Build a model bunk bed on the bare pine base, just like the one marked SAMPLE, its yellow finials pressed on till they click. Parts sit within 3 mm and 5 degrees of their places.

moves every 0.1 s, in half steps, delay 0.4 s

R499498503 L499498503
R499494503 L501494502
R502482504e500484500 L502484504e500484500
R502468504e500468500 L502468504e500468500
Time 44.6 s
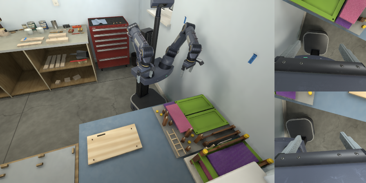C547 R521660430500600500419500441110e498595505 L611666457500600500419500441110e619600534

R500456504e500458500 L499454503e500458500
R499446503e500458500 L499446503e500458500
R501448502e500460500 L500450504e500458500
R501454502e500458500 L502454504e500458500
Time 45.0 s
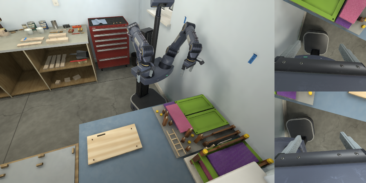C547 R521657430500600500419500441110e498594505 L611663457500600500419500441110e619599534

R500458504e500458500 L502460504e500458500
R500458504e500458500 L499460503e500460500
R501456502e500458500 L499456503e500458500
R501460502e499458498 L502458504e500460500
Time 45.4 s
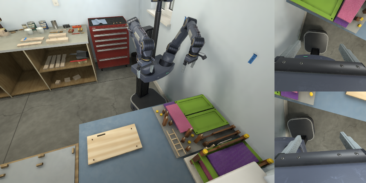C547 R521647430500600500419500441110e498585505 L611653457500600500419500441110e619590535

R501456502e500458500 L502456504e500458500
R500460504e500458500 L500462504e502458499
R500472504e500460500 L499472503e502460499
R500486504
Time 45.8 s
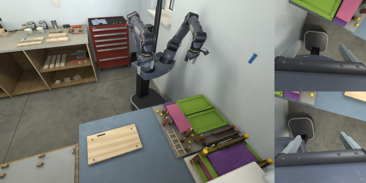C547 R521638430500600500419500441110e498576505 L611644457500600500419500441110e619581534

hold
R501498502 L502498504
hold
hold
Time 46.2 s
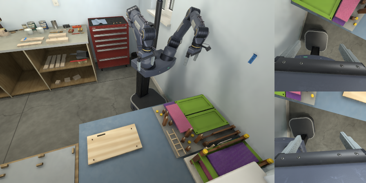C547 R521631430500600500419500441110e498567505 L611637457500600500419500441110e619572534

B501499500
B506494498
B514485495
B524474493
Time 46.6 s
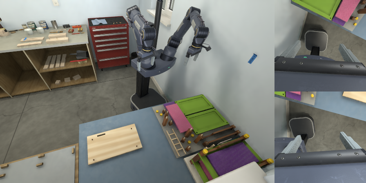C547 R521631430500600500419500441110e498567505 L611637457500600500419500441110e619572534

B533465490
B539459488
B540457488
B538459489
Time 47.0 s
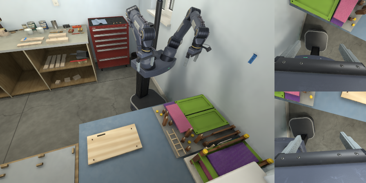C547 R519631425500600500419500442110e497567501 L610637451500600500418500442110e618572530

B534463489
B528470491
B519480494
B509491497
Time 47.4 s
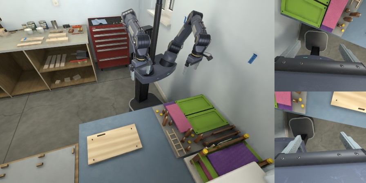C547 R510631402500600500417500445110e491567481 L601637425500600500417500445110e613572506

hold
hold
hold
hold
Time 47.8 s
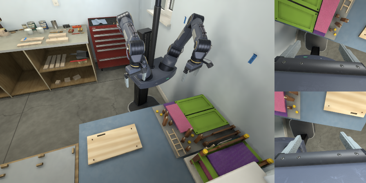C547 R503631388500600501415500447110e485567465 L595637408500600501415500447110e608571487

hold
hold
hold
R513510500500500500496 L510500519
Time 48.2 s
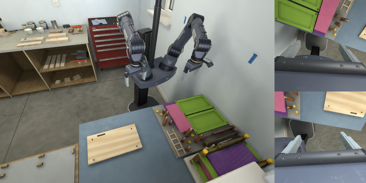C547 R503631388500600500415500447110e485567465 L595637409500600500415500447110e608571486

R528526494500500500487 L524504540
R550546491500502500500 L540506565
R565560490500502500477 L552506583
R573568492498502501500 L557506592
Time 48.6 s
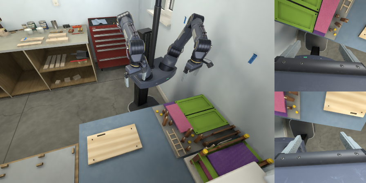C547 R504631388500600500415500447110e485567464 L595637409500600500415500447110e608572486

R577574495498502501479 L559508597
R573574501499502498500 L557508597
R574576506499502498490 L558508598
R575576512499504498500 L559508597
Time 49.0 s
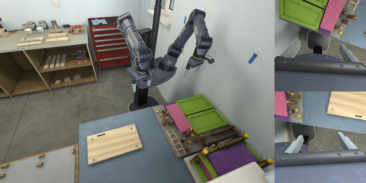C547 R515643385500600501415500448091e487567458 L604639424500600500415500447110e613568498

R573576517500504500490 L559508597
R573578522 L560508599
R571576526497502499490 L560508599
R569576531 L558508598
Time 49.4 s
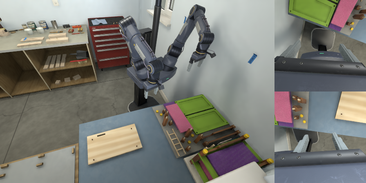C547 R531659386500600500414500449067e490568446 L617641444500600500415500447110e619565519

R566574535499502498490 L557508597
R567578539 L558508594
R562574539500502500493 L552508583
R559580541500502500500 L541506567
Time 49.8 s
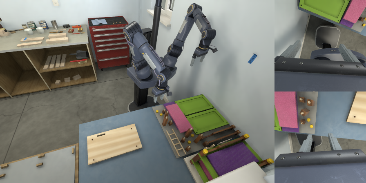C547 R547676390499600500413499451046e498572434 L629643465500600500415499447110e622567539

R549582537499502498497 L524502544
R535588527499502498500 L511500521
R517584516
R507568508 L498498501
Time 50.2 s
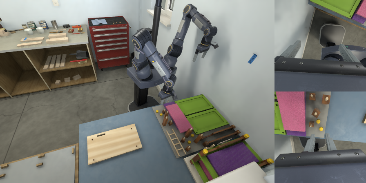C547 R561693398499600500412499453029e511577422 L641645484500600500415499447110e619572556

R502544504
R498520501
hold
hold
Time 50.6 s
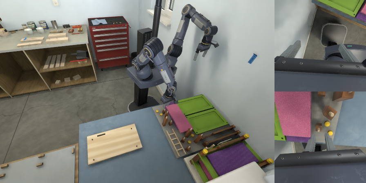C547 R568712403499600500411499454026e527585414 L644645488500600500415500447110e618573560

hold
R498500501
hold
L496498502
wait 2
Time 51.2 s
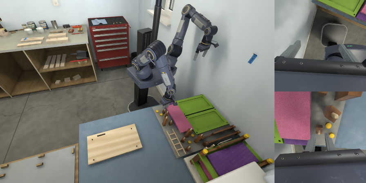C547 R568716403500600500411500454026e532588412 L644645488500600500415500447110e618573561

hold
R499506503500494500500
R502518504500490500500
R504534503500490500500
R501544502500490500500
R499538503e517528482
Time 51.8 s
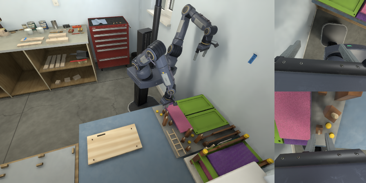C547 R568716403500600500412500453026e532589412 L643645488500600500415500447110e618574561

R499522503e509518486
R498508501e504508495
Re502502499
hold
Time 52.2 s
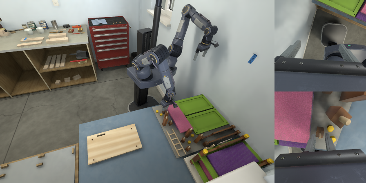C547 R568724404499600500415500447026e536593409 L643645488500600500415500447110e618574561

R498498501499500498474
R498500501
hold
hold
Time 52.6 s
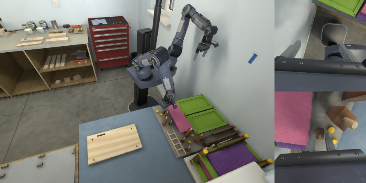C547 R568726404500600500415500447026e538596407 L643645488500600500415500447110e618573561

hold
hold
R498496501
R500486500
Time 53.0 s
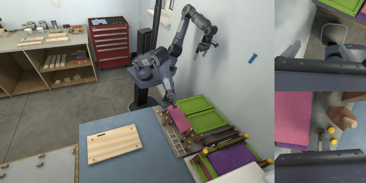C547 R568726404500600500415500447007e538595408 L643645488500600500415500447110e618573561

R498474501
R499468503
R499472503
R498482501
hold
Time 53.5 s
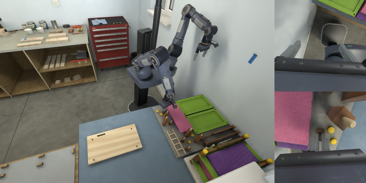C547 R569725403500600500415500447007e537595408 L643645488500600500415500447110e618573561

hold
hold
R498482501
R496462497
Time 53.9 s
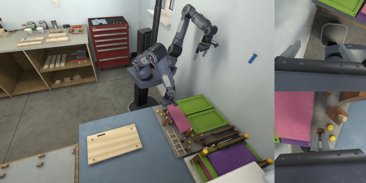C547 R569720404500600500415500447007e533591410 L643645488500600500415500447110e618573561

R480456475
R460460451
R437472438
R423482437
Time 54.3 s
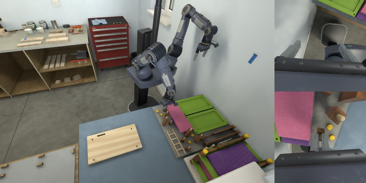C547 R568717403500600500416500446007e532590410 L643645488500600500415500447110e618573561

R410488439
R406488444
R404486449501502502500
R405486454
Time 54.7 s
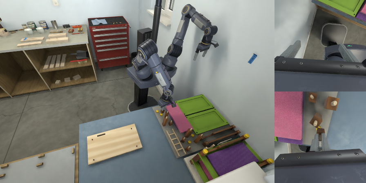C547 R559710393500600500415500447007e520587411 L643645488500600500415500447110e618573561

R401486456
R400488458
R399488457
R403488459
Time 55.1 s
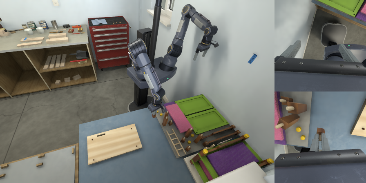C547 R539707381500600501415500447007e505586411 L643645488500600500415500447110e618573561

R402486462
R401490465e453512510
R419512471e461522496
R444536480
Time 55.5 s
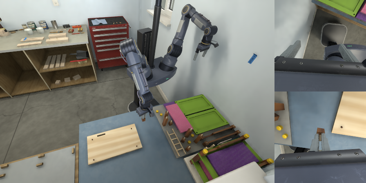C547 R517705371500600501415500447007e493586414 L643645488500600500415500447110e618573561

R471542488
R490536499
R499520503
hold
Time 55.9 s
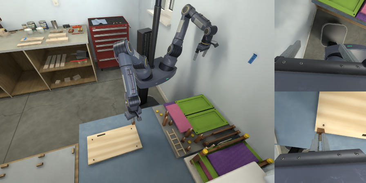C547 R497707363500600501415500447007e483591414 L643645488500600500415500447110e618573561

R501498502
hold
hold
hold
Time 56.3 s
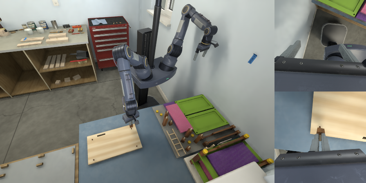C547 R496712363500600501415500447007e482594411 L643645488500600500415500447110e618573561

hold
R500496504
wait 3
R499514503499502498500
R499530503
R499530503
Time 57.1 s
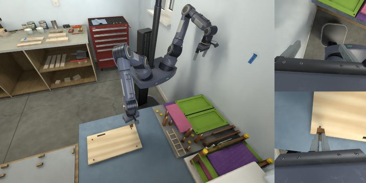C547 R496712363500600501415500447007e482593411 L643645488500600500415500447110e618573561

R499518503
R499512503
R499512503
R498512501
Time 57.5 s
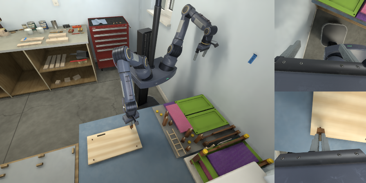C547 R496716363500600500415501448007e482595410 L643645488500600500415500447110e618573561

R500510500
R499510503
R499510503
R499510503
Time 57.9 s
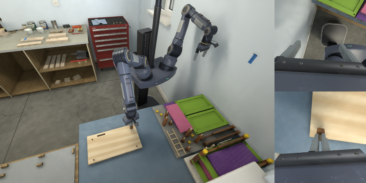C547 R496720363500600500415501448007e482598408 L643645488500600500415500447110e618573561

R499510503
R499508503
R501506502
hold
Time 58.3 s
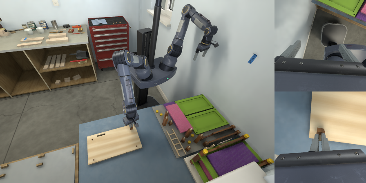C547 R496722363500600500415501448007e482599406 L643645488500600500415500447110e618573561

hold
R498500501500500500516
hold
hold
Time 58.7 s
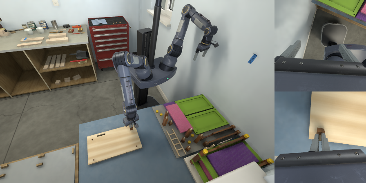C547 R496724363500600500415500448007e483601405 L643645488500600500415500447110e618573561

hold
hold
R501498502
hold
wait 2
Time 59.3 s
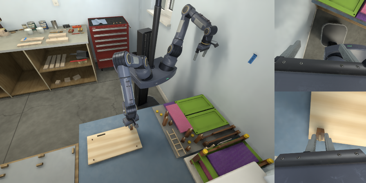C547 R496724363500600500415500448023e483601405 L643645488500600500415500447110e618573561

R501478502
R503456501
R520434494497502499500
R543428486494504497500
R571442475490506494500
R593468466489508492500
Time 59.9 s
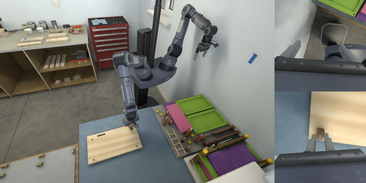C547 R496723363500600500415500448023e483600406 L643645488500600500415500447110e618573561

R603486460487508493500
R603494460487510493504
R608496460486510494500
R607496458485510492500
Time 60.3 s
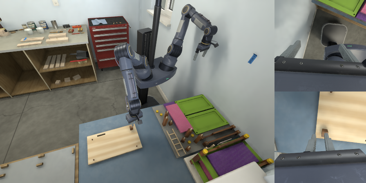C547 R505709360502600496413500450023e486592411 L643645488500600500415500447110e618573561

R605494459485508492500
R602492461486508494505e559514482
R602494461486508494500
R606494461486508494497
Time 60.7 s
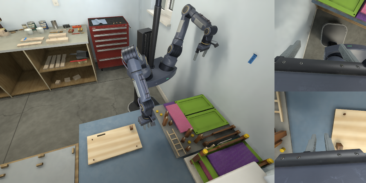C547 R528708351507599486410500457023e497593406 L643645488500600500415500447110e618573561

R606494461486510494500
R603494460484510495500
R601494459484508495500
R601492459484508495500
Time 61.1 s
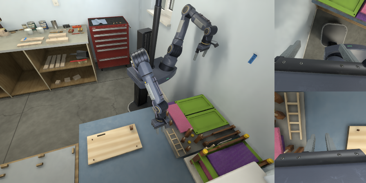C547 R550707342510596475407500462028e511596402 L643645488500600500415500447110e618573561

R602492461484508495500
R600498462484508495500
R586516465486508496500
R567536473489506497500
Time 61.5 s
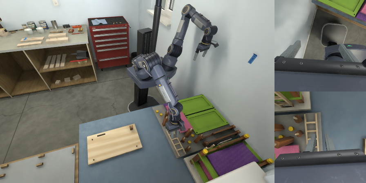C547 R573706333511593464405500469025e528601400 L643645488500600500415500447110e618574561

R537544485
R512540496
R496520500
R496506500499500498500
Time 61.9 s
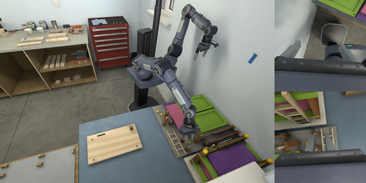C547 R595707324512588454403500475025e545611401 L643645488500600500415500447110e618574561

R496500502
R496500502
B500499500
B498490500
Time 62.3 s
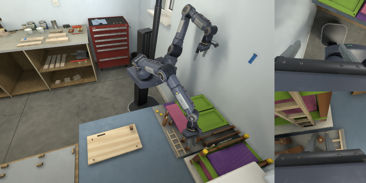C547 R600714322512587452403500476025e551619400 L643645488500600500415500447110e618574561

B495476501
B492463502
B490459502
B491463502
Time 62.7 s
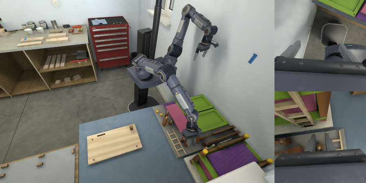C547 R600715322512587451403500476025e551619400 L643645488500600500415500447110e618574561

B495478501
hold
hold
hold
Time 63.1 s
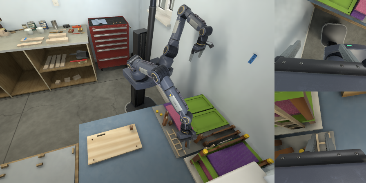C547 R587715318512587452403500476025e538619395 L630645483500600500415500447110e604574557

hold
hold
hold
hold
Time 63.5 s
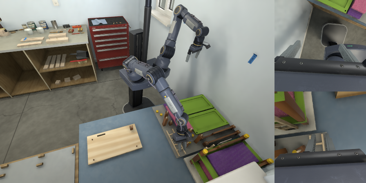C547 R583715316513587452403500475025e533619394 L626645482500600500416500446110e599573554

hold
R502496508503494501500
R506492515503488501500
R511488521505480502500
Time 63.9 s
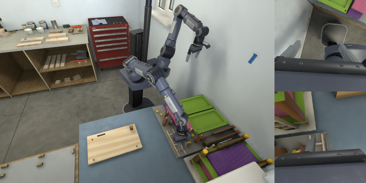C547 R582715316512587452403500476025e533619394 L625645482500600500416500446110e599574555

R516486530508472502500
R517486532509468504500
R519486535510468506500
R520484537510466506500
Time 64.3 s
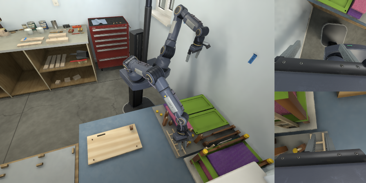C547 R583714317514587453404500472025e532618393 L625645482500600500416500446110e599574555

R517484536510466506500
R517484536510466506500
R517484536508468507500
R517488536508466507500
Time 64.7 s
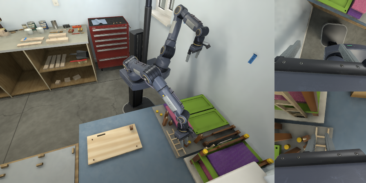C547 R587711324521591463413500451025e527616391 L625645482500600500416500446110e599574555

R516494534508468507500
R514512534507470508500
R513528529507474508500
R507534517503484505500
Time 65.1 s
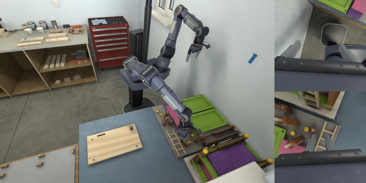C547 R591708332524594475428500430025e524616390 L625645482500600500416500446110e599574555

R502532508501494502500
R496518502
R498506501
hold
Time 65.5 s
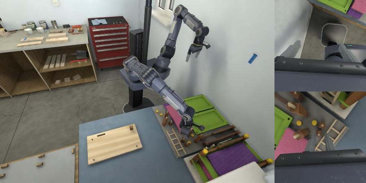C547 R595711338523596485445500416025e525620389 L625645482500600500416500446110e599574555

hold
hold
hold
R496498502
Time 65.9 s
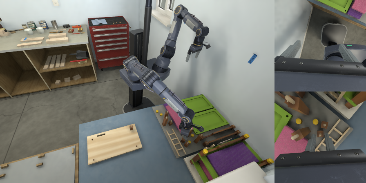C547 R595715339522597486448500415025e526623389 L625645482500600500416500446110e599574555

R496498500
hold
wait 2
R499512503500502500500
R501528502500506500500
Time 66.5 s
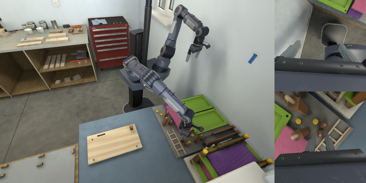C547 R595715339522597486448500415025e526622389 L625645482500600500416500446110e599574555

R501538502
R501542502
R498532501
R498520501500500500500
hold
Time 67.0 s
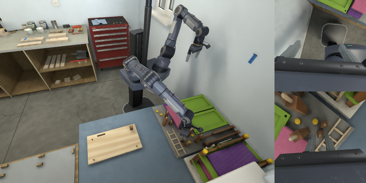C547 R595718339522597486446500416025e527624388 L625645482500600500416500446110e599574555

hold
R498498501500500500475
hold
hold
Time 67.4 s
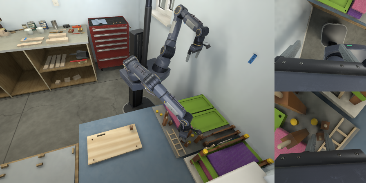C547 R595725339522597486445500416025e528629388 L625645482500600500416500446110e599574555

hold
hold
hold
R498496501
R498484501
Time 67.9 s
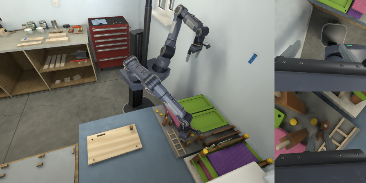C547 R595726339522597486445500416018e528629388 L625645482500600500416500446110e599574555

R498472501
R498468501
R498472501
R499482503
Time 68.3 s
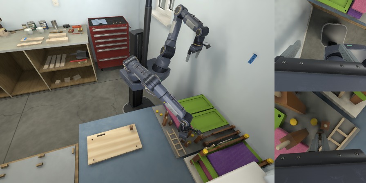C547 R595726339522597486445500416007e528629388 L625645482500600500416500446110e599574555

hold
R498498501
hold
R498496501
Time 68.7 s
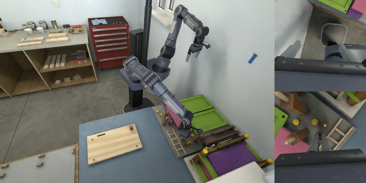C547 R595720339522597486445500416007e527625388 L625645482500600500416500446110e599574555

R496480500
R486462499500502500500
R458456493500506500500
R424460486500510500500
R400474479500512500500e426462490
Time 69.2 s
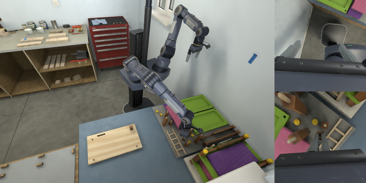C547 R595719339522597486445500416007e527625389 L625645482500600500416500446110e599574555

R390486477500512500500e423468492
R391494479502512499500
R389492480500514500500
R388492478500514500500
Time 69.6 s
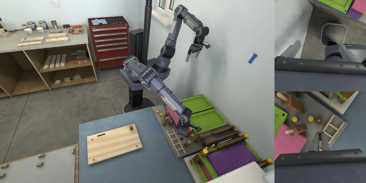C547 R587711337521597485442500419007e520617389 L625645482500600500416500446110e599574555

R388492478500514500500
R388492478501514502500
R391492479501514502500
R390492477500514500500
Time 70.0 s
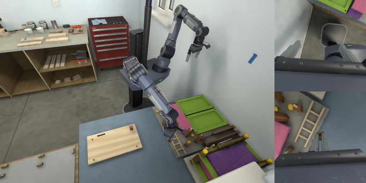C547 R564709332520597483434500425007e504610388 L625645482500600500416500446110e599574555

R391492479500512500500
R391492479500512500500
R391492479500514500500
R393492478500514500500
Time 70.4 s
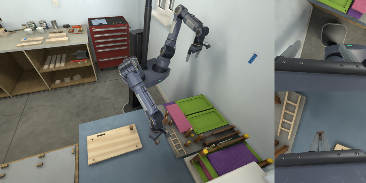C547 R540708327517597481427500432007e491605389 L625645482500600500416500446110e599574555

R390492477500514500500e444508510
R391492479500514500500
R386492478498514501500
R391492479498514501500
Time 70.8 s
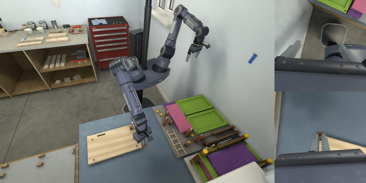C547 R516706322516597480420500439007e478604392 L625645482500600500416500446110e599574555

R394492480500514500500
R394492480500514500500
R388492478500514500500
R391492479498512501500
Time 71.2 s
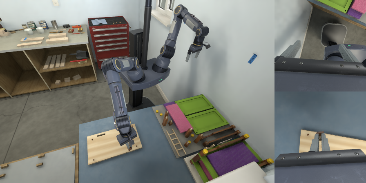C547 R489705316513597478414500449007e465607394 L625645482500600500416500446110e599573554

R389492480498514501500
R391492479500514500500
R391496479501514502500
R406514482501512502500
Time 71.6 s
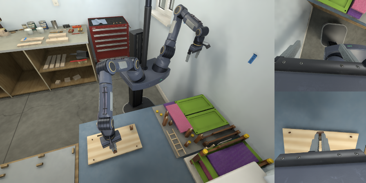C547 R469703312512597477410501457007e459610395 L625645482500600500416500446110e599573554

R427534487498510501500
R458542493
R484536500
R501520502
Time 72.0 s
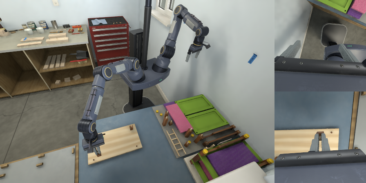C547 R445703307509597476406500466007e453620394 L625645482500600500416500446110e599573554

hold
hold
R501496502
hold
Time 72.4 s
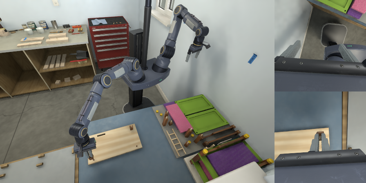C547 R435711305508597475404500471007e451631392 L625645481500600500416500446110e599573554

R501500502
R500512504
R501526506502502499500
R500526504
R501518502
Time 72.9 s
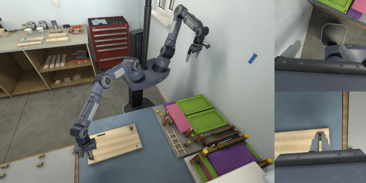C547 R435712305507597475404500471007e452632391 L625645482500600500416500446110e599573554

R501512502
R499510503
R499508503
R501508502
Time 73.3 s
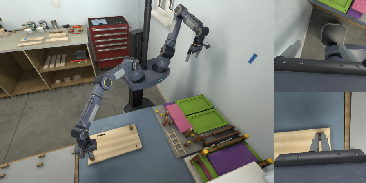C547 R435716305508597476404501471007e452635391 L625645482500600500416500446110e599573554

R501508502
R502510504
R500510504
R500510504
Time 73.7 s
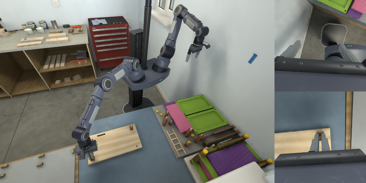C547 R435719305508597476404501471007e452637390 L625645482500600500416500446110e599573554

R499506503
R501504502
hold
hold
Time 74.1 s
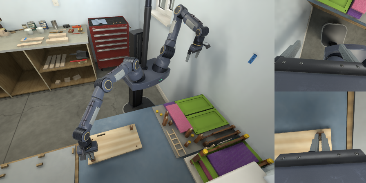C547 R435722305508597476404500471007e452639390 L625645482500600500416500446110e599573554

hold
hold
R502498504
hold
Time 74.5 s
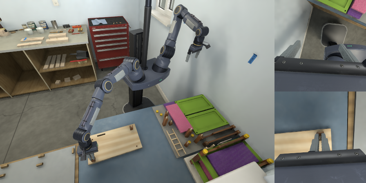C547 R435723305508597476404500471007e452640390 L625645482500600500416500446110e599573554

hold
hold
R502498504500500500516
hold
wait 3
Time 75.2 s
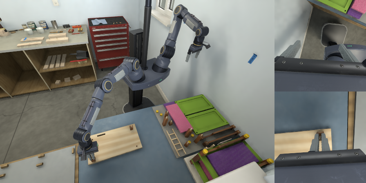C547 R435723305508597476404500471007e452640390 L625645482500600500416500446110e599573554

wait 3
R499478503
R503458505
R523442513500496500500
R547444524501492502500e493424520
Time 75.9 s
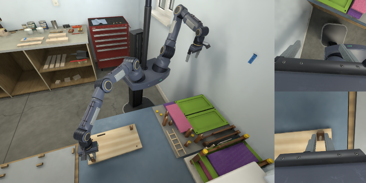C547 R435724305508597476404500471023e452639390 L625645482500600500416500446110e599573554

R573458538503488501500e502418521
R591476546505486502500e514424517
R602484550505484502500e524430514
R597486550505484502500e527440513
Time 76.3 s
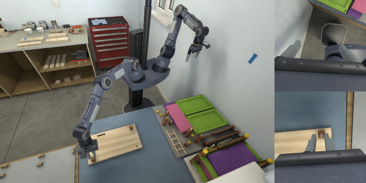C547 R437717306508597476405500470023e452632391 L625645482500600500416500446110e599573554

R601488552505484502500e531446511
R598486552505486502500e533452510
R598486552505486502500e533458507
R600486551505484502504
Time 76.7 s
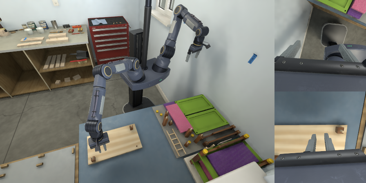C547 R455710315508598479408500461023e454615396 L625645482500600500416500446110e599573554

R602486550505484502500
R599486549504484503500
R597486550504484503500
R598486552504484503497
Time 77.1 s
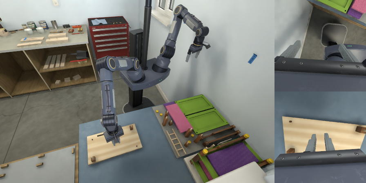C547 R476708326509598484413500451023e461604398 L625645482500600500416500446110e599573554

R597486550505486502500
R600486551506484503500
R600488551505484504500
R597488550504486503500
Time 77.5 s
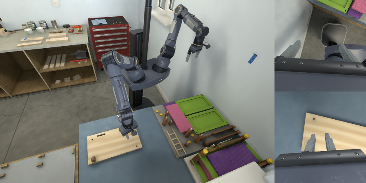C547 R498705336509599488419500441027e470597399 L625645482500600500416500446110e599573554

R597486550504486503500e544496497
R597486550505484504500
R599486549504484503500
R596486548504484503505
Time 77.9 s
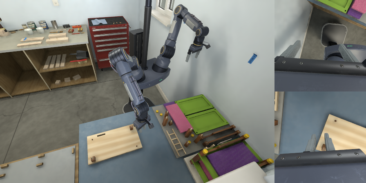C547 R519703346507599492427500432024e480593399 L625645482500600500416500446110e599573554

R596488548504484503500
R596488548502486504500
R597486550503486505500
R594490547503484505500
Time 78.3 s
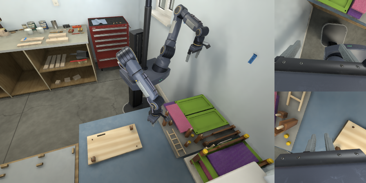C547 R540700357505600496435500424024e491592398 L625645482500600500416500446110e599573554

R590508545504486503497
R575532539503488501500
R545562524501492502500
R514580509e533550477
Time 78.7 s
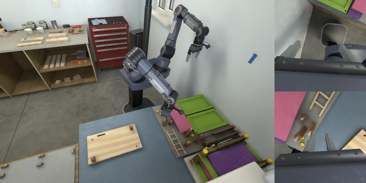C547 R562698367502600498443500417029e505593399 L625645482500600500416500446110e599573555

R501570502
R498546501
R498520501
hold
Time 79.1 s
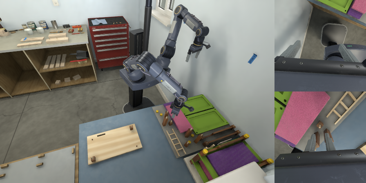C547 R577705375500600500451500413026e518600397 L625645482500600500416500446110e599573555

hold
hold
hold
hold
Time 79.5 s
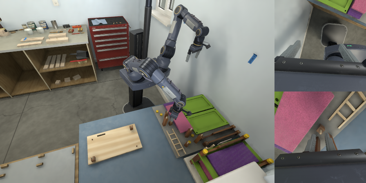C547 R578716375500600500451500413026e521606394 L625645482500600500416500446110e599573555

R496498500
hold
R497500499
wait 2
R498512501500498500500
R498528501499496498500
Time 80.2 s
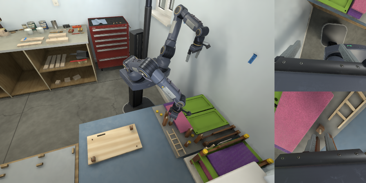C547 R577716375500600500451500413026e521606394 L625645482500600500416500446110e599573555

R498538501499496498500
R498542501
R500530500
R498518501
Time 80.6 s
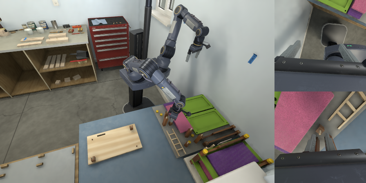C547 R577718375500600500452500412026e522607394 L625645482500600500416500446110e599573555

R498506501
hold
hold
R498498501500500500474
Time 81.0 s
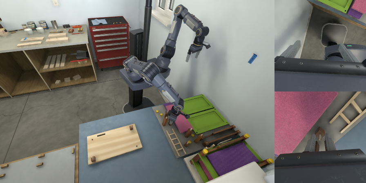C547 R578725375500600500453500412026e524612392 L625645482500600500416500446110e599573555

hold
hold
hold
hold
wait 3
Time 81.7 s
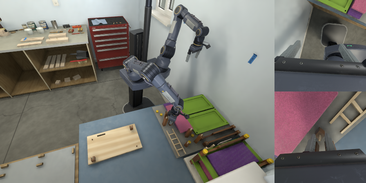C547 R577726375500600500453500412018e524612392 L625645482500600500416500446110e599573555

R499492503
R499480503
R498470501
R498468501
R498476501
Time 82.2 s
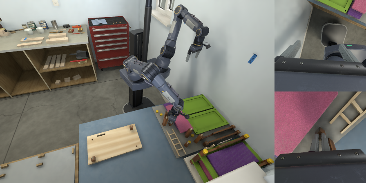C547 R577726375500600500453500412007e524612392 L625645482500600500416500446110e599573555

hold
hold
hold
R498480501
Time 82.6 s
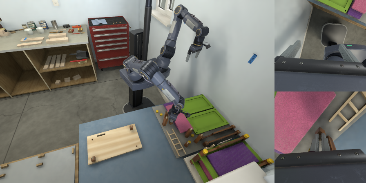C547 R577720375500600500453500412007e523609393 L625645482500600500416500446110e599573555

R498456501
R498428501
R498408501
R497396499
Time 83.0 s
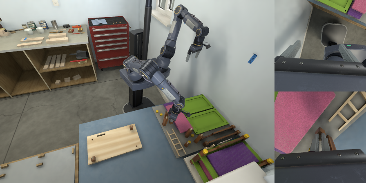C547 R577719375500600500453500412007e522608393 L625645482500600500416500446110e599573555

R491392496e463456520
R467408481
R443432465
R422468451
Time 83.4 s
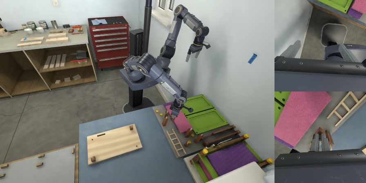C547 R577703375501600500453500412007e518600397 L625645482500600500416500446110e599573555

R412500445
R407520441
R408524443
R408524443
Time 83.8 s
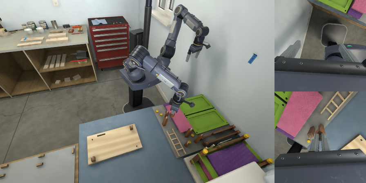C547 R569685369501600500453500412007e508591401 L625645482500600500416500446110e599573555

R408524443
R411526444
R412526445
R408526443
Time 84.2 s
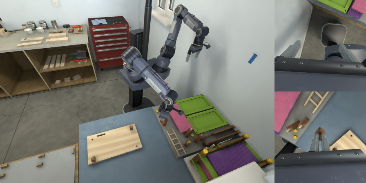C547 R550690357500600500453500411007e497592399 L625645482500600500416500446110e599573555

R411524444e459532483
R411524444
R412528447
R429542457
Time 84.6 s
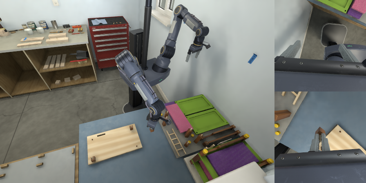C547 R530695344501600500453501412007e488595396 L625645482500600500416500446110e599573555

R449556468
R473552483
R492538498
R501520502
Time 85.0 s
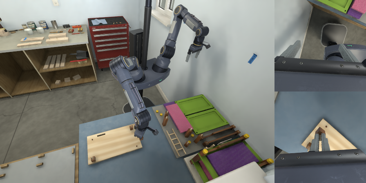C547 R512701332501600500453501412007e480603392 L625645482500600500416500446110e599574555

hold
hold
hold
hold
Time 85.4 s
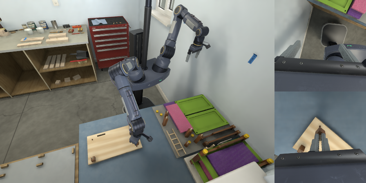C547 R507712329500600500453500412007e478610388 L625645482500600500416500446110e599574555

hold
R502498504
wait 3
R499512503
R498528501501500502500
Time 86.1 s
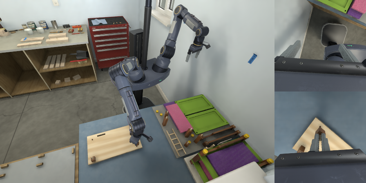C547 R507712329500600500453500412007e478611388 L625645482500600500416500446110e599574555

R500528500
R501520502
R499514503
R499512503
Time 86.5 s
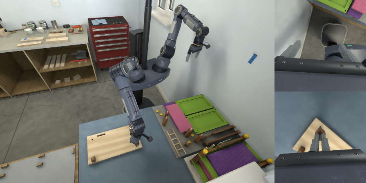C547 R507714329500600500453500412007e479611388 L625645482500600500416500446110e599574555

R498510501
R499510503
R499510503
R501510502
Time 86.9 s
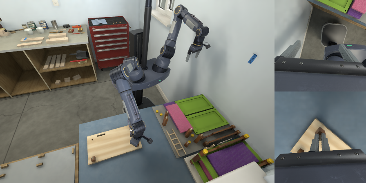C547 R507719329500600501453500412007e480614386 L625645482500600500416500446110e599574555

R500510500
R499510503
R499508503
R499504503
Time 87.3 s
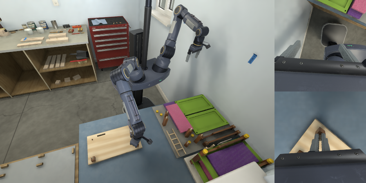C547 R507722329500600500453500412007e480616385 L625645482500600500416500446110e599574555

R499502503
hold
hold
R501500502500500500516
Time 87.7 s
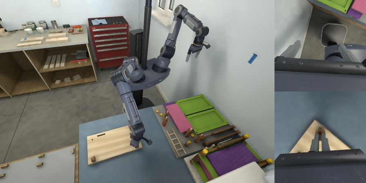C547 R507724329500600500453500412007e480617385 L625645482500600500416500446110e599574555

hold
hold
R498498501
hold
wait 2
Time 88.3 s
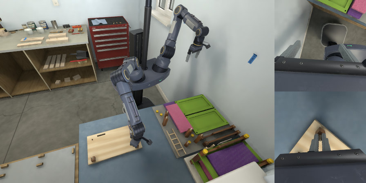C547 R507724329500600500453500412016e480618385 L625645482500600500416500446110e599574555

hold
R501480502
R504460503
R519436501499500498500
R539426504498502496500
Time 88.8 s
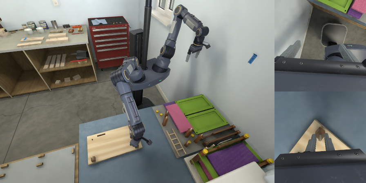C547 R507724329500600500453500412023e480618385 L625645482500600500416500446110e599574555

R566442505497502495500
R591466505497502495500e533494498
R604486503496504493500
R608492503495504491504
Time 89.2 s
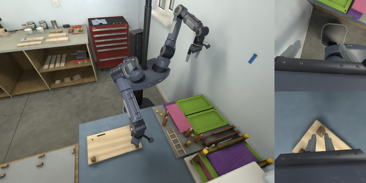C547 R510714329501600500453500412023e480613387 L625645482500600500416500446110e599574555

R608494506495502491500
R608494506496502493500
R607496504496504493500
R609496505495504491500
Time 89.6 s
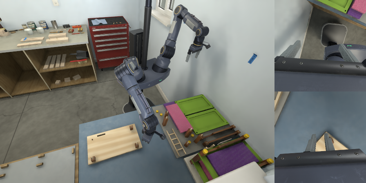C547 R529708329505600497451500413023e487610387 L625645482500600500416500446110e599574555

R605496505495504491500
R605494505495502491500
R604494503493502492500
R605494505493504492503
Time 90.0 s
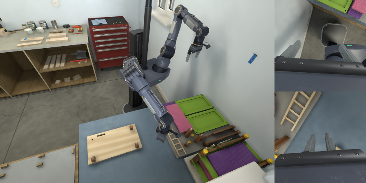C547 R553707330511599494449500414027e499612386 L625645482500600500416500446110e599574555

R607496504493504492500
R604500503495502491500
R586518504496502493500
R564538504497502495496
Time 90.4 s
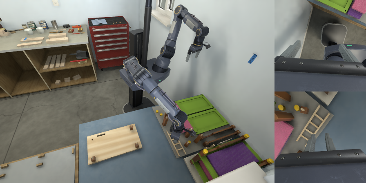C547 R576706331516598490447500415027e513617386 L625645482500600500416500446110e599574555

R536544503
R512536501
R500520500497500499500
hold
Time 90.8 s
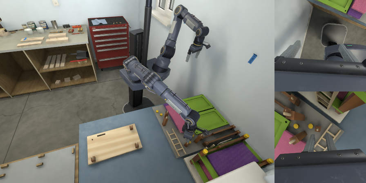C547 R597709331521597487445500416030e528626389 L625645482500600500416500446110e599574555

hold
hold
hold
hold
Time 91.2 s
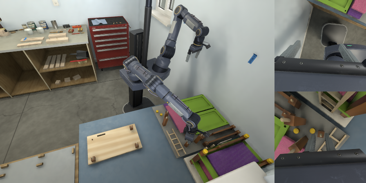C547 R600716331521597486445500416026e533633389 L625645482500600500416500446110e599574555

hold
hold
R496498500
hold
R496498500
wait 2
R498512501
R498526501
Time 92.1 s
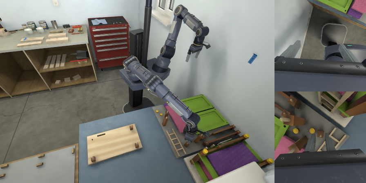C547 R600715331521597486445500416026e532632389 L625645482500600500416500446110e599574555

R498538501500498500500
R498540501
R498532501
R498516501
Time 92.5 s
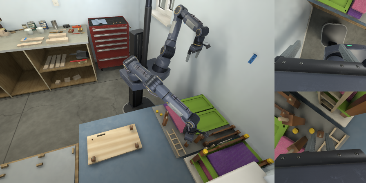C547 R600717331521597486445500416026e532633389 L625645482500600500416500446110e599574555

R499506503
hold
hold
R498498501500500500474
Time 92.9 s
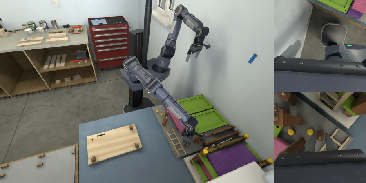C547 R600725331522597486446500416026e533639389 L625645482500600500416500446110e599574555

hold
hold
hold
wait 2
R498496501
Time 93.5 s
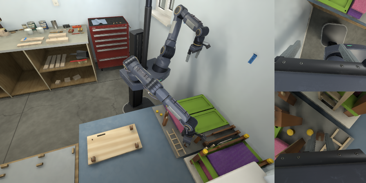C547 R600726331521597486446500416026e534640389 L625645482500600500416500446110e599574555

R498486501
R498472501
R497468504
R497470504
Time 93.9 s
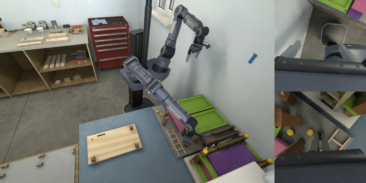C547 R600726331521597486446500416007e534640389 L625645482500600500416500446110e599574555

R498482501
hold
hold
hold
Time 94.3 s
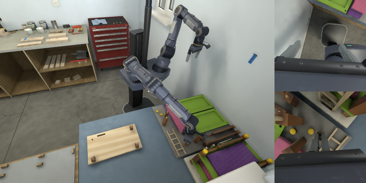C547 R600720331521597486446500416007e533635389 L625645482500600500416500446110e599574555

R496480502
R492460502
R471440502500502500500e462452493
R446436504502504499500e443432492
R419452505502506499500e428426493
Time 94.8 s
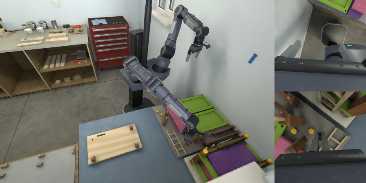C547 R600719331521597486446500416007e533635389 L625645482500600500416500446110e599574555

R399474507500506500500e419434494
R393490508500506500500
R392496506500508500500
R395496507502508499500
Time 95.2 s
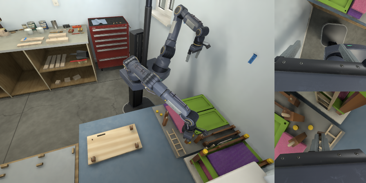C547 R594709331522597486445500417007e526625388 L625645482500600500416500446110e599574555

R390496507503508501500
R390496507501508502500
R395496507500506500500
R390496507500508500500
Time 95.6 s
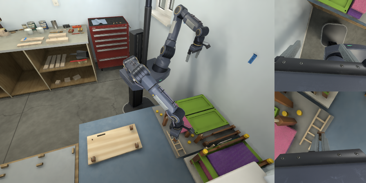C547 R572705332521596484440500420007e508611388 L625645482500600500416500446110e599574555

R393496508500508500500
R395496507500508500500
R395496507500506500500
R393496508501506502500
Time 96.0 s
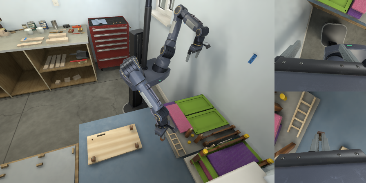C547 R549705333520597483436500423007e493603390 L625645482500600500416500446110e599574555

R395496507501508502500
R392496506500508500500
R392496506500508500500e437496527
R393496508500508500500
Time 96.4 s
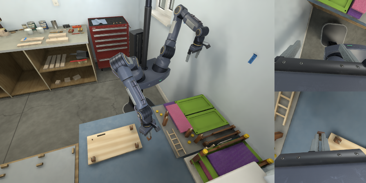C547 R526704335519596482432500427007e479599395 L625645482500600500416500446110e599574555

R393496508500508500500
R393496508500506500500
R395496507500506500500
R393496508500508500500
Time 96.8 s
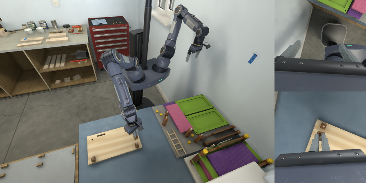C547 R502703336518597481428500431007e466596401 L625645482500600500416500446110e599573554

R393496508500508500500
R393496508500508500500
R393496508500508500500
R393494508500508500500
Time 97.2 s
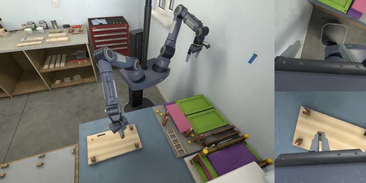C547 R479703337517597481424500435007e455596407 L625645482500600500416500446110e599573554

R393496508501508502500
R393496508499508503500
R399500507498506501500
R413518506500506500500
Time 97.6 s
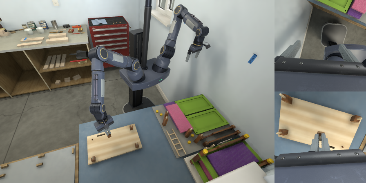C547 R456702338516597480420501440007e447598412 L625645482500600500416500446110e599573554

R430540506500506500500
R463544504
R488536502
R501520502
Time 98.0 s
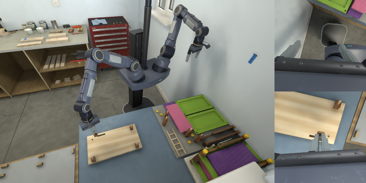C547 R433702339515597479417500444007e440602416 L625645482500600500416500446110e599573554

hold
hold
hold
hold
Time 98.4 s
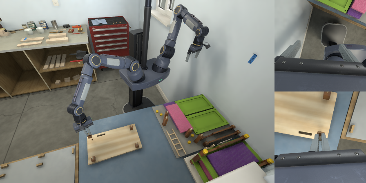C547 R423711340514597479416500446007e435610414 L625645482500600500416500446110e599573554

hold
R502498504
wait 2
R501496502
hold
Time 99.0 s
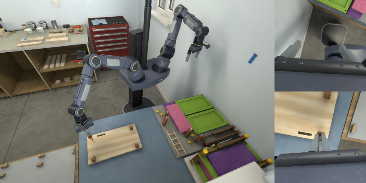C547 R424712340514597479416500446007e435611414 L625645482500600500416500446110e599573554

R503500501
R503514501
R503526501
R502526504
R502520504
R501514502
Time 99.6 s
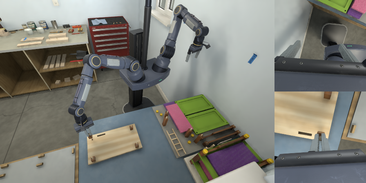C547 R424712340514597478416500446007e435610414 L625645482500600500416500446110e599573554

R501512502
R501510502
R501508502
R501508502
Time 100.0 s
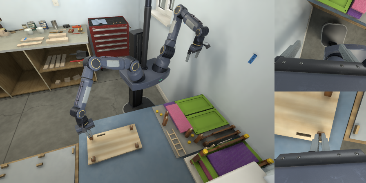C547 R424718340514597479416500446007e434614413 L625645482500600500416500446110e599573554

R501510502
R501510502
R501510502
R501508502
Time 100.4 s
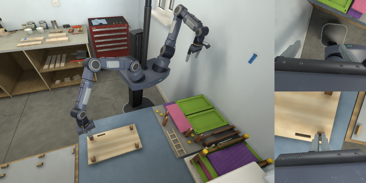C547 R424720340514597479416500446007e434615412 L625645482500600500416500446110e599573554

R501504502
hold
hold
R501498502500500500516
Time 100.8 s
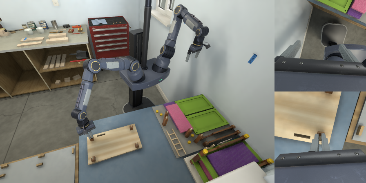C547 R424723340514597479416500446007e434617411 L625645482500600500416500446110e599573554

hold
hold
hold
hold
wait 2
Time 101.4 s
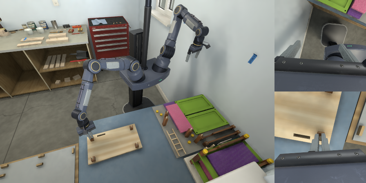C547 R424723340514597479416500446010e434618411 L625645482500600500416500446110e599573554

hold
R501480502e498492508
R504458503
R512432505500498500500
R528416510500494500504
R554420516503490501500
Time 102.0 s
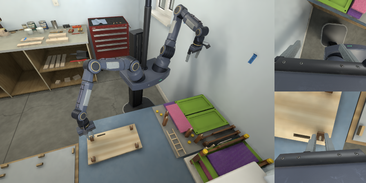C547 R425723340514597479416500446023e434618411 L625645482500600500416500446110e599573554

R579440524503488501500
R597464527503486501500
R602484529503484501500
R605494530504484503500
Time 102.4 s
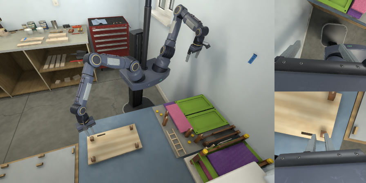C547 R428709341514597479417500444023e436609415 L625645482500600500416500446110e599573554

R605496530504484503500
R607496531503482501500
R605496530501482502504
R606494532501484502500e531480495
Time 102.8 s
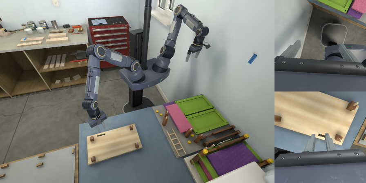C547 R449702346515597483424500435027e443597417 L625645482500600500416500446110e599573554

R606494532504484503500
R603494531504484503500
R604496533501482502500
R600496534501482502500
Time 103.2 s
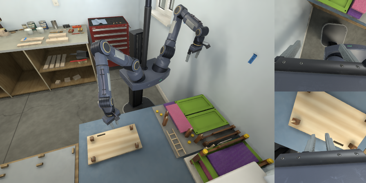C547 R472702353515598486433500426027e451590416 L625645482500600500416500446110e599573554

R600496534504484503500
R604496537504484503500
R603496540501484502504
R598496543501484502500
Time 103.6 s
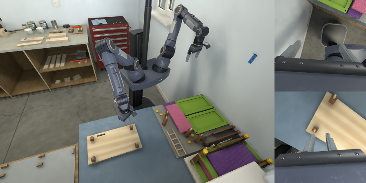C547 R494701359515598489443500418031e459587414 L625645482500600500416500446110e599573554

R599494544501482502500e544502481
R597494545501482502500
R595496546502484504500
R596496548502484504500
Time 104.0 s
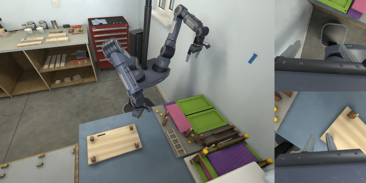C547 R517700367514599493453500412031e469585410 L625645482500600500416500446110e599573554

R597496550501482502500
R596496552501482502500
R594494552501484502504
R592494553501484502500
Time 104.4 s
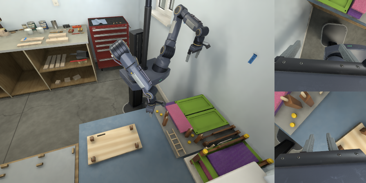C547 R538700377512599496465500406035e480586406 L625645482500600500416500446110e599573554

R591496555501484502500e567516489
R590496558499482503500e570520492
R588496557500482504500e574518499
R587496560502484504500e575518505
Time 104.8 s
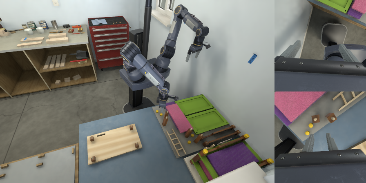C547 R559699388510599498477500403035e495587403 L625645482500600500416500446110e599573554

R585496561501484502500e575520509
R586494563499484503500e577522513
R589494563499484503505
R586496563501484502500
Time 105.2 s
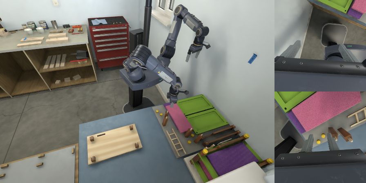C547 R579698400507600499490500401039e510591402 L625645482500600500416500446110e599573554

R584496564501482502500
R584496564499482503500
R586496563498484501504
R586496563498484501500
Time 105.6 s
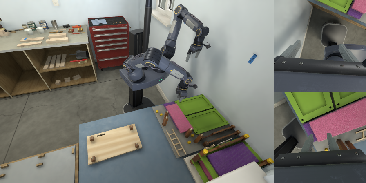C547 R598697414505600500502500400039e527595405 L625645482500600500416500446110e599573555

R583494562499484503500
R584496564499484503500
R582500560501484502500
R569518552500486500504e562560551
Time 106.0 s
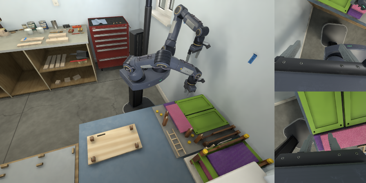C547 R617697427503600500514500401044e544602412 L625645482500600500416500446110e599573555

R554538541498488501500e551566543
R530544522e531548529
R509538509
R497522499501500497497
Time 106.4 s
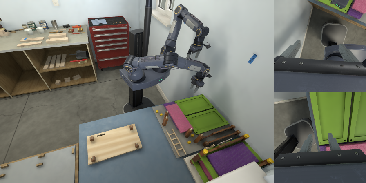C547 R635697440500600501526501404043e560612424 L625645482500600500416500446110e599573555

hold
hold
hold
hold
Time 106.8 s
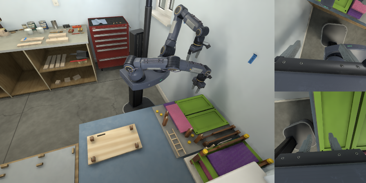C547 R641706445499600500530500405047e568622431 L625645482500600500416500446110e599573555

hold
hold
hold
R496498500
R495498498
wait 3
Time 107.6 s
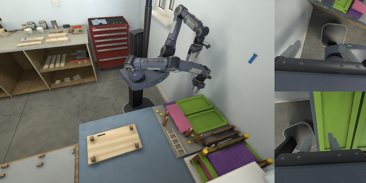C547 R641706444500600501530500405044e568622430 L625645482500600500416500446110e599573555

R496514502
R494534501498500501500
R493552499
R494564501
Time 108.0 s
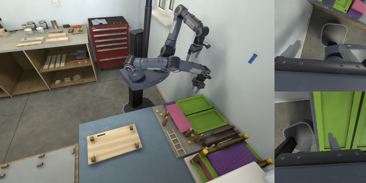C547 R640706444500600501530500405044e567622430 L625645482500600500416500446110e599573555

R496568500
R496568502
R497564499
R498556501
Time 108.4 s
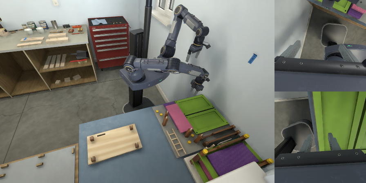C547 R640715444499600500530500405044e569625430 L625645482500600500416500446110e599573555

R498540501
R498522501
R497508499
hold
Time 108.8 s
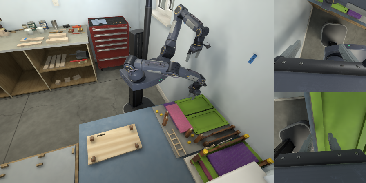C547 R640729444499600500530500405044e571634431 L625645482500600500416500446110e599573555

hold
R498498501499502498460
R498498501499502498460
R498498501500500500460
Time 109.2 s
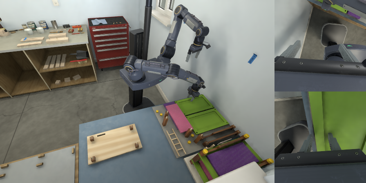C547 R640734444499600500530500405044e572638432 L625645482500600500416500446110e599573555

hold
R496498502500500500471
hold
R497496499
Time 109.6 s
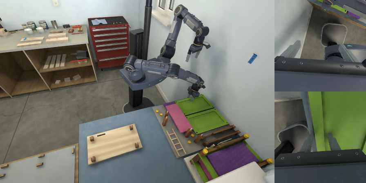C547 R640734444500600499529499404036e572638432 L625645482500600500416500446110e599573555

R497484499
R497472499
R498464501
R498468501e495484496
R498478501e497494495
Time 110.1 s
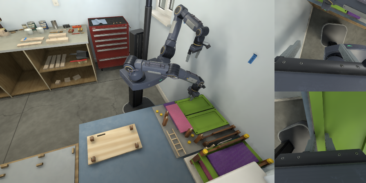C547 R640734444500600500530500404025e572638432 L625645482500600500416500446110e599573555

Re500498500
hold
hold
R497476499
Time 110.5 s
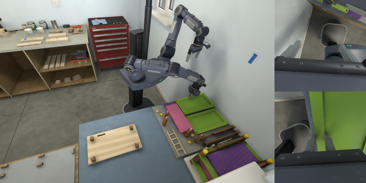C547 R639728444500600500530500404025e571634431 L625645482500600500416500446110e599573555

R496452497
R490424494
R478408489
R463402477
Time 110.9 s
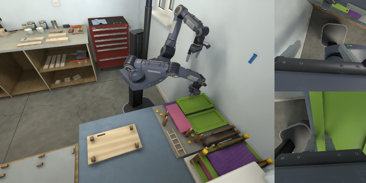C547 R639727444500600500530500404025e571634430 L625645482500600500416500446110e599573555

R447406465
R431428456e438434449
R419448446
R409468440
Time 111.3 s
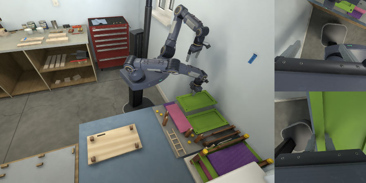C547 R638714443500600500529500404025e567623428 L625645482500600500416500446110e599573555

R403482439
R406492439
R404494436
R405496438e420476461
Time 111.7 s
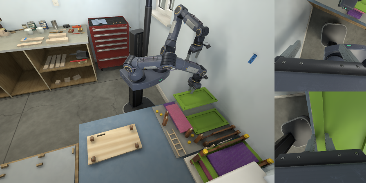C547 R624698434500600500530500404025e554608418 L625645482500600500416500446110e599573555

R402496437
R405496438
R402494437
R404496440
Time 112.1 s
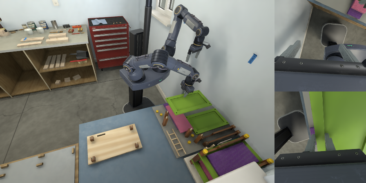C547 R604696420500600500530500404025e537599408 L625645482500600500416500446110e599573555

R405496442
R401496442
R400494445
R401496447e420488503
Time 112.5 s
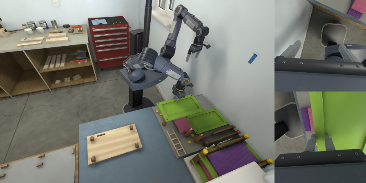C547 R583695406500600500530500405025e518594402 L625645482500600500416500446110e599574555

R401496447
R399496448
R397496449
R399496452
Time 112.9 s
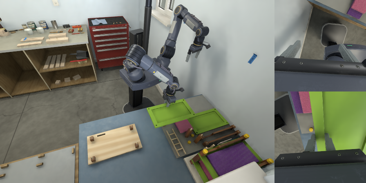C547 R563695394500600500530500405025e500589401 L625645482500600500416500446110e599574555

R397494453
R398494455
R397496456
R395496457
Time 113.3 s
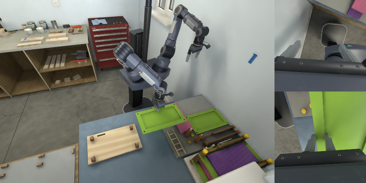C547 R541695382500600500530500405025e484587404 L625645482500600500416500446110e599573554

R396496459498500501500
R395496461e456504519
R393496462
R394494464
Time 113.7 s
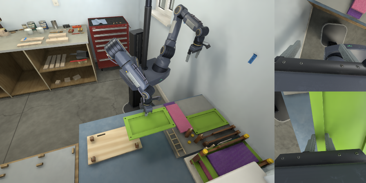C547 R519694372500600500530500405025e472585409 L625645482500600500416500446110e599573554

R395494466
R393496467
R393502469
R402522471
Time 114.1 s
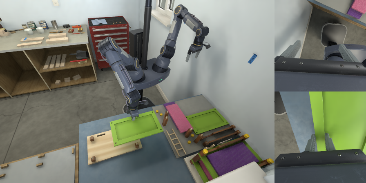C547 R497694363500600500530500405025e462586413 L625645482500600500416500446110e599573554

R413546474
R439566483
R466572491
R487560498
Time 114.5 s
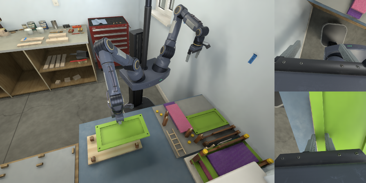C547 R474694356500600500530500405025e456588415 L625645482500600500416500446110e599573554

R498544501
R503520501
hold
hold
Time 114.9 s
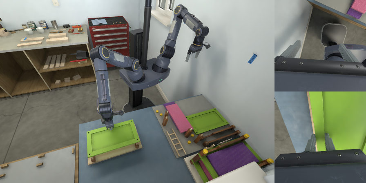C547 R460707351500600500530500405025e450598410 L625645482500600500416500446110e599573554

hold
hold
R502496504
hold
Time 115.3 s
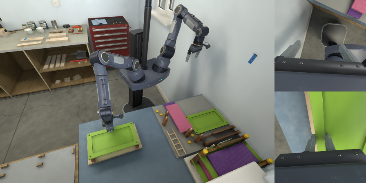C547 R459714351500600500530500405025e449601407 L625645482500600500416500446110e599573554

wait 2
R502500504
R505502504497500499500
R505504504
R501504502
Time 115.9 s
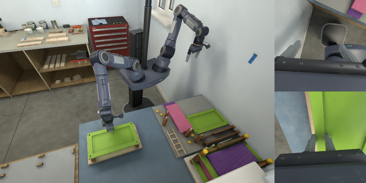C547 R460714351500600500530500405025e450601407 L625645482500600500416500446110e599573554

R501504502
R500504500
R501504502
R499506503
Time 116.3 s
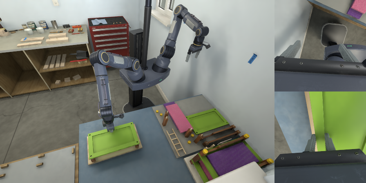C547 R460715352500600500530500405025e450601407 L625645482500600500416500446110e599573554

R499510503
R501510502
R501506502
hold
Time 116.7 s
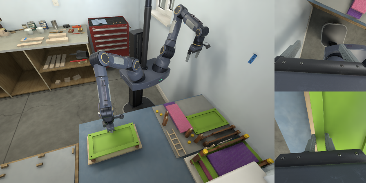C547 R460717352500600500530500405025e449602406 L625645482500600500416500446110e599573554

hold
hold
R501502502e494508501
R501508502
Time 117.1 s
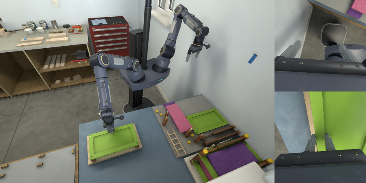C547 R460719352500600500530500405025e449604405 L625645482500600500416500446110e599573554

R501512502
R501512502
R501508502
R501504502
hold
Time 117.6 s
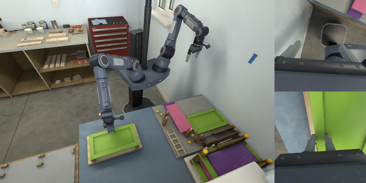C547 R460721352500600500530500405025e448606405 L625645482500600500416500446110e599574554

R499498503
hold
hold
R499498503500500500515
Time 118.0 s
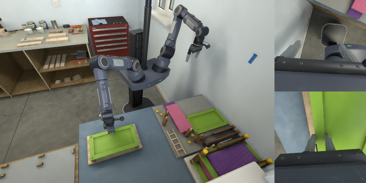C547 R460723352500600499530500405025e448607404 L625645482500600500416500446110e599574554

R501496502
hold
hold
R499498503
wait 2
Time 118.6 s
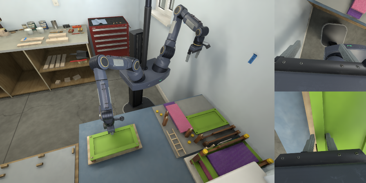C547 R460723352500600500530500405039e448607404 L625645482500600500416500446110e599574554

hold
R501480502 L500508491500506500500
R504462503500500500503 L498516476500514500500
R522450504 L499528455499524498500
R547450507500500500509 L497536440497532499500
R572458511501500497500 L497542431498536501500
R589472513501500497506 L498542428497536499500
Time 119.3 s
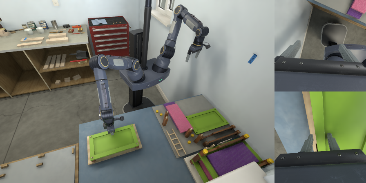C547 R460721352500600500530500405040e448606405 L625646481500600500415500448110e599573553

R598482513 L498542428497536499500
R601486514502500499505 L497542431497538499500
R603486515501500497500 L498544428497538499500
R604486516501500497506 L498544428496538500500
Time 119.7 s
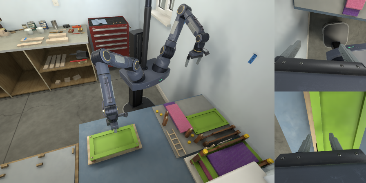C547 R469712353501600500530499405049e453599407 L624653468500600500405500468110e602569539

R602484516 L496542429496538502500
R602486516501500497506 L496542429497536499500
R604486516e540504478 L497544427497538499500
R604486516501500497506 L495544428498538501497
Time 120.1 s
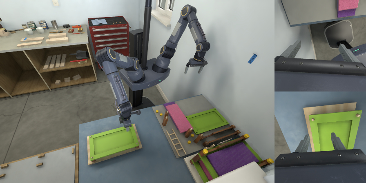C547 R491709355501600500530500405060e462596404 L624663453500600499400500495110e604566519

R601486514 L497542431496536502500
R605484514501500497506 L496542429496538500500
R602484516 L496542429497538499500
R602486516499500498505 L495542428498538501500
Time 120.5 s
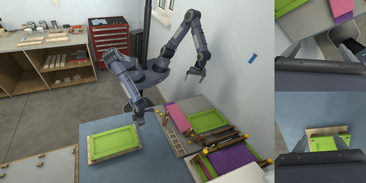C547 R514706359503600501530500404072e471595400 L623673436500600498403500523110e607569500

R602486516 L496542429498536501500
R603486515501500497506 L497542431496536502500
R603486515 L496542429496538502500
R601486514501500497506 L498542428497536499500
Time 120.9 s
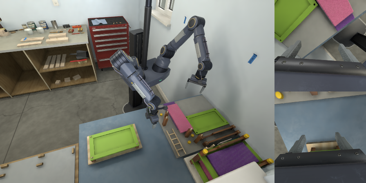C547 R536703361504600501529500404084e483596396 L622682421498600497413500550107e611576484

R602490516e567528489 L496544429497536499500
R596496514501500497504 L497542431498536501500
R589512513 L496542429498538501500
R576534511 L496546429498536501500
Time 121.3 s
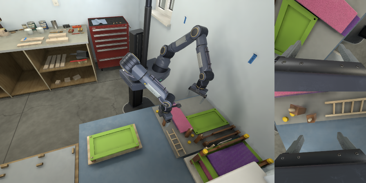C547 R558700364505600502529500404095e496599393 L621692405496600497430499572107e614586470

R543560508 L495560441498530501500
R514574504 L497568456498524501500
R501564502 L497560477498514501500
R498544501 L499542494
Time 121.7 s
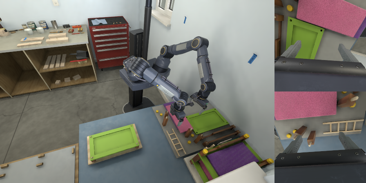C547 R579700367506600502529500404105e511605392 L621701389495600498453499588107e616601457

R499520503 L500520500497500499500
L499506503
R498498501
hold
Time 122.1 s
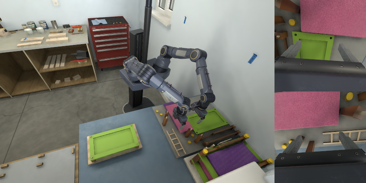C547 R585714367506600502530500404105e519614389 L620715379493600499470499595107e616617448

hold
hold
hold
R498498501
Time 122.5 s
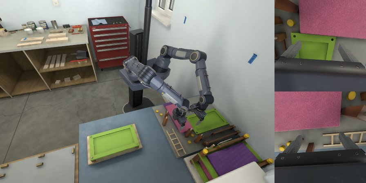C547 R585717368507600502530500404105e519615389 L620718379493600498470500595107e616618447

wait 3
R496518502 L497516499
R494540501 L496534497
R496554500 L497548499
R500552500 L496550500
R504538503499500498500 L494538501
R507518505 L493520499
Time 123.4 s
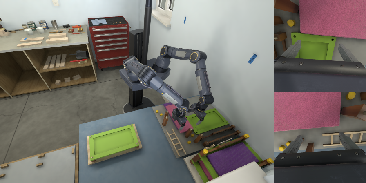C547 R585718367507600502530500404105e519616389 L620719378493600498470500595107e616619447

R510506506 L491506500
R510500506 L488500499
R509498504 L490498499500500500503
R512498505 L487498498
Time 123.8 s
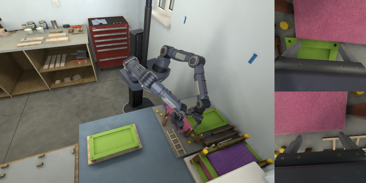C547 R584729367507600502529500404105e522622387 L619729378493600498470500595107e616626444

R515498508 L483498498
R518496508 L480498497499500503495
L479498495
R517494511 L479496495
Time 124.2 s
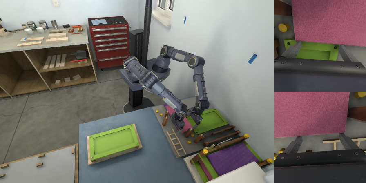C547 R586730367506600502530500405105e523623387 L618730378494600498470500595107e615627443

R517490511 L478492498498498505505
R519484510 L478486498
R519476510e495498498 L478482498
R517472511 L478476498
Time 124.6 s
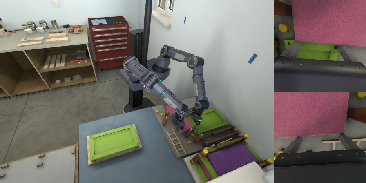C547 R586730367505600501530500405105e524624388 L618730377495600499470500595110e614627443

R517470511 L478474496
R517472511 L478474496
R519480510 L480482497
hold
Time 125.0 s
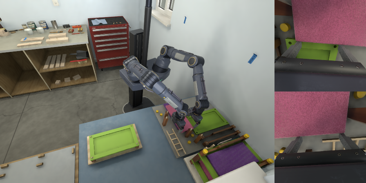C547 R586728367504600501530500405105e524623388 L618728377496600499470500595105e614625443

hold
hold
R516474509 L478480496
R516452509 L478458496
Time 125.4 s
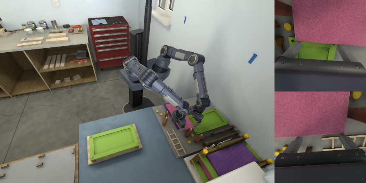C547 R586724367504600501530500405105e523620388 L618723377496600499470500595105e614622444

R517424511 L478428498
R517406511 L478408498
R517396511 L478398498
R517400511 L478402498
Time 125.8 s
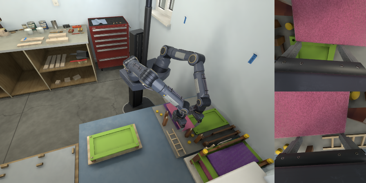C547 R586721367504600501530500405105e522619389 L618721377496600499470500595105e614622445

R517420511 L478422496
R516446509 L478450496
R517470511 L480474497
hold
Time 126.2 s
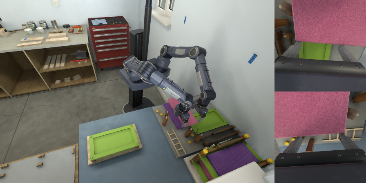C547 R586703367504600501530500405105e519609392 L618702378496600499470500595105e613611449

hold
L478496496
B500500499
B500497492
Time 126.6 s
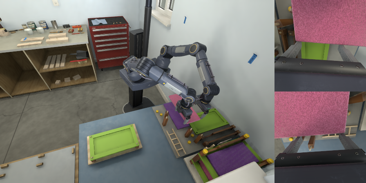C547 R586694367504600501530500405105e517604394 L618693377496600499470500595105e613606451

B499492480
B498486466
B496480452
B496476441
R514494509 B495474433
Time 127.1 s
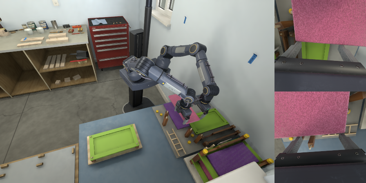C547 R584694366504600501528500404105e515604394 L616693376496600499471500596105e612606450

B494472427
B494471427
B495471427
L477498503 B495474434
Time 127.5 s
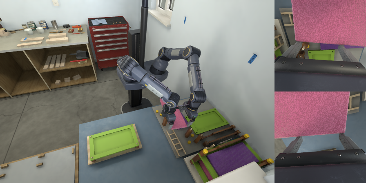C547 R553694356504600500514500401105e494604394 L587693361496600500486500599105e597606437

B496477441
B497480450
B498485463
B498491478
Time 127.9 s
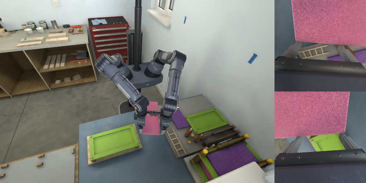C547 R509694350505600499492500400105e459604400 L542693347496600501508500600105e569606419

B499496489
B501496489
B504492477
B506486463
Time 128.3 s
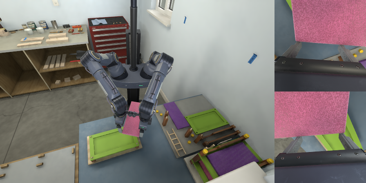C547 R481694351505600499479500402105e436604408 L514693344496600501521500598105e548606411

B508480450
B509476440
B509474432
B509472427
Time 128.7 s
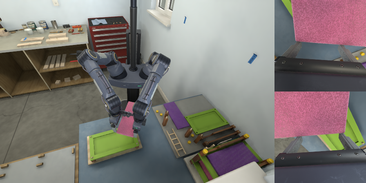C547 R472694351504600498473500404105e429604411 L504693342496600501527500596105e541606408

L483496514501500506500 B510471425
B510472429
B509475436
B507478443
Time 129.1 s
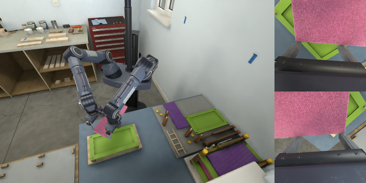C547 R434694355504600498456500410105e406604420 L464693340496600502544500590105e516606399

B506482453
B505488468
B503494482
L490498515
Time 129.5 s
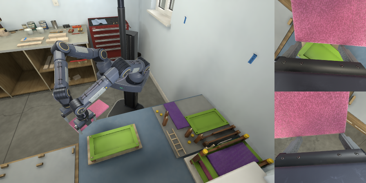C547 R394694367503600497438500421105e380604438 L421693347497600503562500579105e483606393

hold
hold
hold
hold
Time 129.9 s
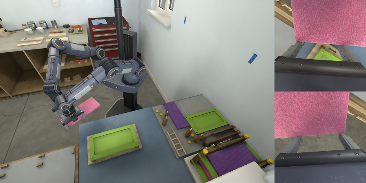C547 R379694375503600497432500427105e369604448 L404693352497600503568500573105e466606393

hold
hold
R534500484495504496500 L499502507505502504500
R552506474495510496500 L515508494505508504500
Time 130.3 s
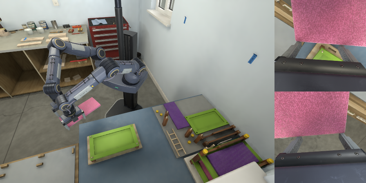C547 R380694375503600497432500427105e369604448 L404693352497600503568500573105e466606393

R577514461495516496500 L533516477506512506500
R592518452495520496500 L548522467506516506500
R604520448495522496500 L559526461505520504500
R609522446493524495500 L562528460505522504500
R609524446493524495500 L561528461505520504500
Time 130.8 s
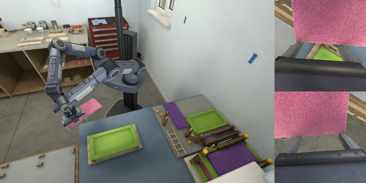C547 R383695373503600497430500429105e371604446 L407694350497600503570500571105e468606392

R609522446495524496500 L561528461505520504500
R608522444495524496500 L561528462505522504500
R607522445493522495500 L561528465506520503500
R605522446491522496500 L560530468506520503500
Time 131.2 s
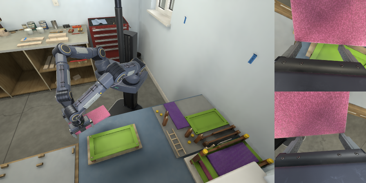C547 R401700364502600496420499440105e382608436 L422700338497600504580500560105e476610386

R604520444494524497500 L560530468506520503500
R600518446494522497500 L559528470506520503500
R589518450491520496500 L549528478506518503500
R561518462491514496500 L530528493505512502500
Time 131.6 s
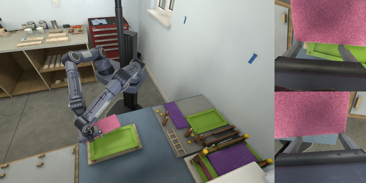C547 R421707355501600497412500453105e398617426 L438706326498600504588500547105e484616380

R534516475491508496500 L509528509
R516508483 L496520518508502502500
hold
hold
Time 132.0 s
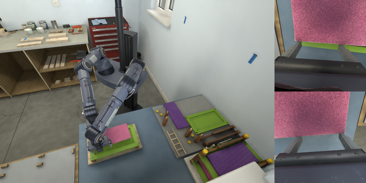C547 R441713346500600497406499467105e416630419 L452711315498600504594500533105e491623376

hold
R502498487 L488510525
R503506489494504497500 L486518525
R503508489 L488522525
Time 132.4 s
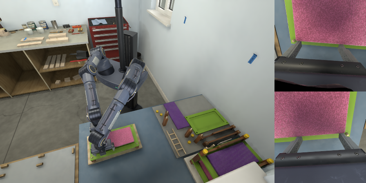C547 R445716345501600496405499470105e420635419 L455715313498600504595500530105e492626375

R504508486492502498500 L488520525
R504504486 L490516524
R504500486 L490514524
R504496486 L490510524
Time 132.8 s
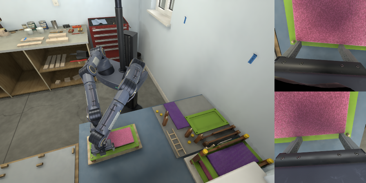C547 R445718345501600497404500470105e420635419 L455717313498600504595500530105e491627375

L488506525507500501500
hold
L488504525
L490504524
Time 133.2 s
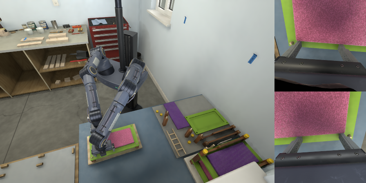C547 R445721345500600496405499470105e420637418 L455719313498600504595501530105e491629374

R502490492 L492504518
R501490497 L493504513
R499490503 L495502507
R498492508e479486502 L499498503
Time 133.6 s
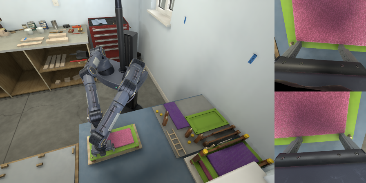C547 R445721345501600496404499470105e421637418 L455719313499600503596500530105e491629374

R497490511 L503492496
R496486514 L503486494
R495480512 L502482495
R497480511 L503478496
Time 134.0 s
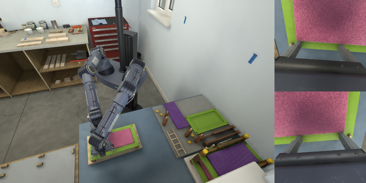C547 R445720345501600494404499471105e419635419 L454720313498600506596500529105e490631374

R498486508 L500486500
hold
L499498503
hold
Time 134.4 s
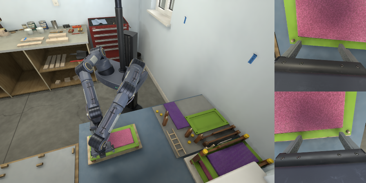C547 R444717347502600493404499471105e415630419 L455717311498600507595500530105e490633374

hold
hold
hold
R497498504 L500496504
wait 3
R502512504 L501512511
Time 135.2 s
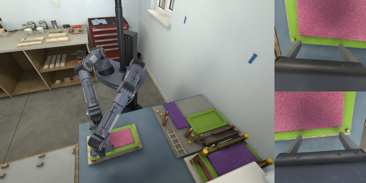C547 R444716348502600493404500471105e415628420 L455716311498600507595500530105e489633374

R504524503500498500500 L503524514500498500500
R504524500 L501522515
R503514496 L499514514
R502504495 L497504515
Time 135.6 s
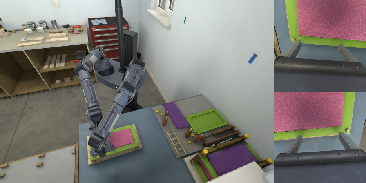C547 R443716348502600493404500471105e414628420 L455716311498600507595500530105e490632374

R503500494 L496500514
R502498492 L496498514
R502498492 L495498516
R503496489 L493498520
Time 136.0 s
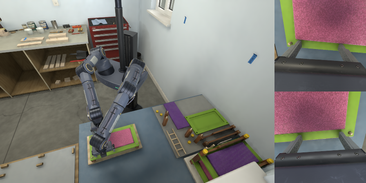C547 R444721347502600493405500470105e416632419 L455721313498600507595500531105e491632374

R504496486 L492500523
hold
R504496486 L490502524
R504490486 L490496524
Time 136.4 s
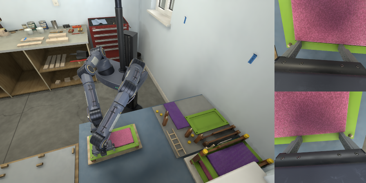C547 R445721346501600495405500470105e418635419 L455720314498600505595500530105e491630374

R504484486 L490490524
R504476486 L490484524
R504472486 L488484525
R504476486 L488490525
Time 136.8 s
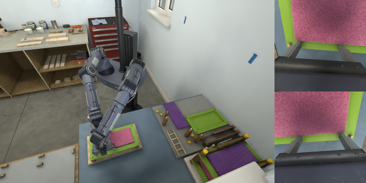C547 R445721346501600496405500470105e419637418 L455720314499600504595500530105e492628374

hold
hold
L487502523
hold
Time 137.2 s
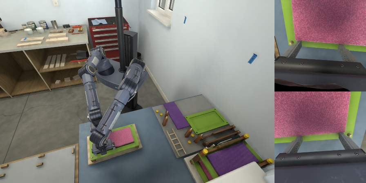C547 R445719346501600496405500469105e419635419 L455717314499600503595500531105e492626375

hold
R504496486 L489506522508500502500
R505500484492504498500 L488512520
R505502484 L488514520
R504502486 L487516523
R504502486 L488514525
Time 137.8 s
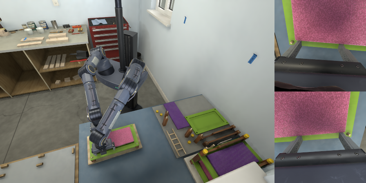C547 R445718346501600497405500469105e419635419 L455716314499600503595500531105e492626375

R504500486 L488512525
R504496486 L488508525508500502500
hold
hold
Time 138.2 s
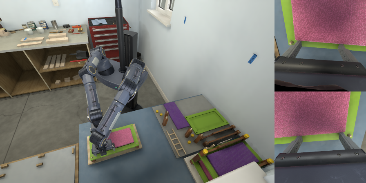C547 R445720346501600496405499470105e420636418 L455718314498600503595500530105e492627374

R502492492 L492504518
R501492497 L493502513
R498492501 L494500506
R498492508 L496498502
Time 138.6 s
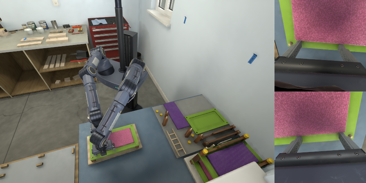C547 R445721346501600497405500470105e420637418 L455719314498600503595500530105e492628374

R497490511 L500494496
R496486514 L502486492
R495480512 L503480494
R497480511 L503480496
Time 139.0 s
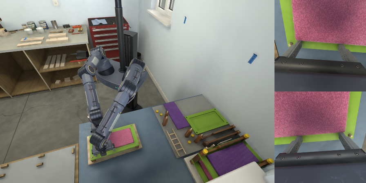C547 R445720346501600495404499471105e418635419 L455720314498600506596500530105e491630374

R499486507 L502486499
hold
R499498503
hold
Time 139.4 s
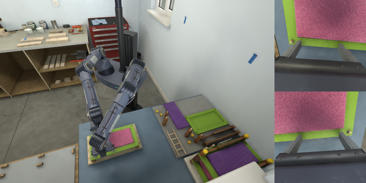C547 R444718348502600493404499471105e415630420 L455718312497600507595500530105e491632374

R497496506 L500496504499498498503
R490490519 L509494509499494498500
R479482536 L520492516500488500496
R464474560 L534490525498478501500
R451466578502500499500 L543486534498470501490
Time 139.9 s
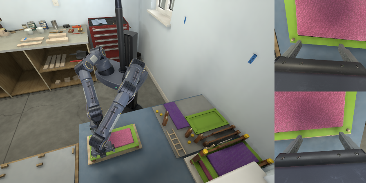C547 R444716348502600493404500471105e415628420 L455716311497600507595500530105e491632374

R446462590503500501500 L549484537499466498500
R444462594e438428549 L554484537499464498491
R444460594503500501500 L555484539500462500500
R444460594 L553484540500462500497
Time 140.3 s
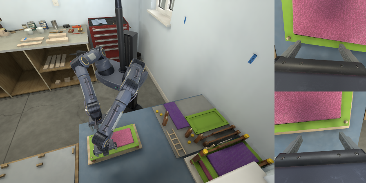C547 R440713355502600493404500471105e408619423 L460715314497600506592500539108e495625375

R444460594 L555486539499464498500
R443460592503500501500 L552486538499464498497
R442460595504500500500 L555484539500462500500
R446462593 L552484538500464500497
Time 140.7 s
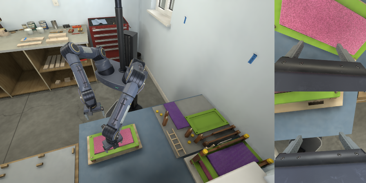C547 R428705374501600494404499471105e395601434 L471712322496600505578500562094e504612378

R444460594503500501500 L555484539501464497500
R446460593 L555486539501464497497
R446460593503500501500 L554486537500464500500
R444460594 L557486538500464500496
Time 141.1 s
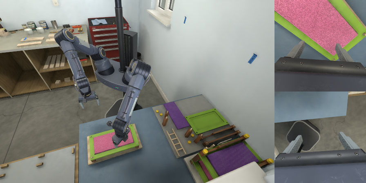C547 R416697394501600495404500471105e386588450 L482710330495600503558501581088e511602384

R443460592503500501500 L554484537501464497500
R443460592 L555484539501462497497
R445462591504500500500 L552486538500464500500
R446462593 L555486539500464500497
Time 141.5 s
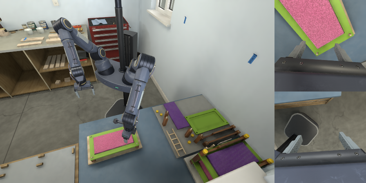C547 R404688414501600496404500471105e380578471 L494707337495600501534500594082e517594390

R446462590503500501500 L554486537501464497500
R444460594 L555486539501464497497
R446462590503500501500 L557486538500464500500
R452464580 L556486536500464500497
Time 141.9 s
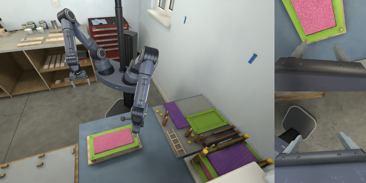C547 R392680434501600498404500471105e381571495 L506704345496600500506500600075e522588397

R463472561 L554486537502462499500
R474482541 L555486539501462497496
R485492522 L557486538501464497500
L557484538502464499497
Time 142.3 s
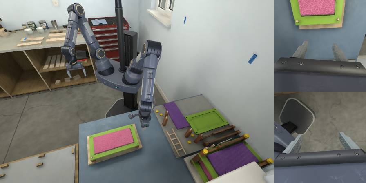C547 R380672453500600499404500471105e392567516 L518701353497600499479500598069e525583404

L554486537500464500500
R501498502 L554486537500464500497
L555486539502464499500
L555486539502464499497
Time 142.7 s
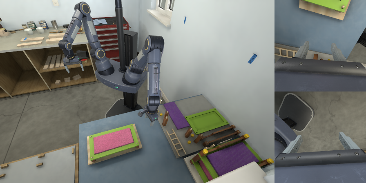C547 R374668463500600499404500471105e400567524 L530698361498600499453500588062e528579410

L555486539501462497500
L556486540501462497497
L556484540502464499500
L557486538500464500496
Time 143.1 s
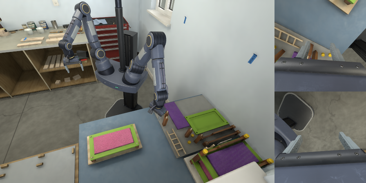C547 R374668463500600499404500471105e400567524 L542695369498600499431500572056e531576417

L556486536500464500500
L554490537502464499500
L549510535502466499500
L541532530502472499500
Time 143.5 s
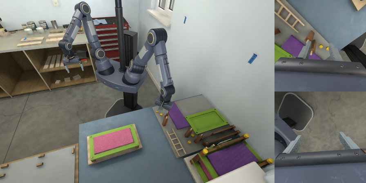C547 R374668463500600499404500471105e400567524 L554693377500600500414500550050e533574422

L525540516500484500500
L508536507500494500503
L499520503
hold
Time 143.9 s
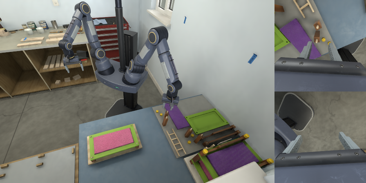C547 R374668463500600499404500471105e400567524 L565692384500600500403500525046e535573424

hold
L499498503500500500503
L499498503500500500495
hold
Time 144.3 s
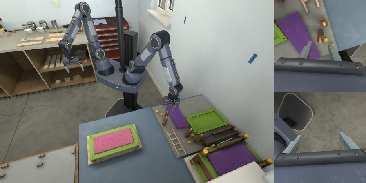C547 R374668463500600499404500471105e400567524 L568699386500600501402500518046e537577419

hold
hold
hold
L500500500
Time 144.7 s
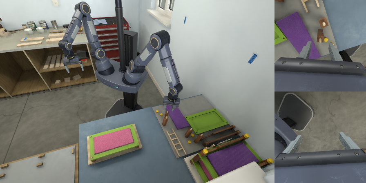C547 R374668463500600499404500471105e400567524 L568699387500600501402500518046e537577419

R500502500
L500500500
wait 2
L500512500
L500528500
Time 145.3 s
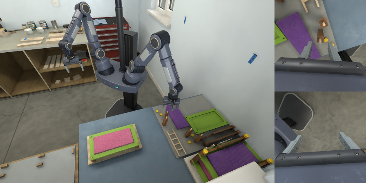C547 R374668463500600499404500471105e399567524 L568699386500600501402500518044e537577419

L500546500497500499500
L499556503
L499554503
L500548500
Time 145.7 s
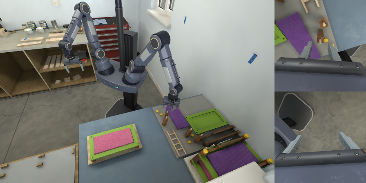C547 R374668463500600499404500471105e399567524 L568700386500600501402500518044e537577418

L501532502
L499518503
hold
hold
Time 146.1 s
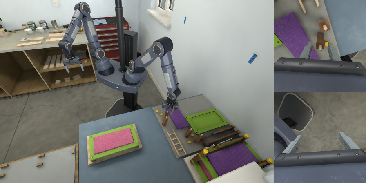C547 R374668463500600499404500471105e399567524 L568712386500600500402500518044e541584411

L498498501500500500460
L498500501500500500460
L501500502500500500460
L501498502500500500460
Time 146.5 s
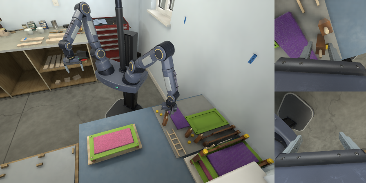C547 R374668463500600499404500471105e399567524 L568716386500600500402500518044e543587408

L499498503500500500472
hold
L499496503
L500484500
L500472500
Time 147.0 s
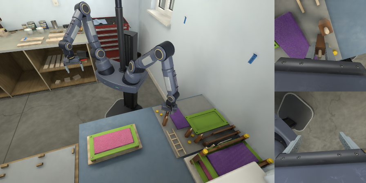C547 R374668463500600499404500471105e399567524 L568717386500600500402500518024e543587408

L501468502
L499472503
L499482503
hold
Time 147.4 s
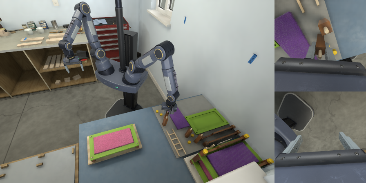C547 R374668462500600499404500471105e399567524 L568715386500600500402500518024e542585410

hold
hold
L498480501
L489462501
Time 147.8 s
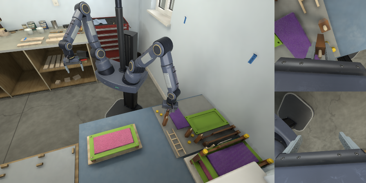C547 R374668463500600499404500471105e399567524 L568710386500600500402500518024e540583412

L462452498500496500500
L435454497500494500500
L411464496500492500500
L398474496500490500500
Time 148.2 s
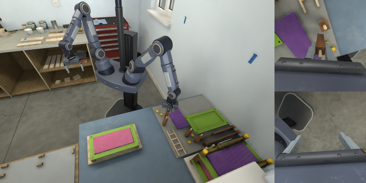C547 R374668462500600499404500471105e399567524 L568707386500600500402500518024e540582413

L394480493500488500500
L396480493500488500500
L392480490501488502500e467486511
L394480489501488502500
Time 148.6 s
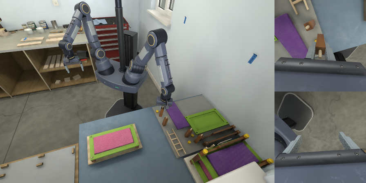C547 R374668463500600499404500471105e399567524 L553699385500600500401501513024e533574420

L393482487501488502500
L394482485500490500500
L397482483498490501500
L397482478498490501500
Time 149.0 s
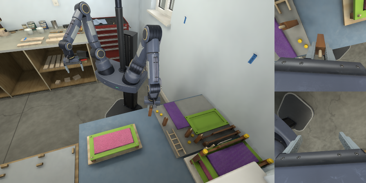C547 R374668463500600499404500471105e399567524 L530695383501600500400501505024e526570424

L398482475501490502500
L400482474501490502500
L398482471499490503500
L401482469498490501500
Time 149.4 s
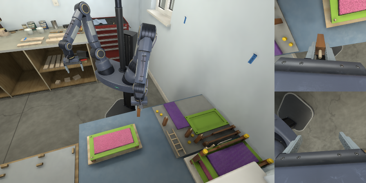C547 R374668463500600499404500471105e399567524 L507691379501600500400501497024e518569424

L400482466500490500500
L402484462500490500500
L403484459500492500500
L407484459499492503500
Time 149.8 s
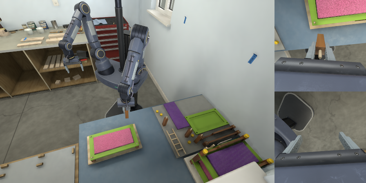C547 R374668463500600499404500471105e399567524 L485687372500600500401500489024e508570420

L406484456499490503500
L406484453498490501500
L407486450500492500500
L409486449500492500500
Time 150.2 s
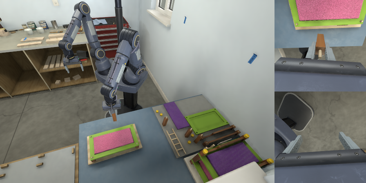C547 R374668462500600499404500471105e399567524 L464684364501600500402501482024e494573415

L411486444498492501500
L416490445498494501500
L429512452498494501500
L442534461
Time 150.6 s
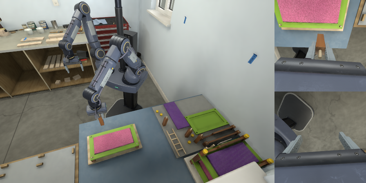C547 R374668463500600499404500471105e399567524 L443681353501600501403501475024e481580410

L468542479499498503500
L491536491
L502520499
hold
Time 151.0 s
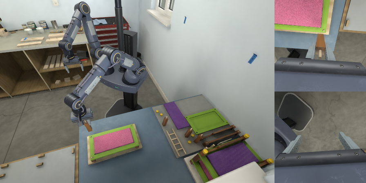C547 R374668463500600499404500471105e400567524 L426682342501600500404501471024e468593403

hold
hold
hold
hold
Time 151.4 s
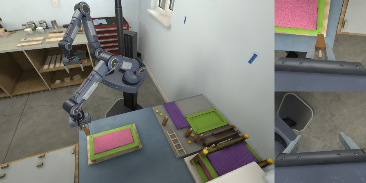C547 R374668463500600499404500471105e400567524 L423688340500600500405500470024e465599399

L505498502
hold
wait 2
L504518503
L505538502499500498500
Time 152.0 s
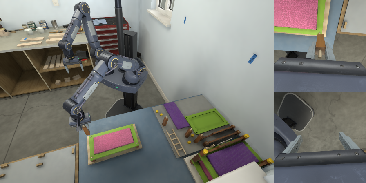C547 R374668463500600499404500471105e399567524 L424688340500600500405500470024e465599399

L505538502
L505526502
L504518503
L501516502
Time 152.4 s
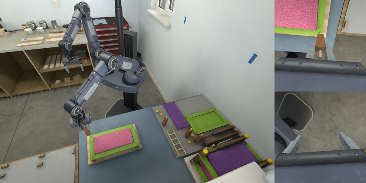C547 R374668463500600499404500471105e399567524 L424691340500600500405500470024e465599399

L501514502
L503510501
L503510501
L501510502
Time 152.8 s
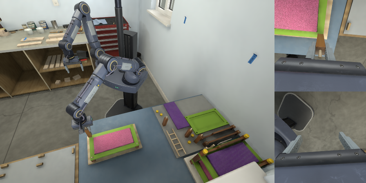C547 R374668463500600499404500471105e399567524 L424697340501600500405501470024e463602398

L501510502
L501508502
L501506502
L503504501
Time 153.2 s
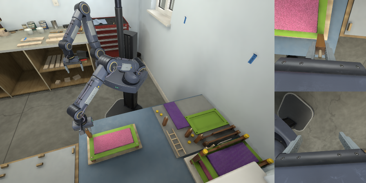C547 R374668463500600499404500471105e400567524 L424700340501600500405501470024e463603397

L503502501
hold
hold
hold
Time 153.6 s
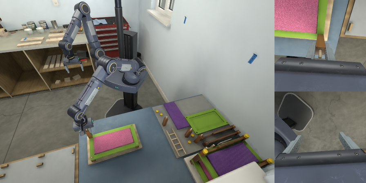C547 R374668463500600499404500471105e400567524 L424702340501600500405501470024e462605397

hold
L501500502
hold
hold
L501502502500500500515
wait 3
L503498501
hold
hold
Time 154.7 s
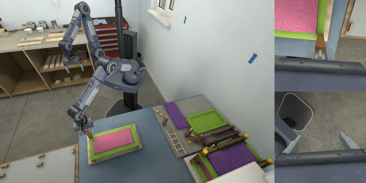C547 R374668463500600499404500471105e399567524 L424702340501600500405501470027e462605397

hold
L501480502
L501456502
L503428501
L512414501
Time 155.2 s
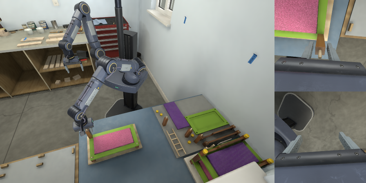C547 R374668463500600499404500471105e400567524 L424702340501600500405501470039e462605397

L545424499500498500500
L580450500497494499504
L604476499497492499500
L609494500497494499500
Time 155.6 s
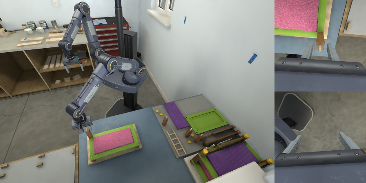C547 R374668463500600499404500471105e400567524 L424694340501600500405501470039e464601399

L611504499496494497500
L609504500496494497500
L610502502496494497500
L614502500495494498500
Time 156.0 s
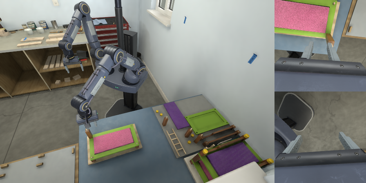C547 R374668463500600499404500471105e399567524 L439682340501600498406501467039e474590402

L611504499495494498500e543482508
L611504499496492497503
L612502501496492497500
L610502502497494499500
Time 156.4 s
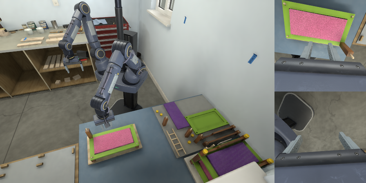C547 R374668463500600499404500471105e399567524 L462683340503600495407501463043e486583404

L609502500497494499500
L614502500496492497503
L611502499496492497496
L610504502496494497500
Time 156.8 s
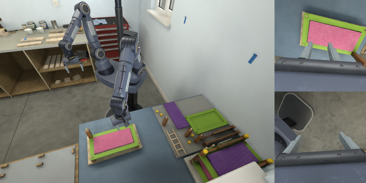C547 R374668463500600499404500471105e399567524 L487684339504600492409501458043e496579406

L612504501496494497500
L609502500496494497506
L609502500495494498500
L612502501494492497500
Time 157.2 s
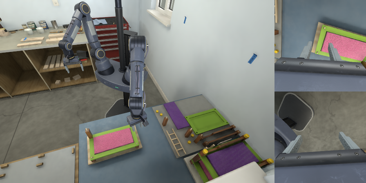C547 R374668463500600499404500471105e399567524 L510685339506599490412500453046e506578406

L609502500496492497500
L611502499496494497500
L612502501496494497504
L607502501496494497500
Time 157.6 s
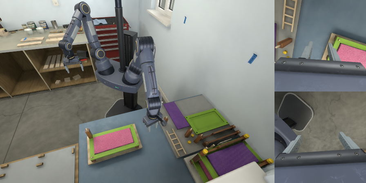C547 R374668462500600499404500471105e399567524 L534686339507599487414500449042e516579406

L608502503496494497497
L610502502496492497500
L612502501495492496500
L612502501495494496508
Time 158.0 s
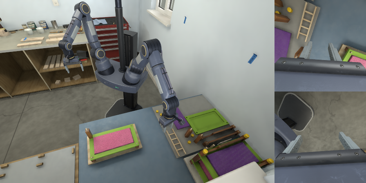C547 R374668462500600499404500471105e399567524 L561687339510598485417500444046e527584403

L612502501495494496500
L612502501496492497500
L609502500495494498500
L608506503496494497500
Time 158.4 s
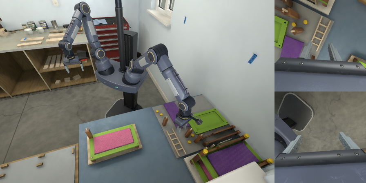C547 R374668462500600499404500471105e399567524 L582688339512598484420500441046e534589401

L588524503496494497500
L563542503496496497500
L530544502
L510536501
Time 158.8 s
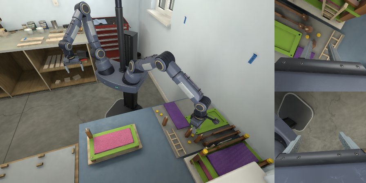C547 R374668462500600499404500471105e399567524 L606689338515597482422500437044e546599398

L498518501
hold
hold
L499498503
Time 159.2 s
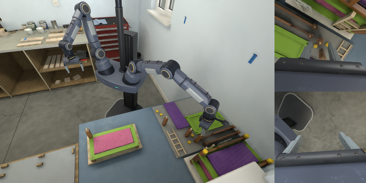C547 R375668462500600499404500471105e399567524 L621697339516597481424500435044e554611396

hold
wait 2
L496496502
hold
hold
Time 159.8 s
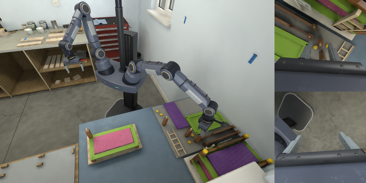C547 R374668462500600499404500471105e399567524 L621699338517597480424500435044e555612395

hold
L499510503
L501526502
L501544502500502500500
L503554501
L500556500
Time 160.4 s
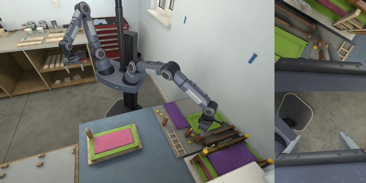C547 R374668462500600499404500471105e399567524 L620699338517597480424500435044e555612395

L498546501499500498500
L499532503
L499518503
hold
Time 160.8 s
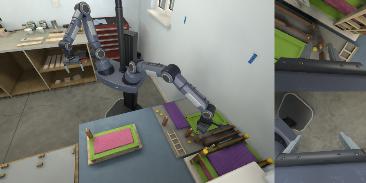C547 R374668462500600499404500471105e399567524 L621708338516597481424500435044e556617394

hold
L499498503500500500460
L499498503500500500460
L499498503500500500460
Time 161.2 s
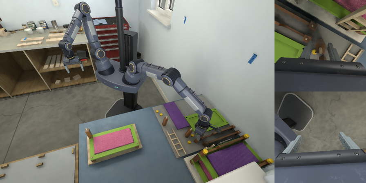C547 R374668462500600499404500471105e399567524 L621716338517597480424500435044e557622393

L499496503500500500460
L499496503500500500473
hold
L499494503
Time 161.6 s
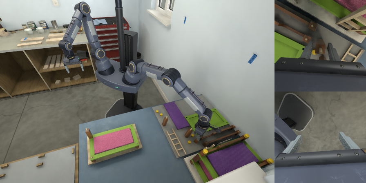C547 R374668462500600499404500471105e399567524 L621716338517597480424500435034e557622393

L499484503
L499472503
L499466503
L499470503
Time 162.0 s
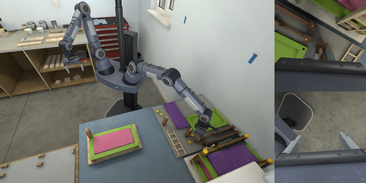C547 R374668462500600499404500471105e399567524 L621716338517597481424500435023e557622393

L498482501
L498492501
hold
hold
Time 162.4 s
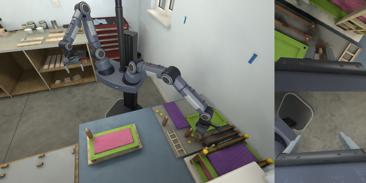C547 R374668462500600499404500471105e399567524 L621711338517597481424500435023e557619393

L495478503
L487458500
L456450494500502500500
L425456488500506500500
L403466484500506500500
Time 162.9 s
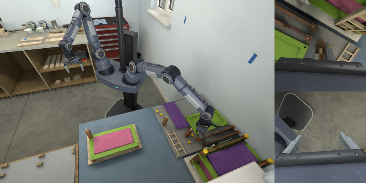C547 R374668462500600499404500471105e399567524 L621710338517597481424500435023e556618394

L394478485500506500500
L391484484500506500500
L391484484500506500500
L390484482501508502500
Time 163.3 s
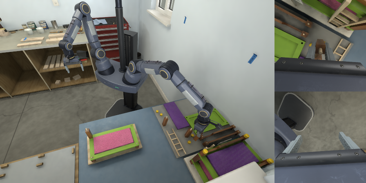C547 R374668463500600499404500471105e399567524 L612701336517597480422500437023e550608395

L389484483501508502500
L389484483500506500500e436472498
L387484484500506500500
L390484482500508500500
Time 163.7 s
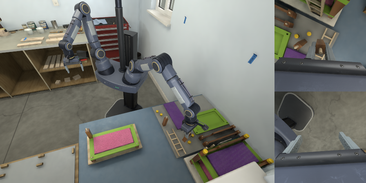C547 R374668462500600499404500471105e399567524 L589697332516596479420500440023e538597395

L390484482500508500500
L390484482500506500500
L391484484500506500500
L391484484500506500500
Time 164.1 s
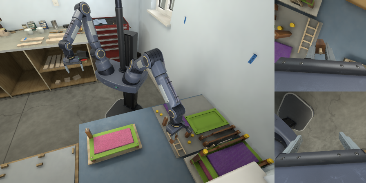C547 R374668462500600499404500471105e399567524 L565694328515597478417500445023e525591395

L391486484500508500500
L391486484500508500500
L390484482501506502500
L390484482501506502500
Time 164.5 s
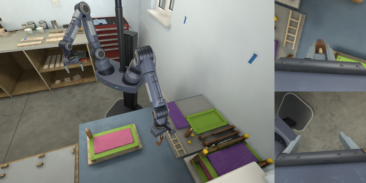C547 R374668462500600499404500471105e399567524 L541691324514596477414500449023e513587396

L389484480500508500500
L390484482500508500500
L389484483500506500500
L393484483498506501500
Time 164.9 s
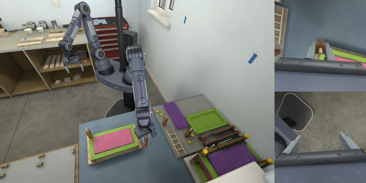C547 R374668463500600499404500471105e399567524 L517688319513597477411501453023e501587396

L389484483498508501500
L392486481500508500500
L392486481500506500500
L390484482500506500500
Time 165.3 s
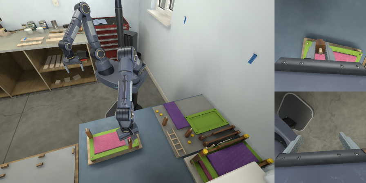C547 R374668463500600499404500471105e399567524 L493685315512597477409501458023e489589396

L393484483498508501500
L390484482498508501500
L395490482500506500500
L403510484500506500500
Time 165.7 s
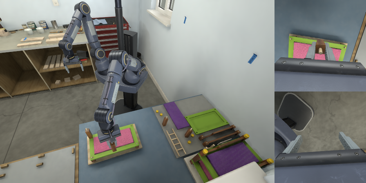C547 R374668463500600499404500471105e400567524 L469682311511597476407501463023e478595395

L425530488
L458538493499502503500
L487536498499502503500
L501522502
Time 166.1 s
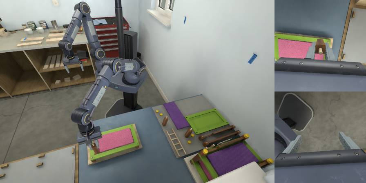C547 R374668463500600499404500471105e400567524 L445679306510597476405501468023e468606392

hold
hold
hold
L503498501
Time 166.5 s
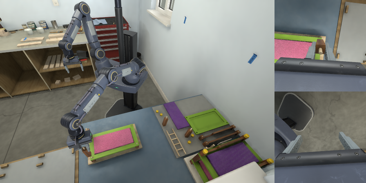C547 R374668463500600499404500471105e400567524 L435688304508597476405501470023e463618389

hold
L504510503
L505530504
L506538506499502498500
L502530504
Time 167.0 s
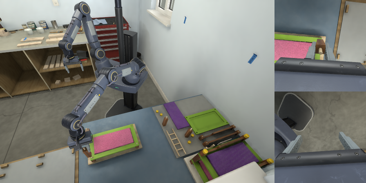C547 R374668463500600499404500471105e400567524 L435688304508597475405500470023e463617389

L501522502500500500500
L503518501
L503514501
L502512504
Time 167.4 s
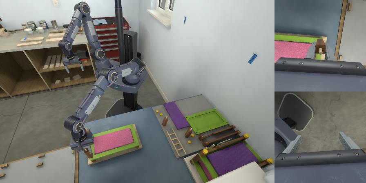C547 R374668463500600499404500471105e400567524 L435694305509596475404501471023e463619389

L502510504
L501508502
L503510501
L503510501
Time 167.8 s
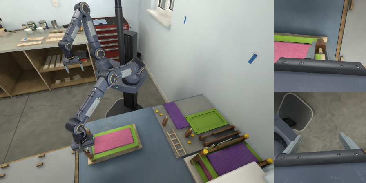C547 R374668463500600499404500471105e400567524 L435698305509596475405501470023e462621388

L503508501
L502506504
hold
L501500502
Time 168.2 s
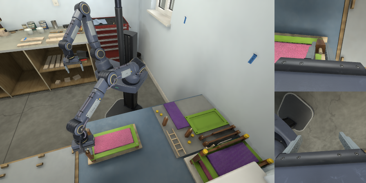C547 R374668463500600499404500471105e400567524 L435701305509596475405501470023e462622388

hold
hold
L503500501500500500516
hold
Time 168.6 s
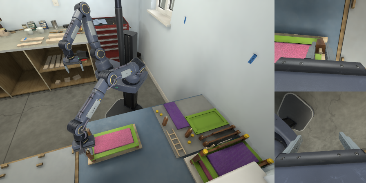C547 R374668463500600499404500471105e400567524 L435702305509596475405501470023e462622388

hold
hold
hold
hold
hold
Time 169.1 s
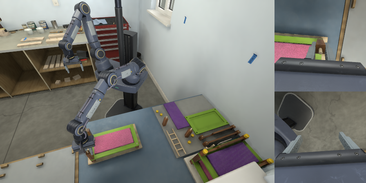C547 R374668463500600499404500471105e400567524 L435702305509597476405501470027e462623387

hold
L504498503
hold
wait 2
L503482501
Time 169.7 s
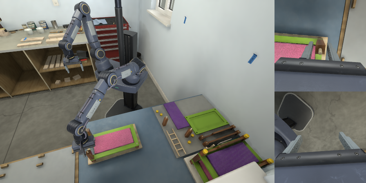C547 R374668463500600499404500471105e400567524 L435702305509597475405501470039e462623388

L504460503
L502432504
L504418507500502500500
L514428526504512503500
L527454554508524502500
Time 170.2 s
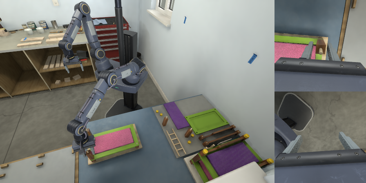C547 R374668463500600499404500471105e400567524 L436701305509597476405501470039e462622388

L535486570510530501500e526418536
L535508574512532501500
L536520576512534501500
L538522575512534501500
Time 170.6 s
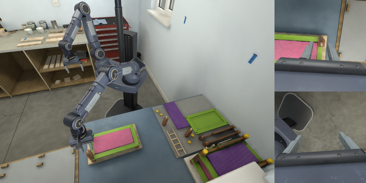C547 R374668463500600499404500471105e400567524 L437686307507597476403501474039e465611391

L539520577513534500500
L539520577513534500500
L538520575512532498500
L541520576512532498500
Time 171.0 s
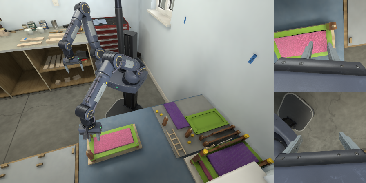C547 R374668463500600499404500471105e400567524 L444687322501598482400501497039e471595398

L539518572512532496500
L535516565510528497500
L526512548508520498500
L519506531505514497500
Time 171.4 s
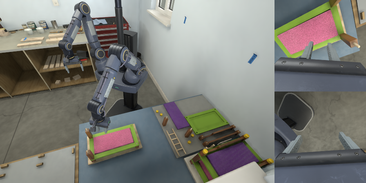C547 R374668463500600499404500471105e399567524 L452692339499600492403501523039e480587401

L509502516
hold
hold
hold
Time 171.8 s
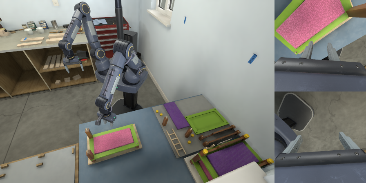C547 R374668463500600499404500471105e399567524 L459695352499600499409500542039e486583404

hold
hold
L503500501
hold
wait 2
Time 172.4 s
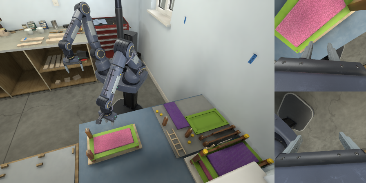C547 R374668463500600499404500471105e399567524 L460696354500600500411500545039e487583404

B500500502
B501500510
B503501522
B505502534
L502500499 B506503544
B507503553
B507504561
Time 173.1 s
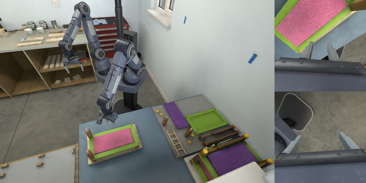C547 R374668462500600499405500470105e399567523 L462696354500600500410500544039e488583404

B508504568
B509505574
B510505578
B510505579
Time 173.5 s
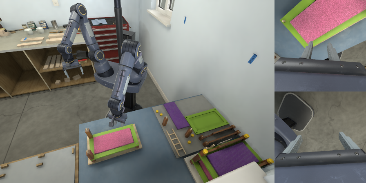C547 R379668447500600499409500458105e396567511 L479696351500600500405500532039e499583404

B510505579
B510505577
B509504571
B508504568
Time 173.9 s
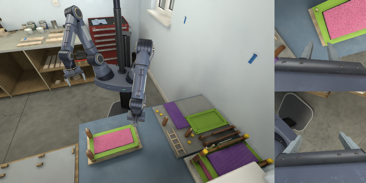C547 R391668424500600500420500440105e393567491 L509696353500600500401500511039e517583409

B507503559
B507503553
B505502541
B504502530
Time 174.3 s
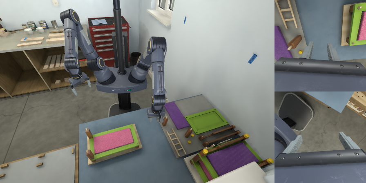C547 R409668403501600500436500423105e396567469 L541696361500600500401500488039e535583417

B503501520
hold
hold
hold
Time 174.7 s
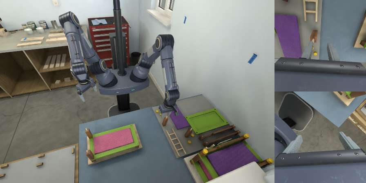C547 R423668392500600500449500414105e400567454 L560696371500600500404500473039e546583425

hold
hold
L505506504500498500505
L508512507
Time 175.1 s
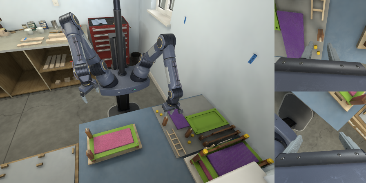C547 R427668390501600500452500412105e402567451 L564696373500600500405500469039e548583427

L508516507
L503516505
L499510503
hold
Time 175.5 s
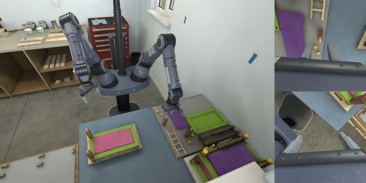C547 R427668390501600500452500412105e402567451 L565696373500600500405500469039e548583427

hold
hold
hold
hold
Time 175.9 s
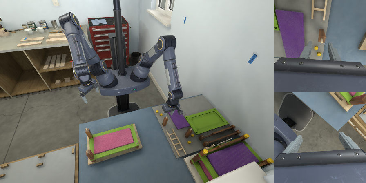C547 R427668390501600500452500412105e402567451 L565700374500600500405500468044e549584426

hold
hold
L502498504
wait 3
L497512499
L495528498498502501500
L495544498
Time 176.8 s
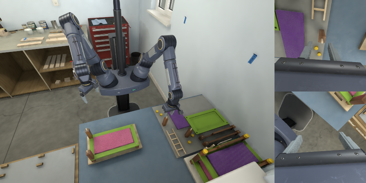C547 R427668390501600500452500412105e402567451 L566700374500600500405500468044e549584426

L495554498500502500500
L497556499500502500500
L498548501
L501532502
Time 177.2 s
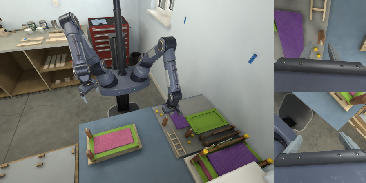C547 R427668390501600500452500412105e402567451 L565704374500600500405500469044e549586424

L501516502
L499506503
hold
hold
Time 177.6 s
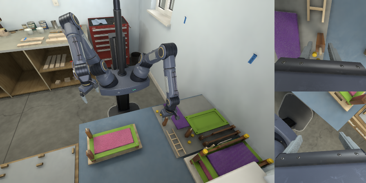C547 R427668390501600500452500412105e402567451 L564715373500600500405500470044e551592418

L500498500500500500460
L500498500500500500460
L499500503500500500460
hold
L501498502500500500465
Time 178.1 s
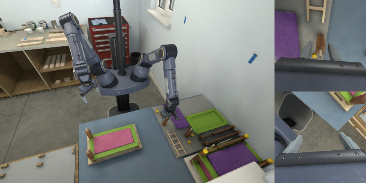C547 R427668390501600500452500412105e402567451 L564716373500600500405500470044e551594417

hold
L501496502
L499486503
L499474503
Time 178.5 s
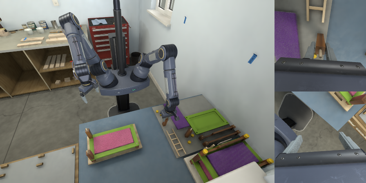C547 R427668390501600500452500412105e402567451 L564717373500600500405500470024e551594417

L499468503
L499470503
L501482502
hold
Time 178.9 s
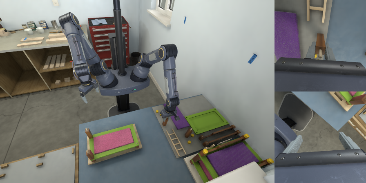C547 R427668390501600500452500412105e402567451 L564715373500600500405500470024e551592418

hold
hold
L497480499
L491460496
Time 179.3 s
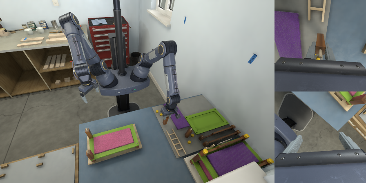C547 R427668390501600500452500412105e402567451 L564710373500600500405500470024e550590420

L472448481
L451446465
L433450447
L423460442
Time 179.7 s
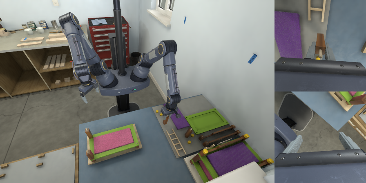C547 R427668390501600500452500412105e402567451 L564707373500600500405500470024e550589421

L418464440
L418466440
L418466437
L419466439
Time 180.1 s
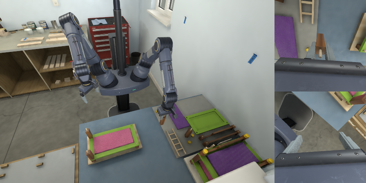C547 R427668390501600500452500412105e402567451 L553697364500600500405500470024e544586422

L420466441
L422466440
L419464439
L423470442
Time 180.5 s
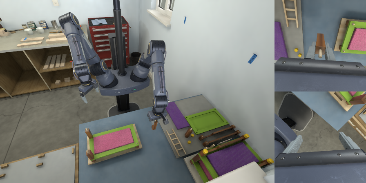C547 R427668390501600500452500412105e402567451 L535689350500600500405500470024e533588417

L430492447
L443518458
L470532478
L490532494
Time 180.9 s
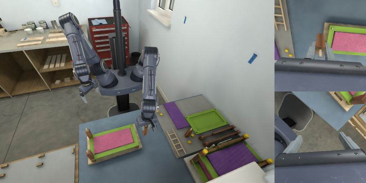C547 R426668390501600500452500412105e402567451 L518682337500600500405500470024e524595411

L501520502
hold
hold
hold
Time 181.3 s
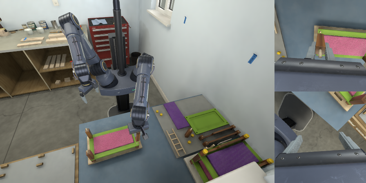C547 R426668390501600500452500412105e402567451 L507686329500600500405500470024e517606404

hold
hold
L504498503
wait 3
L499518503
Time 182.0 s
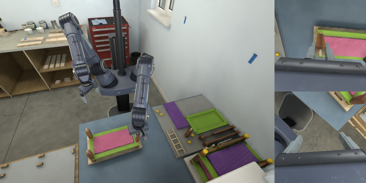C547 R426668390501600500452500412105e402567451 L508688329500600500405500470024e517607404

L499538503
L500540504
L501528502
L501520502
L502516504
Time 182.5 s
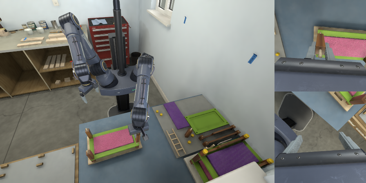C547 R426668390501600500452500412105e402567451 L508689329500600500405500470024e517608403

L502512504
L501510502
L501510502
L499510503
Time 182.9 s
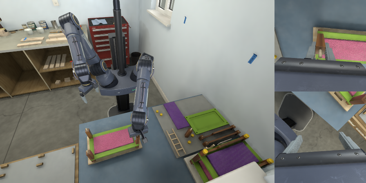C547 R426668390501600500452500412105e402567451 L508697329500600500405500470024e517611402

L500510504
L502510504
L501506502
L501504502
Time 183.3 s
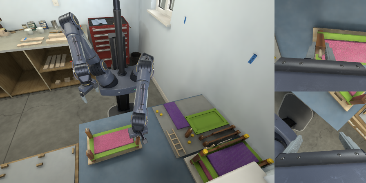C547 R426668390501600500452500412105e402567451 L508699329500600500405500470024e517612401

hold
hold
L501500502500500500515
hold
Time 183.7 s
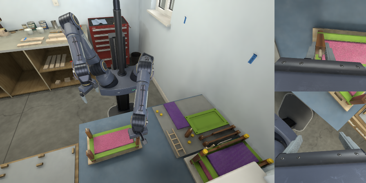C547 R426668390501600500452500412105e402567451 L507702329500600500405500470024e517613401

hold
hold
hold
hold
L502478504
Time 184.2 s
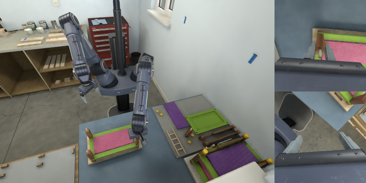C547 R426668390501600500452500412105e402567451 L507702329500600500405500470032e517613401

L502456504
L504428503
L511412503
L542426511500504500500
L576454518500510500505
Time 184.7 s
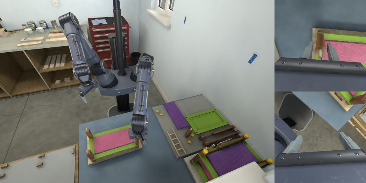C547 R426668390501600500452500412105e402567451 L507701329500600500405500470039e517613401

L601480523500514500500
L605498525500514500500e549476515
L609508525500514500500
L606508524500514500500
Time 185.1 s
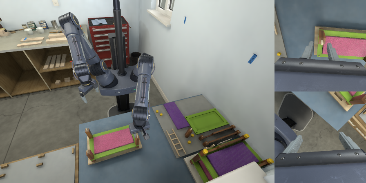C547 R426668390501600500452500412105e402567451 L511685329500600500404500471039e519605405

L609506525500514500500
L609506525500514500500
L609508525500514500500
L605508525500514500503
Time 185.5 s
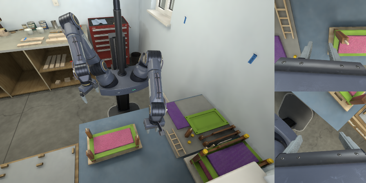C547 R427668390501600500452500412105e402567451 L533684334500600500402500481044e530599408

L609506525499516498500
L606506524499514498500
L606508524500514500500
L609508525500514500497
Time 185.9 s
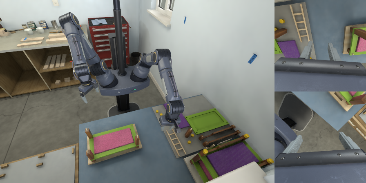C547 R427668390501600500452500412105e402567451 L556686339499600500400499492044e543598411

L605506523500514500500
L604510524500514500500
L584528521499512498500
L559546516499508498500
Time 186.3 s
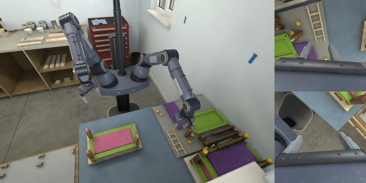C547 R427668390501600500452500412105e402567451 L580687344500600500400500503047e556601414

L529546507
L511540503
L498520501
hold
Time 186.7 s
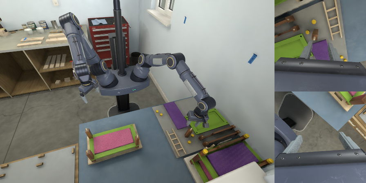C547 R427668390501600500452500412105e402567451 L601691349499600500401499513044e567608415

L498498501
hold
hold
hold
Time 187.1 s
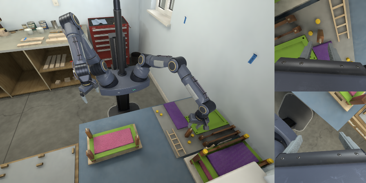C547 R427668390501600500452500412105e402567451 L605699350500600500401500515044e569613414

hold
L496498502
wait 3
L501512502
L501528502502500499500
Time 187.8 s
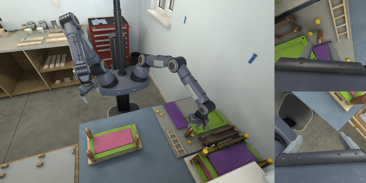C547 R427668390501600500452500412105e402567451 L604699349500600500401500514044e569613414

L501544502
L501554502
L501554502
L499548503
L498532501
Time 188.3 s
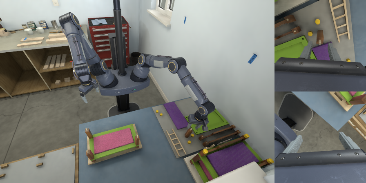C547 R427668390501600500452500412105e402567451 L605702349500600500401500514044e569614413

L498518501
hold
L501500502
L499498503500500500460
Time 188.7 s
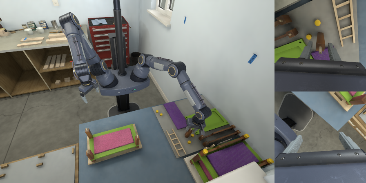C547 R427668390501600500452500412105e402567451 L605714349500600501401500514044e570621411

L499498503500500500460
L499498503500500500460
hold
hold
L498498501500500500467
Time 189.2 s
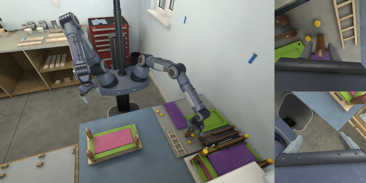C547 R427668390501600500452500412105e402567451 L605716349500600501401500514044e571623410

hold
hold
L501496502
L501484502
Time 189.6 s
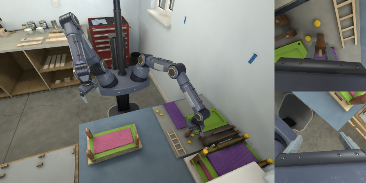C547 R427668390501600500452500412105e402567451 L605716349500600501401500514024e571623410

L499472503
L498468501
L499472503
L499482503
L499492503
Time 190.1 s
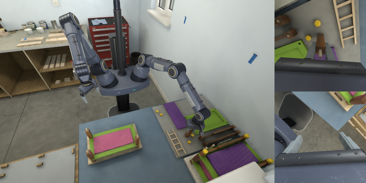C547 R427668390501600500452500412105e402567451 L605715349500600501401500514023e571622411

hold
hold
L496480502
L488460502
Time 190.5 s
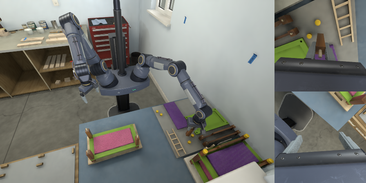C547 R427668390501600500452500412105e402567451 L605710349500600501401500514023e570619412

L463450507500496500500
L433450511500492500500
L409458513500490500500
L397468515500488500500
L392474515500488500500e441444509
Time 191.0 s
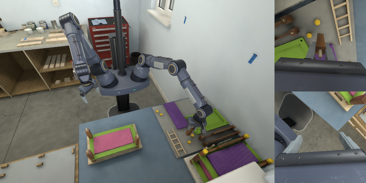C547 R427668390501600500452500412105e402567451 L604706349500600501401500514023e569616412

L395476516500488500500e439450510
L392476515500486500500
L393474517501486502500
L395474516501488502500
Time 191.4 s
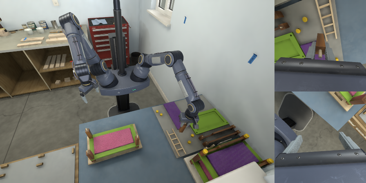C547 R427668390501600500452500412105e402567451 L586698352500600500400500507023e560601416

L395476516500488500500
L395476516500488500500
L392474515501488502500
L392474515501488502500
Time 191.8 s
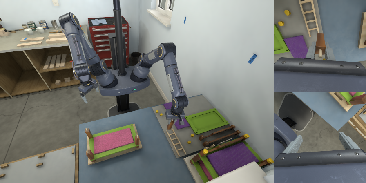C547 R427668390501600500452500412105e402567451 L563693354500600500400500497023e548591418

L397476515500488500500
L395476516500486500500
L396476518500486500500
L396478518500488500500
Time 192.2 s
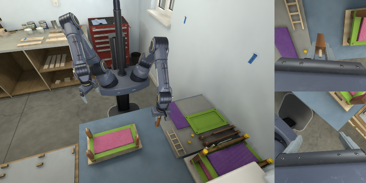C547 R427668390501600500452500412105e402567451 L540687357500600500401500488023e536584422

L399482516501488502500
L409500513501490502500
L426524510500492500500
L458536507
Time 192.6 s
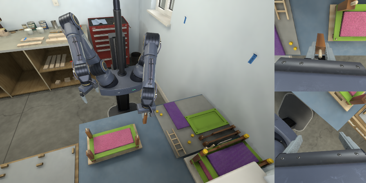C547 R426668390501600500452500412105e402567451 L518682360501600500402501478023e524581425

L488534504498498501500
L500520504
L502506504
hold
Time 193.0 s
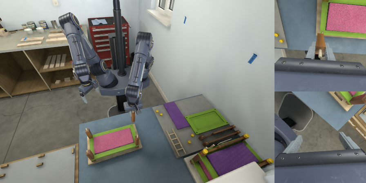C547 R426668390501600500452500412105e402567451 L498683363501600501404501471023e514581426

hold
hold
hold
L504500503
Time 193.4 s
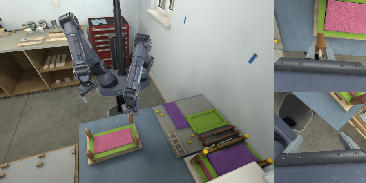C547 R426668390501600500452500412105e402567451 L496688363500600500405500470023e512583424

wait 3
L504518503
L505538504501500502500
L502538504
L501528502
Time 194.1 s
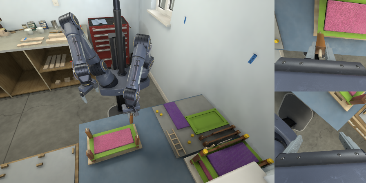C547 R426668390501600500452500412105e402567451 L497688363500600500405500470023e512583424

L501520502
L502516504
L502512504
L501510502
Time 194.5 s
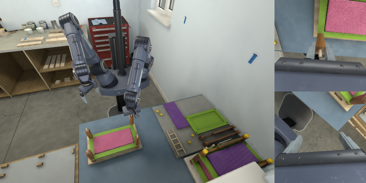C547 R426668390501600500452500412105e402567451 L497694363500600501405500470023e512586421

L501510502
L501510502
L502510504
L502510504
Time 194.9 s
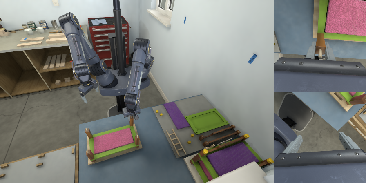C547 R426668390501600500452500412105e402567451 L497698363500600501405500470023e512587420

L501508502
L501504502
hold
hold
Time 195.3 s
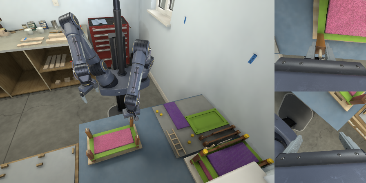C547 R426668390501600500452500412105e402567451 L497701363499600501405500470023e511588418

L502500504500500500516
hold
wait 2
L501500502
hold
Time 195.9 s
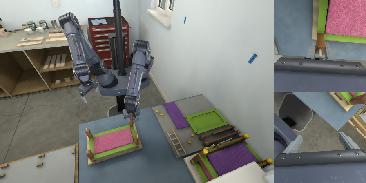C547 R426668390501600500452500412105e402567451 L497702363499600501405500470023e511589418

hold
hold
L501478502
L501456502
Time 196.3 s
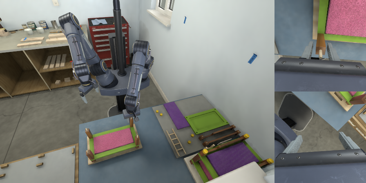C547 R426668390501600500452500412105e402567451 L497702363500600501405500470039e511589418

L504428503
L512412505500504500500e510460540
L543424513500512500500e530462538
L577456520500522500500
L602484525500528500500
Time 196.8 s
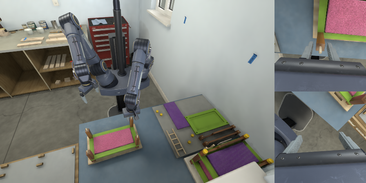C547 R426668390501600500452500412105e402567451 L497696363500600501405500470039e512587420

L606502527500530500500
L606508529500530500500
L608508528499532498504
L606508527499532498500
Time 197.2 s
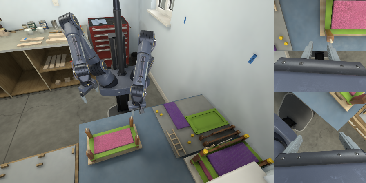C547 R426668390501600500452500412105e402567451 L508683366499600501402500481039e519579428

L606508527500530500500
L608510528502530499500
L609510530502532499505
L606508529500532500500
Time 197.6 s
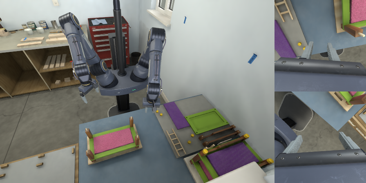C547 R427668390501600500452500412105e402567451 L532685371500600500400500505039e534577432

L608508528499530498497
L607508526499530498500
L605508525500530500500
L608508528500532500500
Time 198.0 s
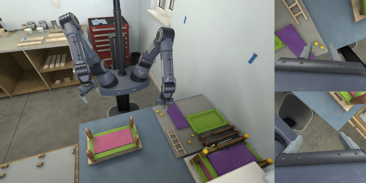C547 R427668390501600500452500412105e402567451 L555687377500600501404499528044e547577435

L608510528500532500500
L608510528499532498500
L606510529499532498500
L606508527498530501500
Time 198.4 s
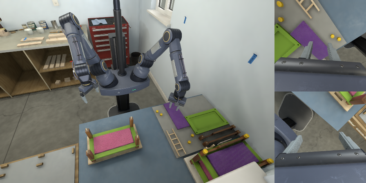C547 R427668390501600500452500412105e402567451 L578689383500600501413499549041e559579439

L606508527500530500504
L607508526499532498500
L606508527499532498500
L609508530500532500500
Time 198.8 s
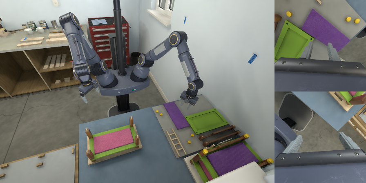C547 R427668390501600500452500412105e402567451 L601691389500600501427500568041e570584442

L603508526500530500500
L603508526499530498500
L600512526499530498500
L586530524500526500503
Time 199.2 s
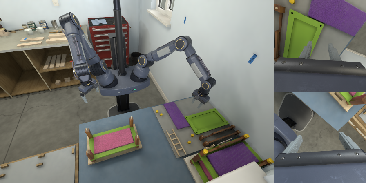C547 R427668390501600500452500412105e402567451 L625693394500600501445500584045e580592444

L561546517500518500500
L529546507499510498500
L508538502
L498520501499500498496
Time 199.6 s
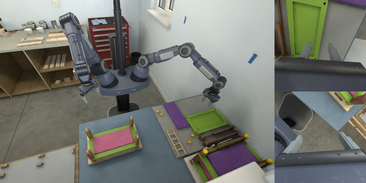C547 R427668390501600500452500412105e402567451 L647696400500600501465499594045e591604445

hold
hold
hold
hold
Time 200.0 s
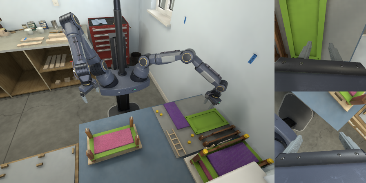C547 R427668390501600500452500412105e402567451 L653706401500600500471499596048e596614444

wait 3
L496498502
hold
L496496502
hold
hold
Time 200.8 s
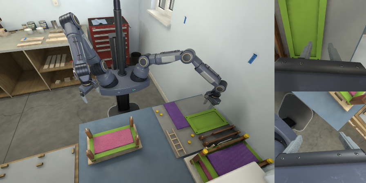C547 R427668390501600500452500412105e402567451 L653706401500600500471500596044e596615444

L496516500
L496534500
L496552502
L498562501498498501500
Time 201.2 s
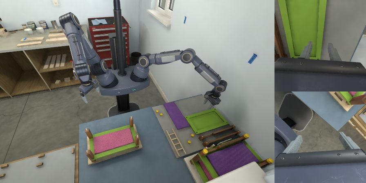C547 R427668390501600500452500412105e402567451 L653706401500600500471500596044e596614444

L496570502e509542486
L498568501
L498564501
L499556503
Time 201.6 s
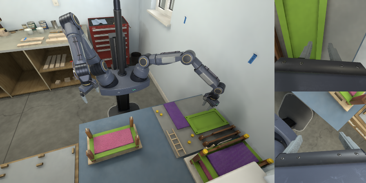C547 R427668390501600500452500412105e402567451 L653713401500600500471500596044e597618443

L498540501499500498500
L498522501
L498506501
hold
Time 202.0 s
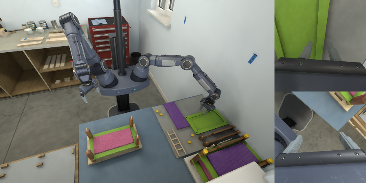C547 R427668390501600500452500412105e402567451 L652728401499600500470500595044e599628441

hold
L498498501500500500460
L498498501500500500460
L498498501500500500460
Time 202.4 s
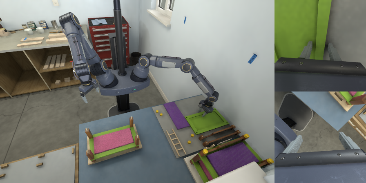C547 R427668390501600500452500412105e402567451 L653734401500600500470500595044e600632440

hold
L498496501500500500469
hold
L498494501
L498484501
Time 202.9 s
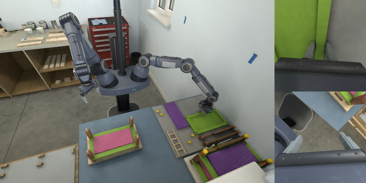C547 R427668390501600500452500412105e402567451 L652734401500600500470500595025e600632440

L498470501
L500464500
L498466501
L498478501
hold
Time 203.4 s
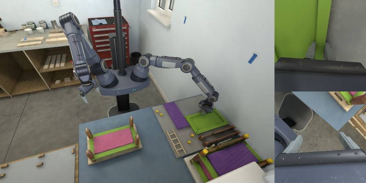C547 R427668390500600500452500412105e402567451 L652733401499600500470500595025e600631440

hold
hold
L496478500
L488458499
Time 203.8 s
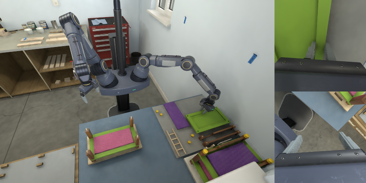C547 R427668390501600500452500412105e402567451 L652728401499600500470500595025e599627441

L464442492
L435442485
L413448479
L403458475
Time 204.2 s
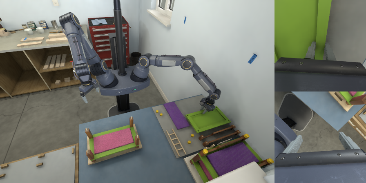C547 R427668390500600500452500412105e402567451 L652725401499600500470500595025e599626441

L398464475
L398466475
L395464475
L395464475
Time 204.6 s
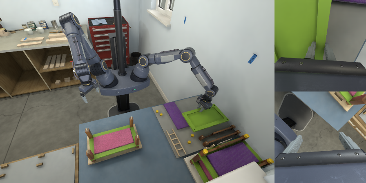C547 R427668390500600500452500412105e402567451 L638714397500600500470500595025e593611441

L398464475
L395464475
L398464475
L398464475
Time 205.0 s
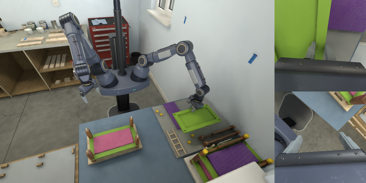C547 R427668390500600500452500412105e402567451 L613707391500600500470500595025e581595440

L398466475e450470491
L398466475
L395464475
L401464476
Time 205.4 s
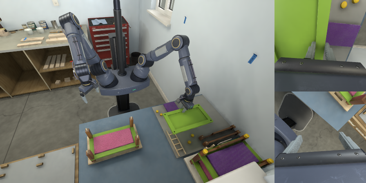C547 R427668390500600500452500412105e402567451 L594700386500600500470500595025e573589439

L401466476
L400466474
L398466475
L398466475
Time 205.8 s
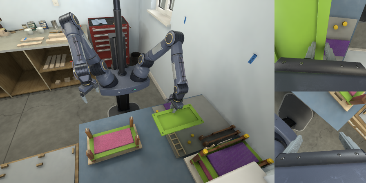C547 R427668390501600500452500412105e402567451 L571693380500600500470500595025e563582438

L399464477
L398464475
L398464475
L399466477
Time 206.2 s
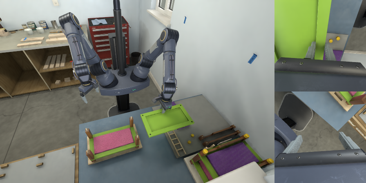C547 R427668390501600500452500412105e402567451 L550686375500600500470500595025e554579436

L398466475
L398466475
L401466476
L401464476e441508479
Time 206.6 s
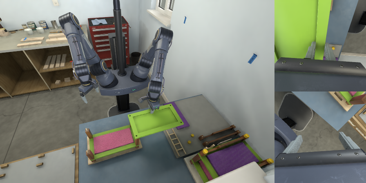C547 R427668390501600500452500412105e402567451 L528679369500600500470500595025e544577433

L398464475
L401466476
L398466475
L398468475
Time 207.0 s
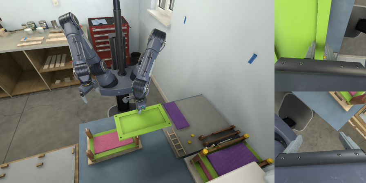C547 R427668390501600500452500412105e402567451 L506672363500600501470499595025e534578429

L398478475
L399496477
L414528480
L435556485
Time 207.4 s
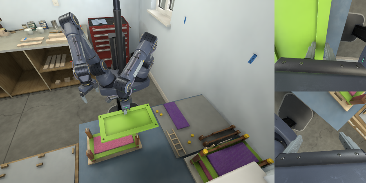C547 R426668390501600500452500412105e402567451 L484666358500600501470499595025e521582424

L461570491
L484568495
L497558499
L501540502
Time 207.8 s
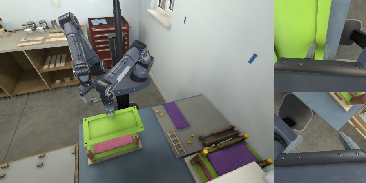C547 R426668390501600500452500412105e402567451 L463668353500600501470499595025e507591417

L502518504
hold
hold
hold
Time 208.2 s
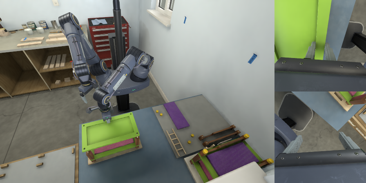C547 R426668390501600500452500412105e402567451 L459682352500600500470499595025e502598413

hold
L504498503
L505498502
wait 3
L502498504497500499500
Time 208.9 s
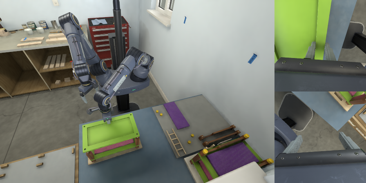C547 R426668390501600500452500412105e402567451 L460684352500600500470500595025e502599412

L502502504
L502504504
L501504502
L503504501
L503504501
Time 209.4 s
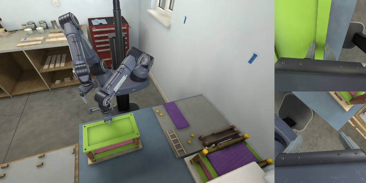C547 R426668390501600500452500412105e402567451 L460684352500600500470500595025e502599413

L501506502
L501508502
L502510504
L502510504
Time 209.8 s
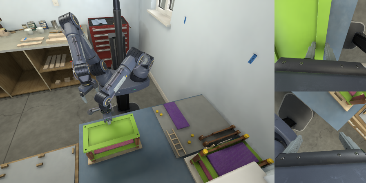C547 R426668390501600500452500412105e402567451 L460686352500600500470500595025e502599412

L501506502
L501500502
hold
hold
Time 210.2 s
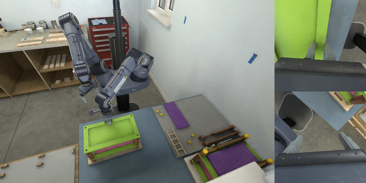C547 R426668390501600500452500412105e402567451 L460688352500600500470500595025e502600412

L501502502
L501510502
L501514502
L502512504
L502508504
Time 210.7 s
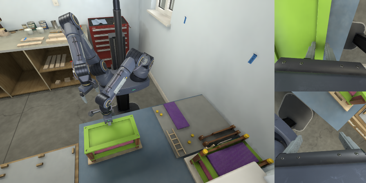C547 R426668390501600500452500412105e402567451 L460689352500600500470500595025e502600411

L501504502
hold
hold
hold
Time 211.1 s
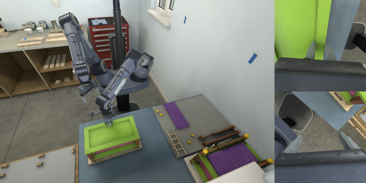C547 R426668390501600500452500412105e402567451 L460693352500600500470500595025e501602411

L502498504500500500515
L502496504
hold
hold
hold
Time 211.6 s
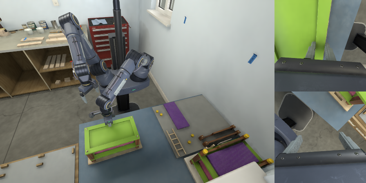C547 R426668390501600500452500412105e402567451 L460693352500600500470500595025e501602411

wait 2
R518502499500502500503 L501482502
R539506493500504500496 L504460503
R565514490500508500500 L515438503500496500500
R585520493500512500492 L530428504500490500504
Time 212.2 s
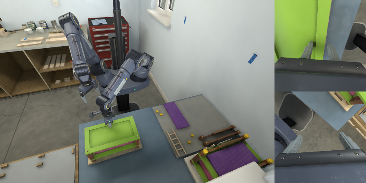C547 R426668390501600500452500412105e402567451 L460693352500600500470500595040e501602411

R598522500500512500500 L556440506500482500500
R601522507498512501485 L579464507500476500500
R605524514499514498500 L595490508500472500500
R601526518499514498496 L598510509500472500500
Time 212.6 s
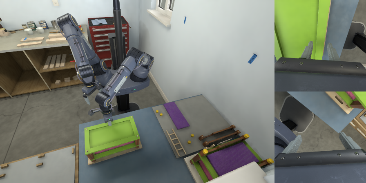C547 R434670388501600500449500414108e401567444 L461686352500600500469500595040e503598412

R601526523499514498500 L599518510500470500500e541480512
R603526526500514500497 L601522509500470500500
R600524530500516500500 L599524510500470500500
R599524533499516498496 L601524509502470499500
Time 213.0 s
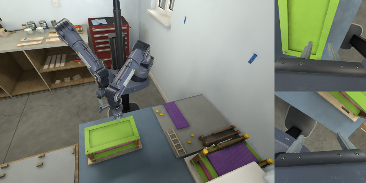C547 R455675389500600500441500419093e406569426 L476678353500600499454501589044e512590417

R598526534499514498500 L599522510502468499500
R599526535499514498496 L599524510500470500500
R599526535502514499500 L599524510500470500500
R597526536502514499496 L599524510500470500504
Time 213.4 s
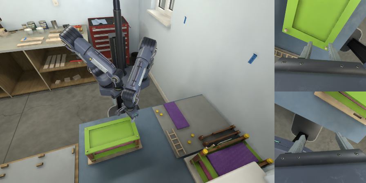C547 R477681394500600500433500426086e420572410 L498683354500600499435500576044e522586419

R593526538499514498500 L598524509499470498500
R594524540499514498497 L597524507499470498500
R594524540499514498500 L596524510500470500500
R593526538500514500496e588538507 L596524510500470500500
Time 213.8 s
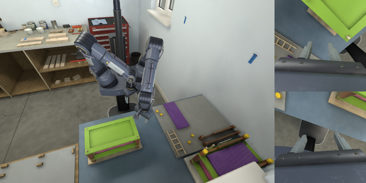C547 R499687401500600500425500433078e440576403 L519688356500600500419500559044e531585420

R594526540500514500500 L600524508500468500500
R593526538499514498496 L595524508500470500500
R592524539499514498500 L596524510499472498500
R594524540501512497496 L596524510499470498500
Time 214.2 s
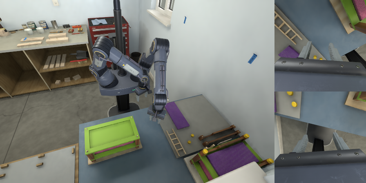C547 R519693409500600500419500442071e461582404 L540694358500600500408500540048e540587420

R593524538501512497500 L593524509500470500500
R593526538499514498497 L597524507500470500500
R593526538499514498500 L597524507500470500500
R586524538499514498500e561570533 L591522508500472500500
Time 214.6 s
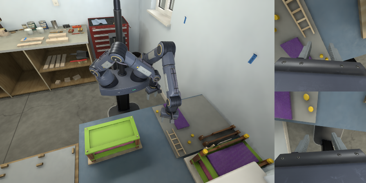C547 R540699418499600499413499451063e480592409 L562699359500600500402500517048e549591419

R551514523e536548519 L554512507499482498500e533524498
R515504508 L515502503e530510509
Le534506516
L496496500500500500500e536510517
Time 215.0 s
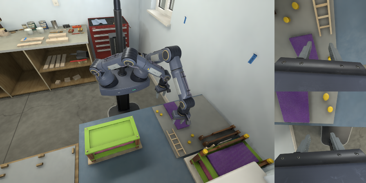C547 R561705426500600500408499460056e495604417 L583705361499600500400499495048e558598417

Le536512517
R510502506500502500496 L510502501500496500504e534516513
R547512520500508500500 L544514506500486500500e535530506
R573526531500510500494 L572528507500478500500
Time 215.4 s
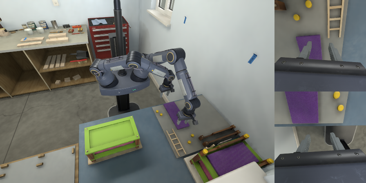C547 R568707429500600499407500463056e500610420 L591707361500600500401500487048e565600419

R569548531500510500500 L569546506500478500500
R548558522500508500500 L548554506500484500497
R522552511 L522548504499492498500
R505534502 L505532502499498498500
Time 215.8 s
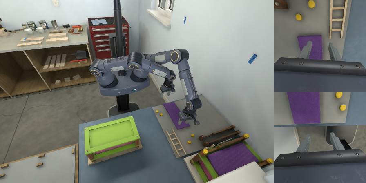C547 R572708430500600499406500466052e503614422 L595708362500600500402500482048e573604422

R498516501 L498514501
hold
hold
hold
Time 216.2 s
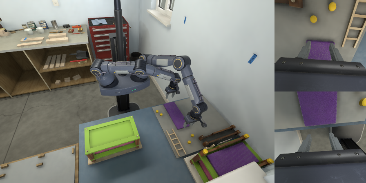C547 R584719435499600500404499471050e511632431 L606719363499600500404500471052e578614420

hold
R496500502
hold
L494498501
hold
L496498500
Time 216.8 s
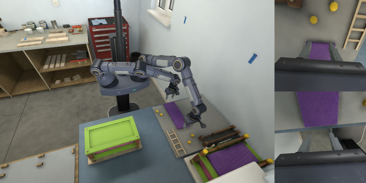C547 R584721435500600500404499471050e511633431 L606721363500600500404500470049e578615420

hold
hold
R496500502 L496500502
R494514501501500497500 L496516500
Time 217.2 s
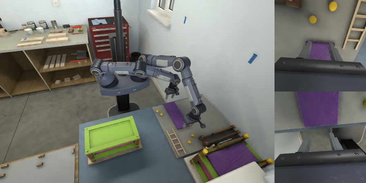C547 R584721435500600500404499471050e511633431 L606721362500600500404500470049e578615419

R490532499501498497500 L497536499500498500500
R492548498 L497550499
R496552497 L496552502
R498536496 L497536506499500498500
R499516494 L496516509
R501504493 L494502510
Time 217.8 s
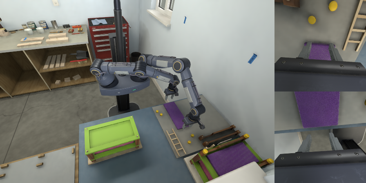C547 R583725435501600500404501470050e511634430 L605725362500600500405500470049e578618418

R501500493 L496498509
R501500493 L496498509
R498498492 L494498510
R500494491 L494494510
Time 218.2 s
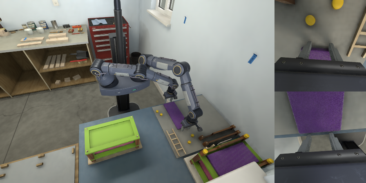C547 R583733434500600500405500470050e512640430 L605733363500600500405500470049e579623417

R500488491 L494490510
R500480491 L494484510
R501474493 L494480510
R501472493 L494476510
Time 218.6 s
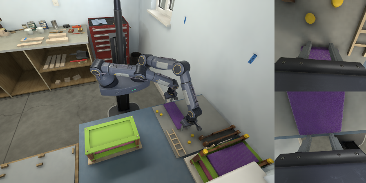C547 R583733433500600501405501470050e512641430 L605733364501600499405500470049e579622417

R501472493 L494476510
R500480491 L494484510
hold
hold
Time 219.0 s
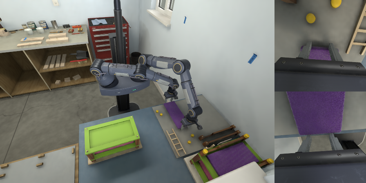C547 R583730433500600501405500470050e511639429 L605730364501600498405500470049e579619418

hold
R501478493 L495482512
R500454491 L494460510
R495426491 L493432508
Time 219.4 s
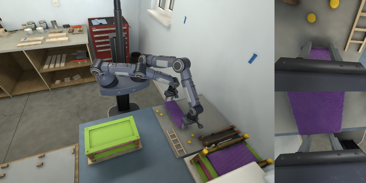C547 R583727433500600501405500470050e511637429 L605726364501600498405500470049e578617419

R489408488497498499500 L490414507503496501500
R479396482497494499500 L487400505503494501500
R464394476497492499500e464416467 L480398502504490503500
R450404470497488499500 L474408498505488502500
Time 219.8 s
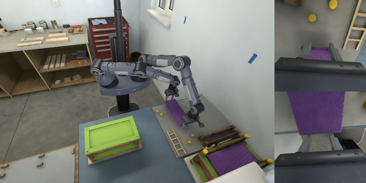C547 R583721433500600501405500470050e511634429 L605721364501600498405500470049e578614420

R438412461497484499500 L468418495504484503500
R423426455497482499500 L461432491504480503500
R417440452497480499500 L457444492504478503500
R412454447499478498500 L453456489503478501500
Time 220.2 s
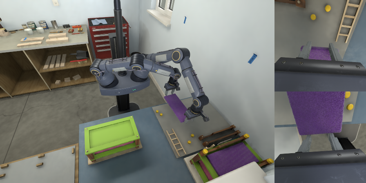C547 R577701430500600501406500465050e505617425 L603700363501600498406500465049e574602425

R408464443499476498500 L451466490503476501500
R408474443496476497500 L450476491504476503500
R410480442496478497500 L448484492504476503500
R408486438497476499500e417470456 L443490492502476504500
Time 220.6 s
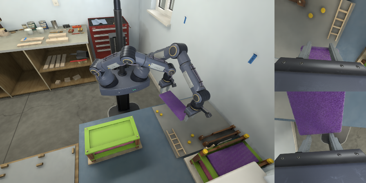C547 R561687422500600501412500452050e491599416 L596686359501600499412500452049e568595426

R405490438497476499500 L441494491502476504500
R409494437498476496500 L442498493504476503500
R412496438498476496500 L440500494504476503500
R411498437496476497500 L438500495502476504500
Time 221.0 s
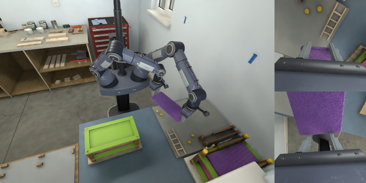C547 R541683411500600501422501437050e474588407 L586682355501600499422500437050e563592425

R411496437496476497500 L436500496502476504500
R414496437499476498500 L435500497502476504500
R415496435499476498500 L434500495502476504500
R417496434496476497500 L432500496502476504500
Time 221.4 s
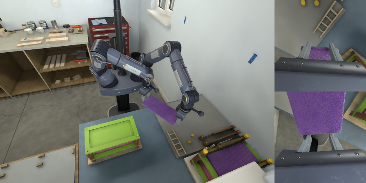C547 R521682399500600501436501423050e456583399 L576682352502600499436500424050e557591422

R416496432496476497500e423502492 L429500495502474504500
R416496432496476497500 L427498496501474502500
R418498433496474497500 L426498497501476502500
R418498433499474498500 L424500498502474504500
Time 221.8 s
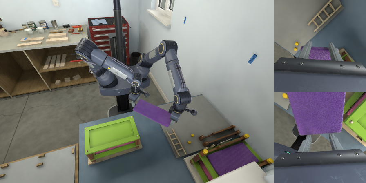C547 R501682386499600501451501413050e439581396 L564682350501600499451500413050e551590421

R422496431499474498500 L424500498502474504500
R424496430497474499500 L421500497502474504500
R421498429496474497500 L417498497501474502500
R424498430498474496500 L415498498501474502500
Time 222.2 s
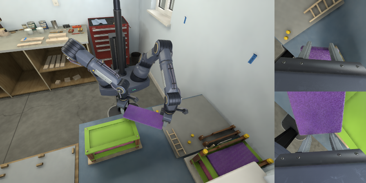C547 R482682371500600501469501405050e423581395 L551682348502600499469500405049e543588419

R423498428497472499500 L413498499499472503500
R427498428497472499500 L413498499500472504500
R426496426499472498500 L410500497500472504500
R429496427499472498500e465532482 L407498496501472502500
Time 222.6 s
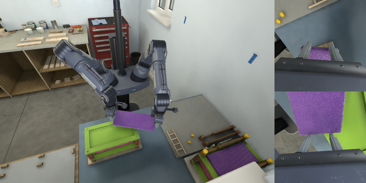C547 R464682356500600501488501401050e412583396 L536682347502600500488500401050e534588418

R429498427497472499500 L405498497499472503500
R432500430497472499500 L405498497499472503500
R442500438499474498500 L412500497499474503500
R461506457499482498500 L435506497499482503500
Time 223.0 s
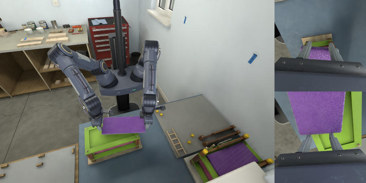C547 R447682340500600501508501400050e404587394 L519682346501600500509500400049e524588417

R484514479499490498500 L462514498499490503500
R502510495 L482510501
hold
hold
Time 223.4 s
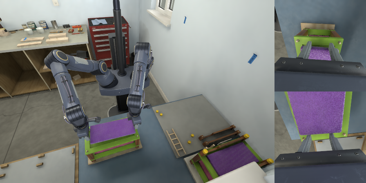C547 R431683325500600501528501404050e398595389 L501683345502600500528500404050e511591415

R512504505499498498500 L496504505499498503500
R516512505 L499512507
R517516507499498498500 L499516507499498503500
R513514507499498498500 L497514504499498503500
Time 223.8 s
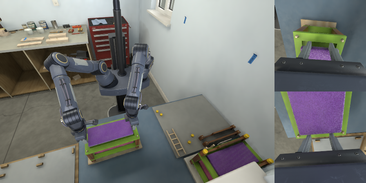C547 R430685323499600501530501405050e397597388 L499685345501600500530500405049e510592415

R510512506 L495512503
R509512504 L494512501
R509510504 L493510499
R509508504 L493508499
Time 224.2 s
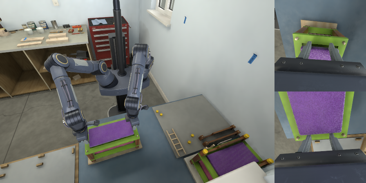C547 R431688324499600500531500405050e398597387 L500688346501600500531500405049e510592415

L494502501
hold
hold
R504500503 L499496503
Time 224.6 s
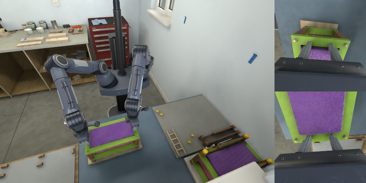C547 R431691323499600500531500405050e398599386 L500690346501600501531500405049e510594414

R498498501 L504494503
R494494501 L509490504
R491486500 L513488507e517492502
R491480500 L513482507e515492503
R493478499 L509480504
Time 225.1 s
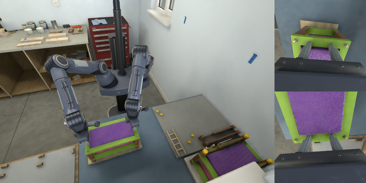C547 R431691323499600500531500405050e398599386 L500691346501600501531500405049e510594414

R498484501 L505486504
L502494504
hold
hold
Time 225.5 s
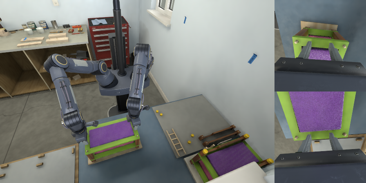C547 R429689323500600500531500405050e397598387 L502688346500600500531500405049e513592415

hold
hold
R505498504 L504500503
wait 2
L502498504
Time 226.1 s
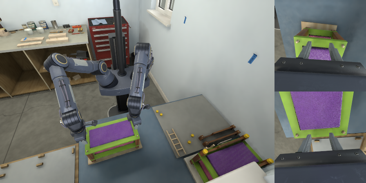C547 R429687323500600500531500405050e397598388 L503687347500600500532500405049e513591415

hold
L502498504
R501496502 L515500510500504500500
L533502519500510500500
R502496504 L557504530500520500500
R502496504 L580506543500528500500
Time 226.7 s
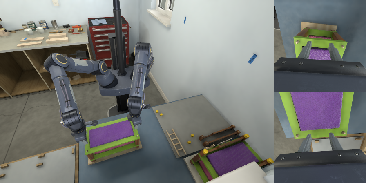C547 R429687323500600500531500405050e397598388 L503687347500600500532500405049e513591415

R502494504 L593506550500532500500
L596506551500532500500
R501496502 L596506552500532500500
R501496502 L599508553500534500500
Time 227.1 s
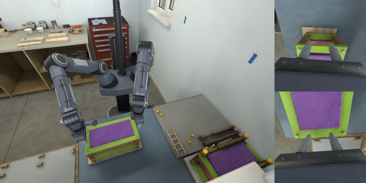C547 R429687323500600500531500405050e397597388 L510688350501600500524500403049e518588417

L596508552500534500500
R501496502 L600508555500534500500
R501496502 L599508553500534500500
R502496504 L599508553500534500500
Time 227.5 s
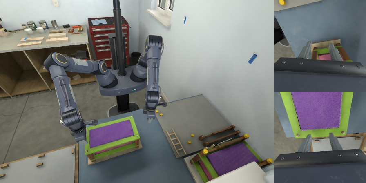C547 R429686323500600500531500405050e397597388 L530689361500600500500500400049e531583423

R502496504 L599508553500534500500
R499494503 L595508553502534499500
L595508558502536499500
L592508562499536498500
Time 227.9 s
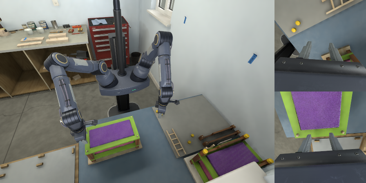C547 R430686323500600500531500405050e397597388 L554692373500600500471500404049e549580432

R501496502 L589510568500536500500
L585510573500536500500
R501496502 L579508575500536500500
L572508579500536500500
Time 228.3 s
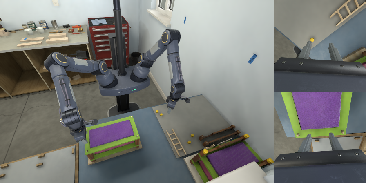C547 R429685323500600500531500405050e397597388 L572693383500600500450500413049e558580437

R499496503 L571508585499538498500
L566510589499538498500
L558510594502536499500
R499498503 L550508598502536499500
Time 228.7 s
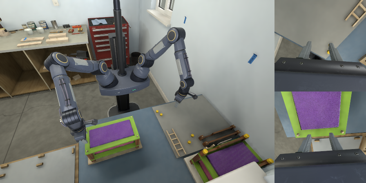C547 R430685323500600500531500405050e397597388 L590696398500600500429500430049e567580447

L546508602500536500500
R499496503 L538508604500536500500
L531508604500536500500
R498496501 L527508608502534499500
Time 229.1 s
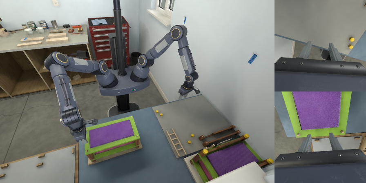C547 R430684323500600500531500405050e397597388 L604698417500600500412500452049e573580458

L518508609502532499500
L514508611500532500500
R499496503 L507508610500532500500
L504506609499530498500
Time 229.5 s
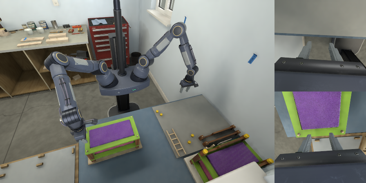C547 R430684323500600500531500405050e397596389 L614700442500600500402500480049e576579471

L502506608500528500500
R500498500 L499506603500526500500
L497504579502522499500
R498496501 L497502554502516499500
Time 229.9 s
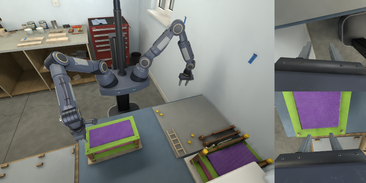C547 R430684323500600500531500405050e397596389 L616702463500600500400500501049e575578479

L499500528
L499500512
hold
hold
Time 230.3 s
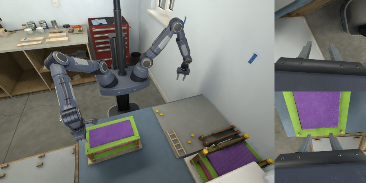C547 R430683323500600500531500405050e397596388 L616703483500600500402500519049e575578486

hold
hold
hold
R496500502 L498498501
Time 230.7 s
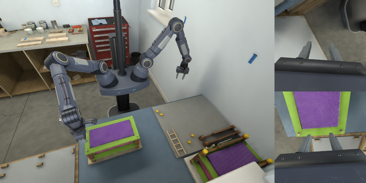C547 R430683323500600500531500405050e397596389 L616704487500600500403500522049e575578487

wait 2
L498500501
hold
B499501499
B497504493
B493509484
B489515474
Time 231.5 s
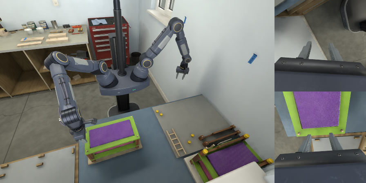C547 R429683323500600500531500405050e397596389 L616704487500600500403500522049e575578487

L500500504 B485520465
B481526456
B478531448
B476535441
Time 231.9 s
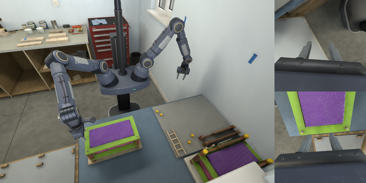C547 R425683329500600500527500404050e396596396 L618704484500600500404500527049e578578486

B473539433
B471541430
B469545424
B468548420
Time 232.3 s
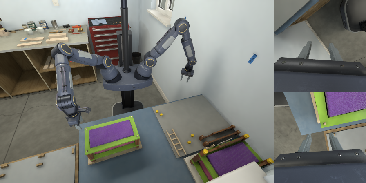C547 R415683346500600500514500401050e394596413 L626704476500600500408500539049e584578484

B468548421
B467549418
B468548419
B468548419
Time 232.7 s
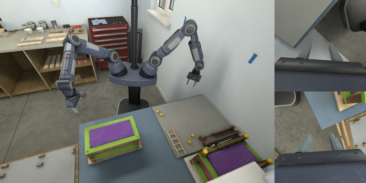C547 R402683380500600500493500400050e397596448 L637704460500600500418500558049e598578476

B469545424
B470544426
B473540432
B475537437
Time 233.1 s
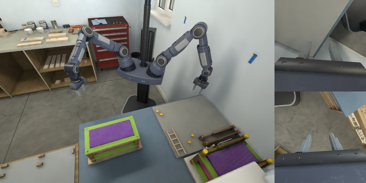C547 R398683418500600500469500405050e409596486 L645704439500600500435500576049e611578465

B477532446
B480528452
B484522461
B488517471
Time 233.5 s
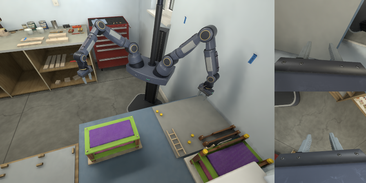C547 R401683452500600500449500414050e427596517 L647704420500600500452500588049e619578452

B491511481
B495506490
hold
hold
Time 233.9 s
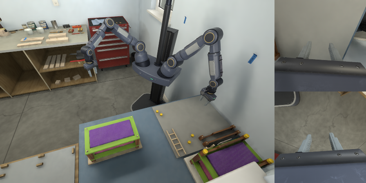C547 R407683473500600500438500421050e442596535 L647704408500600500465500594049e623578443

hold
hold
R503496505 L503498501
R510490515 L510496485501500497500
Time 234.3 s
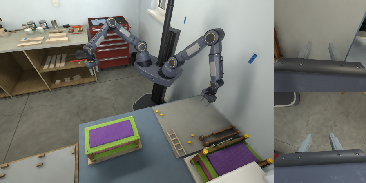C547 R409683476500600500436500423050e447596539 L646704406500600500467500594049e625578440

R521480527 L520494469501500497496
R536464546 L533490448502502495500
R547452561 L545486428502502492492
R549450566 L550484416503502489500
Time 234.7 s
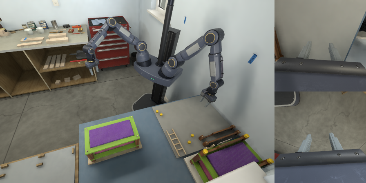C547 R409683477500600500436500423050e447596539 L647704405500600500467500594049e625578440

R549454565 L553482412505502488488
R538464550 L552482411503502489500
R524476532 L550482412502502487497
R512488518 L554482410502500487500
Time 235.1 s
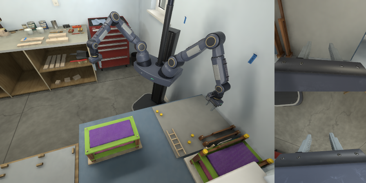C547 R417675487500600500436500423050e454588547 L654701392505600502468500595047e626582436

R504496507 L553482412502500487496
L553482412502502487500
L551486413501502490500
L545508423501502490500
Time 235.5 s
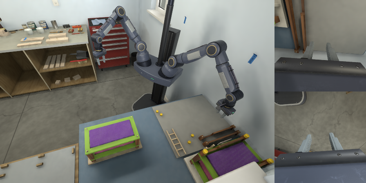C547 R424668496500600500436500423050e465579555 L666698372514599505469500595034e627591425

L537530442500502491500
L521538468
L509534491499500498503
L503518501
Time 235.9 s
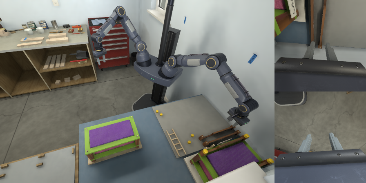C547 R424668496500600500436500423050e466579555 L677695353521597507470499595030e629605414

hold
hold
L499496503500500500495
hold
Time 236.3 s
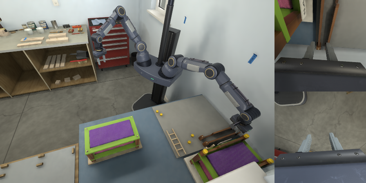C547 R424668496500600500436500423050e466579555 L680703347524597508471500596030e631620408

L499498503
L499498503499500498505
hold
hold
hold
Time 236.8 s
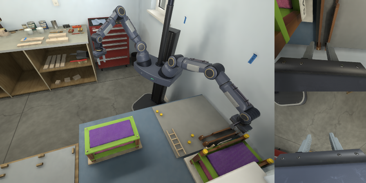C547 R424668496500600500436500423050e466579555 L680703347524597508470500596033e631620408

L501498502
R500500504
hold
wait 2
L499516503
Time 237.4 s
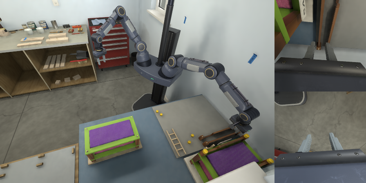C547 R424668496500600500436500423050e466579555 L680703347525597507470500596028e630620408

L501534502501500502500
R499498503 L500552500
L500564500
L498570501
L501570502
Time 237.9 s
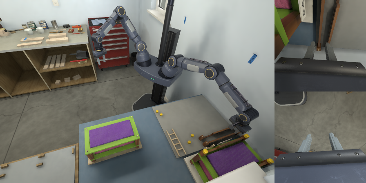C547 R424668497500600500436500423050e466579555 L680705347525597508470500596028e630620407

L501566502
L499560503
L499540503
L501522502
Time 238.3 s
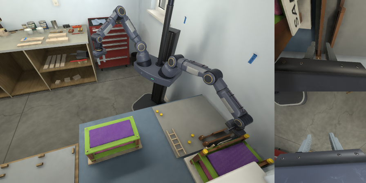C547 R424668496500600500436500423050e466579555 L680720347524597508470499596028e631630405

L501508502
hold
hold
L499496503498500501472
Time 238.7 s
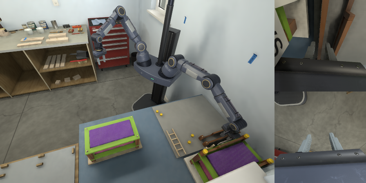C547 R424668496500600500436500423050e466579555 L680731347524597508470499596028e632639404

hold
L501498502500500500500
hold
hold
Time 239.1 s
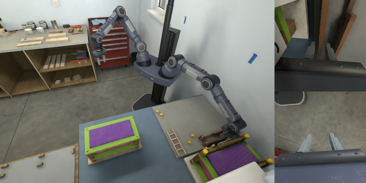C547 R424668496500600500436500423050e466579555 L680732347524597508470500596028e632640404

hold
L499494503
L499484503
L500472500
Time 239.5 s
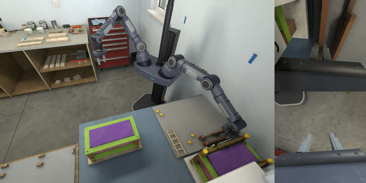C547 R424668496500600500436500423050e466579555 L680732347524597508470500596009e632641404

L499468503
L499470503
L501480502
L499492503
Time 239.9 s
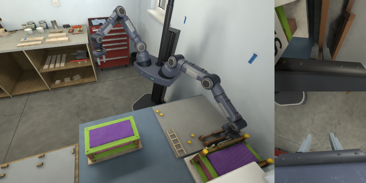C547 R424668496500600500436500423050e466579555 L680730347524597508470500596009e632639404

hold
hold
hold
hold
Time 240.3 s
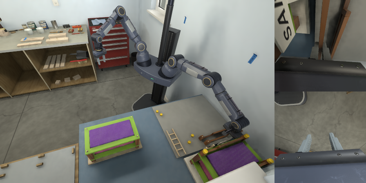C547 R424668496500600500436500423050e466579555 L680725347524597508470500596009e632635404

L499496503
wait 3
L499478503
L494458506500498500500
L477436517500490500500
L458428532500480500500
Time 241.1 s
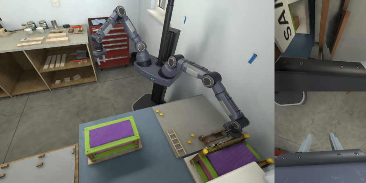C547 R424668496500600500436500423050e466579555 L680725347524597508470500596009e632635404

L439440542500472500500
L426462552500466500500
L420478554501462502500
L418480554501462502500
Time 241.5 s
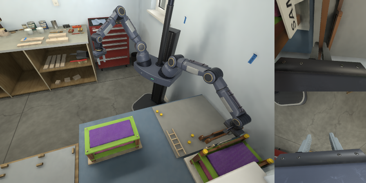C547 R424668496500600500436500423050e466579555 L677716349524597509466500594009e631627405

L419482548503462501500
L421482543501462502500
L420484541501462502500
L422484537500462500500
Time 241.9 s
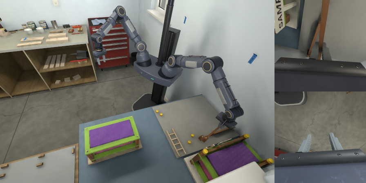C547 R424668497500600500436500423050e466579555 L661708359521597514443500582009e623609409

L424484532500464500500
L424482527501464502500
L426482522501464502500
L426482519500462500500
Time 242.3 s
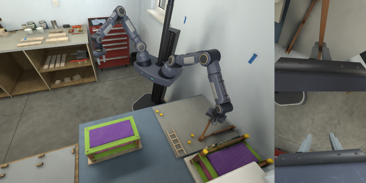C547 R424668497500600500436500423050e466579555 L644705368516597520423500563009e615598412

L429484516502462499500
L430484513501464502500
L428484509501464502500
L429482507501462502500
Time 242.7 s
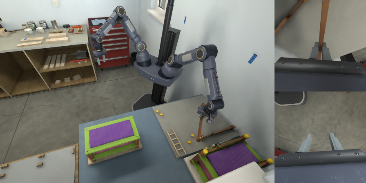C547 R424668497500600500436500423050e466579555 L628701373510597523408500539009e609592415

L430482501500462500500
L431482499500462500500
L432484496500464500500
L436484496500468500500
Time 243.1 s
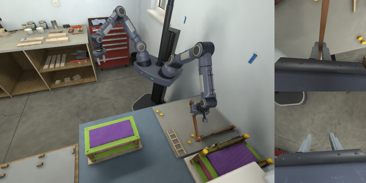C547 R424668497500600500436500423050e466579555 L612698375503597526401500513009e604589417

L461490496498480501500
L486496499499492503500
hold
L504498503500500500500
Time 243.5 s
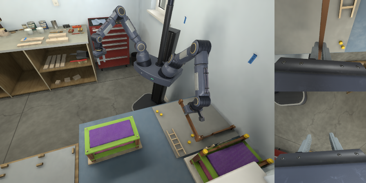C547 R424668497500600500436500423050e466579555 L597695374496597526401500485009e599587418

hold
L496498500500498500500
L472494495500484500500
L447486490500470500500
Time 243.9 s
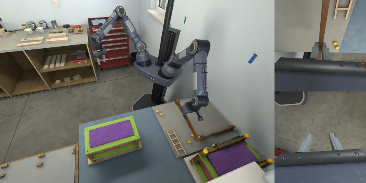C547 R424668497500600500436500423050e466579555 L594694374494597525402499479009e597586418

L435482485500466500500
L436482482500464500500
L434484479500462500500
L435484476498462501500
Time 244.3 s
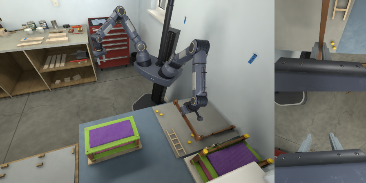C547 R424668497500600500436500423050e466579555 L590693373492597525404500470009e597586418

L437484475498464501500
L439482471498464501500
L438482470500464500500
L439484467500464500500
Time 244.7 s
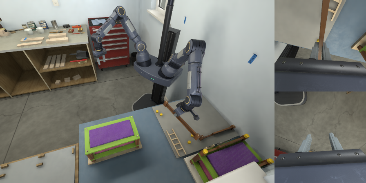C547 R424668497500600500436500423050e466579555 L575690368486597522416500445009e591586418

L438482465500462500500
L440484464498462501500
L440484464498464501500
L442484463500464500500
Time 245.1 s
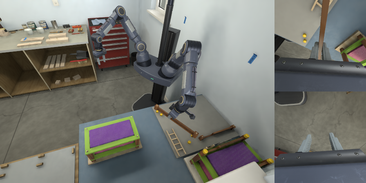C547 R424668497500600500436500423050e466579555 L562686361481597517434500425009e586587417

L442482463501464502500
L441482462498464501500
L441482462498462501500
L442484463498464501500
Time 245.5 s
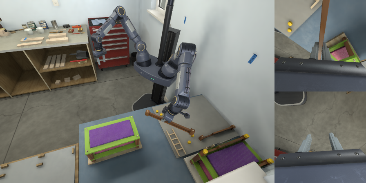C547 R424668497500600500436500423050e466579555 L548683353477597511458500409009e578590415

L442484463500464500500
L442484463500464500500
L442482463498462501500
L443484462498464501500
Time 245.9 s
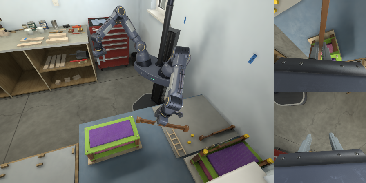C547 R424668497500600500436500423050e466579555 L535680345474597504484500401009e571595413

L445486466498466501500
L451492468500468500500
L464504476500476500500
L482518487500486500500
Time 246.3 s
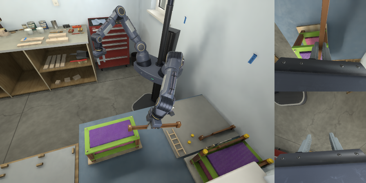C547 R423668497500600500436500423050e466579555 L522676336474597497512500401009e563602411

L495512496
hold
hold
hold
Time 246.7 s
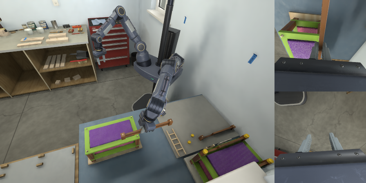C547 R423668497500600500436500423050e466579555 L513677330476597492532500405009e556613408

hold
hold
L504498503
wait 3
B503499499
B512494499
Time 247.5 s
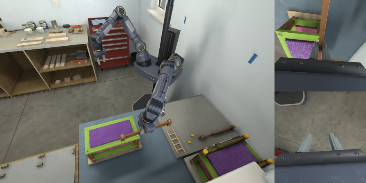C547 R424668497500600500436500423050e466579555 L512678329476597491533500406009e556615407

B525487498
B536480497
B546475495
B551473495
B552472495
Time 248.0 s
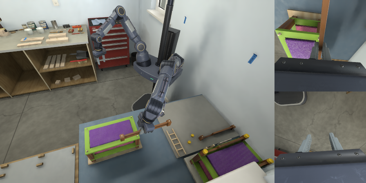C547 R422668496500600500436500423050e464579554 L511677329475597491533500406009e553615406

B550473495
B544476496
B535481497
L506498503 B523488498
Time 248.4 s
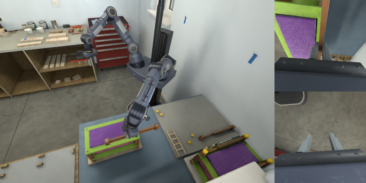C547 R401668490500600500435500424050e445579548 L488678322476597492532500405009e532615399

B510495499
hold
hold
hold
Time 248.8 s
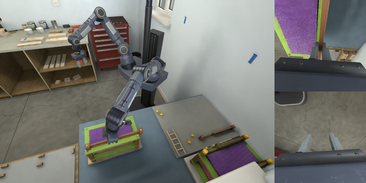C547 R380669485501600500434500425050e425578542 L464678315476597492530500405009e511614392

hold
hold
hold
hold
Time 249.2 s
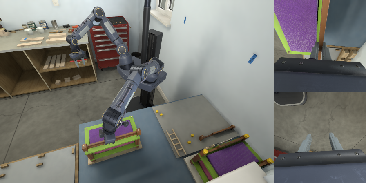C547 R379668484500600500434500425050e423578542 L463677314475597492530500405009e508614391

L502480504
L502468504
L498488501
L495522498
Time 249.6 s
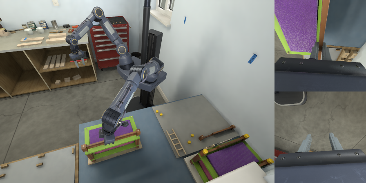C547 R378668484500600500434500425050e423579541 L462678314475597492530500405009e508615391

L495538498
L500534500
L502520504
L502506504
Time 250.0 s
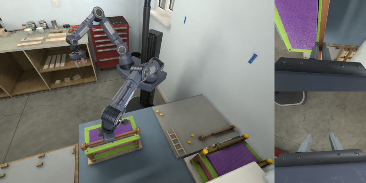C547 R378668484500600500434500425050e423579541 L462674314475597492530500405009e508614391

hold
hold
L505502504
L506506506
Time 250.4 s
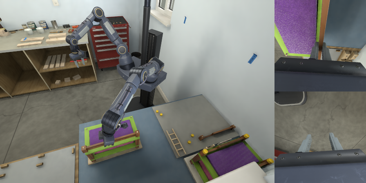C547 R378668484500600500434500425050e423579541 L461682314475597492530500405009e507617390

L503506505499502498500
L502506504
L503508501500500500500
L503508501
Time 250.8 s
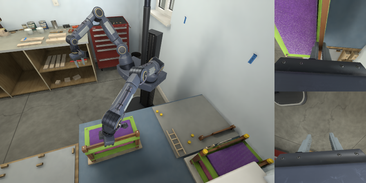C547 R378668484500600500434500425050e423579541 L462682314475597492530500405009e507617391

L504510503
L502510504
L501510502
L501508502
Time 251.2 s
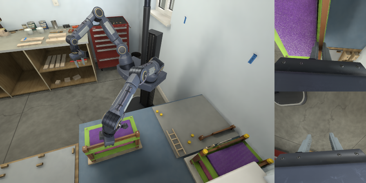C547 R378668484500600500434500425050e423579541 L462684314476597492530500405009e507617391

L503506501
L502504504
L502502504
hold
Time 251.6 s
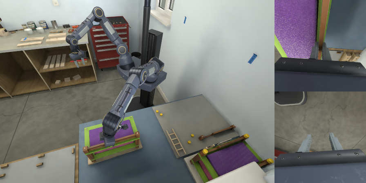C547 R378668484500600500434500425050e423579541 L462687314476597492530500405009e507617390

hold
L503500501500500500515
hold
hold
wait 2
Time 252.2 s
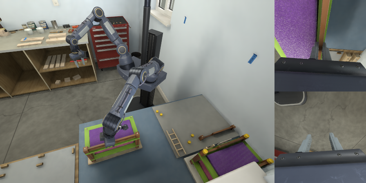C547 R378668484500600500434500425050e423579541 L462688315476597492530500405009e507618390

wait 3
L501478502
L504456503
L514430509
L527416513
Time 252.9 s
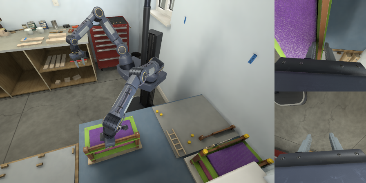C547 R378668484500600500434500425050e423579541 L462688314476597492530500405024e507618390

L558430519501500497500
L590458524
L609486525503500496500
L611504524503500496500
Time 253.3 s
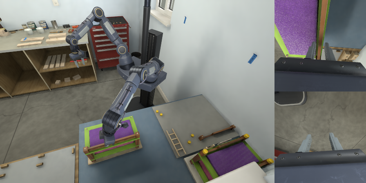C547 R378668484500600500434500425050e423579541 L463679315476597492530500405024e508614391

L613512523502500495500
L613514523502500495500
L611514524
L613514523503500496504
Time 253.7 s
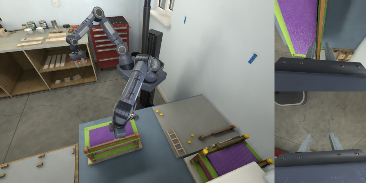C547 R378668484500600500434500425050e423579541 L479670319478597493530500405024e516598397

L610512523502500495500
L610512523502500495500
L610514523
L610514523503500496500
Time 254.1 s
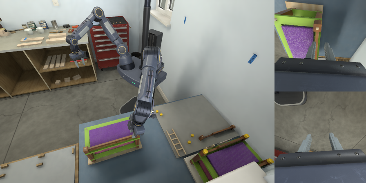C547 R378668484500600500434500425050e423579541 L503673324480598494530500405024e527589401

L613512523502500495500
L608512523
L611514524500498496500
L610514523502498495503
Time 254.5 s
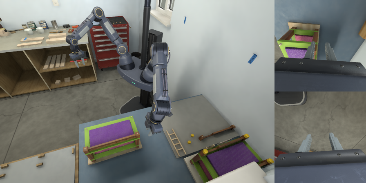C547 R378668484500600500434500425050e422579541 L526676329483598495530500405028e537585403

L610512523
L613512523503500496500
L611514524502500495500
L608514523502500495503
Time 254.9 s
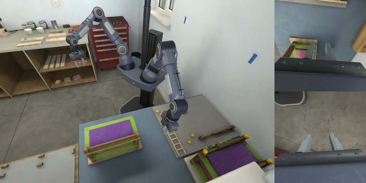C547 R378668484500600500434500425050e422579541 L550679334486599495530500405028e546583404

L610514523500500496495
L608512523501500497500
L611512524503500496500
L610512523502500495506
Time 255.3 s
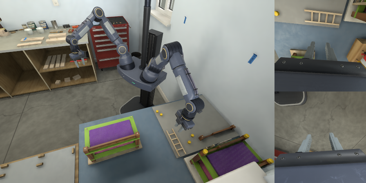C547 R378668484500600500434500425050e422579541 L574682338489599496531500405031e554585403

L610514523
L608514523500500496500
L612514526500500496500
L608512523500500496500
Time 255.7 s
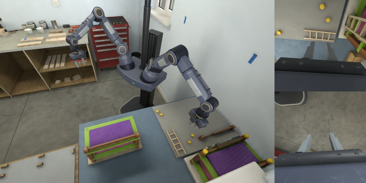C547 R378668484500600500434500425050e422579541 L598685343492600498530500405026e562589400

L610512523502500495500
L608514523
L608514523500498496500
L608516523500498496500
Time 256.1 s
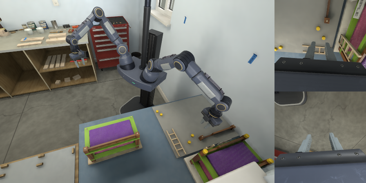C547 R378668484500600500434500425050e422579541 L621689348495600498530500405027e572597397

L592532519500500496500
L572550516
L540550510
L512538505
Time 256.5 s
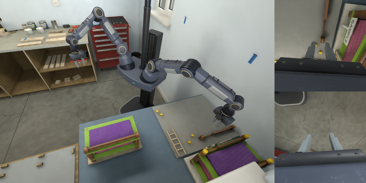C547 R378668484500600500434500425050e422579541 L645692352498600500531500405027e586609396

L501520502499500498500
L498506501
hold
hold
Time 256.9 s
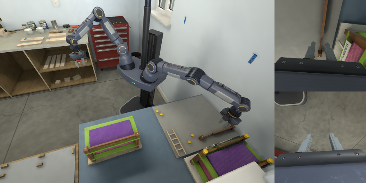C547 R379668484500600500434500425050e422579541 L661701356499600500531500405027e597624398

hold
hold
hold
L496498502
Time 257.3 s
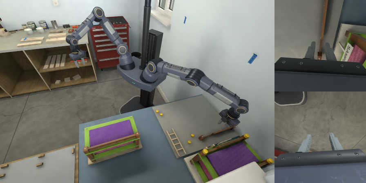C547 R379668484500600500434500425050e422579541 L661704355500600500531500405027e598625397

hold
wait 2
L502514499500502500500
L502534495
L503560494500502500500
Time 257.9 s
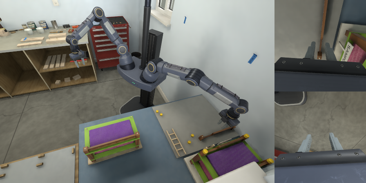C547 R378668484500600500434500425050e422579541 L660704355500600500531500405027e597625397

L502576495
L501572497
L500560500
L501550502
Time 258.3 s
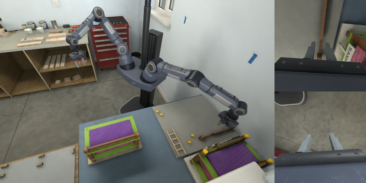C547 R378668484500600500434500425050e422579541 L660709354500600500530500405027e598628397

L499540503
L500530500
L500524500
L499518503
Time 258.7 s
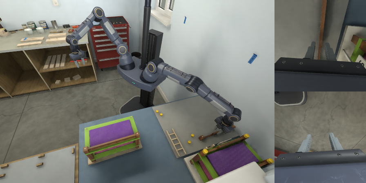C547 R379668484500600500434500425050e422579541 L661724353500600500529500404027e600639396

L500512504
hold
L501500502
L501498502500500500473
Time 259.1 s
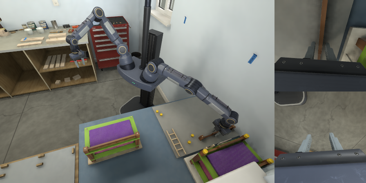C547 R379668484500600500434500425050e422579541 L661731353500600500529500404027e601645397

L499498503
hold
hold
hold
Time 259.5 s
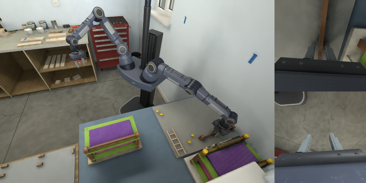C547 R379668484500600500434500425050e422579541 L661732353500600500529500404027e602647397

hold
L501496502
L501484502
L499472503
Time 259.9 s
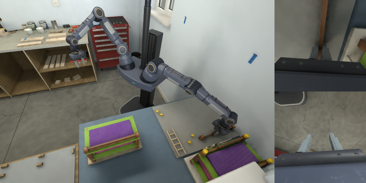C547 R379668484500600500434500425050e422579541 L661732353500600500529500404009e602647397

L499466503
L499470503
L499482503
L499492503
hold
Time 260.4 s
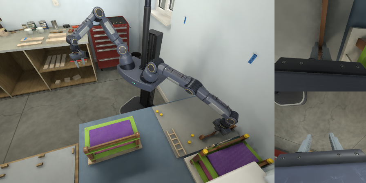C547 R379668484500600500434500425050e422579541 L661730353500600500529500404009e601644397

hold
L500478500
L498456501
L489426501
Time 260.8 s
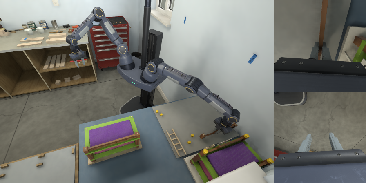C547 R379668484500600500434500425050e422579541 L661726354500600500529500404009e601641397

L477408503
L461400503e453408489
L443406504
L424422502
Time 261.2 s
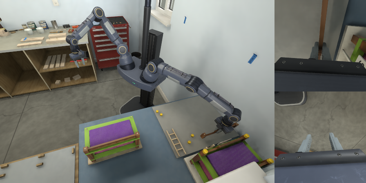C547 R379668484500600500434500425050e422579541 L661721353500600500529500404009e600638396

L410438501
L399456502
L392468502
L392480502
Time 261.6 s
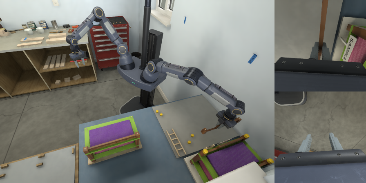C547 R378668484500600500434500425050e422579541 L653702353500600500529500404009e591618395

L388484499
L389486501
L389486501
L390486503
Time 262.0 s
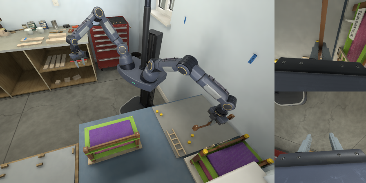C547 R378668484500600500434500425050e422579541 L632692353500600500530500404009e575600396

L387486502
L389486501
L391486500
L393486499
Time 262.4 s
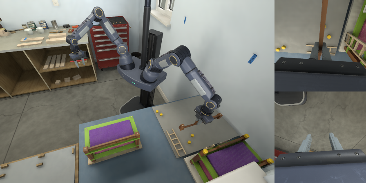C547 R378668484500600500434500425050e422579541 L608689352500600500530500404009e563589401

L393486499
L389486501
L387486502
L392486502
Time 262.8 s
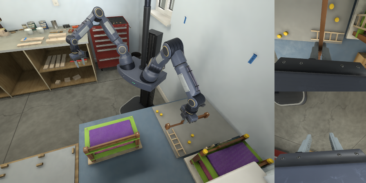C547 R378668484500600500434500425050e422579541 L583687352500600500530500404009e553581407

L394488501
L388486499
L388486499
L389486501
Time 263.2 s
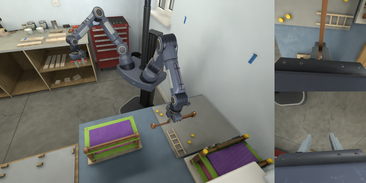C547 R378668484500600500434500425050e422579541 L559684352500600500530500404009e545577412

L389488501500498500500
L393488499
L391486500
L392486502
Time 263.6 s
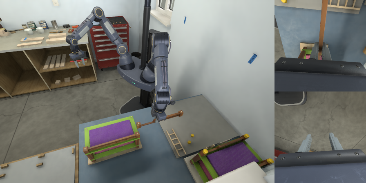C547 R378668484500600500434500425050e422579541 L535681351500600500530500405009e536576414

L394488501
L388488499
L393486499
L391486500
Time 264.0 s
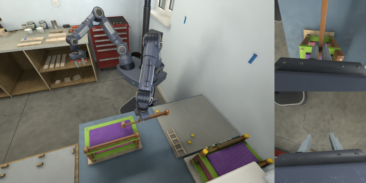C547 R378668484500600500434500425050e422579541 L511679351501600500531500405009e524578415

L393486499
L393488499
L394492501
L405510501
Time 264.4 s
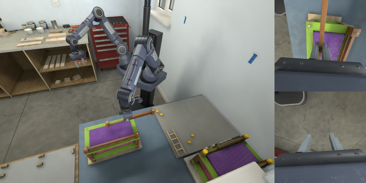C547 R378668484500600500434500425050e422579541 L487676350501600500531500405009e513582416

L425530500
L459540499
L488538499
L503522501
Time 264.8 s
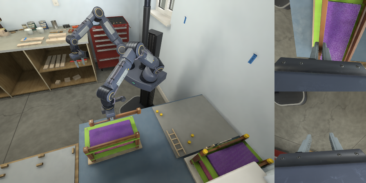C547 R378668484500600500434500425050e423578541 L463674350501600500531500405009e501591415

L504506500
hold
hold
hold
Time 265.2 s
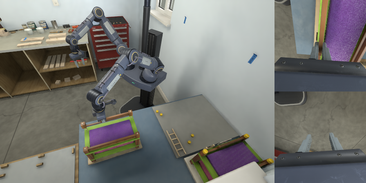C547 R378668484500600500434500425050e423578541 L452681350500600500531500405009e494599412

hold
L504498500
hold
L504498500
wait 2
L505502502
L507506501501500502500
L505506502
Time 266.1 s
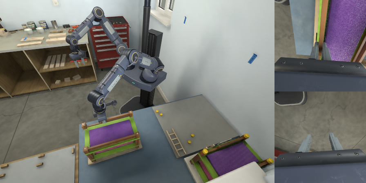C547 R378668484500600500434500425050e423578541 L453682350500600500530500405009e494599412

L503506501
L503508501
L503510501
L503510501
L503510501
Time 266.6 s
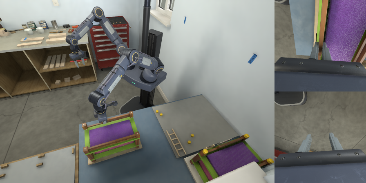C547 R378668484500600500434500425050e423578541 L453683350499600501530501405009e494599412

L503510501
L503510501
L503508501
L503504501
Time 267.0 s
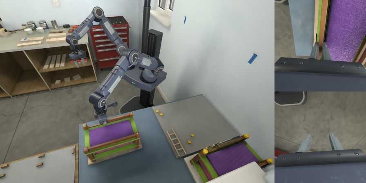C547 R378668484500600500434500425050e423578541 L453686350499600500530501405009e494600412

hold
L501500502
hold
hold
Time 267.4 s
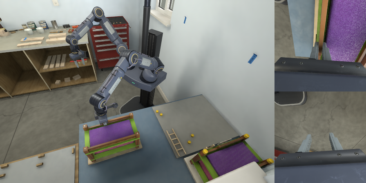C547 R378668484500600500434500425050e423578541 L454688350499600500530501405009e493601411

L503500501500500500515
hold
hold
hold
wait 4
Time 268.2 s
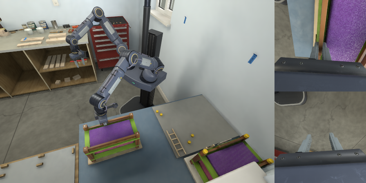C547 R378668484500600500434500425050e422579541 L454688350500600500530500405009e493601411

L503480501
L503458501
L510432501
L525416500500500500504
L553420501
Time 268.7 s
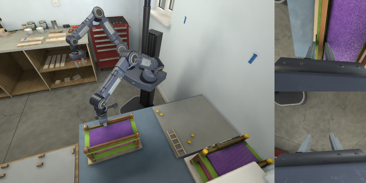C547 R378668484500600500434500425050e423578541 L454688350500600501530501405024e493601411

L578440501
L596474501
L605504500
L607522501
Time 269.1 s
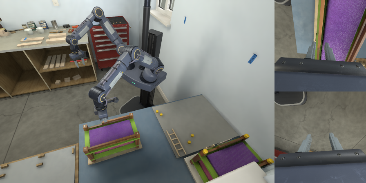C547 R378668484500600500434500425050e423578541 L457673349500600500530500405024e497595413

L605530500
L605532500
L606532502500500500505
L605532500
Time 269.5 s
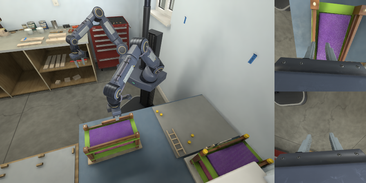C547 R378668484500600500434500425050e422579541 L477670350499600500530500405028e508584416

L603532501500500500503
L603532501
L605532500
L603532501
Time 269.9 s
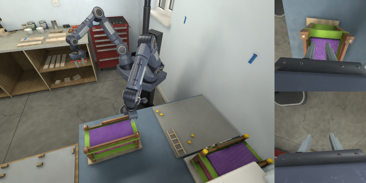C547 R378668484500600500434500425050e422579541 L500677350499600500530500405028e518580415

L605532500
L602532500
L603532501499500498503
L604532503
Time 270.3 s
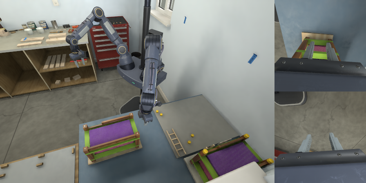C547 R378668484500600500434500425050e422579541 L522684350499600500530501405031e528579413

L603532501500500500504
L603532501
L600532500
L603532501
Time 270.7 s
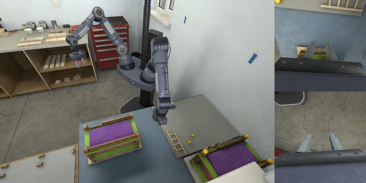C547 R378668484500600500434500425050e422579541 L544691350500600500530500405031e536580408

L600532500
L601530502
L606532502497500499503
L605532500
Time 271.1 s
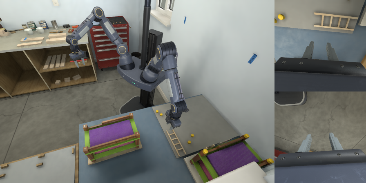C547 R378668484500600500434500425050e422579541 L566699350499600501530501405035e545584402

L603532501500500500504
L601532502
L597534502500500500505
L581548502
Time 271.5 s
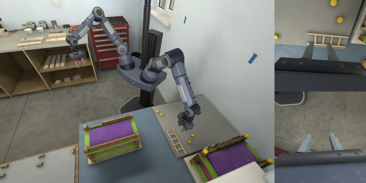C547 R378668484500600500434500425050e422579541 L588706350500600500530500405035e556591397

L558560503
L530554502
L510540501
L501520502
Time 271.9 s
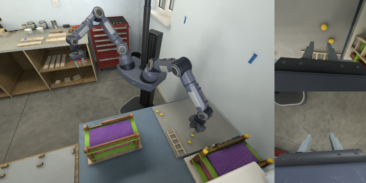C547 R378668484500600500434500425050e422579541 L610714350499600501530501405036e567602392

hold
hold
hold
hold
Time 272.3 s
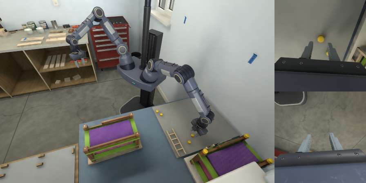C547 R378668484500600500434500425050e422579541 L616725350499600501530501405040e574612388

hold
L496498502
hold
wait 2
L506510503497502499500
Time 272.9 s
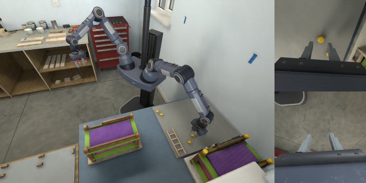C547 R378668484500600500434500425050e422579541 L616725350500600500530500405040e574613388

L511522503
L509534504
L505540502
L501532502
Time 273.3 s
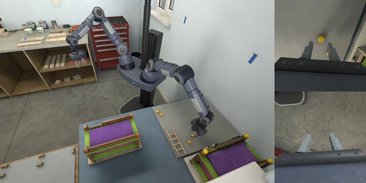C547 R378668484500600500434500425050e422579541 L615725350500600500530500405040e573612388

L499518503
hold
L501500502
hold
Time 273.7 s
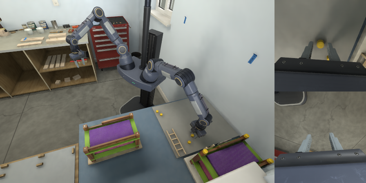C547 R378668484500600500434500425050e422579541 L617733350500600500529500404040e576617387

L501498502500500500460
hold
L499498503
hold
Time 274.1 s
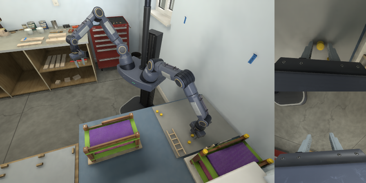C547 R378668484500600500434500425050e422579541 L617735350500600499529499404040e576619386

hold
hold
L501490502
L501478502
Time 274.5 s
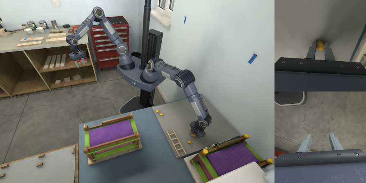C547 R378668484500600500434500425050e422579541 L617735350500600499529499404021e576619386

L499470503
L499468503
L499476503
L501488502
hold
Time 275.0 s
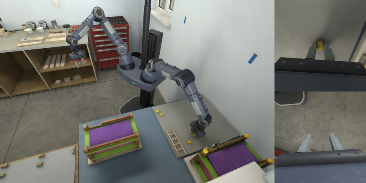C547 R378668484500600500434500425050e422579541 L617733350500600499529499404021e576618387

hold
hold
hold
L497478504
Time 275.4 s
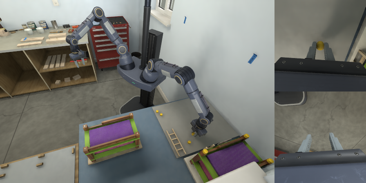C547 R378668484500600500434500425050e422579541 L617728350500600499529499404021e575614388

L490458503
L464442506
L434438508
L411442512
L401450515
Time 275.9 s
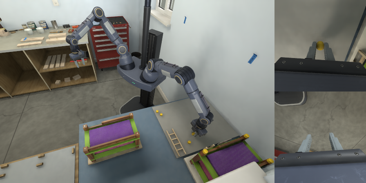C547 R379668484500600500434500425050e422579541 L617727350500600499529499404021e575613388

L396454513
L396454513
L400456513
L397456512
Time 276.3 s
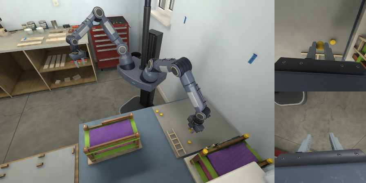C547 R378668484500600500434500425050e422579541 L604715351500600499529499404021e566600392

L396456513
L398456514
L398456514
L396456513
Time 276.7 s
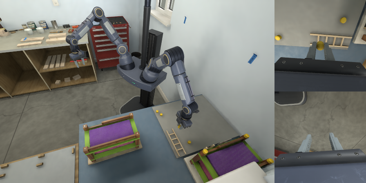C547 R378668484500600500434500425050e422579541 L582705354500600499529499404021e554588399

L399458511
L397456512
L397456512
L396456513
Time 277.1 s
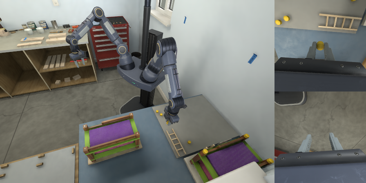C547 R378668484500600500434500425050e422579541 L559695356500600499529499404021e544580408

L397456512
L397456512
L396456513
L400458513
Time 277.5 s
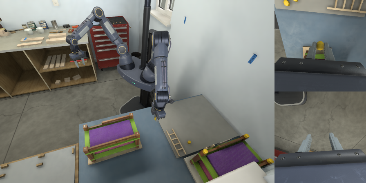C547 R378668484500600500434500425050e422579541 L537686359500600499529499404021e536574417

L402458512
L411462512
L439482508
L471504504
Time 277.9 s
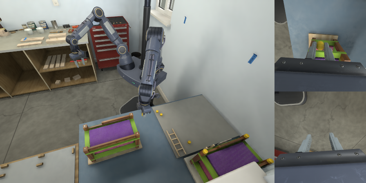C547 R378668484500600500434500425050e422579541 L514677361500600499529499404021e529572423

hold
L500502500
hold
hold
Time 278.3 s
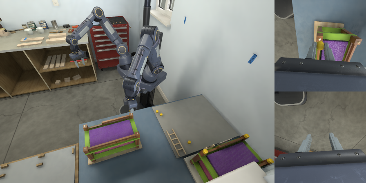C547 R378668484500600500434500425050e422579541 L496670363501600499529499404021e522572426

L503500501
hold
L504500500
L504500500
L504500500
hold
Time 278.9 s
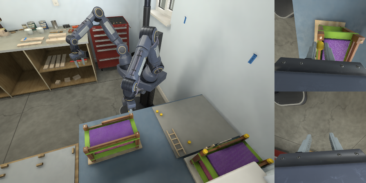C547 R378668484500600500434500425050e422579541 L495671363500600499529499404021e521573426

hold
L508512502
L514524504502500499500
L514528504
L508524502
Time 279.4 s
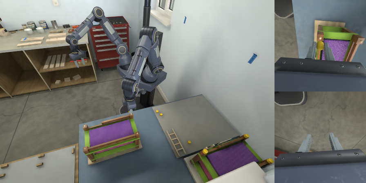C547 R378668484500600500434500425050e422579541 L495671363500600499529499404021e521573426

L503518501
L500512500
L501510502
L503512501
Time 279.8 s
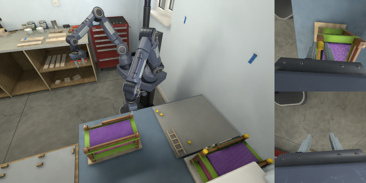C547 R378668484500600500434500425050e422579541 L497676363501600500529500404021e521574424

L503512501
L501512502
L501510502
L503512501
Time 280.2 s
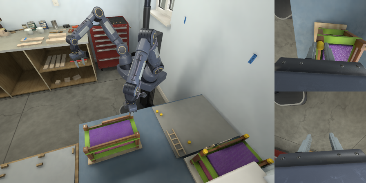C547 R378668484500600500434500425050e422579541 L497679363501600500529500404021e519575423

hold
L503510501
L503504501
L503498501
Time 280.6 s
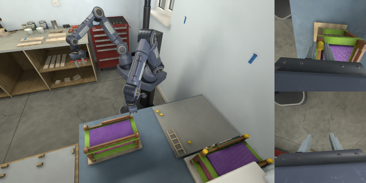C547 R378668484500600500434500425050e422579541 L497680363500600500529500404021e519575422

L503494501
L504488503
hold
hold
hold
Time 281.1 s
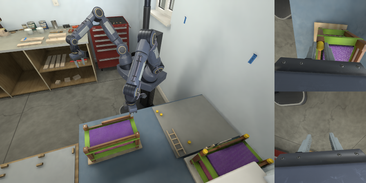C547 R378668484500600500434500425050e422579541 L497681363500600500529500404021e519576422

L502504499
L503508501501500502516
L501506502
hold
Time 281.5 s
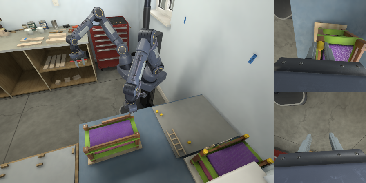C547 R378668484500600500434500425050e422579541 L497679363501600500529500404021e519575423

hold
hold
hold
hold
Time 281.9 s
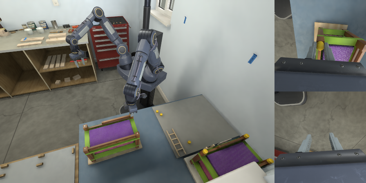C547 R378668484500600500434500425050e422579541 L497681363500600501529501404021e519575422

hold
L503480501e512494505
L507462501e522488511
L528460494
L555474488
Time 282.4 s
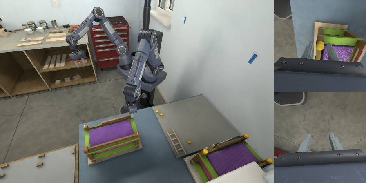C547 R378668484500600500434500425050e422579541 L497681363500600501529501404037e519575422

L581500481
L595528478
L601540477
L601540477
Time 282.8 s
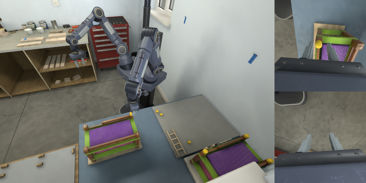C547 R378668484500600500434500425050e422579541 L501674362500600500529500404037e523573424

L604540478
L603540476497498499504
L603540476
L601538477500500500500
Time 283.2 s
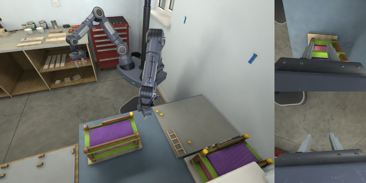C547 R378668484500600500434500425050e422579541 L520680358500600501529501404037e530574420

L603540476
L602540479500500500505
L601540477
L601538477497500499497
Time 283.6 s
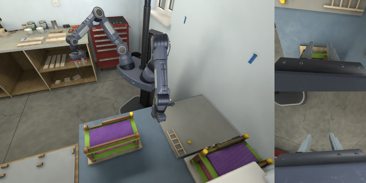C547 R378668484500600500434500425050e422579541 L542689352500600500530500405037e536577412

L600538478
L602540479
L601540477500500500500
L603540476
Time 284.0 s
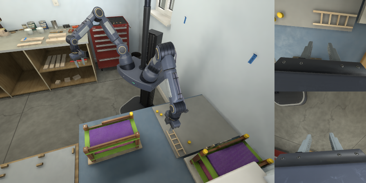C547 R378668484500600500434500425050e422579541 L564698347500600501530501405042e544585402

L601540477
L598540479
L580552484
L555562488
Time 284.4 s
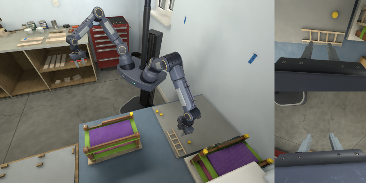C547 R378668484500600500434500425050e422579541 L586707342500600501530501405039e553595393

L527556495
L509542500
L501522502
hold
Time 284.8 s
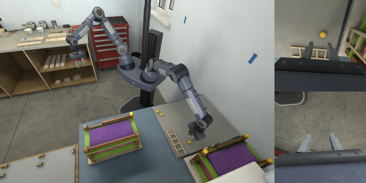C547 R379668484500600500434500425050e422579541 L605717338500600501530501404039e565609387

hold
hold
hold
L497496504
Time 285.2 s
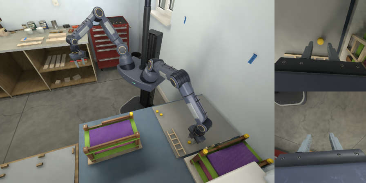C547 R378668484500600500434500425050e422579541 L607725337500600500530500405039e568617384

hold
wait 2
L498510501
L500526500
L500538500
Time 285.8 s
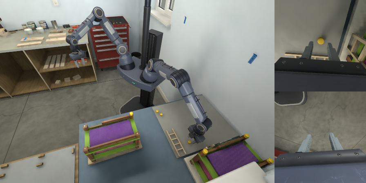C547 R378668484500600500434500425050e422579541 L607725337500600500530500405039e568617384

L500538500
L501530502
L501516502
L499506503
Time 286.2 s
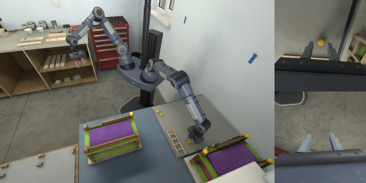C547 R378668484500600500434500425050e422579541 L607729337500600500530500404039e568619383

hold
hold
L501498502498500501461
hold
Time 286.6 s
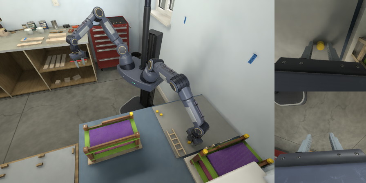C547 R378668484500600500434500425050e422579541 L607735337500600500530500405039e569624382

hold
hold
hold
hold
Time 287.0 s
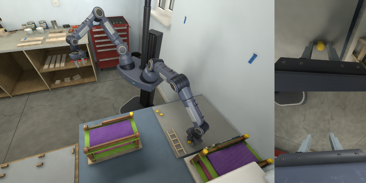C547 R378668484500600500434500425050e422579541 L607735337500600500530500405039e569624382

hold
hold
L499496503
L499484503
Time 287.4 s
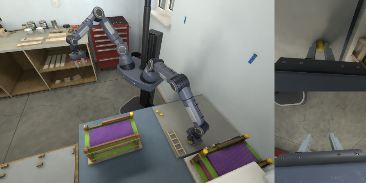C547 R378668484500600500434500425050e422579541 L607735337500600500530500405021e569624382

L500472500
L501468502
L499472503
L499482503
L501492502
hold
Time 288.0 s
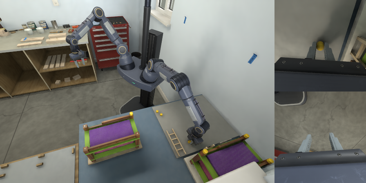C547 R378668484500600500434500425050e422579541 L607732337500600499530500405021e569622383

hold
L499480503
L492460502
L470444500
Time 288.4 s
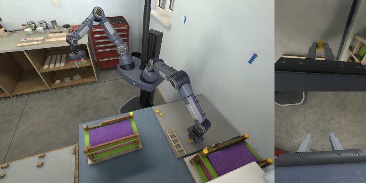C547 R378668484500600500434500425050e422579541 L607728337500600500530500405021e568619383

L444436498
L423436496
L410444494
L409450495
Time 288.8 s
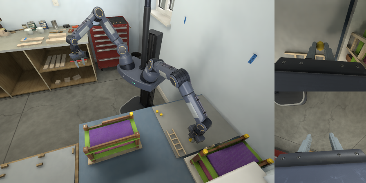C547 R379668484500600500434500425050e422579541 L605723337500600499530500405021e567616384

L406450494
L404450495
L407452496
L407450496
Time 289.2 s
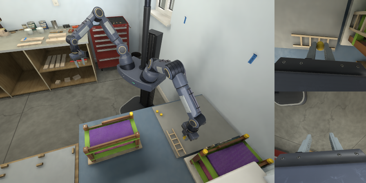C547 R378668484500600500434500425050e422579541 L588710335500600499530499405021e558604388

L406450494
L406450494
L408450493
L408450493
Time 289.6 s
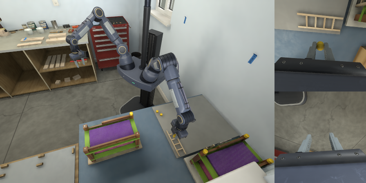C547 R378668484500600500434500425050e422579541 L568700334500600499530499405021e547596393

L408452493
L409452495
L406450494
L404450495
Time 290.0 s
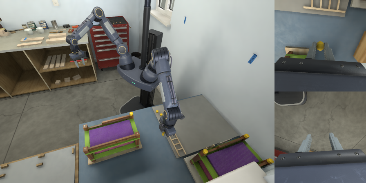C547 R378668484500600500434500425050e422579541 L547689332500600499530499405021e537590398

L406450494
L412452493
L420460495
L449482498
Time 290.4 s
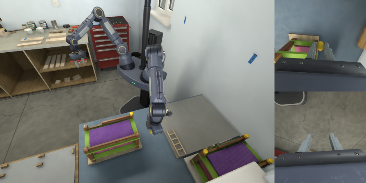C547 R378668484500600500434500425050e422579541 L527679330500600499530499405021e529588402

L477504499
L494508501
L500502500500498500500
hold
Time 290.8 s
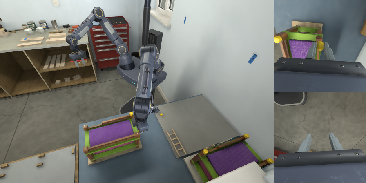C547 R378668484500600500434500425050e423579541 L509670329500600499530499405021e521588404

hold
hold
hold
L504500503
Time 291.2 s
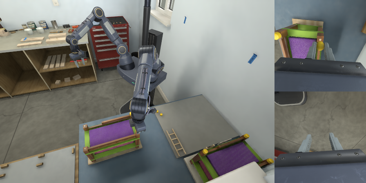C547 R378668484500600500434500425050e423579541 L507671329500600500531500405021e520590403

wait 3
L504512503
L504526503
L502530504
L501526502
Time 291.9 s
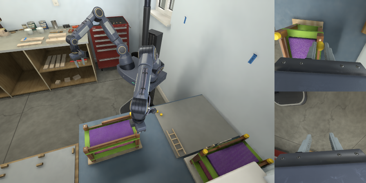C547 R378668484500600500434500425050e423579541 L507671329500600500531500405021e520590403

L503518501
L503512501
L501510502
L501512502
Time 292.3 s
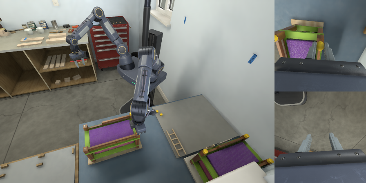C547 R378668484500600500434500425050e423579541 L507676329500600500530500405021e519591402

L502512504
L504512503
L501510502
L503510501
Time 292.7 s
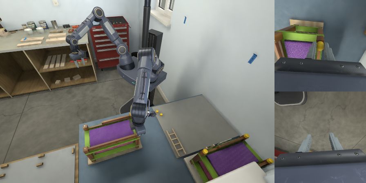C547 R378668484500600500434500425050e423579541 L507679329500600500531500405021e519592401

hold
hold
L501506502
L501500502
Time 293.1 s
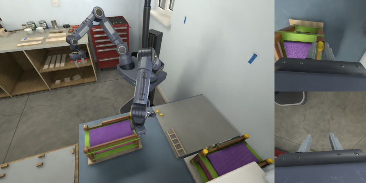C547 R378668484500600500434500425050e422579541 L507681329500600499531499405021e519592401

L503494501
L503490501
L502490504
L502494504
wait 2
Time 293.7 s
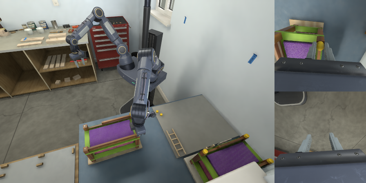C547 R378668484500600500434500425050e422579541 L507680329500600500531500405021e519592401

L503504501
L503508501501500502516
L501506502
hold
hold
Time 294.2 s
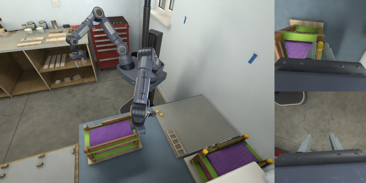C547 R378668484500600500434500425050e423579541 L508679329500600500531500405021e519592401

hold
hold
hold
hold
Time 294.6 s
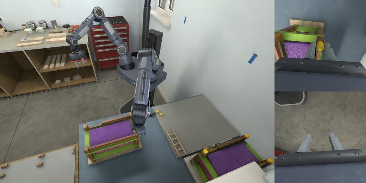C547 R378668484500600500434500425050e423579541 L508681329500600500531500405033e519592401

L501482502
L505462504500502500500
L522446515500508500500
L542448527500514500500
L562486539500522500500
L573528547500528500500
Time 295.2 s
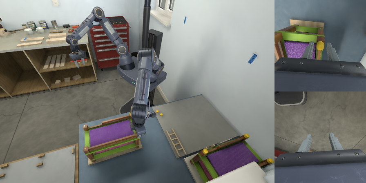C547 R378668484500600500434500425050e423579541 L507679329500600500531500405037e519592401

L578550549500528500500
L577554550500528500500
L579556553500528500500
L575554550500528500500
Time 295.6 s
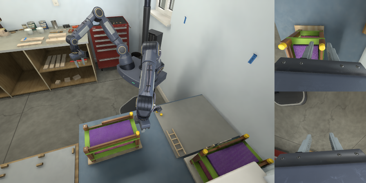C547 R378668484500600500434500425050e423579541 L515671334500600500521500402037e525584406

L577554550500528500500
L576552548500528500500
L575552550500528500500
L578554551500528500500
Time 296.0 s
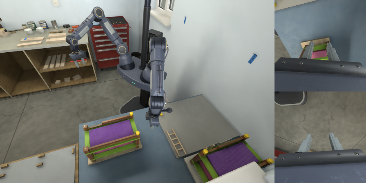C547 R378668484500600500434500425050e422579541 L532683345499600500499500400037e534580409

L577554550499528498500
L577554550499528498500
L578556551500528500500
L577554550500528500500
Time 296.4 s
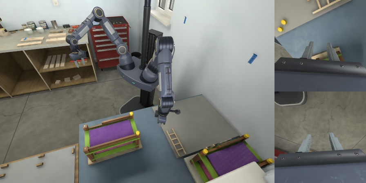C547 R378668484500600500434500425050e422579541 L548695355499600500478500402037e543579409

L577554550500528500500
L575554550500528500500
L571550548500526500500
L568546545500524500500
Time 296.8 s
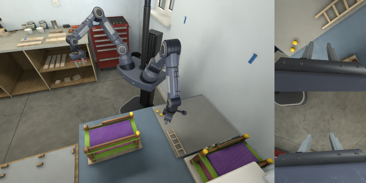C547 R378668484500600500434500425050e422579541 L564707366500600500458500409037e553582406

L550536534500520500500
L530522522500512500500
L515510510500506500500
L506502503
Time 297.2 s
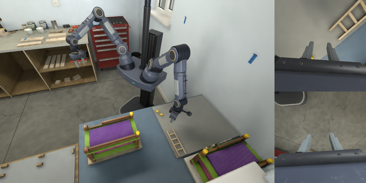C547 R378668484500600500434500425050e422579541 L580719376500600500440500420037e566588402

L501498502
hold
hold
hold
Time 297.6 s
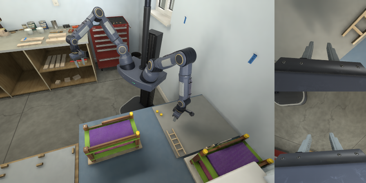C547 R378668484500600500434500425050e422579541 L588725381500600500433500426037e574592402

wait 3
B502498502
B507493508
L498498501 B514486517
B522478526
B529471534
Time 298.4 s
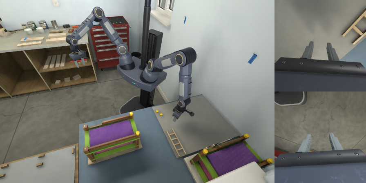C547 R378668484500600500434500425050e422579541 L588725381500600500432500426037e574592402

B535467540
B540462546
B544458551
B547455554
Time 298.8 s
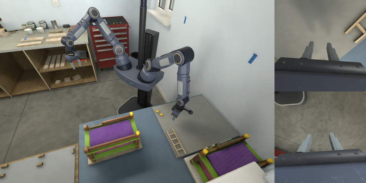C547 R370668475500600500439500421050e413579536 L585725385500600500437500422037e570592404

B550453557
B550453557
B548455555
B547456554
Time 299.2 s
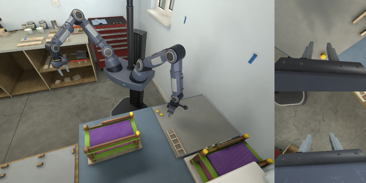C547 R351668452500600500450500413050e386579520 L577725393500600500449500414037e560592410

B543460549
L501500502 B537465543
B531470537
B526475530
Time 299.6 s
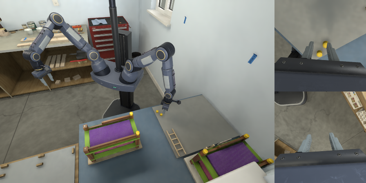C547 R333668421500600500466500406050e357579494 L566725402500600500464500407037e547592415

B518482520
B510490512
hold
hold
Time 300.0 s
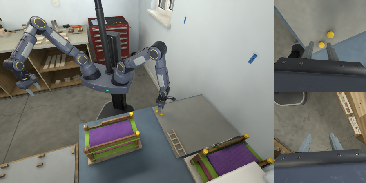C547 R324668397500600500478500402050e337579470 L557725407500600500476500403037e536592418

hold
hold
hold
hold
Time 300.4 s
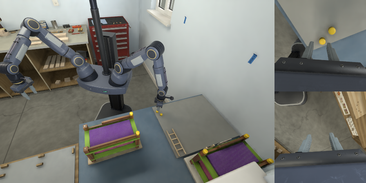C547 R322668391500600500481500402050e331579463 L555725408500600500479500402037e532592418

hold
L495490498500500500503
L489482497
L492494498500502500500
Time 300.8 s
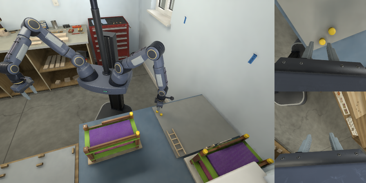C547 R322668391500600500481500402050e331579462 L555725408500600500479500402037e532592418

L496510502
L499512503
hold
hold
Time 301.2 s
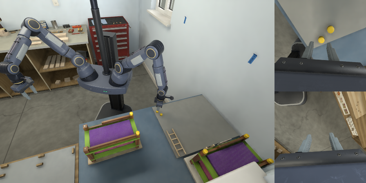C547 R322668391500600500481500402050e331579463 L554723407500600500478500402037e531591418

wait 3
L501512497499498498500
L503526496
L503538496
L502540499
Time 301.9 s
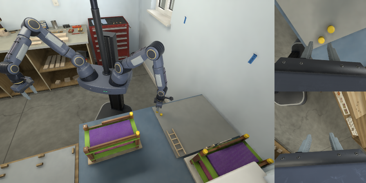C547 R322668391500600500481500402050e331579463 L554725407500600500478500402040e531592418

L501532502
L499518503
L498506501
hold
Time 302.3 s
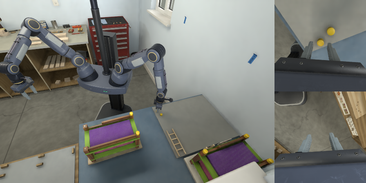C547 R322668391500600500481500402050e331579463 L554730406500600500479500402040e534596415

L501500502500500500460
hold
hold
hold
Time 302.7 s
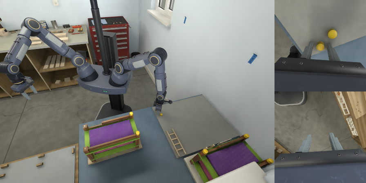C547 R322668391500600500481500402050e331579463 L554735406500600500479500402040e537600414

hold
hold
L498496501
L498484501
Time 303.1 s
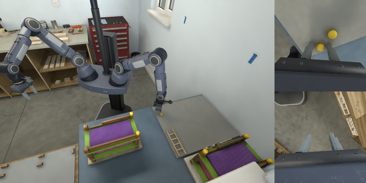C547 R322668391500600500481500402050e331579463 L554735406500600500479500402032e537600414

L499472503
L499468503
L499472503
L501484502
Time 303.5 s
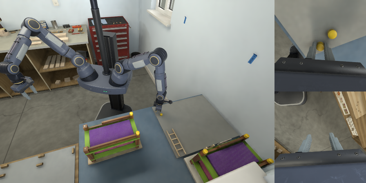C547 R322668391500600500481500402050e331579463 L554735406500600500479500402021e536600414

hold
hold
hold
L498478501
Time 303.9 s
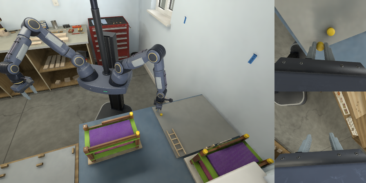C547 R322668391500600500481500402050e331579463 L554729406500600500479500402021e533595416

L498454501
L495426498
L490408499
L483396493
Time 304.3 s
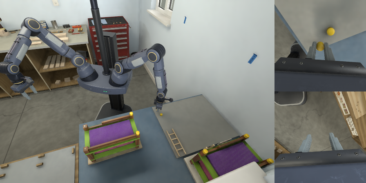C547 R322668391500600500481500402050e331579463 L554728406500600500479500402021e533595416

L474394489
L464398483
L452402478
L439416471
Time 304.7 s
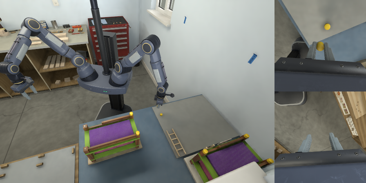C547 R322668391500600500481500402050e331579463 L553711405501600500479500402021e525584421

L428424464
L418440458
L412454454
L408468452
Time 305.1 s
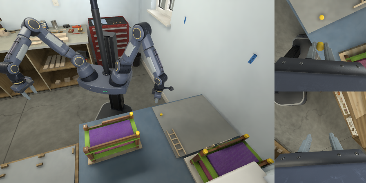C547 R322668391500600500481500402050e331579463 L544690401501600500479500402021e511571435

L404476449
L404482448
L406482444
L407482441
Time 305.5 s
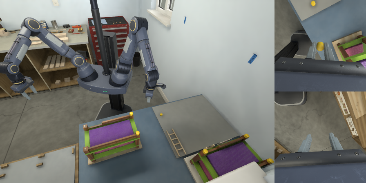C547 R322668391500600500481500402050e331579462 L526678391501600500479500402021e507567447

L411484441
L414484437
L414484433
L415484430
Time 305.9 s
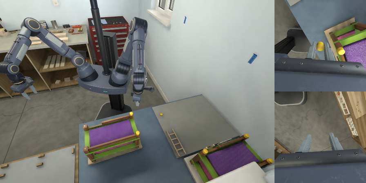C547 R322668391500600500481500402050e331579462 L505674379501600500479500402021e506568443

L416484429
L421484429e470520432
L423486425
L426486422
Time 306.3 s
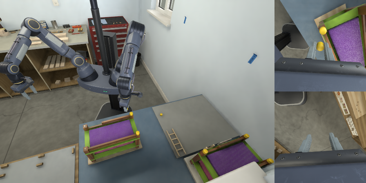C547 R322668391500600500481500402050e331579463 L486670364501600500479500402021e503569430

L426486422
L427486419
L429486418
L432486416
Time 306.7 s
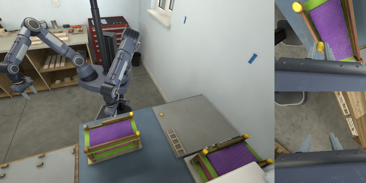C547 R322668391500600500481500402050e332579463 L469667348501600501479501402021e496573415

L435488417
L440488419
L444488421
L452506428
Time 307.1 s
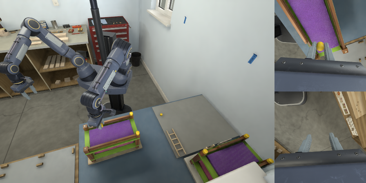C547 R322668391500600500481500402050e332579463 L453664330501600501479501402021e484581401

L462530439
L479542461
L493540483
L502524499
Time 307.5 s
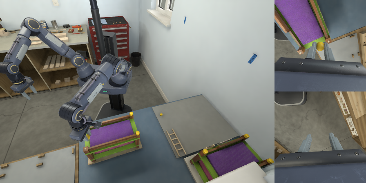C547 R322668391500600500481500402050e332579463 L440662312500600501479501402021e470596387

L504510503
hold
hold
hold
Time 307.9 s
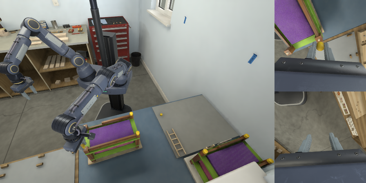C547 R322668391500600500481500402050e332578463 L435671305501600500479500402021e462612379

hold
hold
L505498504
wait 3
L501512506
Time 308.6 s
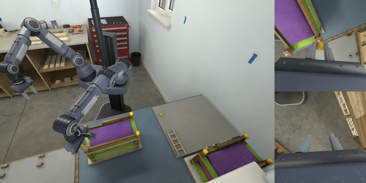C547 R322668391500600500481500402050e332579463 L436671305500600500479500402021e463611379

L499524510
L500528509
L502524504
L503520501
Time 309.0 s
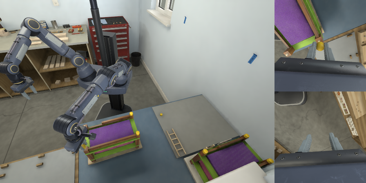C547 R322668391500600500481500402050e332579463 L436671305500600500479500402021e463611379

L502514504
L502510504
L501510502
L501512502
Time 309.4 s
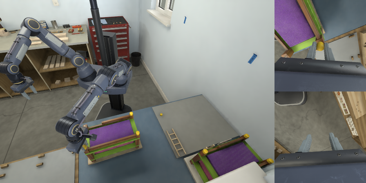C547 R322668391500600500481500402050e332579463 L436677306500600500479500402021e464610379

L504512503
L504510503
L504510503
hold
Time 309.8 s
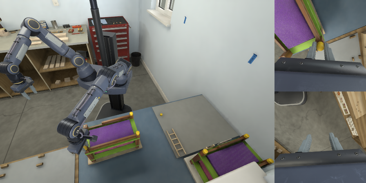C547 R322668391500600500481500402050e332579463 L435680306500600500479500402021e464611379

L504510503501500502500
L504504503
L504498503
L504494503
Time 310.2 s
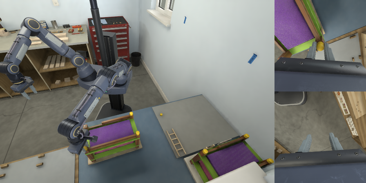C547 R322668391500600500481500402050e332579463 L435681306500600500479500402021e464611379

L504488503
hold
L502494504
hold
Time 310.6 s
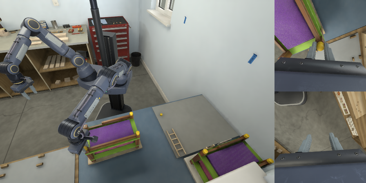C547 R322668391500600500481500402050e332579463 L435681306500600500479500402021e464611379

hold
L501504502
L501508502499500498516
hold
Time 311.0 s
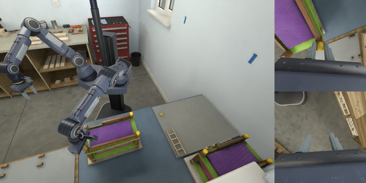C547 R322668391500600500481500402050e332579463 L436679306499600500479500402021e464611379

L502502504500500500500
hold
hold
hold
L504478503
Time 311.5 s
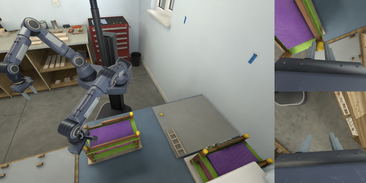C547 R322668391500600500481500402050e332579463 L435681306500600500479500402031e464611379

L506456503
L520436516
L539430531
L564450547
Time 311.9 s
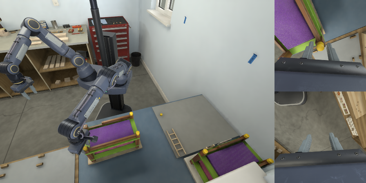C547 R322668391500600500481500402050e332579463 L436681306500600500479500402037e464611379

L581482561e575426546
L591500567
L593504568
L591506567
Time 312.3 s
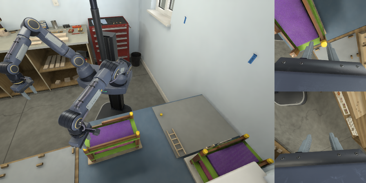C547 R322668391500600500481500402050e332579463 L441667310500600499479499402037e468603383

L591508567
L592508569
L592506569500500500504
L591506567
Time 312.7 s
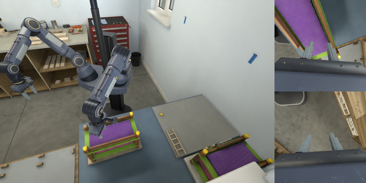C547 R322668391500600500481500402050e332579463 L460668324500600499479499402037e483587394

L588508566
L590508565
L592508569502500499504
L589506568502500499497
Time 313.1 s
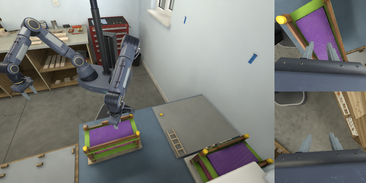C547 R322668391500600500481500402050e332579463 L480669339500600499479499402037e495578407

L590506565
L593508568
L591508567500500500508
L591508567
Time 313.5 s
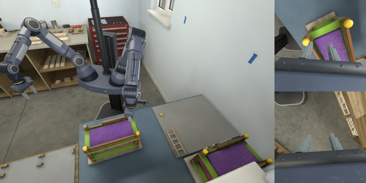C547 R322668391500600500481500402050e332579463 L499671353500600499479499402041e503574419

L591508567
L588512566
L587518564
L585528565
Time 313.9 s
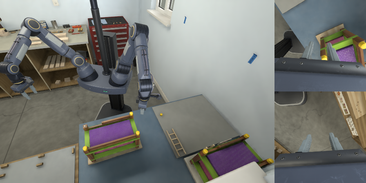C547 R322668391500600500481500402050e331579463 L519673367500600499479499402038e508571430

L583540562
L576554557
L571568552
L561580546
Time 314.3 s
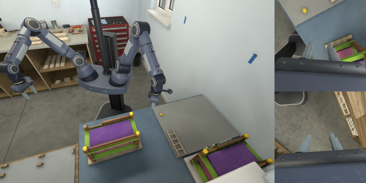C547 R322668391500600500481500402050e331579463 L538677381500600499479499402039e510570436

L549588537
L537596530
L525600521
L516596512
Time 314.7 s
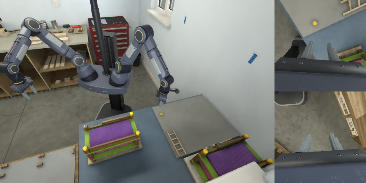C547 R322668391500600500481500402050e331579462 L554690393499600500479500402039e514573432

L509590509e550560471
L505570504
L499546503
L498520501
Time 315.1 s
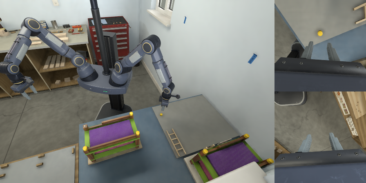C547 R322668391500600500481500402050e331579463 L561711398499600500479500402039e525584421

hold
hold
hold
hold
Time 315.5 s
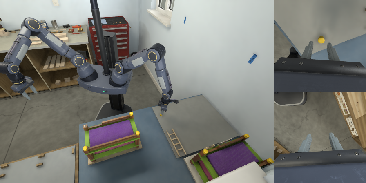C547 R322668391500600500481500402050e331579463 L562725399500600500479500402039e533595416

hold
L498498501
L496498502
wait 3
L502512499
L503526496
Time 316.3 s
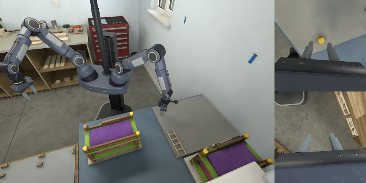C547 R322668391500600500481500402050e331579463 L561725398500600500479500402039e534595416

L503538496
L502540499
L499530503
L499518503
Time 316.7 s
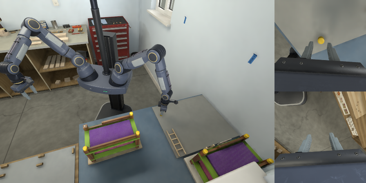C547 R322668391500600500481500402050e331579463 L562727398500600500479500402039e534596415

hold
hold
L500500500500500500461
hold
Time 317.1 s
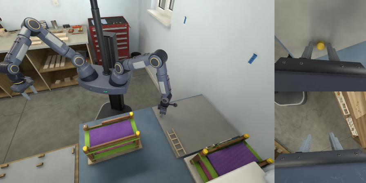C547 R322668391500600500481500402050e331579463 L562734398500600500479500402039e537602413

L499498503
hold
hold
hold
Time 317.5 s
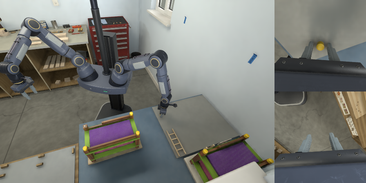C547 R322668391500600500481500402050e331579463 L562735397500600500479500402039e538603412

hold
hold
L500496500
L500486500
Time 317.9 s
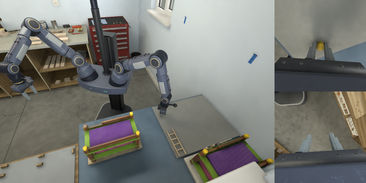C547 R322668391500600500481500402050e331579463 L562735398500600500479500402021e538603412

L499474503
L499470503
L499470503
L499482503
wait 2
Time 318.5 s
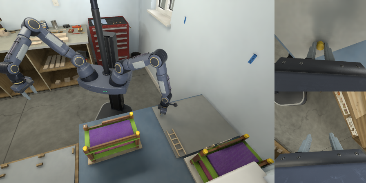C547 R322668391500600500481500402050e331579463 L562732398500600500479500402021e537601413

L500480500
L498456501
L498426501
L496406500
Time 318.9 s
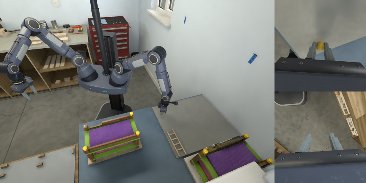C547 R322668391500600500481500402050e331579463 L562728398500600500479500402021e535598414

L491394496
L486392491
L483390489
L476392486
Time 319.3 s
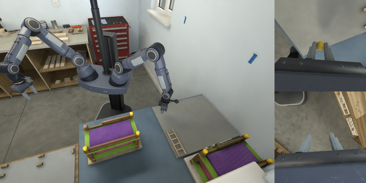C547 R322668391500600500481500402050e331579463 L562720397500600500479500402021e531592417

L465398478
L455404467
L440418457
L430436449
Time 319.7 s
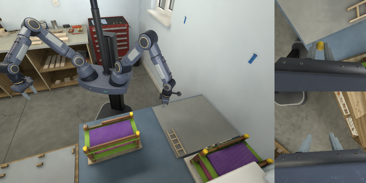C547 R322668391500600500481500402050e331579463 L559696395500600500479500402021e519578427

L419458443
L412476438
L407488441
L403490446
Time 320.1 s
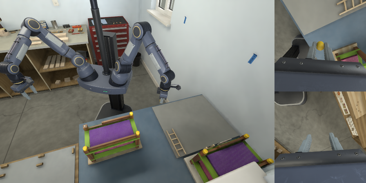C547 R322668391500600500481500402050e331579462 L550676389500600500479500402021e511570438

L402492453
L401490456
L398490458
L395490461
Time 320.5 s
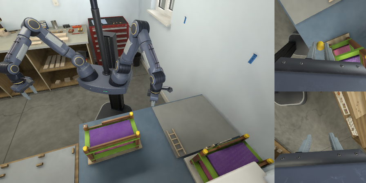C547 R322668391500600500481500402050e331579462 L531670375500600500479500402021e509569438

L394492464
L395492466
L396490467
L393490469e477512453
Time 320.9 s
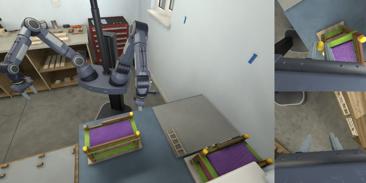C547 R322668391500600500481500402050e331579463 L509668365500600500479500402021e507570433

L394490468
L394492471
L392492472
L395490475
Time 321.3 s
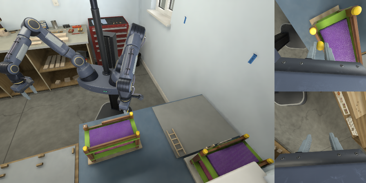C547 R322668391500600500481500402050e332579463 L486666357500600500479500402021e502571425

L394490476
L392490477
L393492474
L395496475
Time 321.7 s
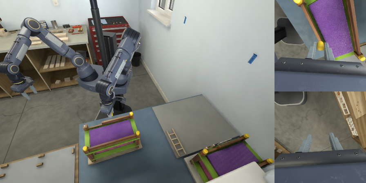C547 R322668391500600500481500402050e332579463 L463664350500600500479500402021e495574415

L409514479
L428534484
L459542491
L487536498
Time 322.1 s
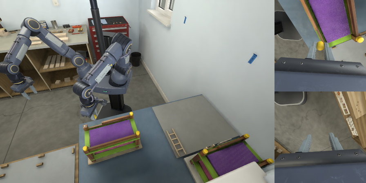C547 R322668391500600500481500402050e332579463 L440662344500600500479500402021e482578405

L501522502
hold
hold
hold
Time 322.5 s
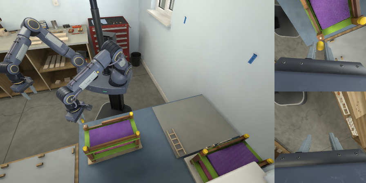C547 R322668391500600500481500402050e332579463 L424668340500600500479500402021e471584398

hold
L504498503
L505498502
hold
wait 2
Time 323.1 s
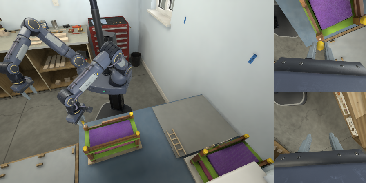C547 R322668391500600500481500402050e332579463 L424671340500600500479500402021e470585397

L505512502e504508491
L507526501
L507530501
L504524503
L502518504
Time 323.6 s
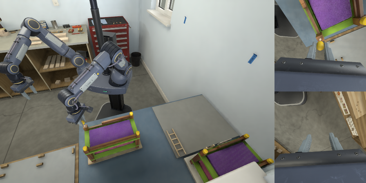C547 R322668391500600500481500402050e332579463 L424671340500600500479500402021e471585397

L501512502
L501512502
L501512502
L503512501
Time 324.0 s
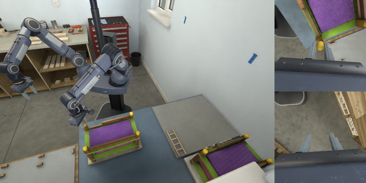C547 R322668391500600500481500402050e332579463 L425677340500600500479500402021e471586395

L503510501
L504510503
L504512503
hold
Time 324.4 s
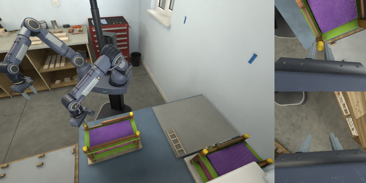C547 R322668391500600500481500402050e332579463 L425680340500600500479500402021e471587394

hold
L504506503
L504500503
L504494503
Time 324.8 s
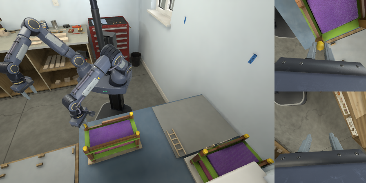C547 R322668391500600500481500402050e332579463 L424681340500600499479499402021e470587394

L504490503
hold
L503494501
hold
hold
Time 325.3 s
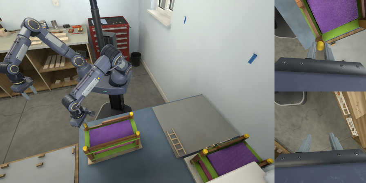C547 R322668391500600500481500402050e332579463 L425680340500600500479500402021e470587394

L502504504
L502508504500500500516
L503506501
L503502501
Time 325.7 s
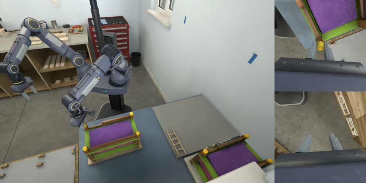C547 R322668391500600500481500402050e332579463 L425679340500600500479500402021e471587395

L503500501500500500500
hold
hold
L501480502
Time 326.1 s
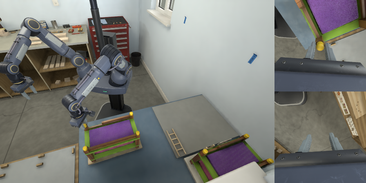C547 R322668391500600500481500402050e332579463 L425681340500600500479500402033e470587394

L505460502500502500500
L522438504499504498505
L546430505500508496500
L575450505498514492500
L599480503497518490508
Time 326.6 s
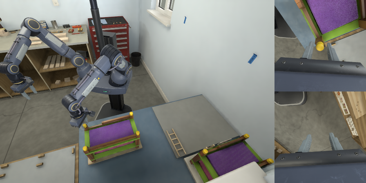C547 R322668391500600500481500402050e332579463 L425680340500600500479500402037e470587395

L609500505497520490500e557484521
L612508505497522490503
L612510505495522491500
L612510505495522491503
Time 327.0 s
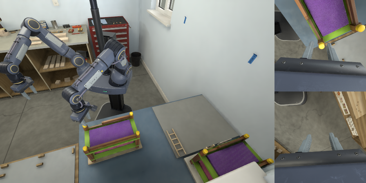C547 R322668391500600500481500402050e332579463 L434667341503600499472500404037e476581400

L611508504494520489500
L611508504494520489504
L607508504495520491500
L609508505495520491503
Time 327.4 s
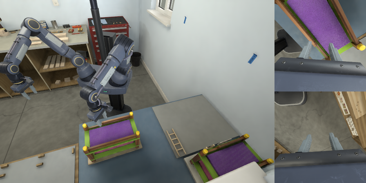C547 R322668391500600500481500402050e332579463 L457668341510599495457500410048e488578406

L609508505493522492500
L611508504493522490503
L609508505493520490500
L608508503493520492503
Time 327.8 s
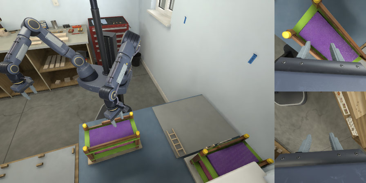C547 R322668391500600500481500402050e332579463 L481670342515598489444500417055e497575413

L608508503492520493500
L609508505492522493504
L605508505492522493500
L608508503492520493503
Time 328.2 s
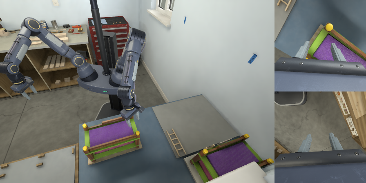C547 R322668391500600500481500402050e332579463 L505673342519596482431500427061e504574419

L608508503490520494500
L607510504490522494503
L605516505490522494500e547524507
L599524503490520494503e554530503
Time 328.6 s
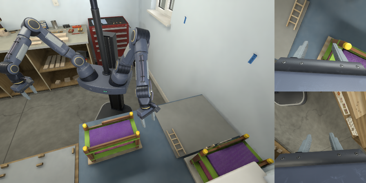C547 R322668391500600500481500402050e332579463 L528675343520594474420500439068e510575423

L599538503490518494500e561540499
L592550502491518496500
L579564503494516497500
L567576502494514497503
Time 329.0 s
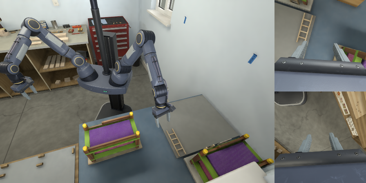C547 R322668391500600500481500402050e332579463 L551677343519591464412500453074e518578424

L549588503494512497500
L536594503495508498500
L520592503497504499500
L511586503
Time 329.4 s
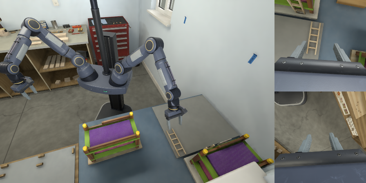C547 R322668391500600500481500402050e331579463 L571688344517588456407500464077e532589424

L504566503
L499544503
L498518501
hold
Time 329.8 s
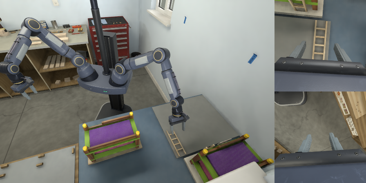C547 R323668391500600500481500402050e331579463 L580709344514587453404500470080e544604422

hold
hold
hold
hold
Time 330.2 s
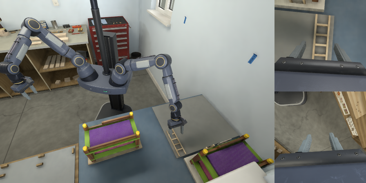C547 R322668391500600500481500402050e331579463 L580719344515587452404500471080e547611420

L497498504
L496498505
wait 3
L499518498500502500500
L497538495
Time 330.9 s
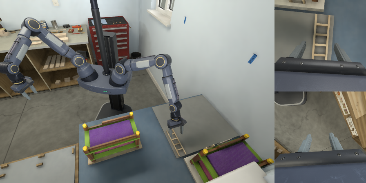C547 R322668391500600500481500402050e332579463 L580719344515587452404500470080e547611420

L496554497
L497560499
L501548502
L499526503
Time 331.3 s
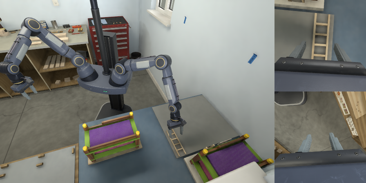C547 R322668391500600500481500402050e332579463 L580722344514587453404500471080e548612420

L499510503
hold
hold
L499498503498500501460
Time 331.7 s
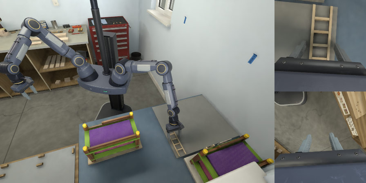C547 R322668391500600500481500402050e331579463 L580733343514587452404500471080e550621417

L499498503498500501460
L499498503500500500460
hold
L498498501500500500460
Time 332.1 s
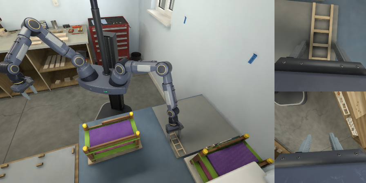C547 R322668391500600500481500402050e332579463 L579734343514587452404500471080e550623416

L501498502500500500460
L501496502500500500490
L499484503499500498490
L498472501499500498490
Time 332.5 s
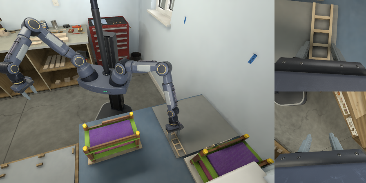C547 R322668391500600500481500402050e332579463 L579734343514587452404500471059e551623417

L498466501500500500500
L499470503
L499482503
hold
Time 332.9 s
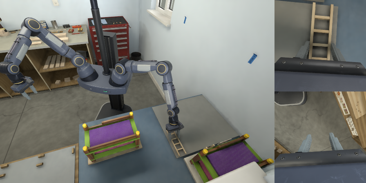C547 R323668391500600500481500402050e331579463 L580732343515586452404500471059e550622417

hold
hold
hold
hold
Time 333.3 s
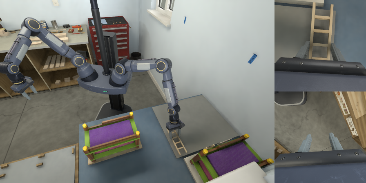C547 R322668391500600500481500402050e332579463 L579728343514587452404500471059e549618418

L496480505500504500500
L488464511503508501500
L476458522509518504500
L463462533514526506500
L460464540516530505500
L456462540516532505500
L455462543518534504500
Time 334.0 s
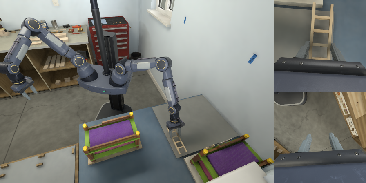C547 R323668391500600500481500402050e332579463 L578724344513587452403500474059e549615420

L455462543518534504500
L458462543517534502500
L459462542519532501500
L458462545519532501500
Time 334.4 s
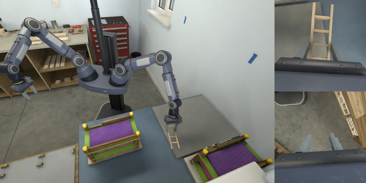C547 R322668391500600500481500402050e331579463 L570716351501592461400498495059e547607425

L458464543518532499500
L459462542519534497500
L457462539519534497500
L457464539518532495500
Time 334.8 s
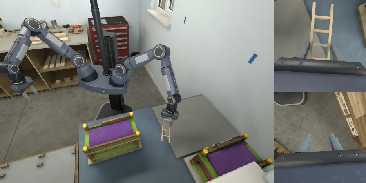C547 R322668391500600500481500402050e331579463 L561708361491596475402496520059e544599429

L458464536518532495500
L460464535517532493500
L458464532517534493500
L457466530516534491500
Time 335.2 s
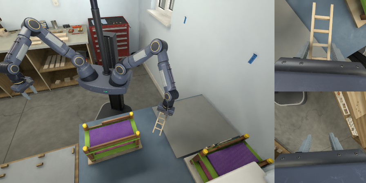C547 R322668391500600500481500402050e331579463 L552701369489599491410493542059e538592430

L458468527515532490500
L457466526515532490500e478480505
L455466522515532490500
L456468519514532488500
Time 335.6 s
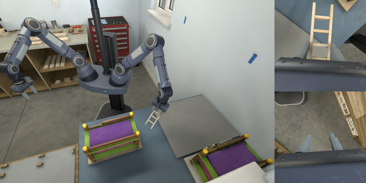C547 R322668391500600500481500402050e331579463 L543693376493600506422491562059e531585431

L455470518513532486500
L454470516512534484500
L457472512510532485500
L456472510510530485500
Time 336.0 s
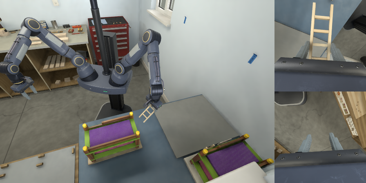C547 R322668391500600500481500402050e331579463 L534686381504598517439489578059e526580433

L455472509509532484500
L453472505507534483500
L453472501507532483500
L452472499507532483500
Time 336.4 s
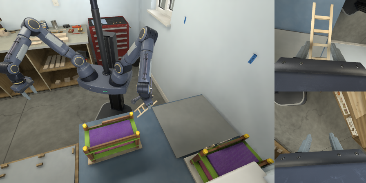C547 R322668391500600500481500402050e331579463 L524680384520595523458487590059e520576433

L455476497505530484500
L472486499501518490500
hold
hold
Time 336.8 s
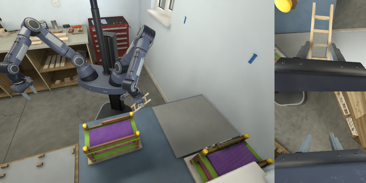C547 R322668391500600500481500402050e331579463 L514674385537590521479485597059e517575431

L501498502
L496496502502502499500
L478488498501514493500
L460480494500526484500
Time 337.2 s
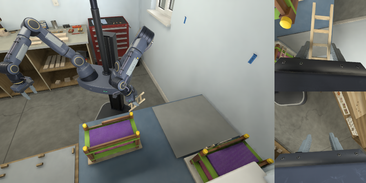C547 R322668391500600500481500402050e331579463 L507671384547586517492485598059e516575428

L449474494501532481500
L447474494499532482500e487512459
L449474494497532481500e484512458
L450474491497532481500e475512459
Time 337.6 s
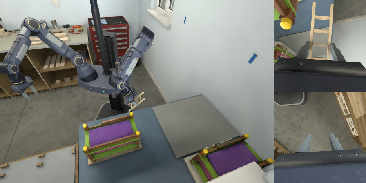C547 R322668391500600500481500402050e331579463 L506670384549585516496484599059e515576427

L447474490497532481500e468510458
L446474493495532482500e467510461
L445472491492532481500
L445474491491532482500e453500471
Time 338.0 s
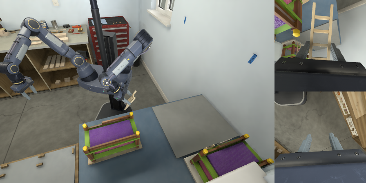C547 R322668391500600500481500402050e331579463 L495664382563577502517484597059e512578419

L444474489490532485500e444490485
L444474489490532485500e440484498
L444476489488532486500e438484504
L442478490488532486500e438484506
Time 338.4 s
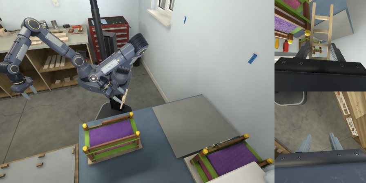C547 R322668391500600500481500402050e332579463 L483659380572567482538484591059e505580410

L441482488486532487500e439486508
L444486489485532490500e441490509
L441490488485532490500e444494505
L441494488484532491500e442496506
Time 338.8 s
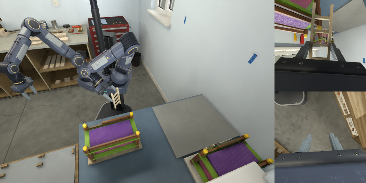C547 R322668391500600500481500402050e332579463 L470653377572557460557485581059e493577409

L441504487482532492500e442504497
L439512488483532493500e439508497
L441524487483532493500e431514494
L442538486482532496500
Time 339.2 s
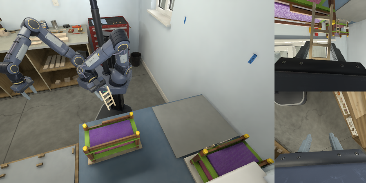C547 R322668391500600500481500402050e331579463 L457650374564545438573487567059e480574410

L448564483483530498500
L455586484486526499500e394558473
L472598486490518499500e396568476
L485602490493510499500e411582466
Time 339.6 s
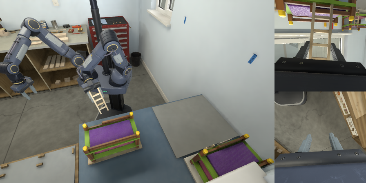C547 R322668391500600500481500402050e332579463 L443653371550532419586489549059e466576410

L497602490498506501500
L504598491
L507594492
L506588490
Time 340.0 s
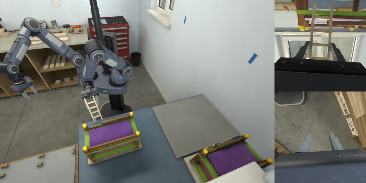C547 R322668391500600500481500402050e332579463 L433670367534521408594492533059e445588404

L508562485
L510536481
L509514486
Le505506493
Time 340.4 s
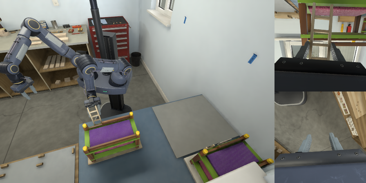C547 R322668391500600500481500402050e332579463 L433692364532520407595493531059e431607396

hold
hold
hold
hold
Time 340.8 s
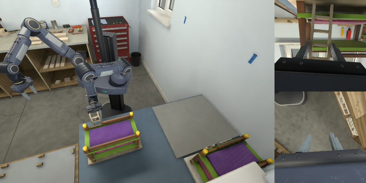C547 R322668391500600500481500402050e332579463 L434701361532521407595493531059e429615393

L504500503
hold
hold
L503498501
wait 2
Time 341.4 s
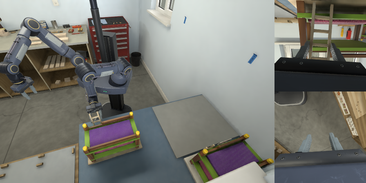C547 R322668391500600500481500402050e332579463 L434701361532521407595493531059e429615393

L503502494498498501500
L506506486
L506510486500498500500
L505512493
L504510498
L500506500
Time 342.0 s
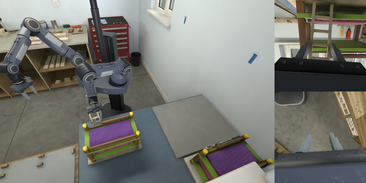C547 R322668391500600500481500402050e332579463 L435702360532520408595493532059e429616392

L499504503
L497502504
L494500506
L493498508
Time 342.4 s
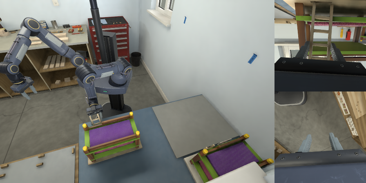C547 R322668391500600500481500402050e332579463 L435704358533520408594493532059e429618391

L493498508
L494500506
L498502501504500503500
L503504496507502505500
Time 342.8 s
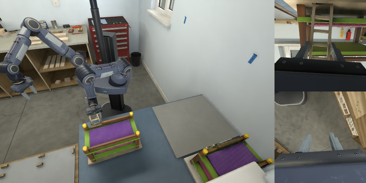C547 R322668391500600500481500402050e332579463 L434705358533520408594493532059e429619392

L508504489512502509500
L512502484517502511500
L513500482518502513500
L515502478518502513500
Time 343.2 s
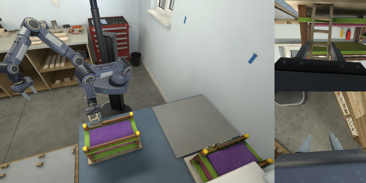C547 R322668391500600500481500402050e332579463 L433705359534521408594492533059e428619392

L515504478518500513500
L515504478517500511500
L515504481514500509500e550482487
L515500485510500506509
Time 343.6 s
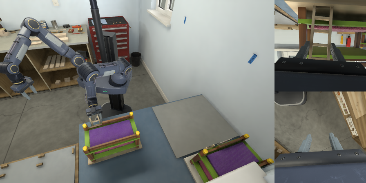C547 R322668391500600500481500402050e331579463 L435705355530535411595495531059e436612390

L511500492505500504500
hold
L502500499
L502500499499500498500
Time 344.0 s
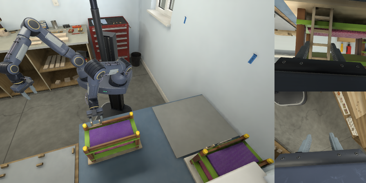C547 R322668391500600500481500402050e331579463 L438706351527548416595499530059e447606387

hold
hold
hold
hold
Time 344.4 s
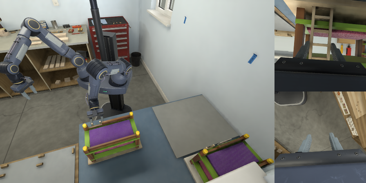C547 R322668391500600500481500402050e332579463 L438706350526549417595500530059e450605386

L503498501500500500515
hold
hold
hold
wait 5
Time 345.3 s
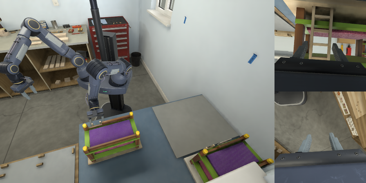C547 R322668391500600500481500402050e332579463 L439706350527549417595499530075e450605386

hold
hold
L499492514
L495484528
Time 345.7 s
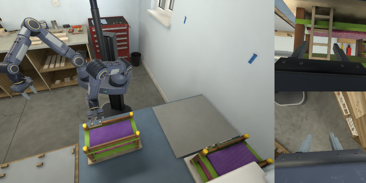C547 R322668391500600500481500402050e332579463 L439706350527549417595499530075e450605386

L490476537
L490468540
L490460537
L493452533
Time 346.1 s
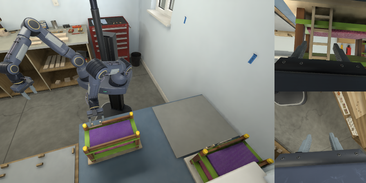C547 R322668391500600500481500402050e332579463 L438705352527549417595499530075e450605387

L494442531
L493436529
L491432530
L492434532
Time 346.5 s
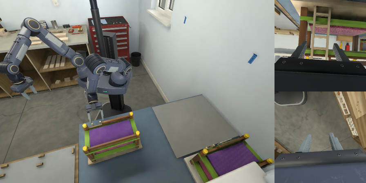C547 R322668391500600500481500402050e332579463 L435698359526549417595499530075e448599391

L497448524
L497464515e519480515
L499482507
hold
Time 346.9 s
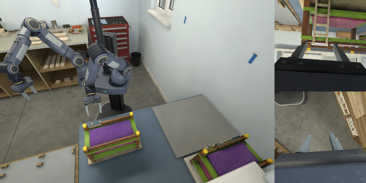C547 R322668391500600500481500402050e332579463 L433684366526549417595499530075e452588399

hold
hold
hold
hold
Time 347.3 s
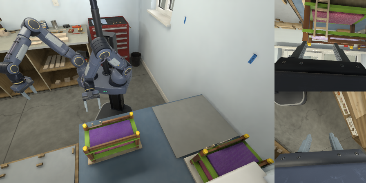C547 R322668391500600500481500402050e332579463 L432678369526549417595499530075e456583403

hold
hold
hold
hold
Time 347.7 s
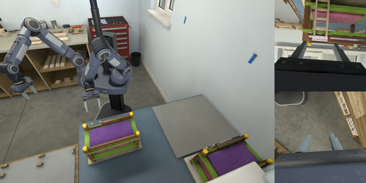C547 R322668391500600500481500402050e332579463 L432678368527549417595499530075e456583403

hold
hold
hold
hold
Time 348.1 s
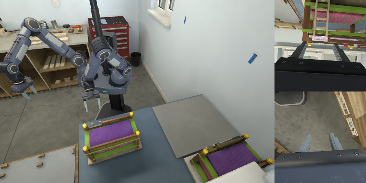C547 R322668391500600500481500402050e332579463 L432678368527549417595499530075e456583403

done
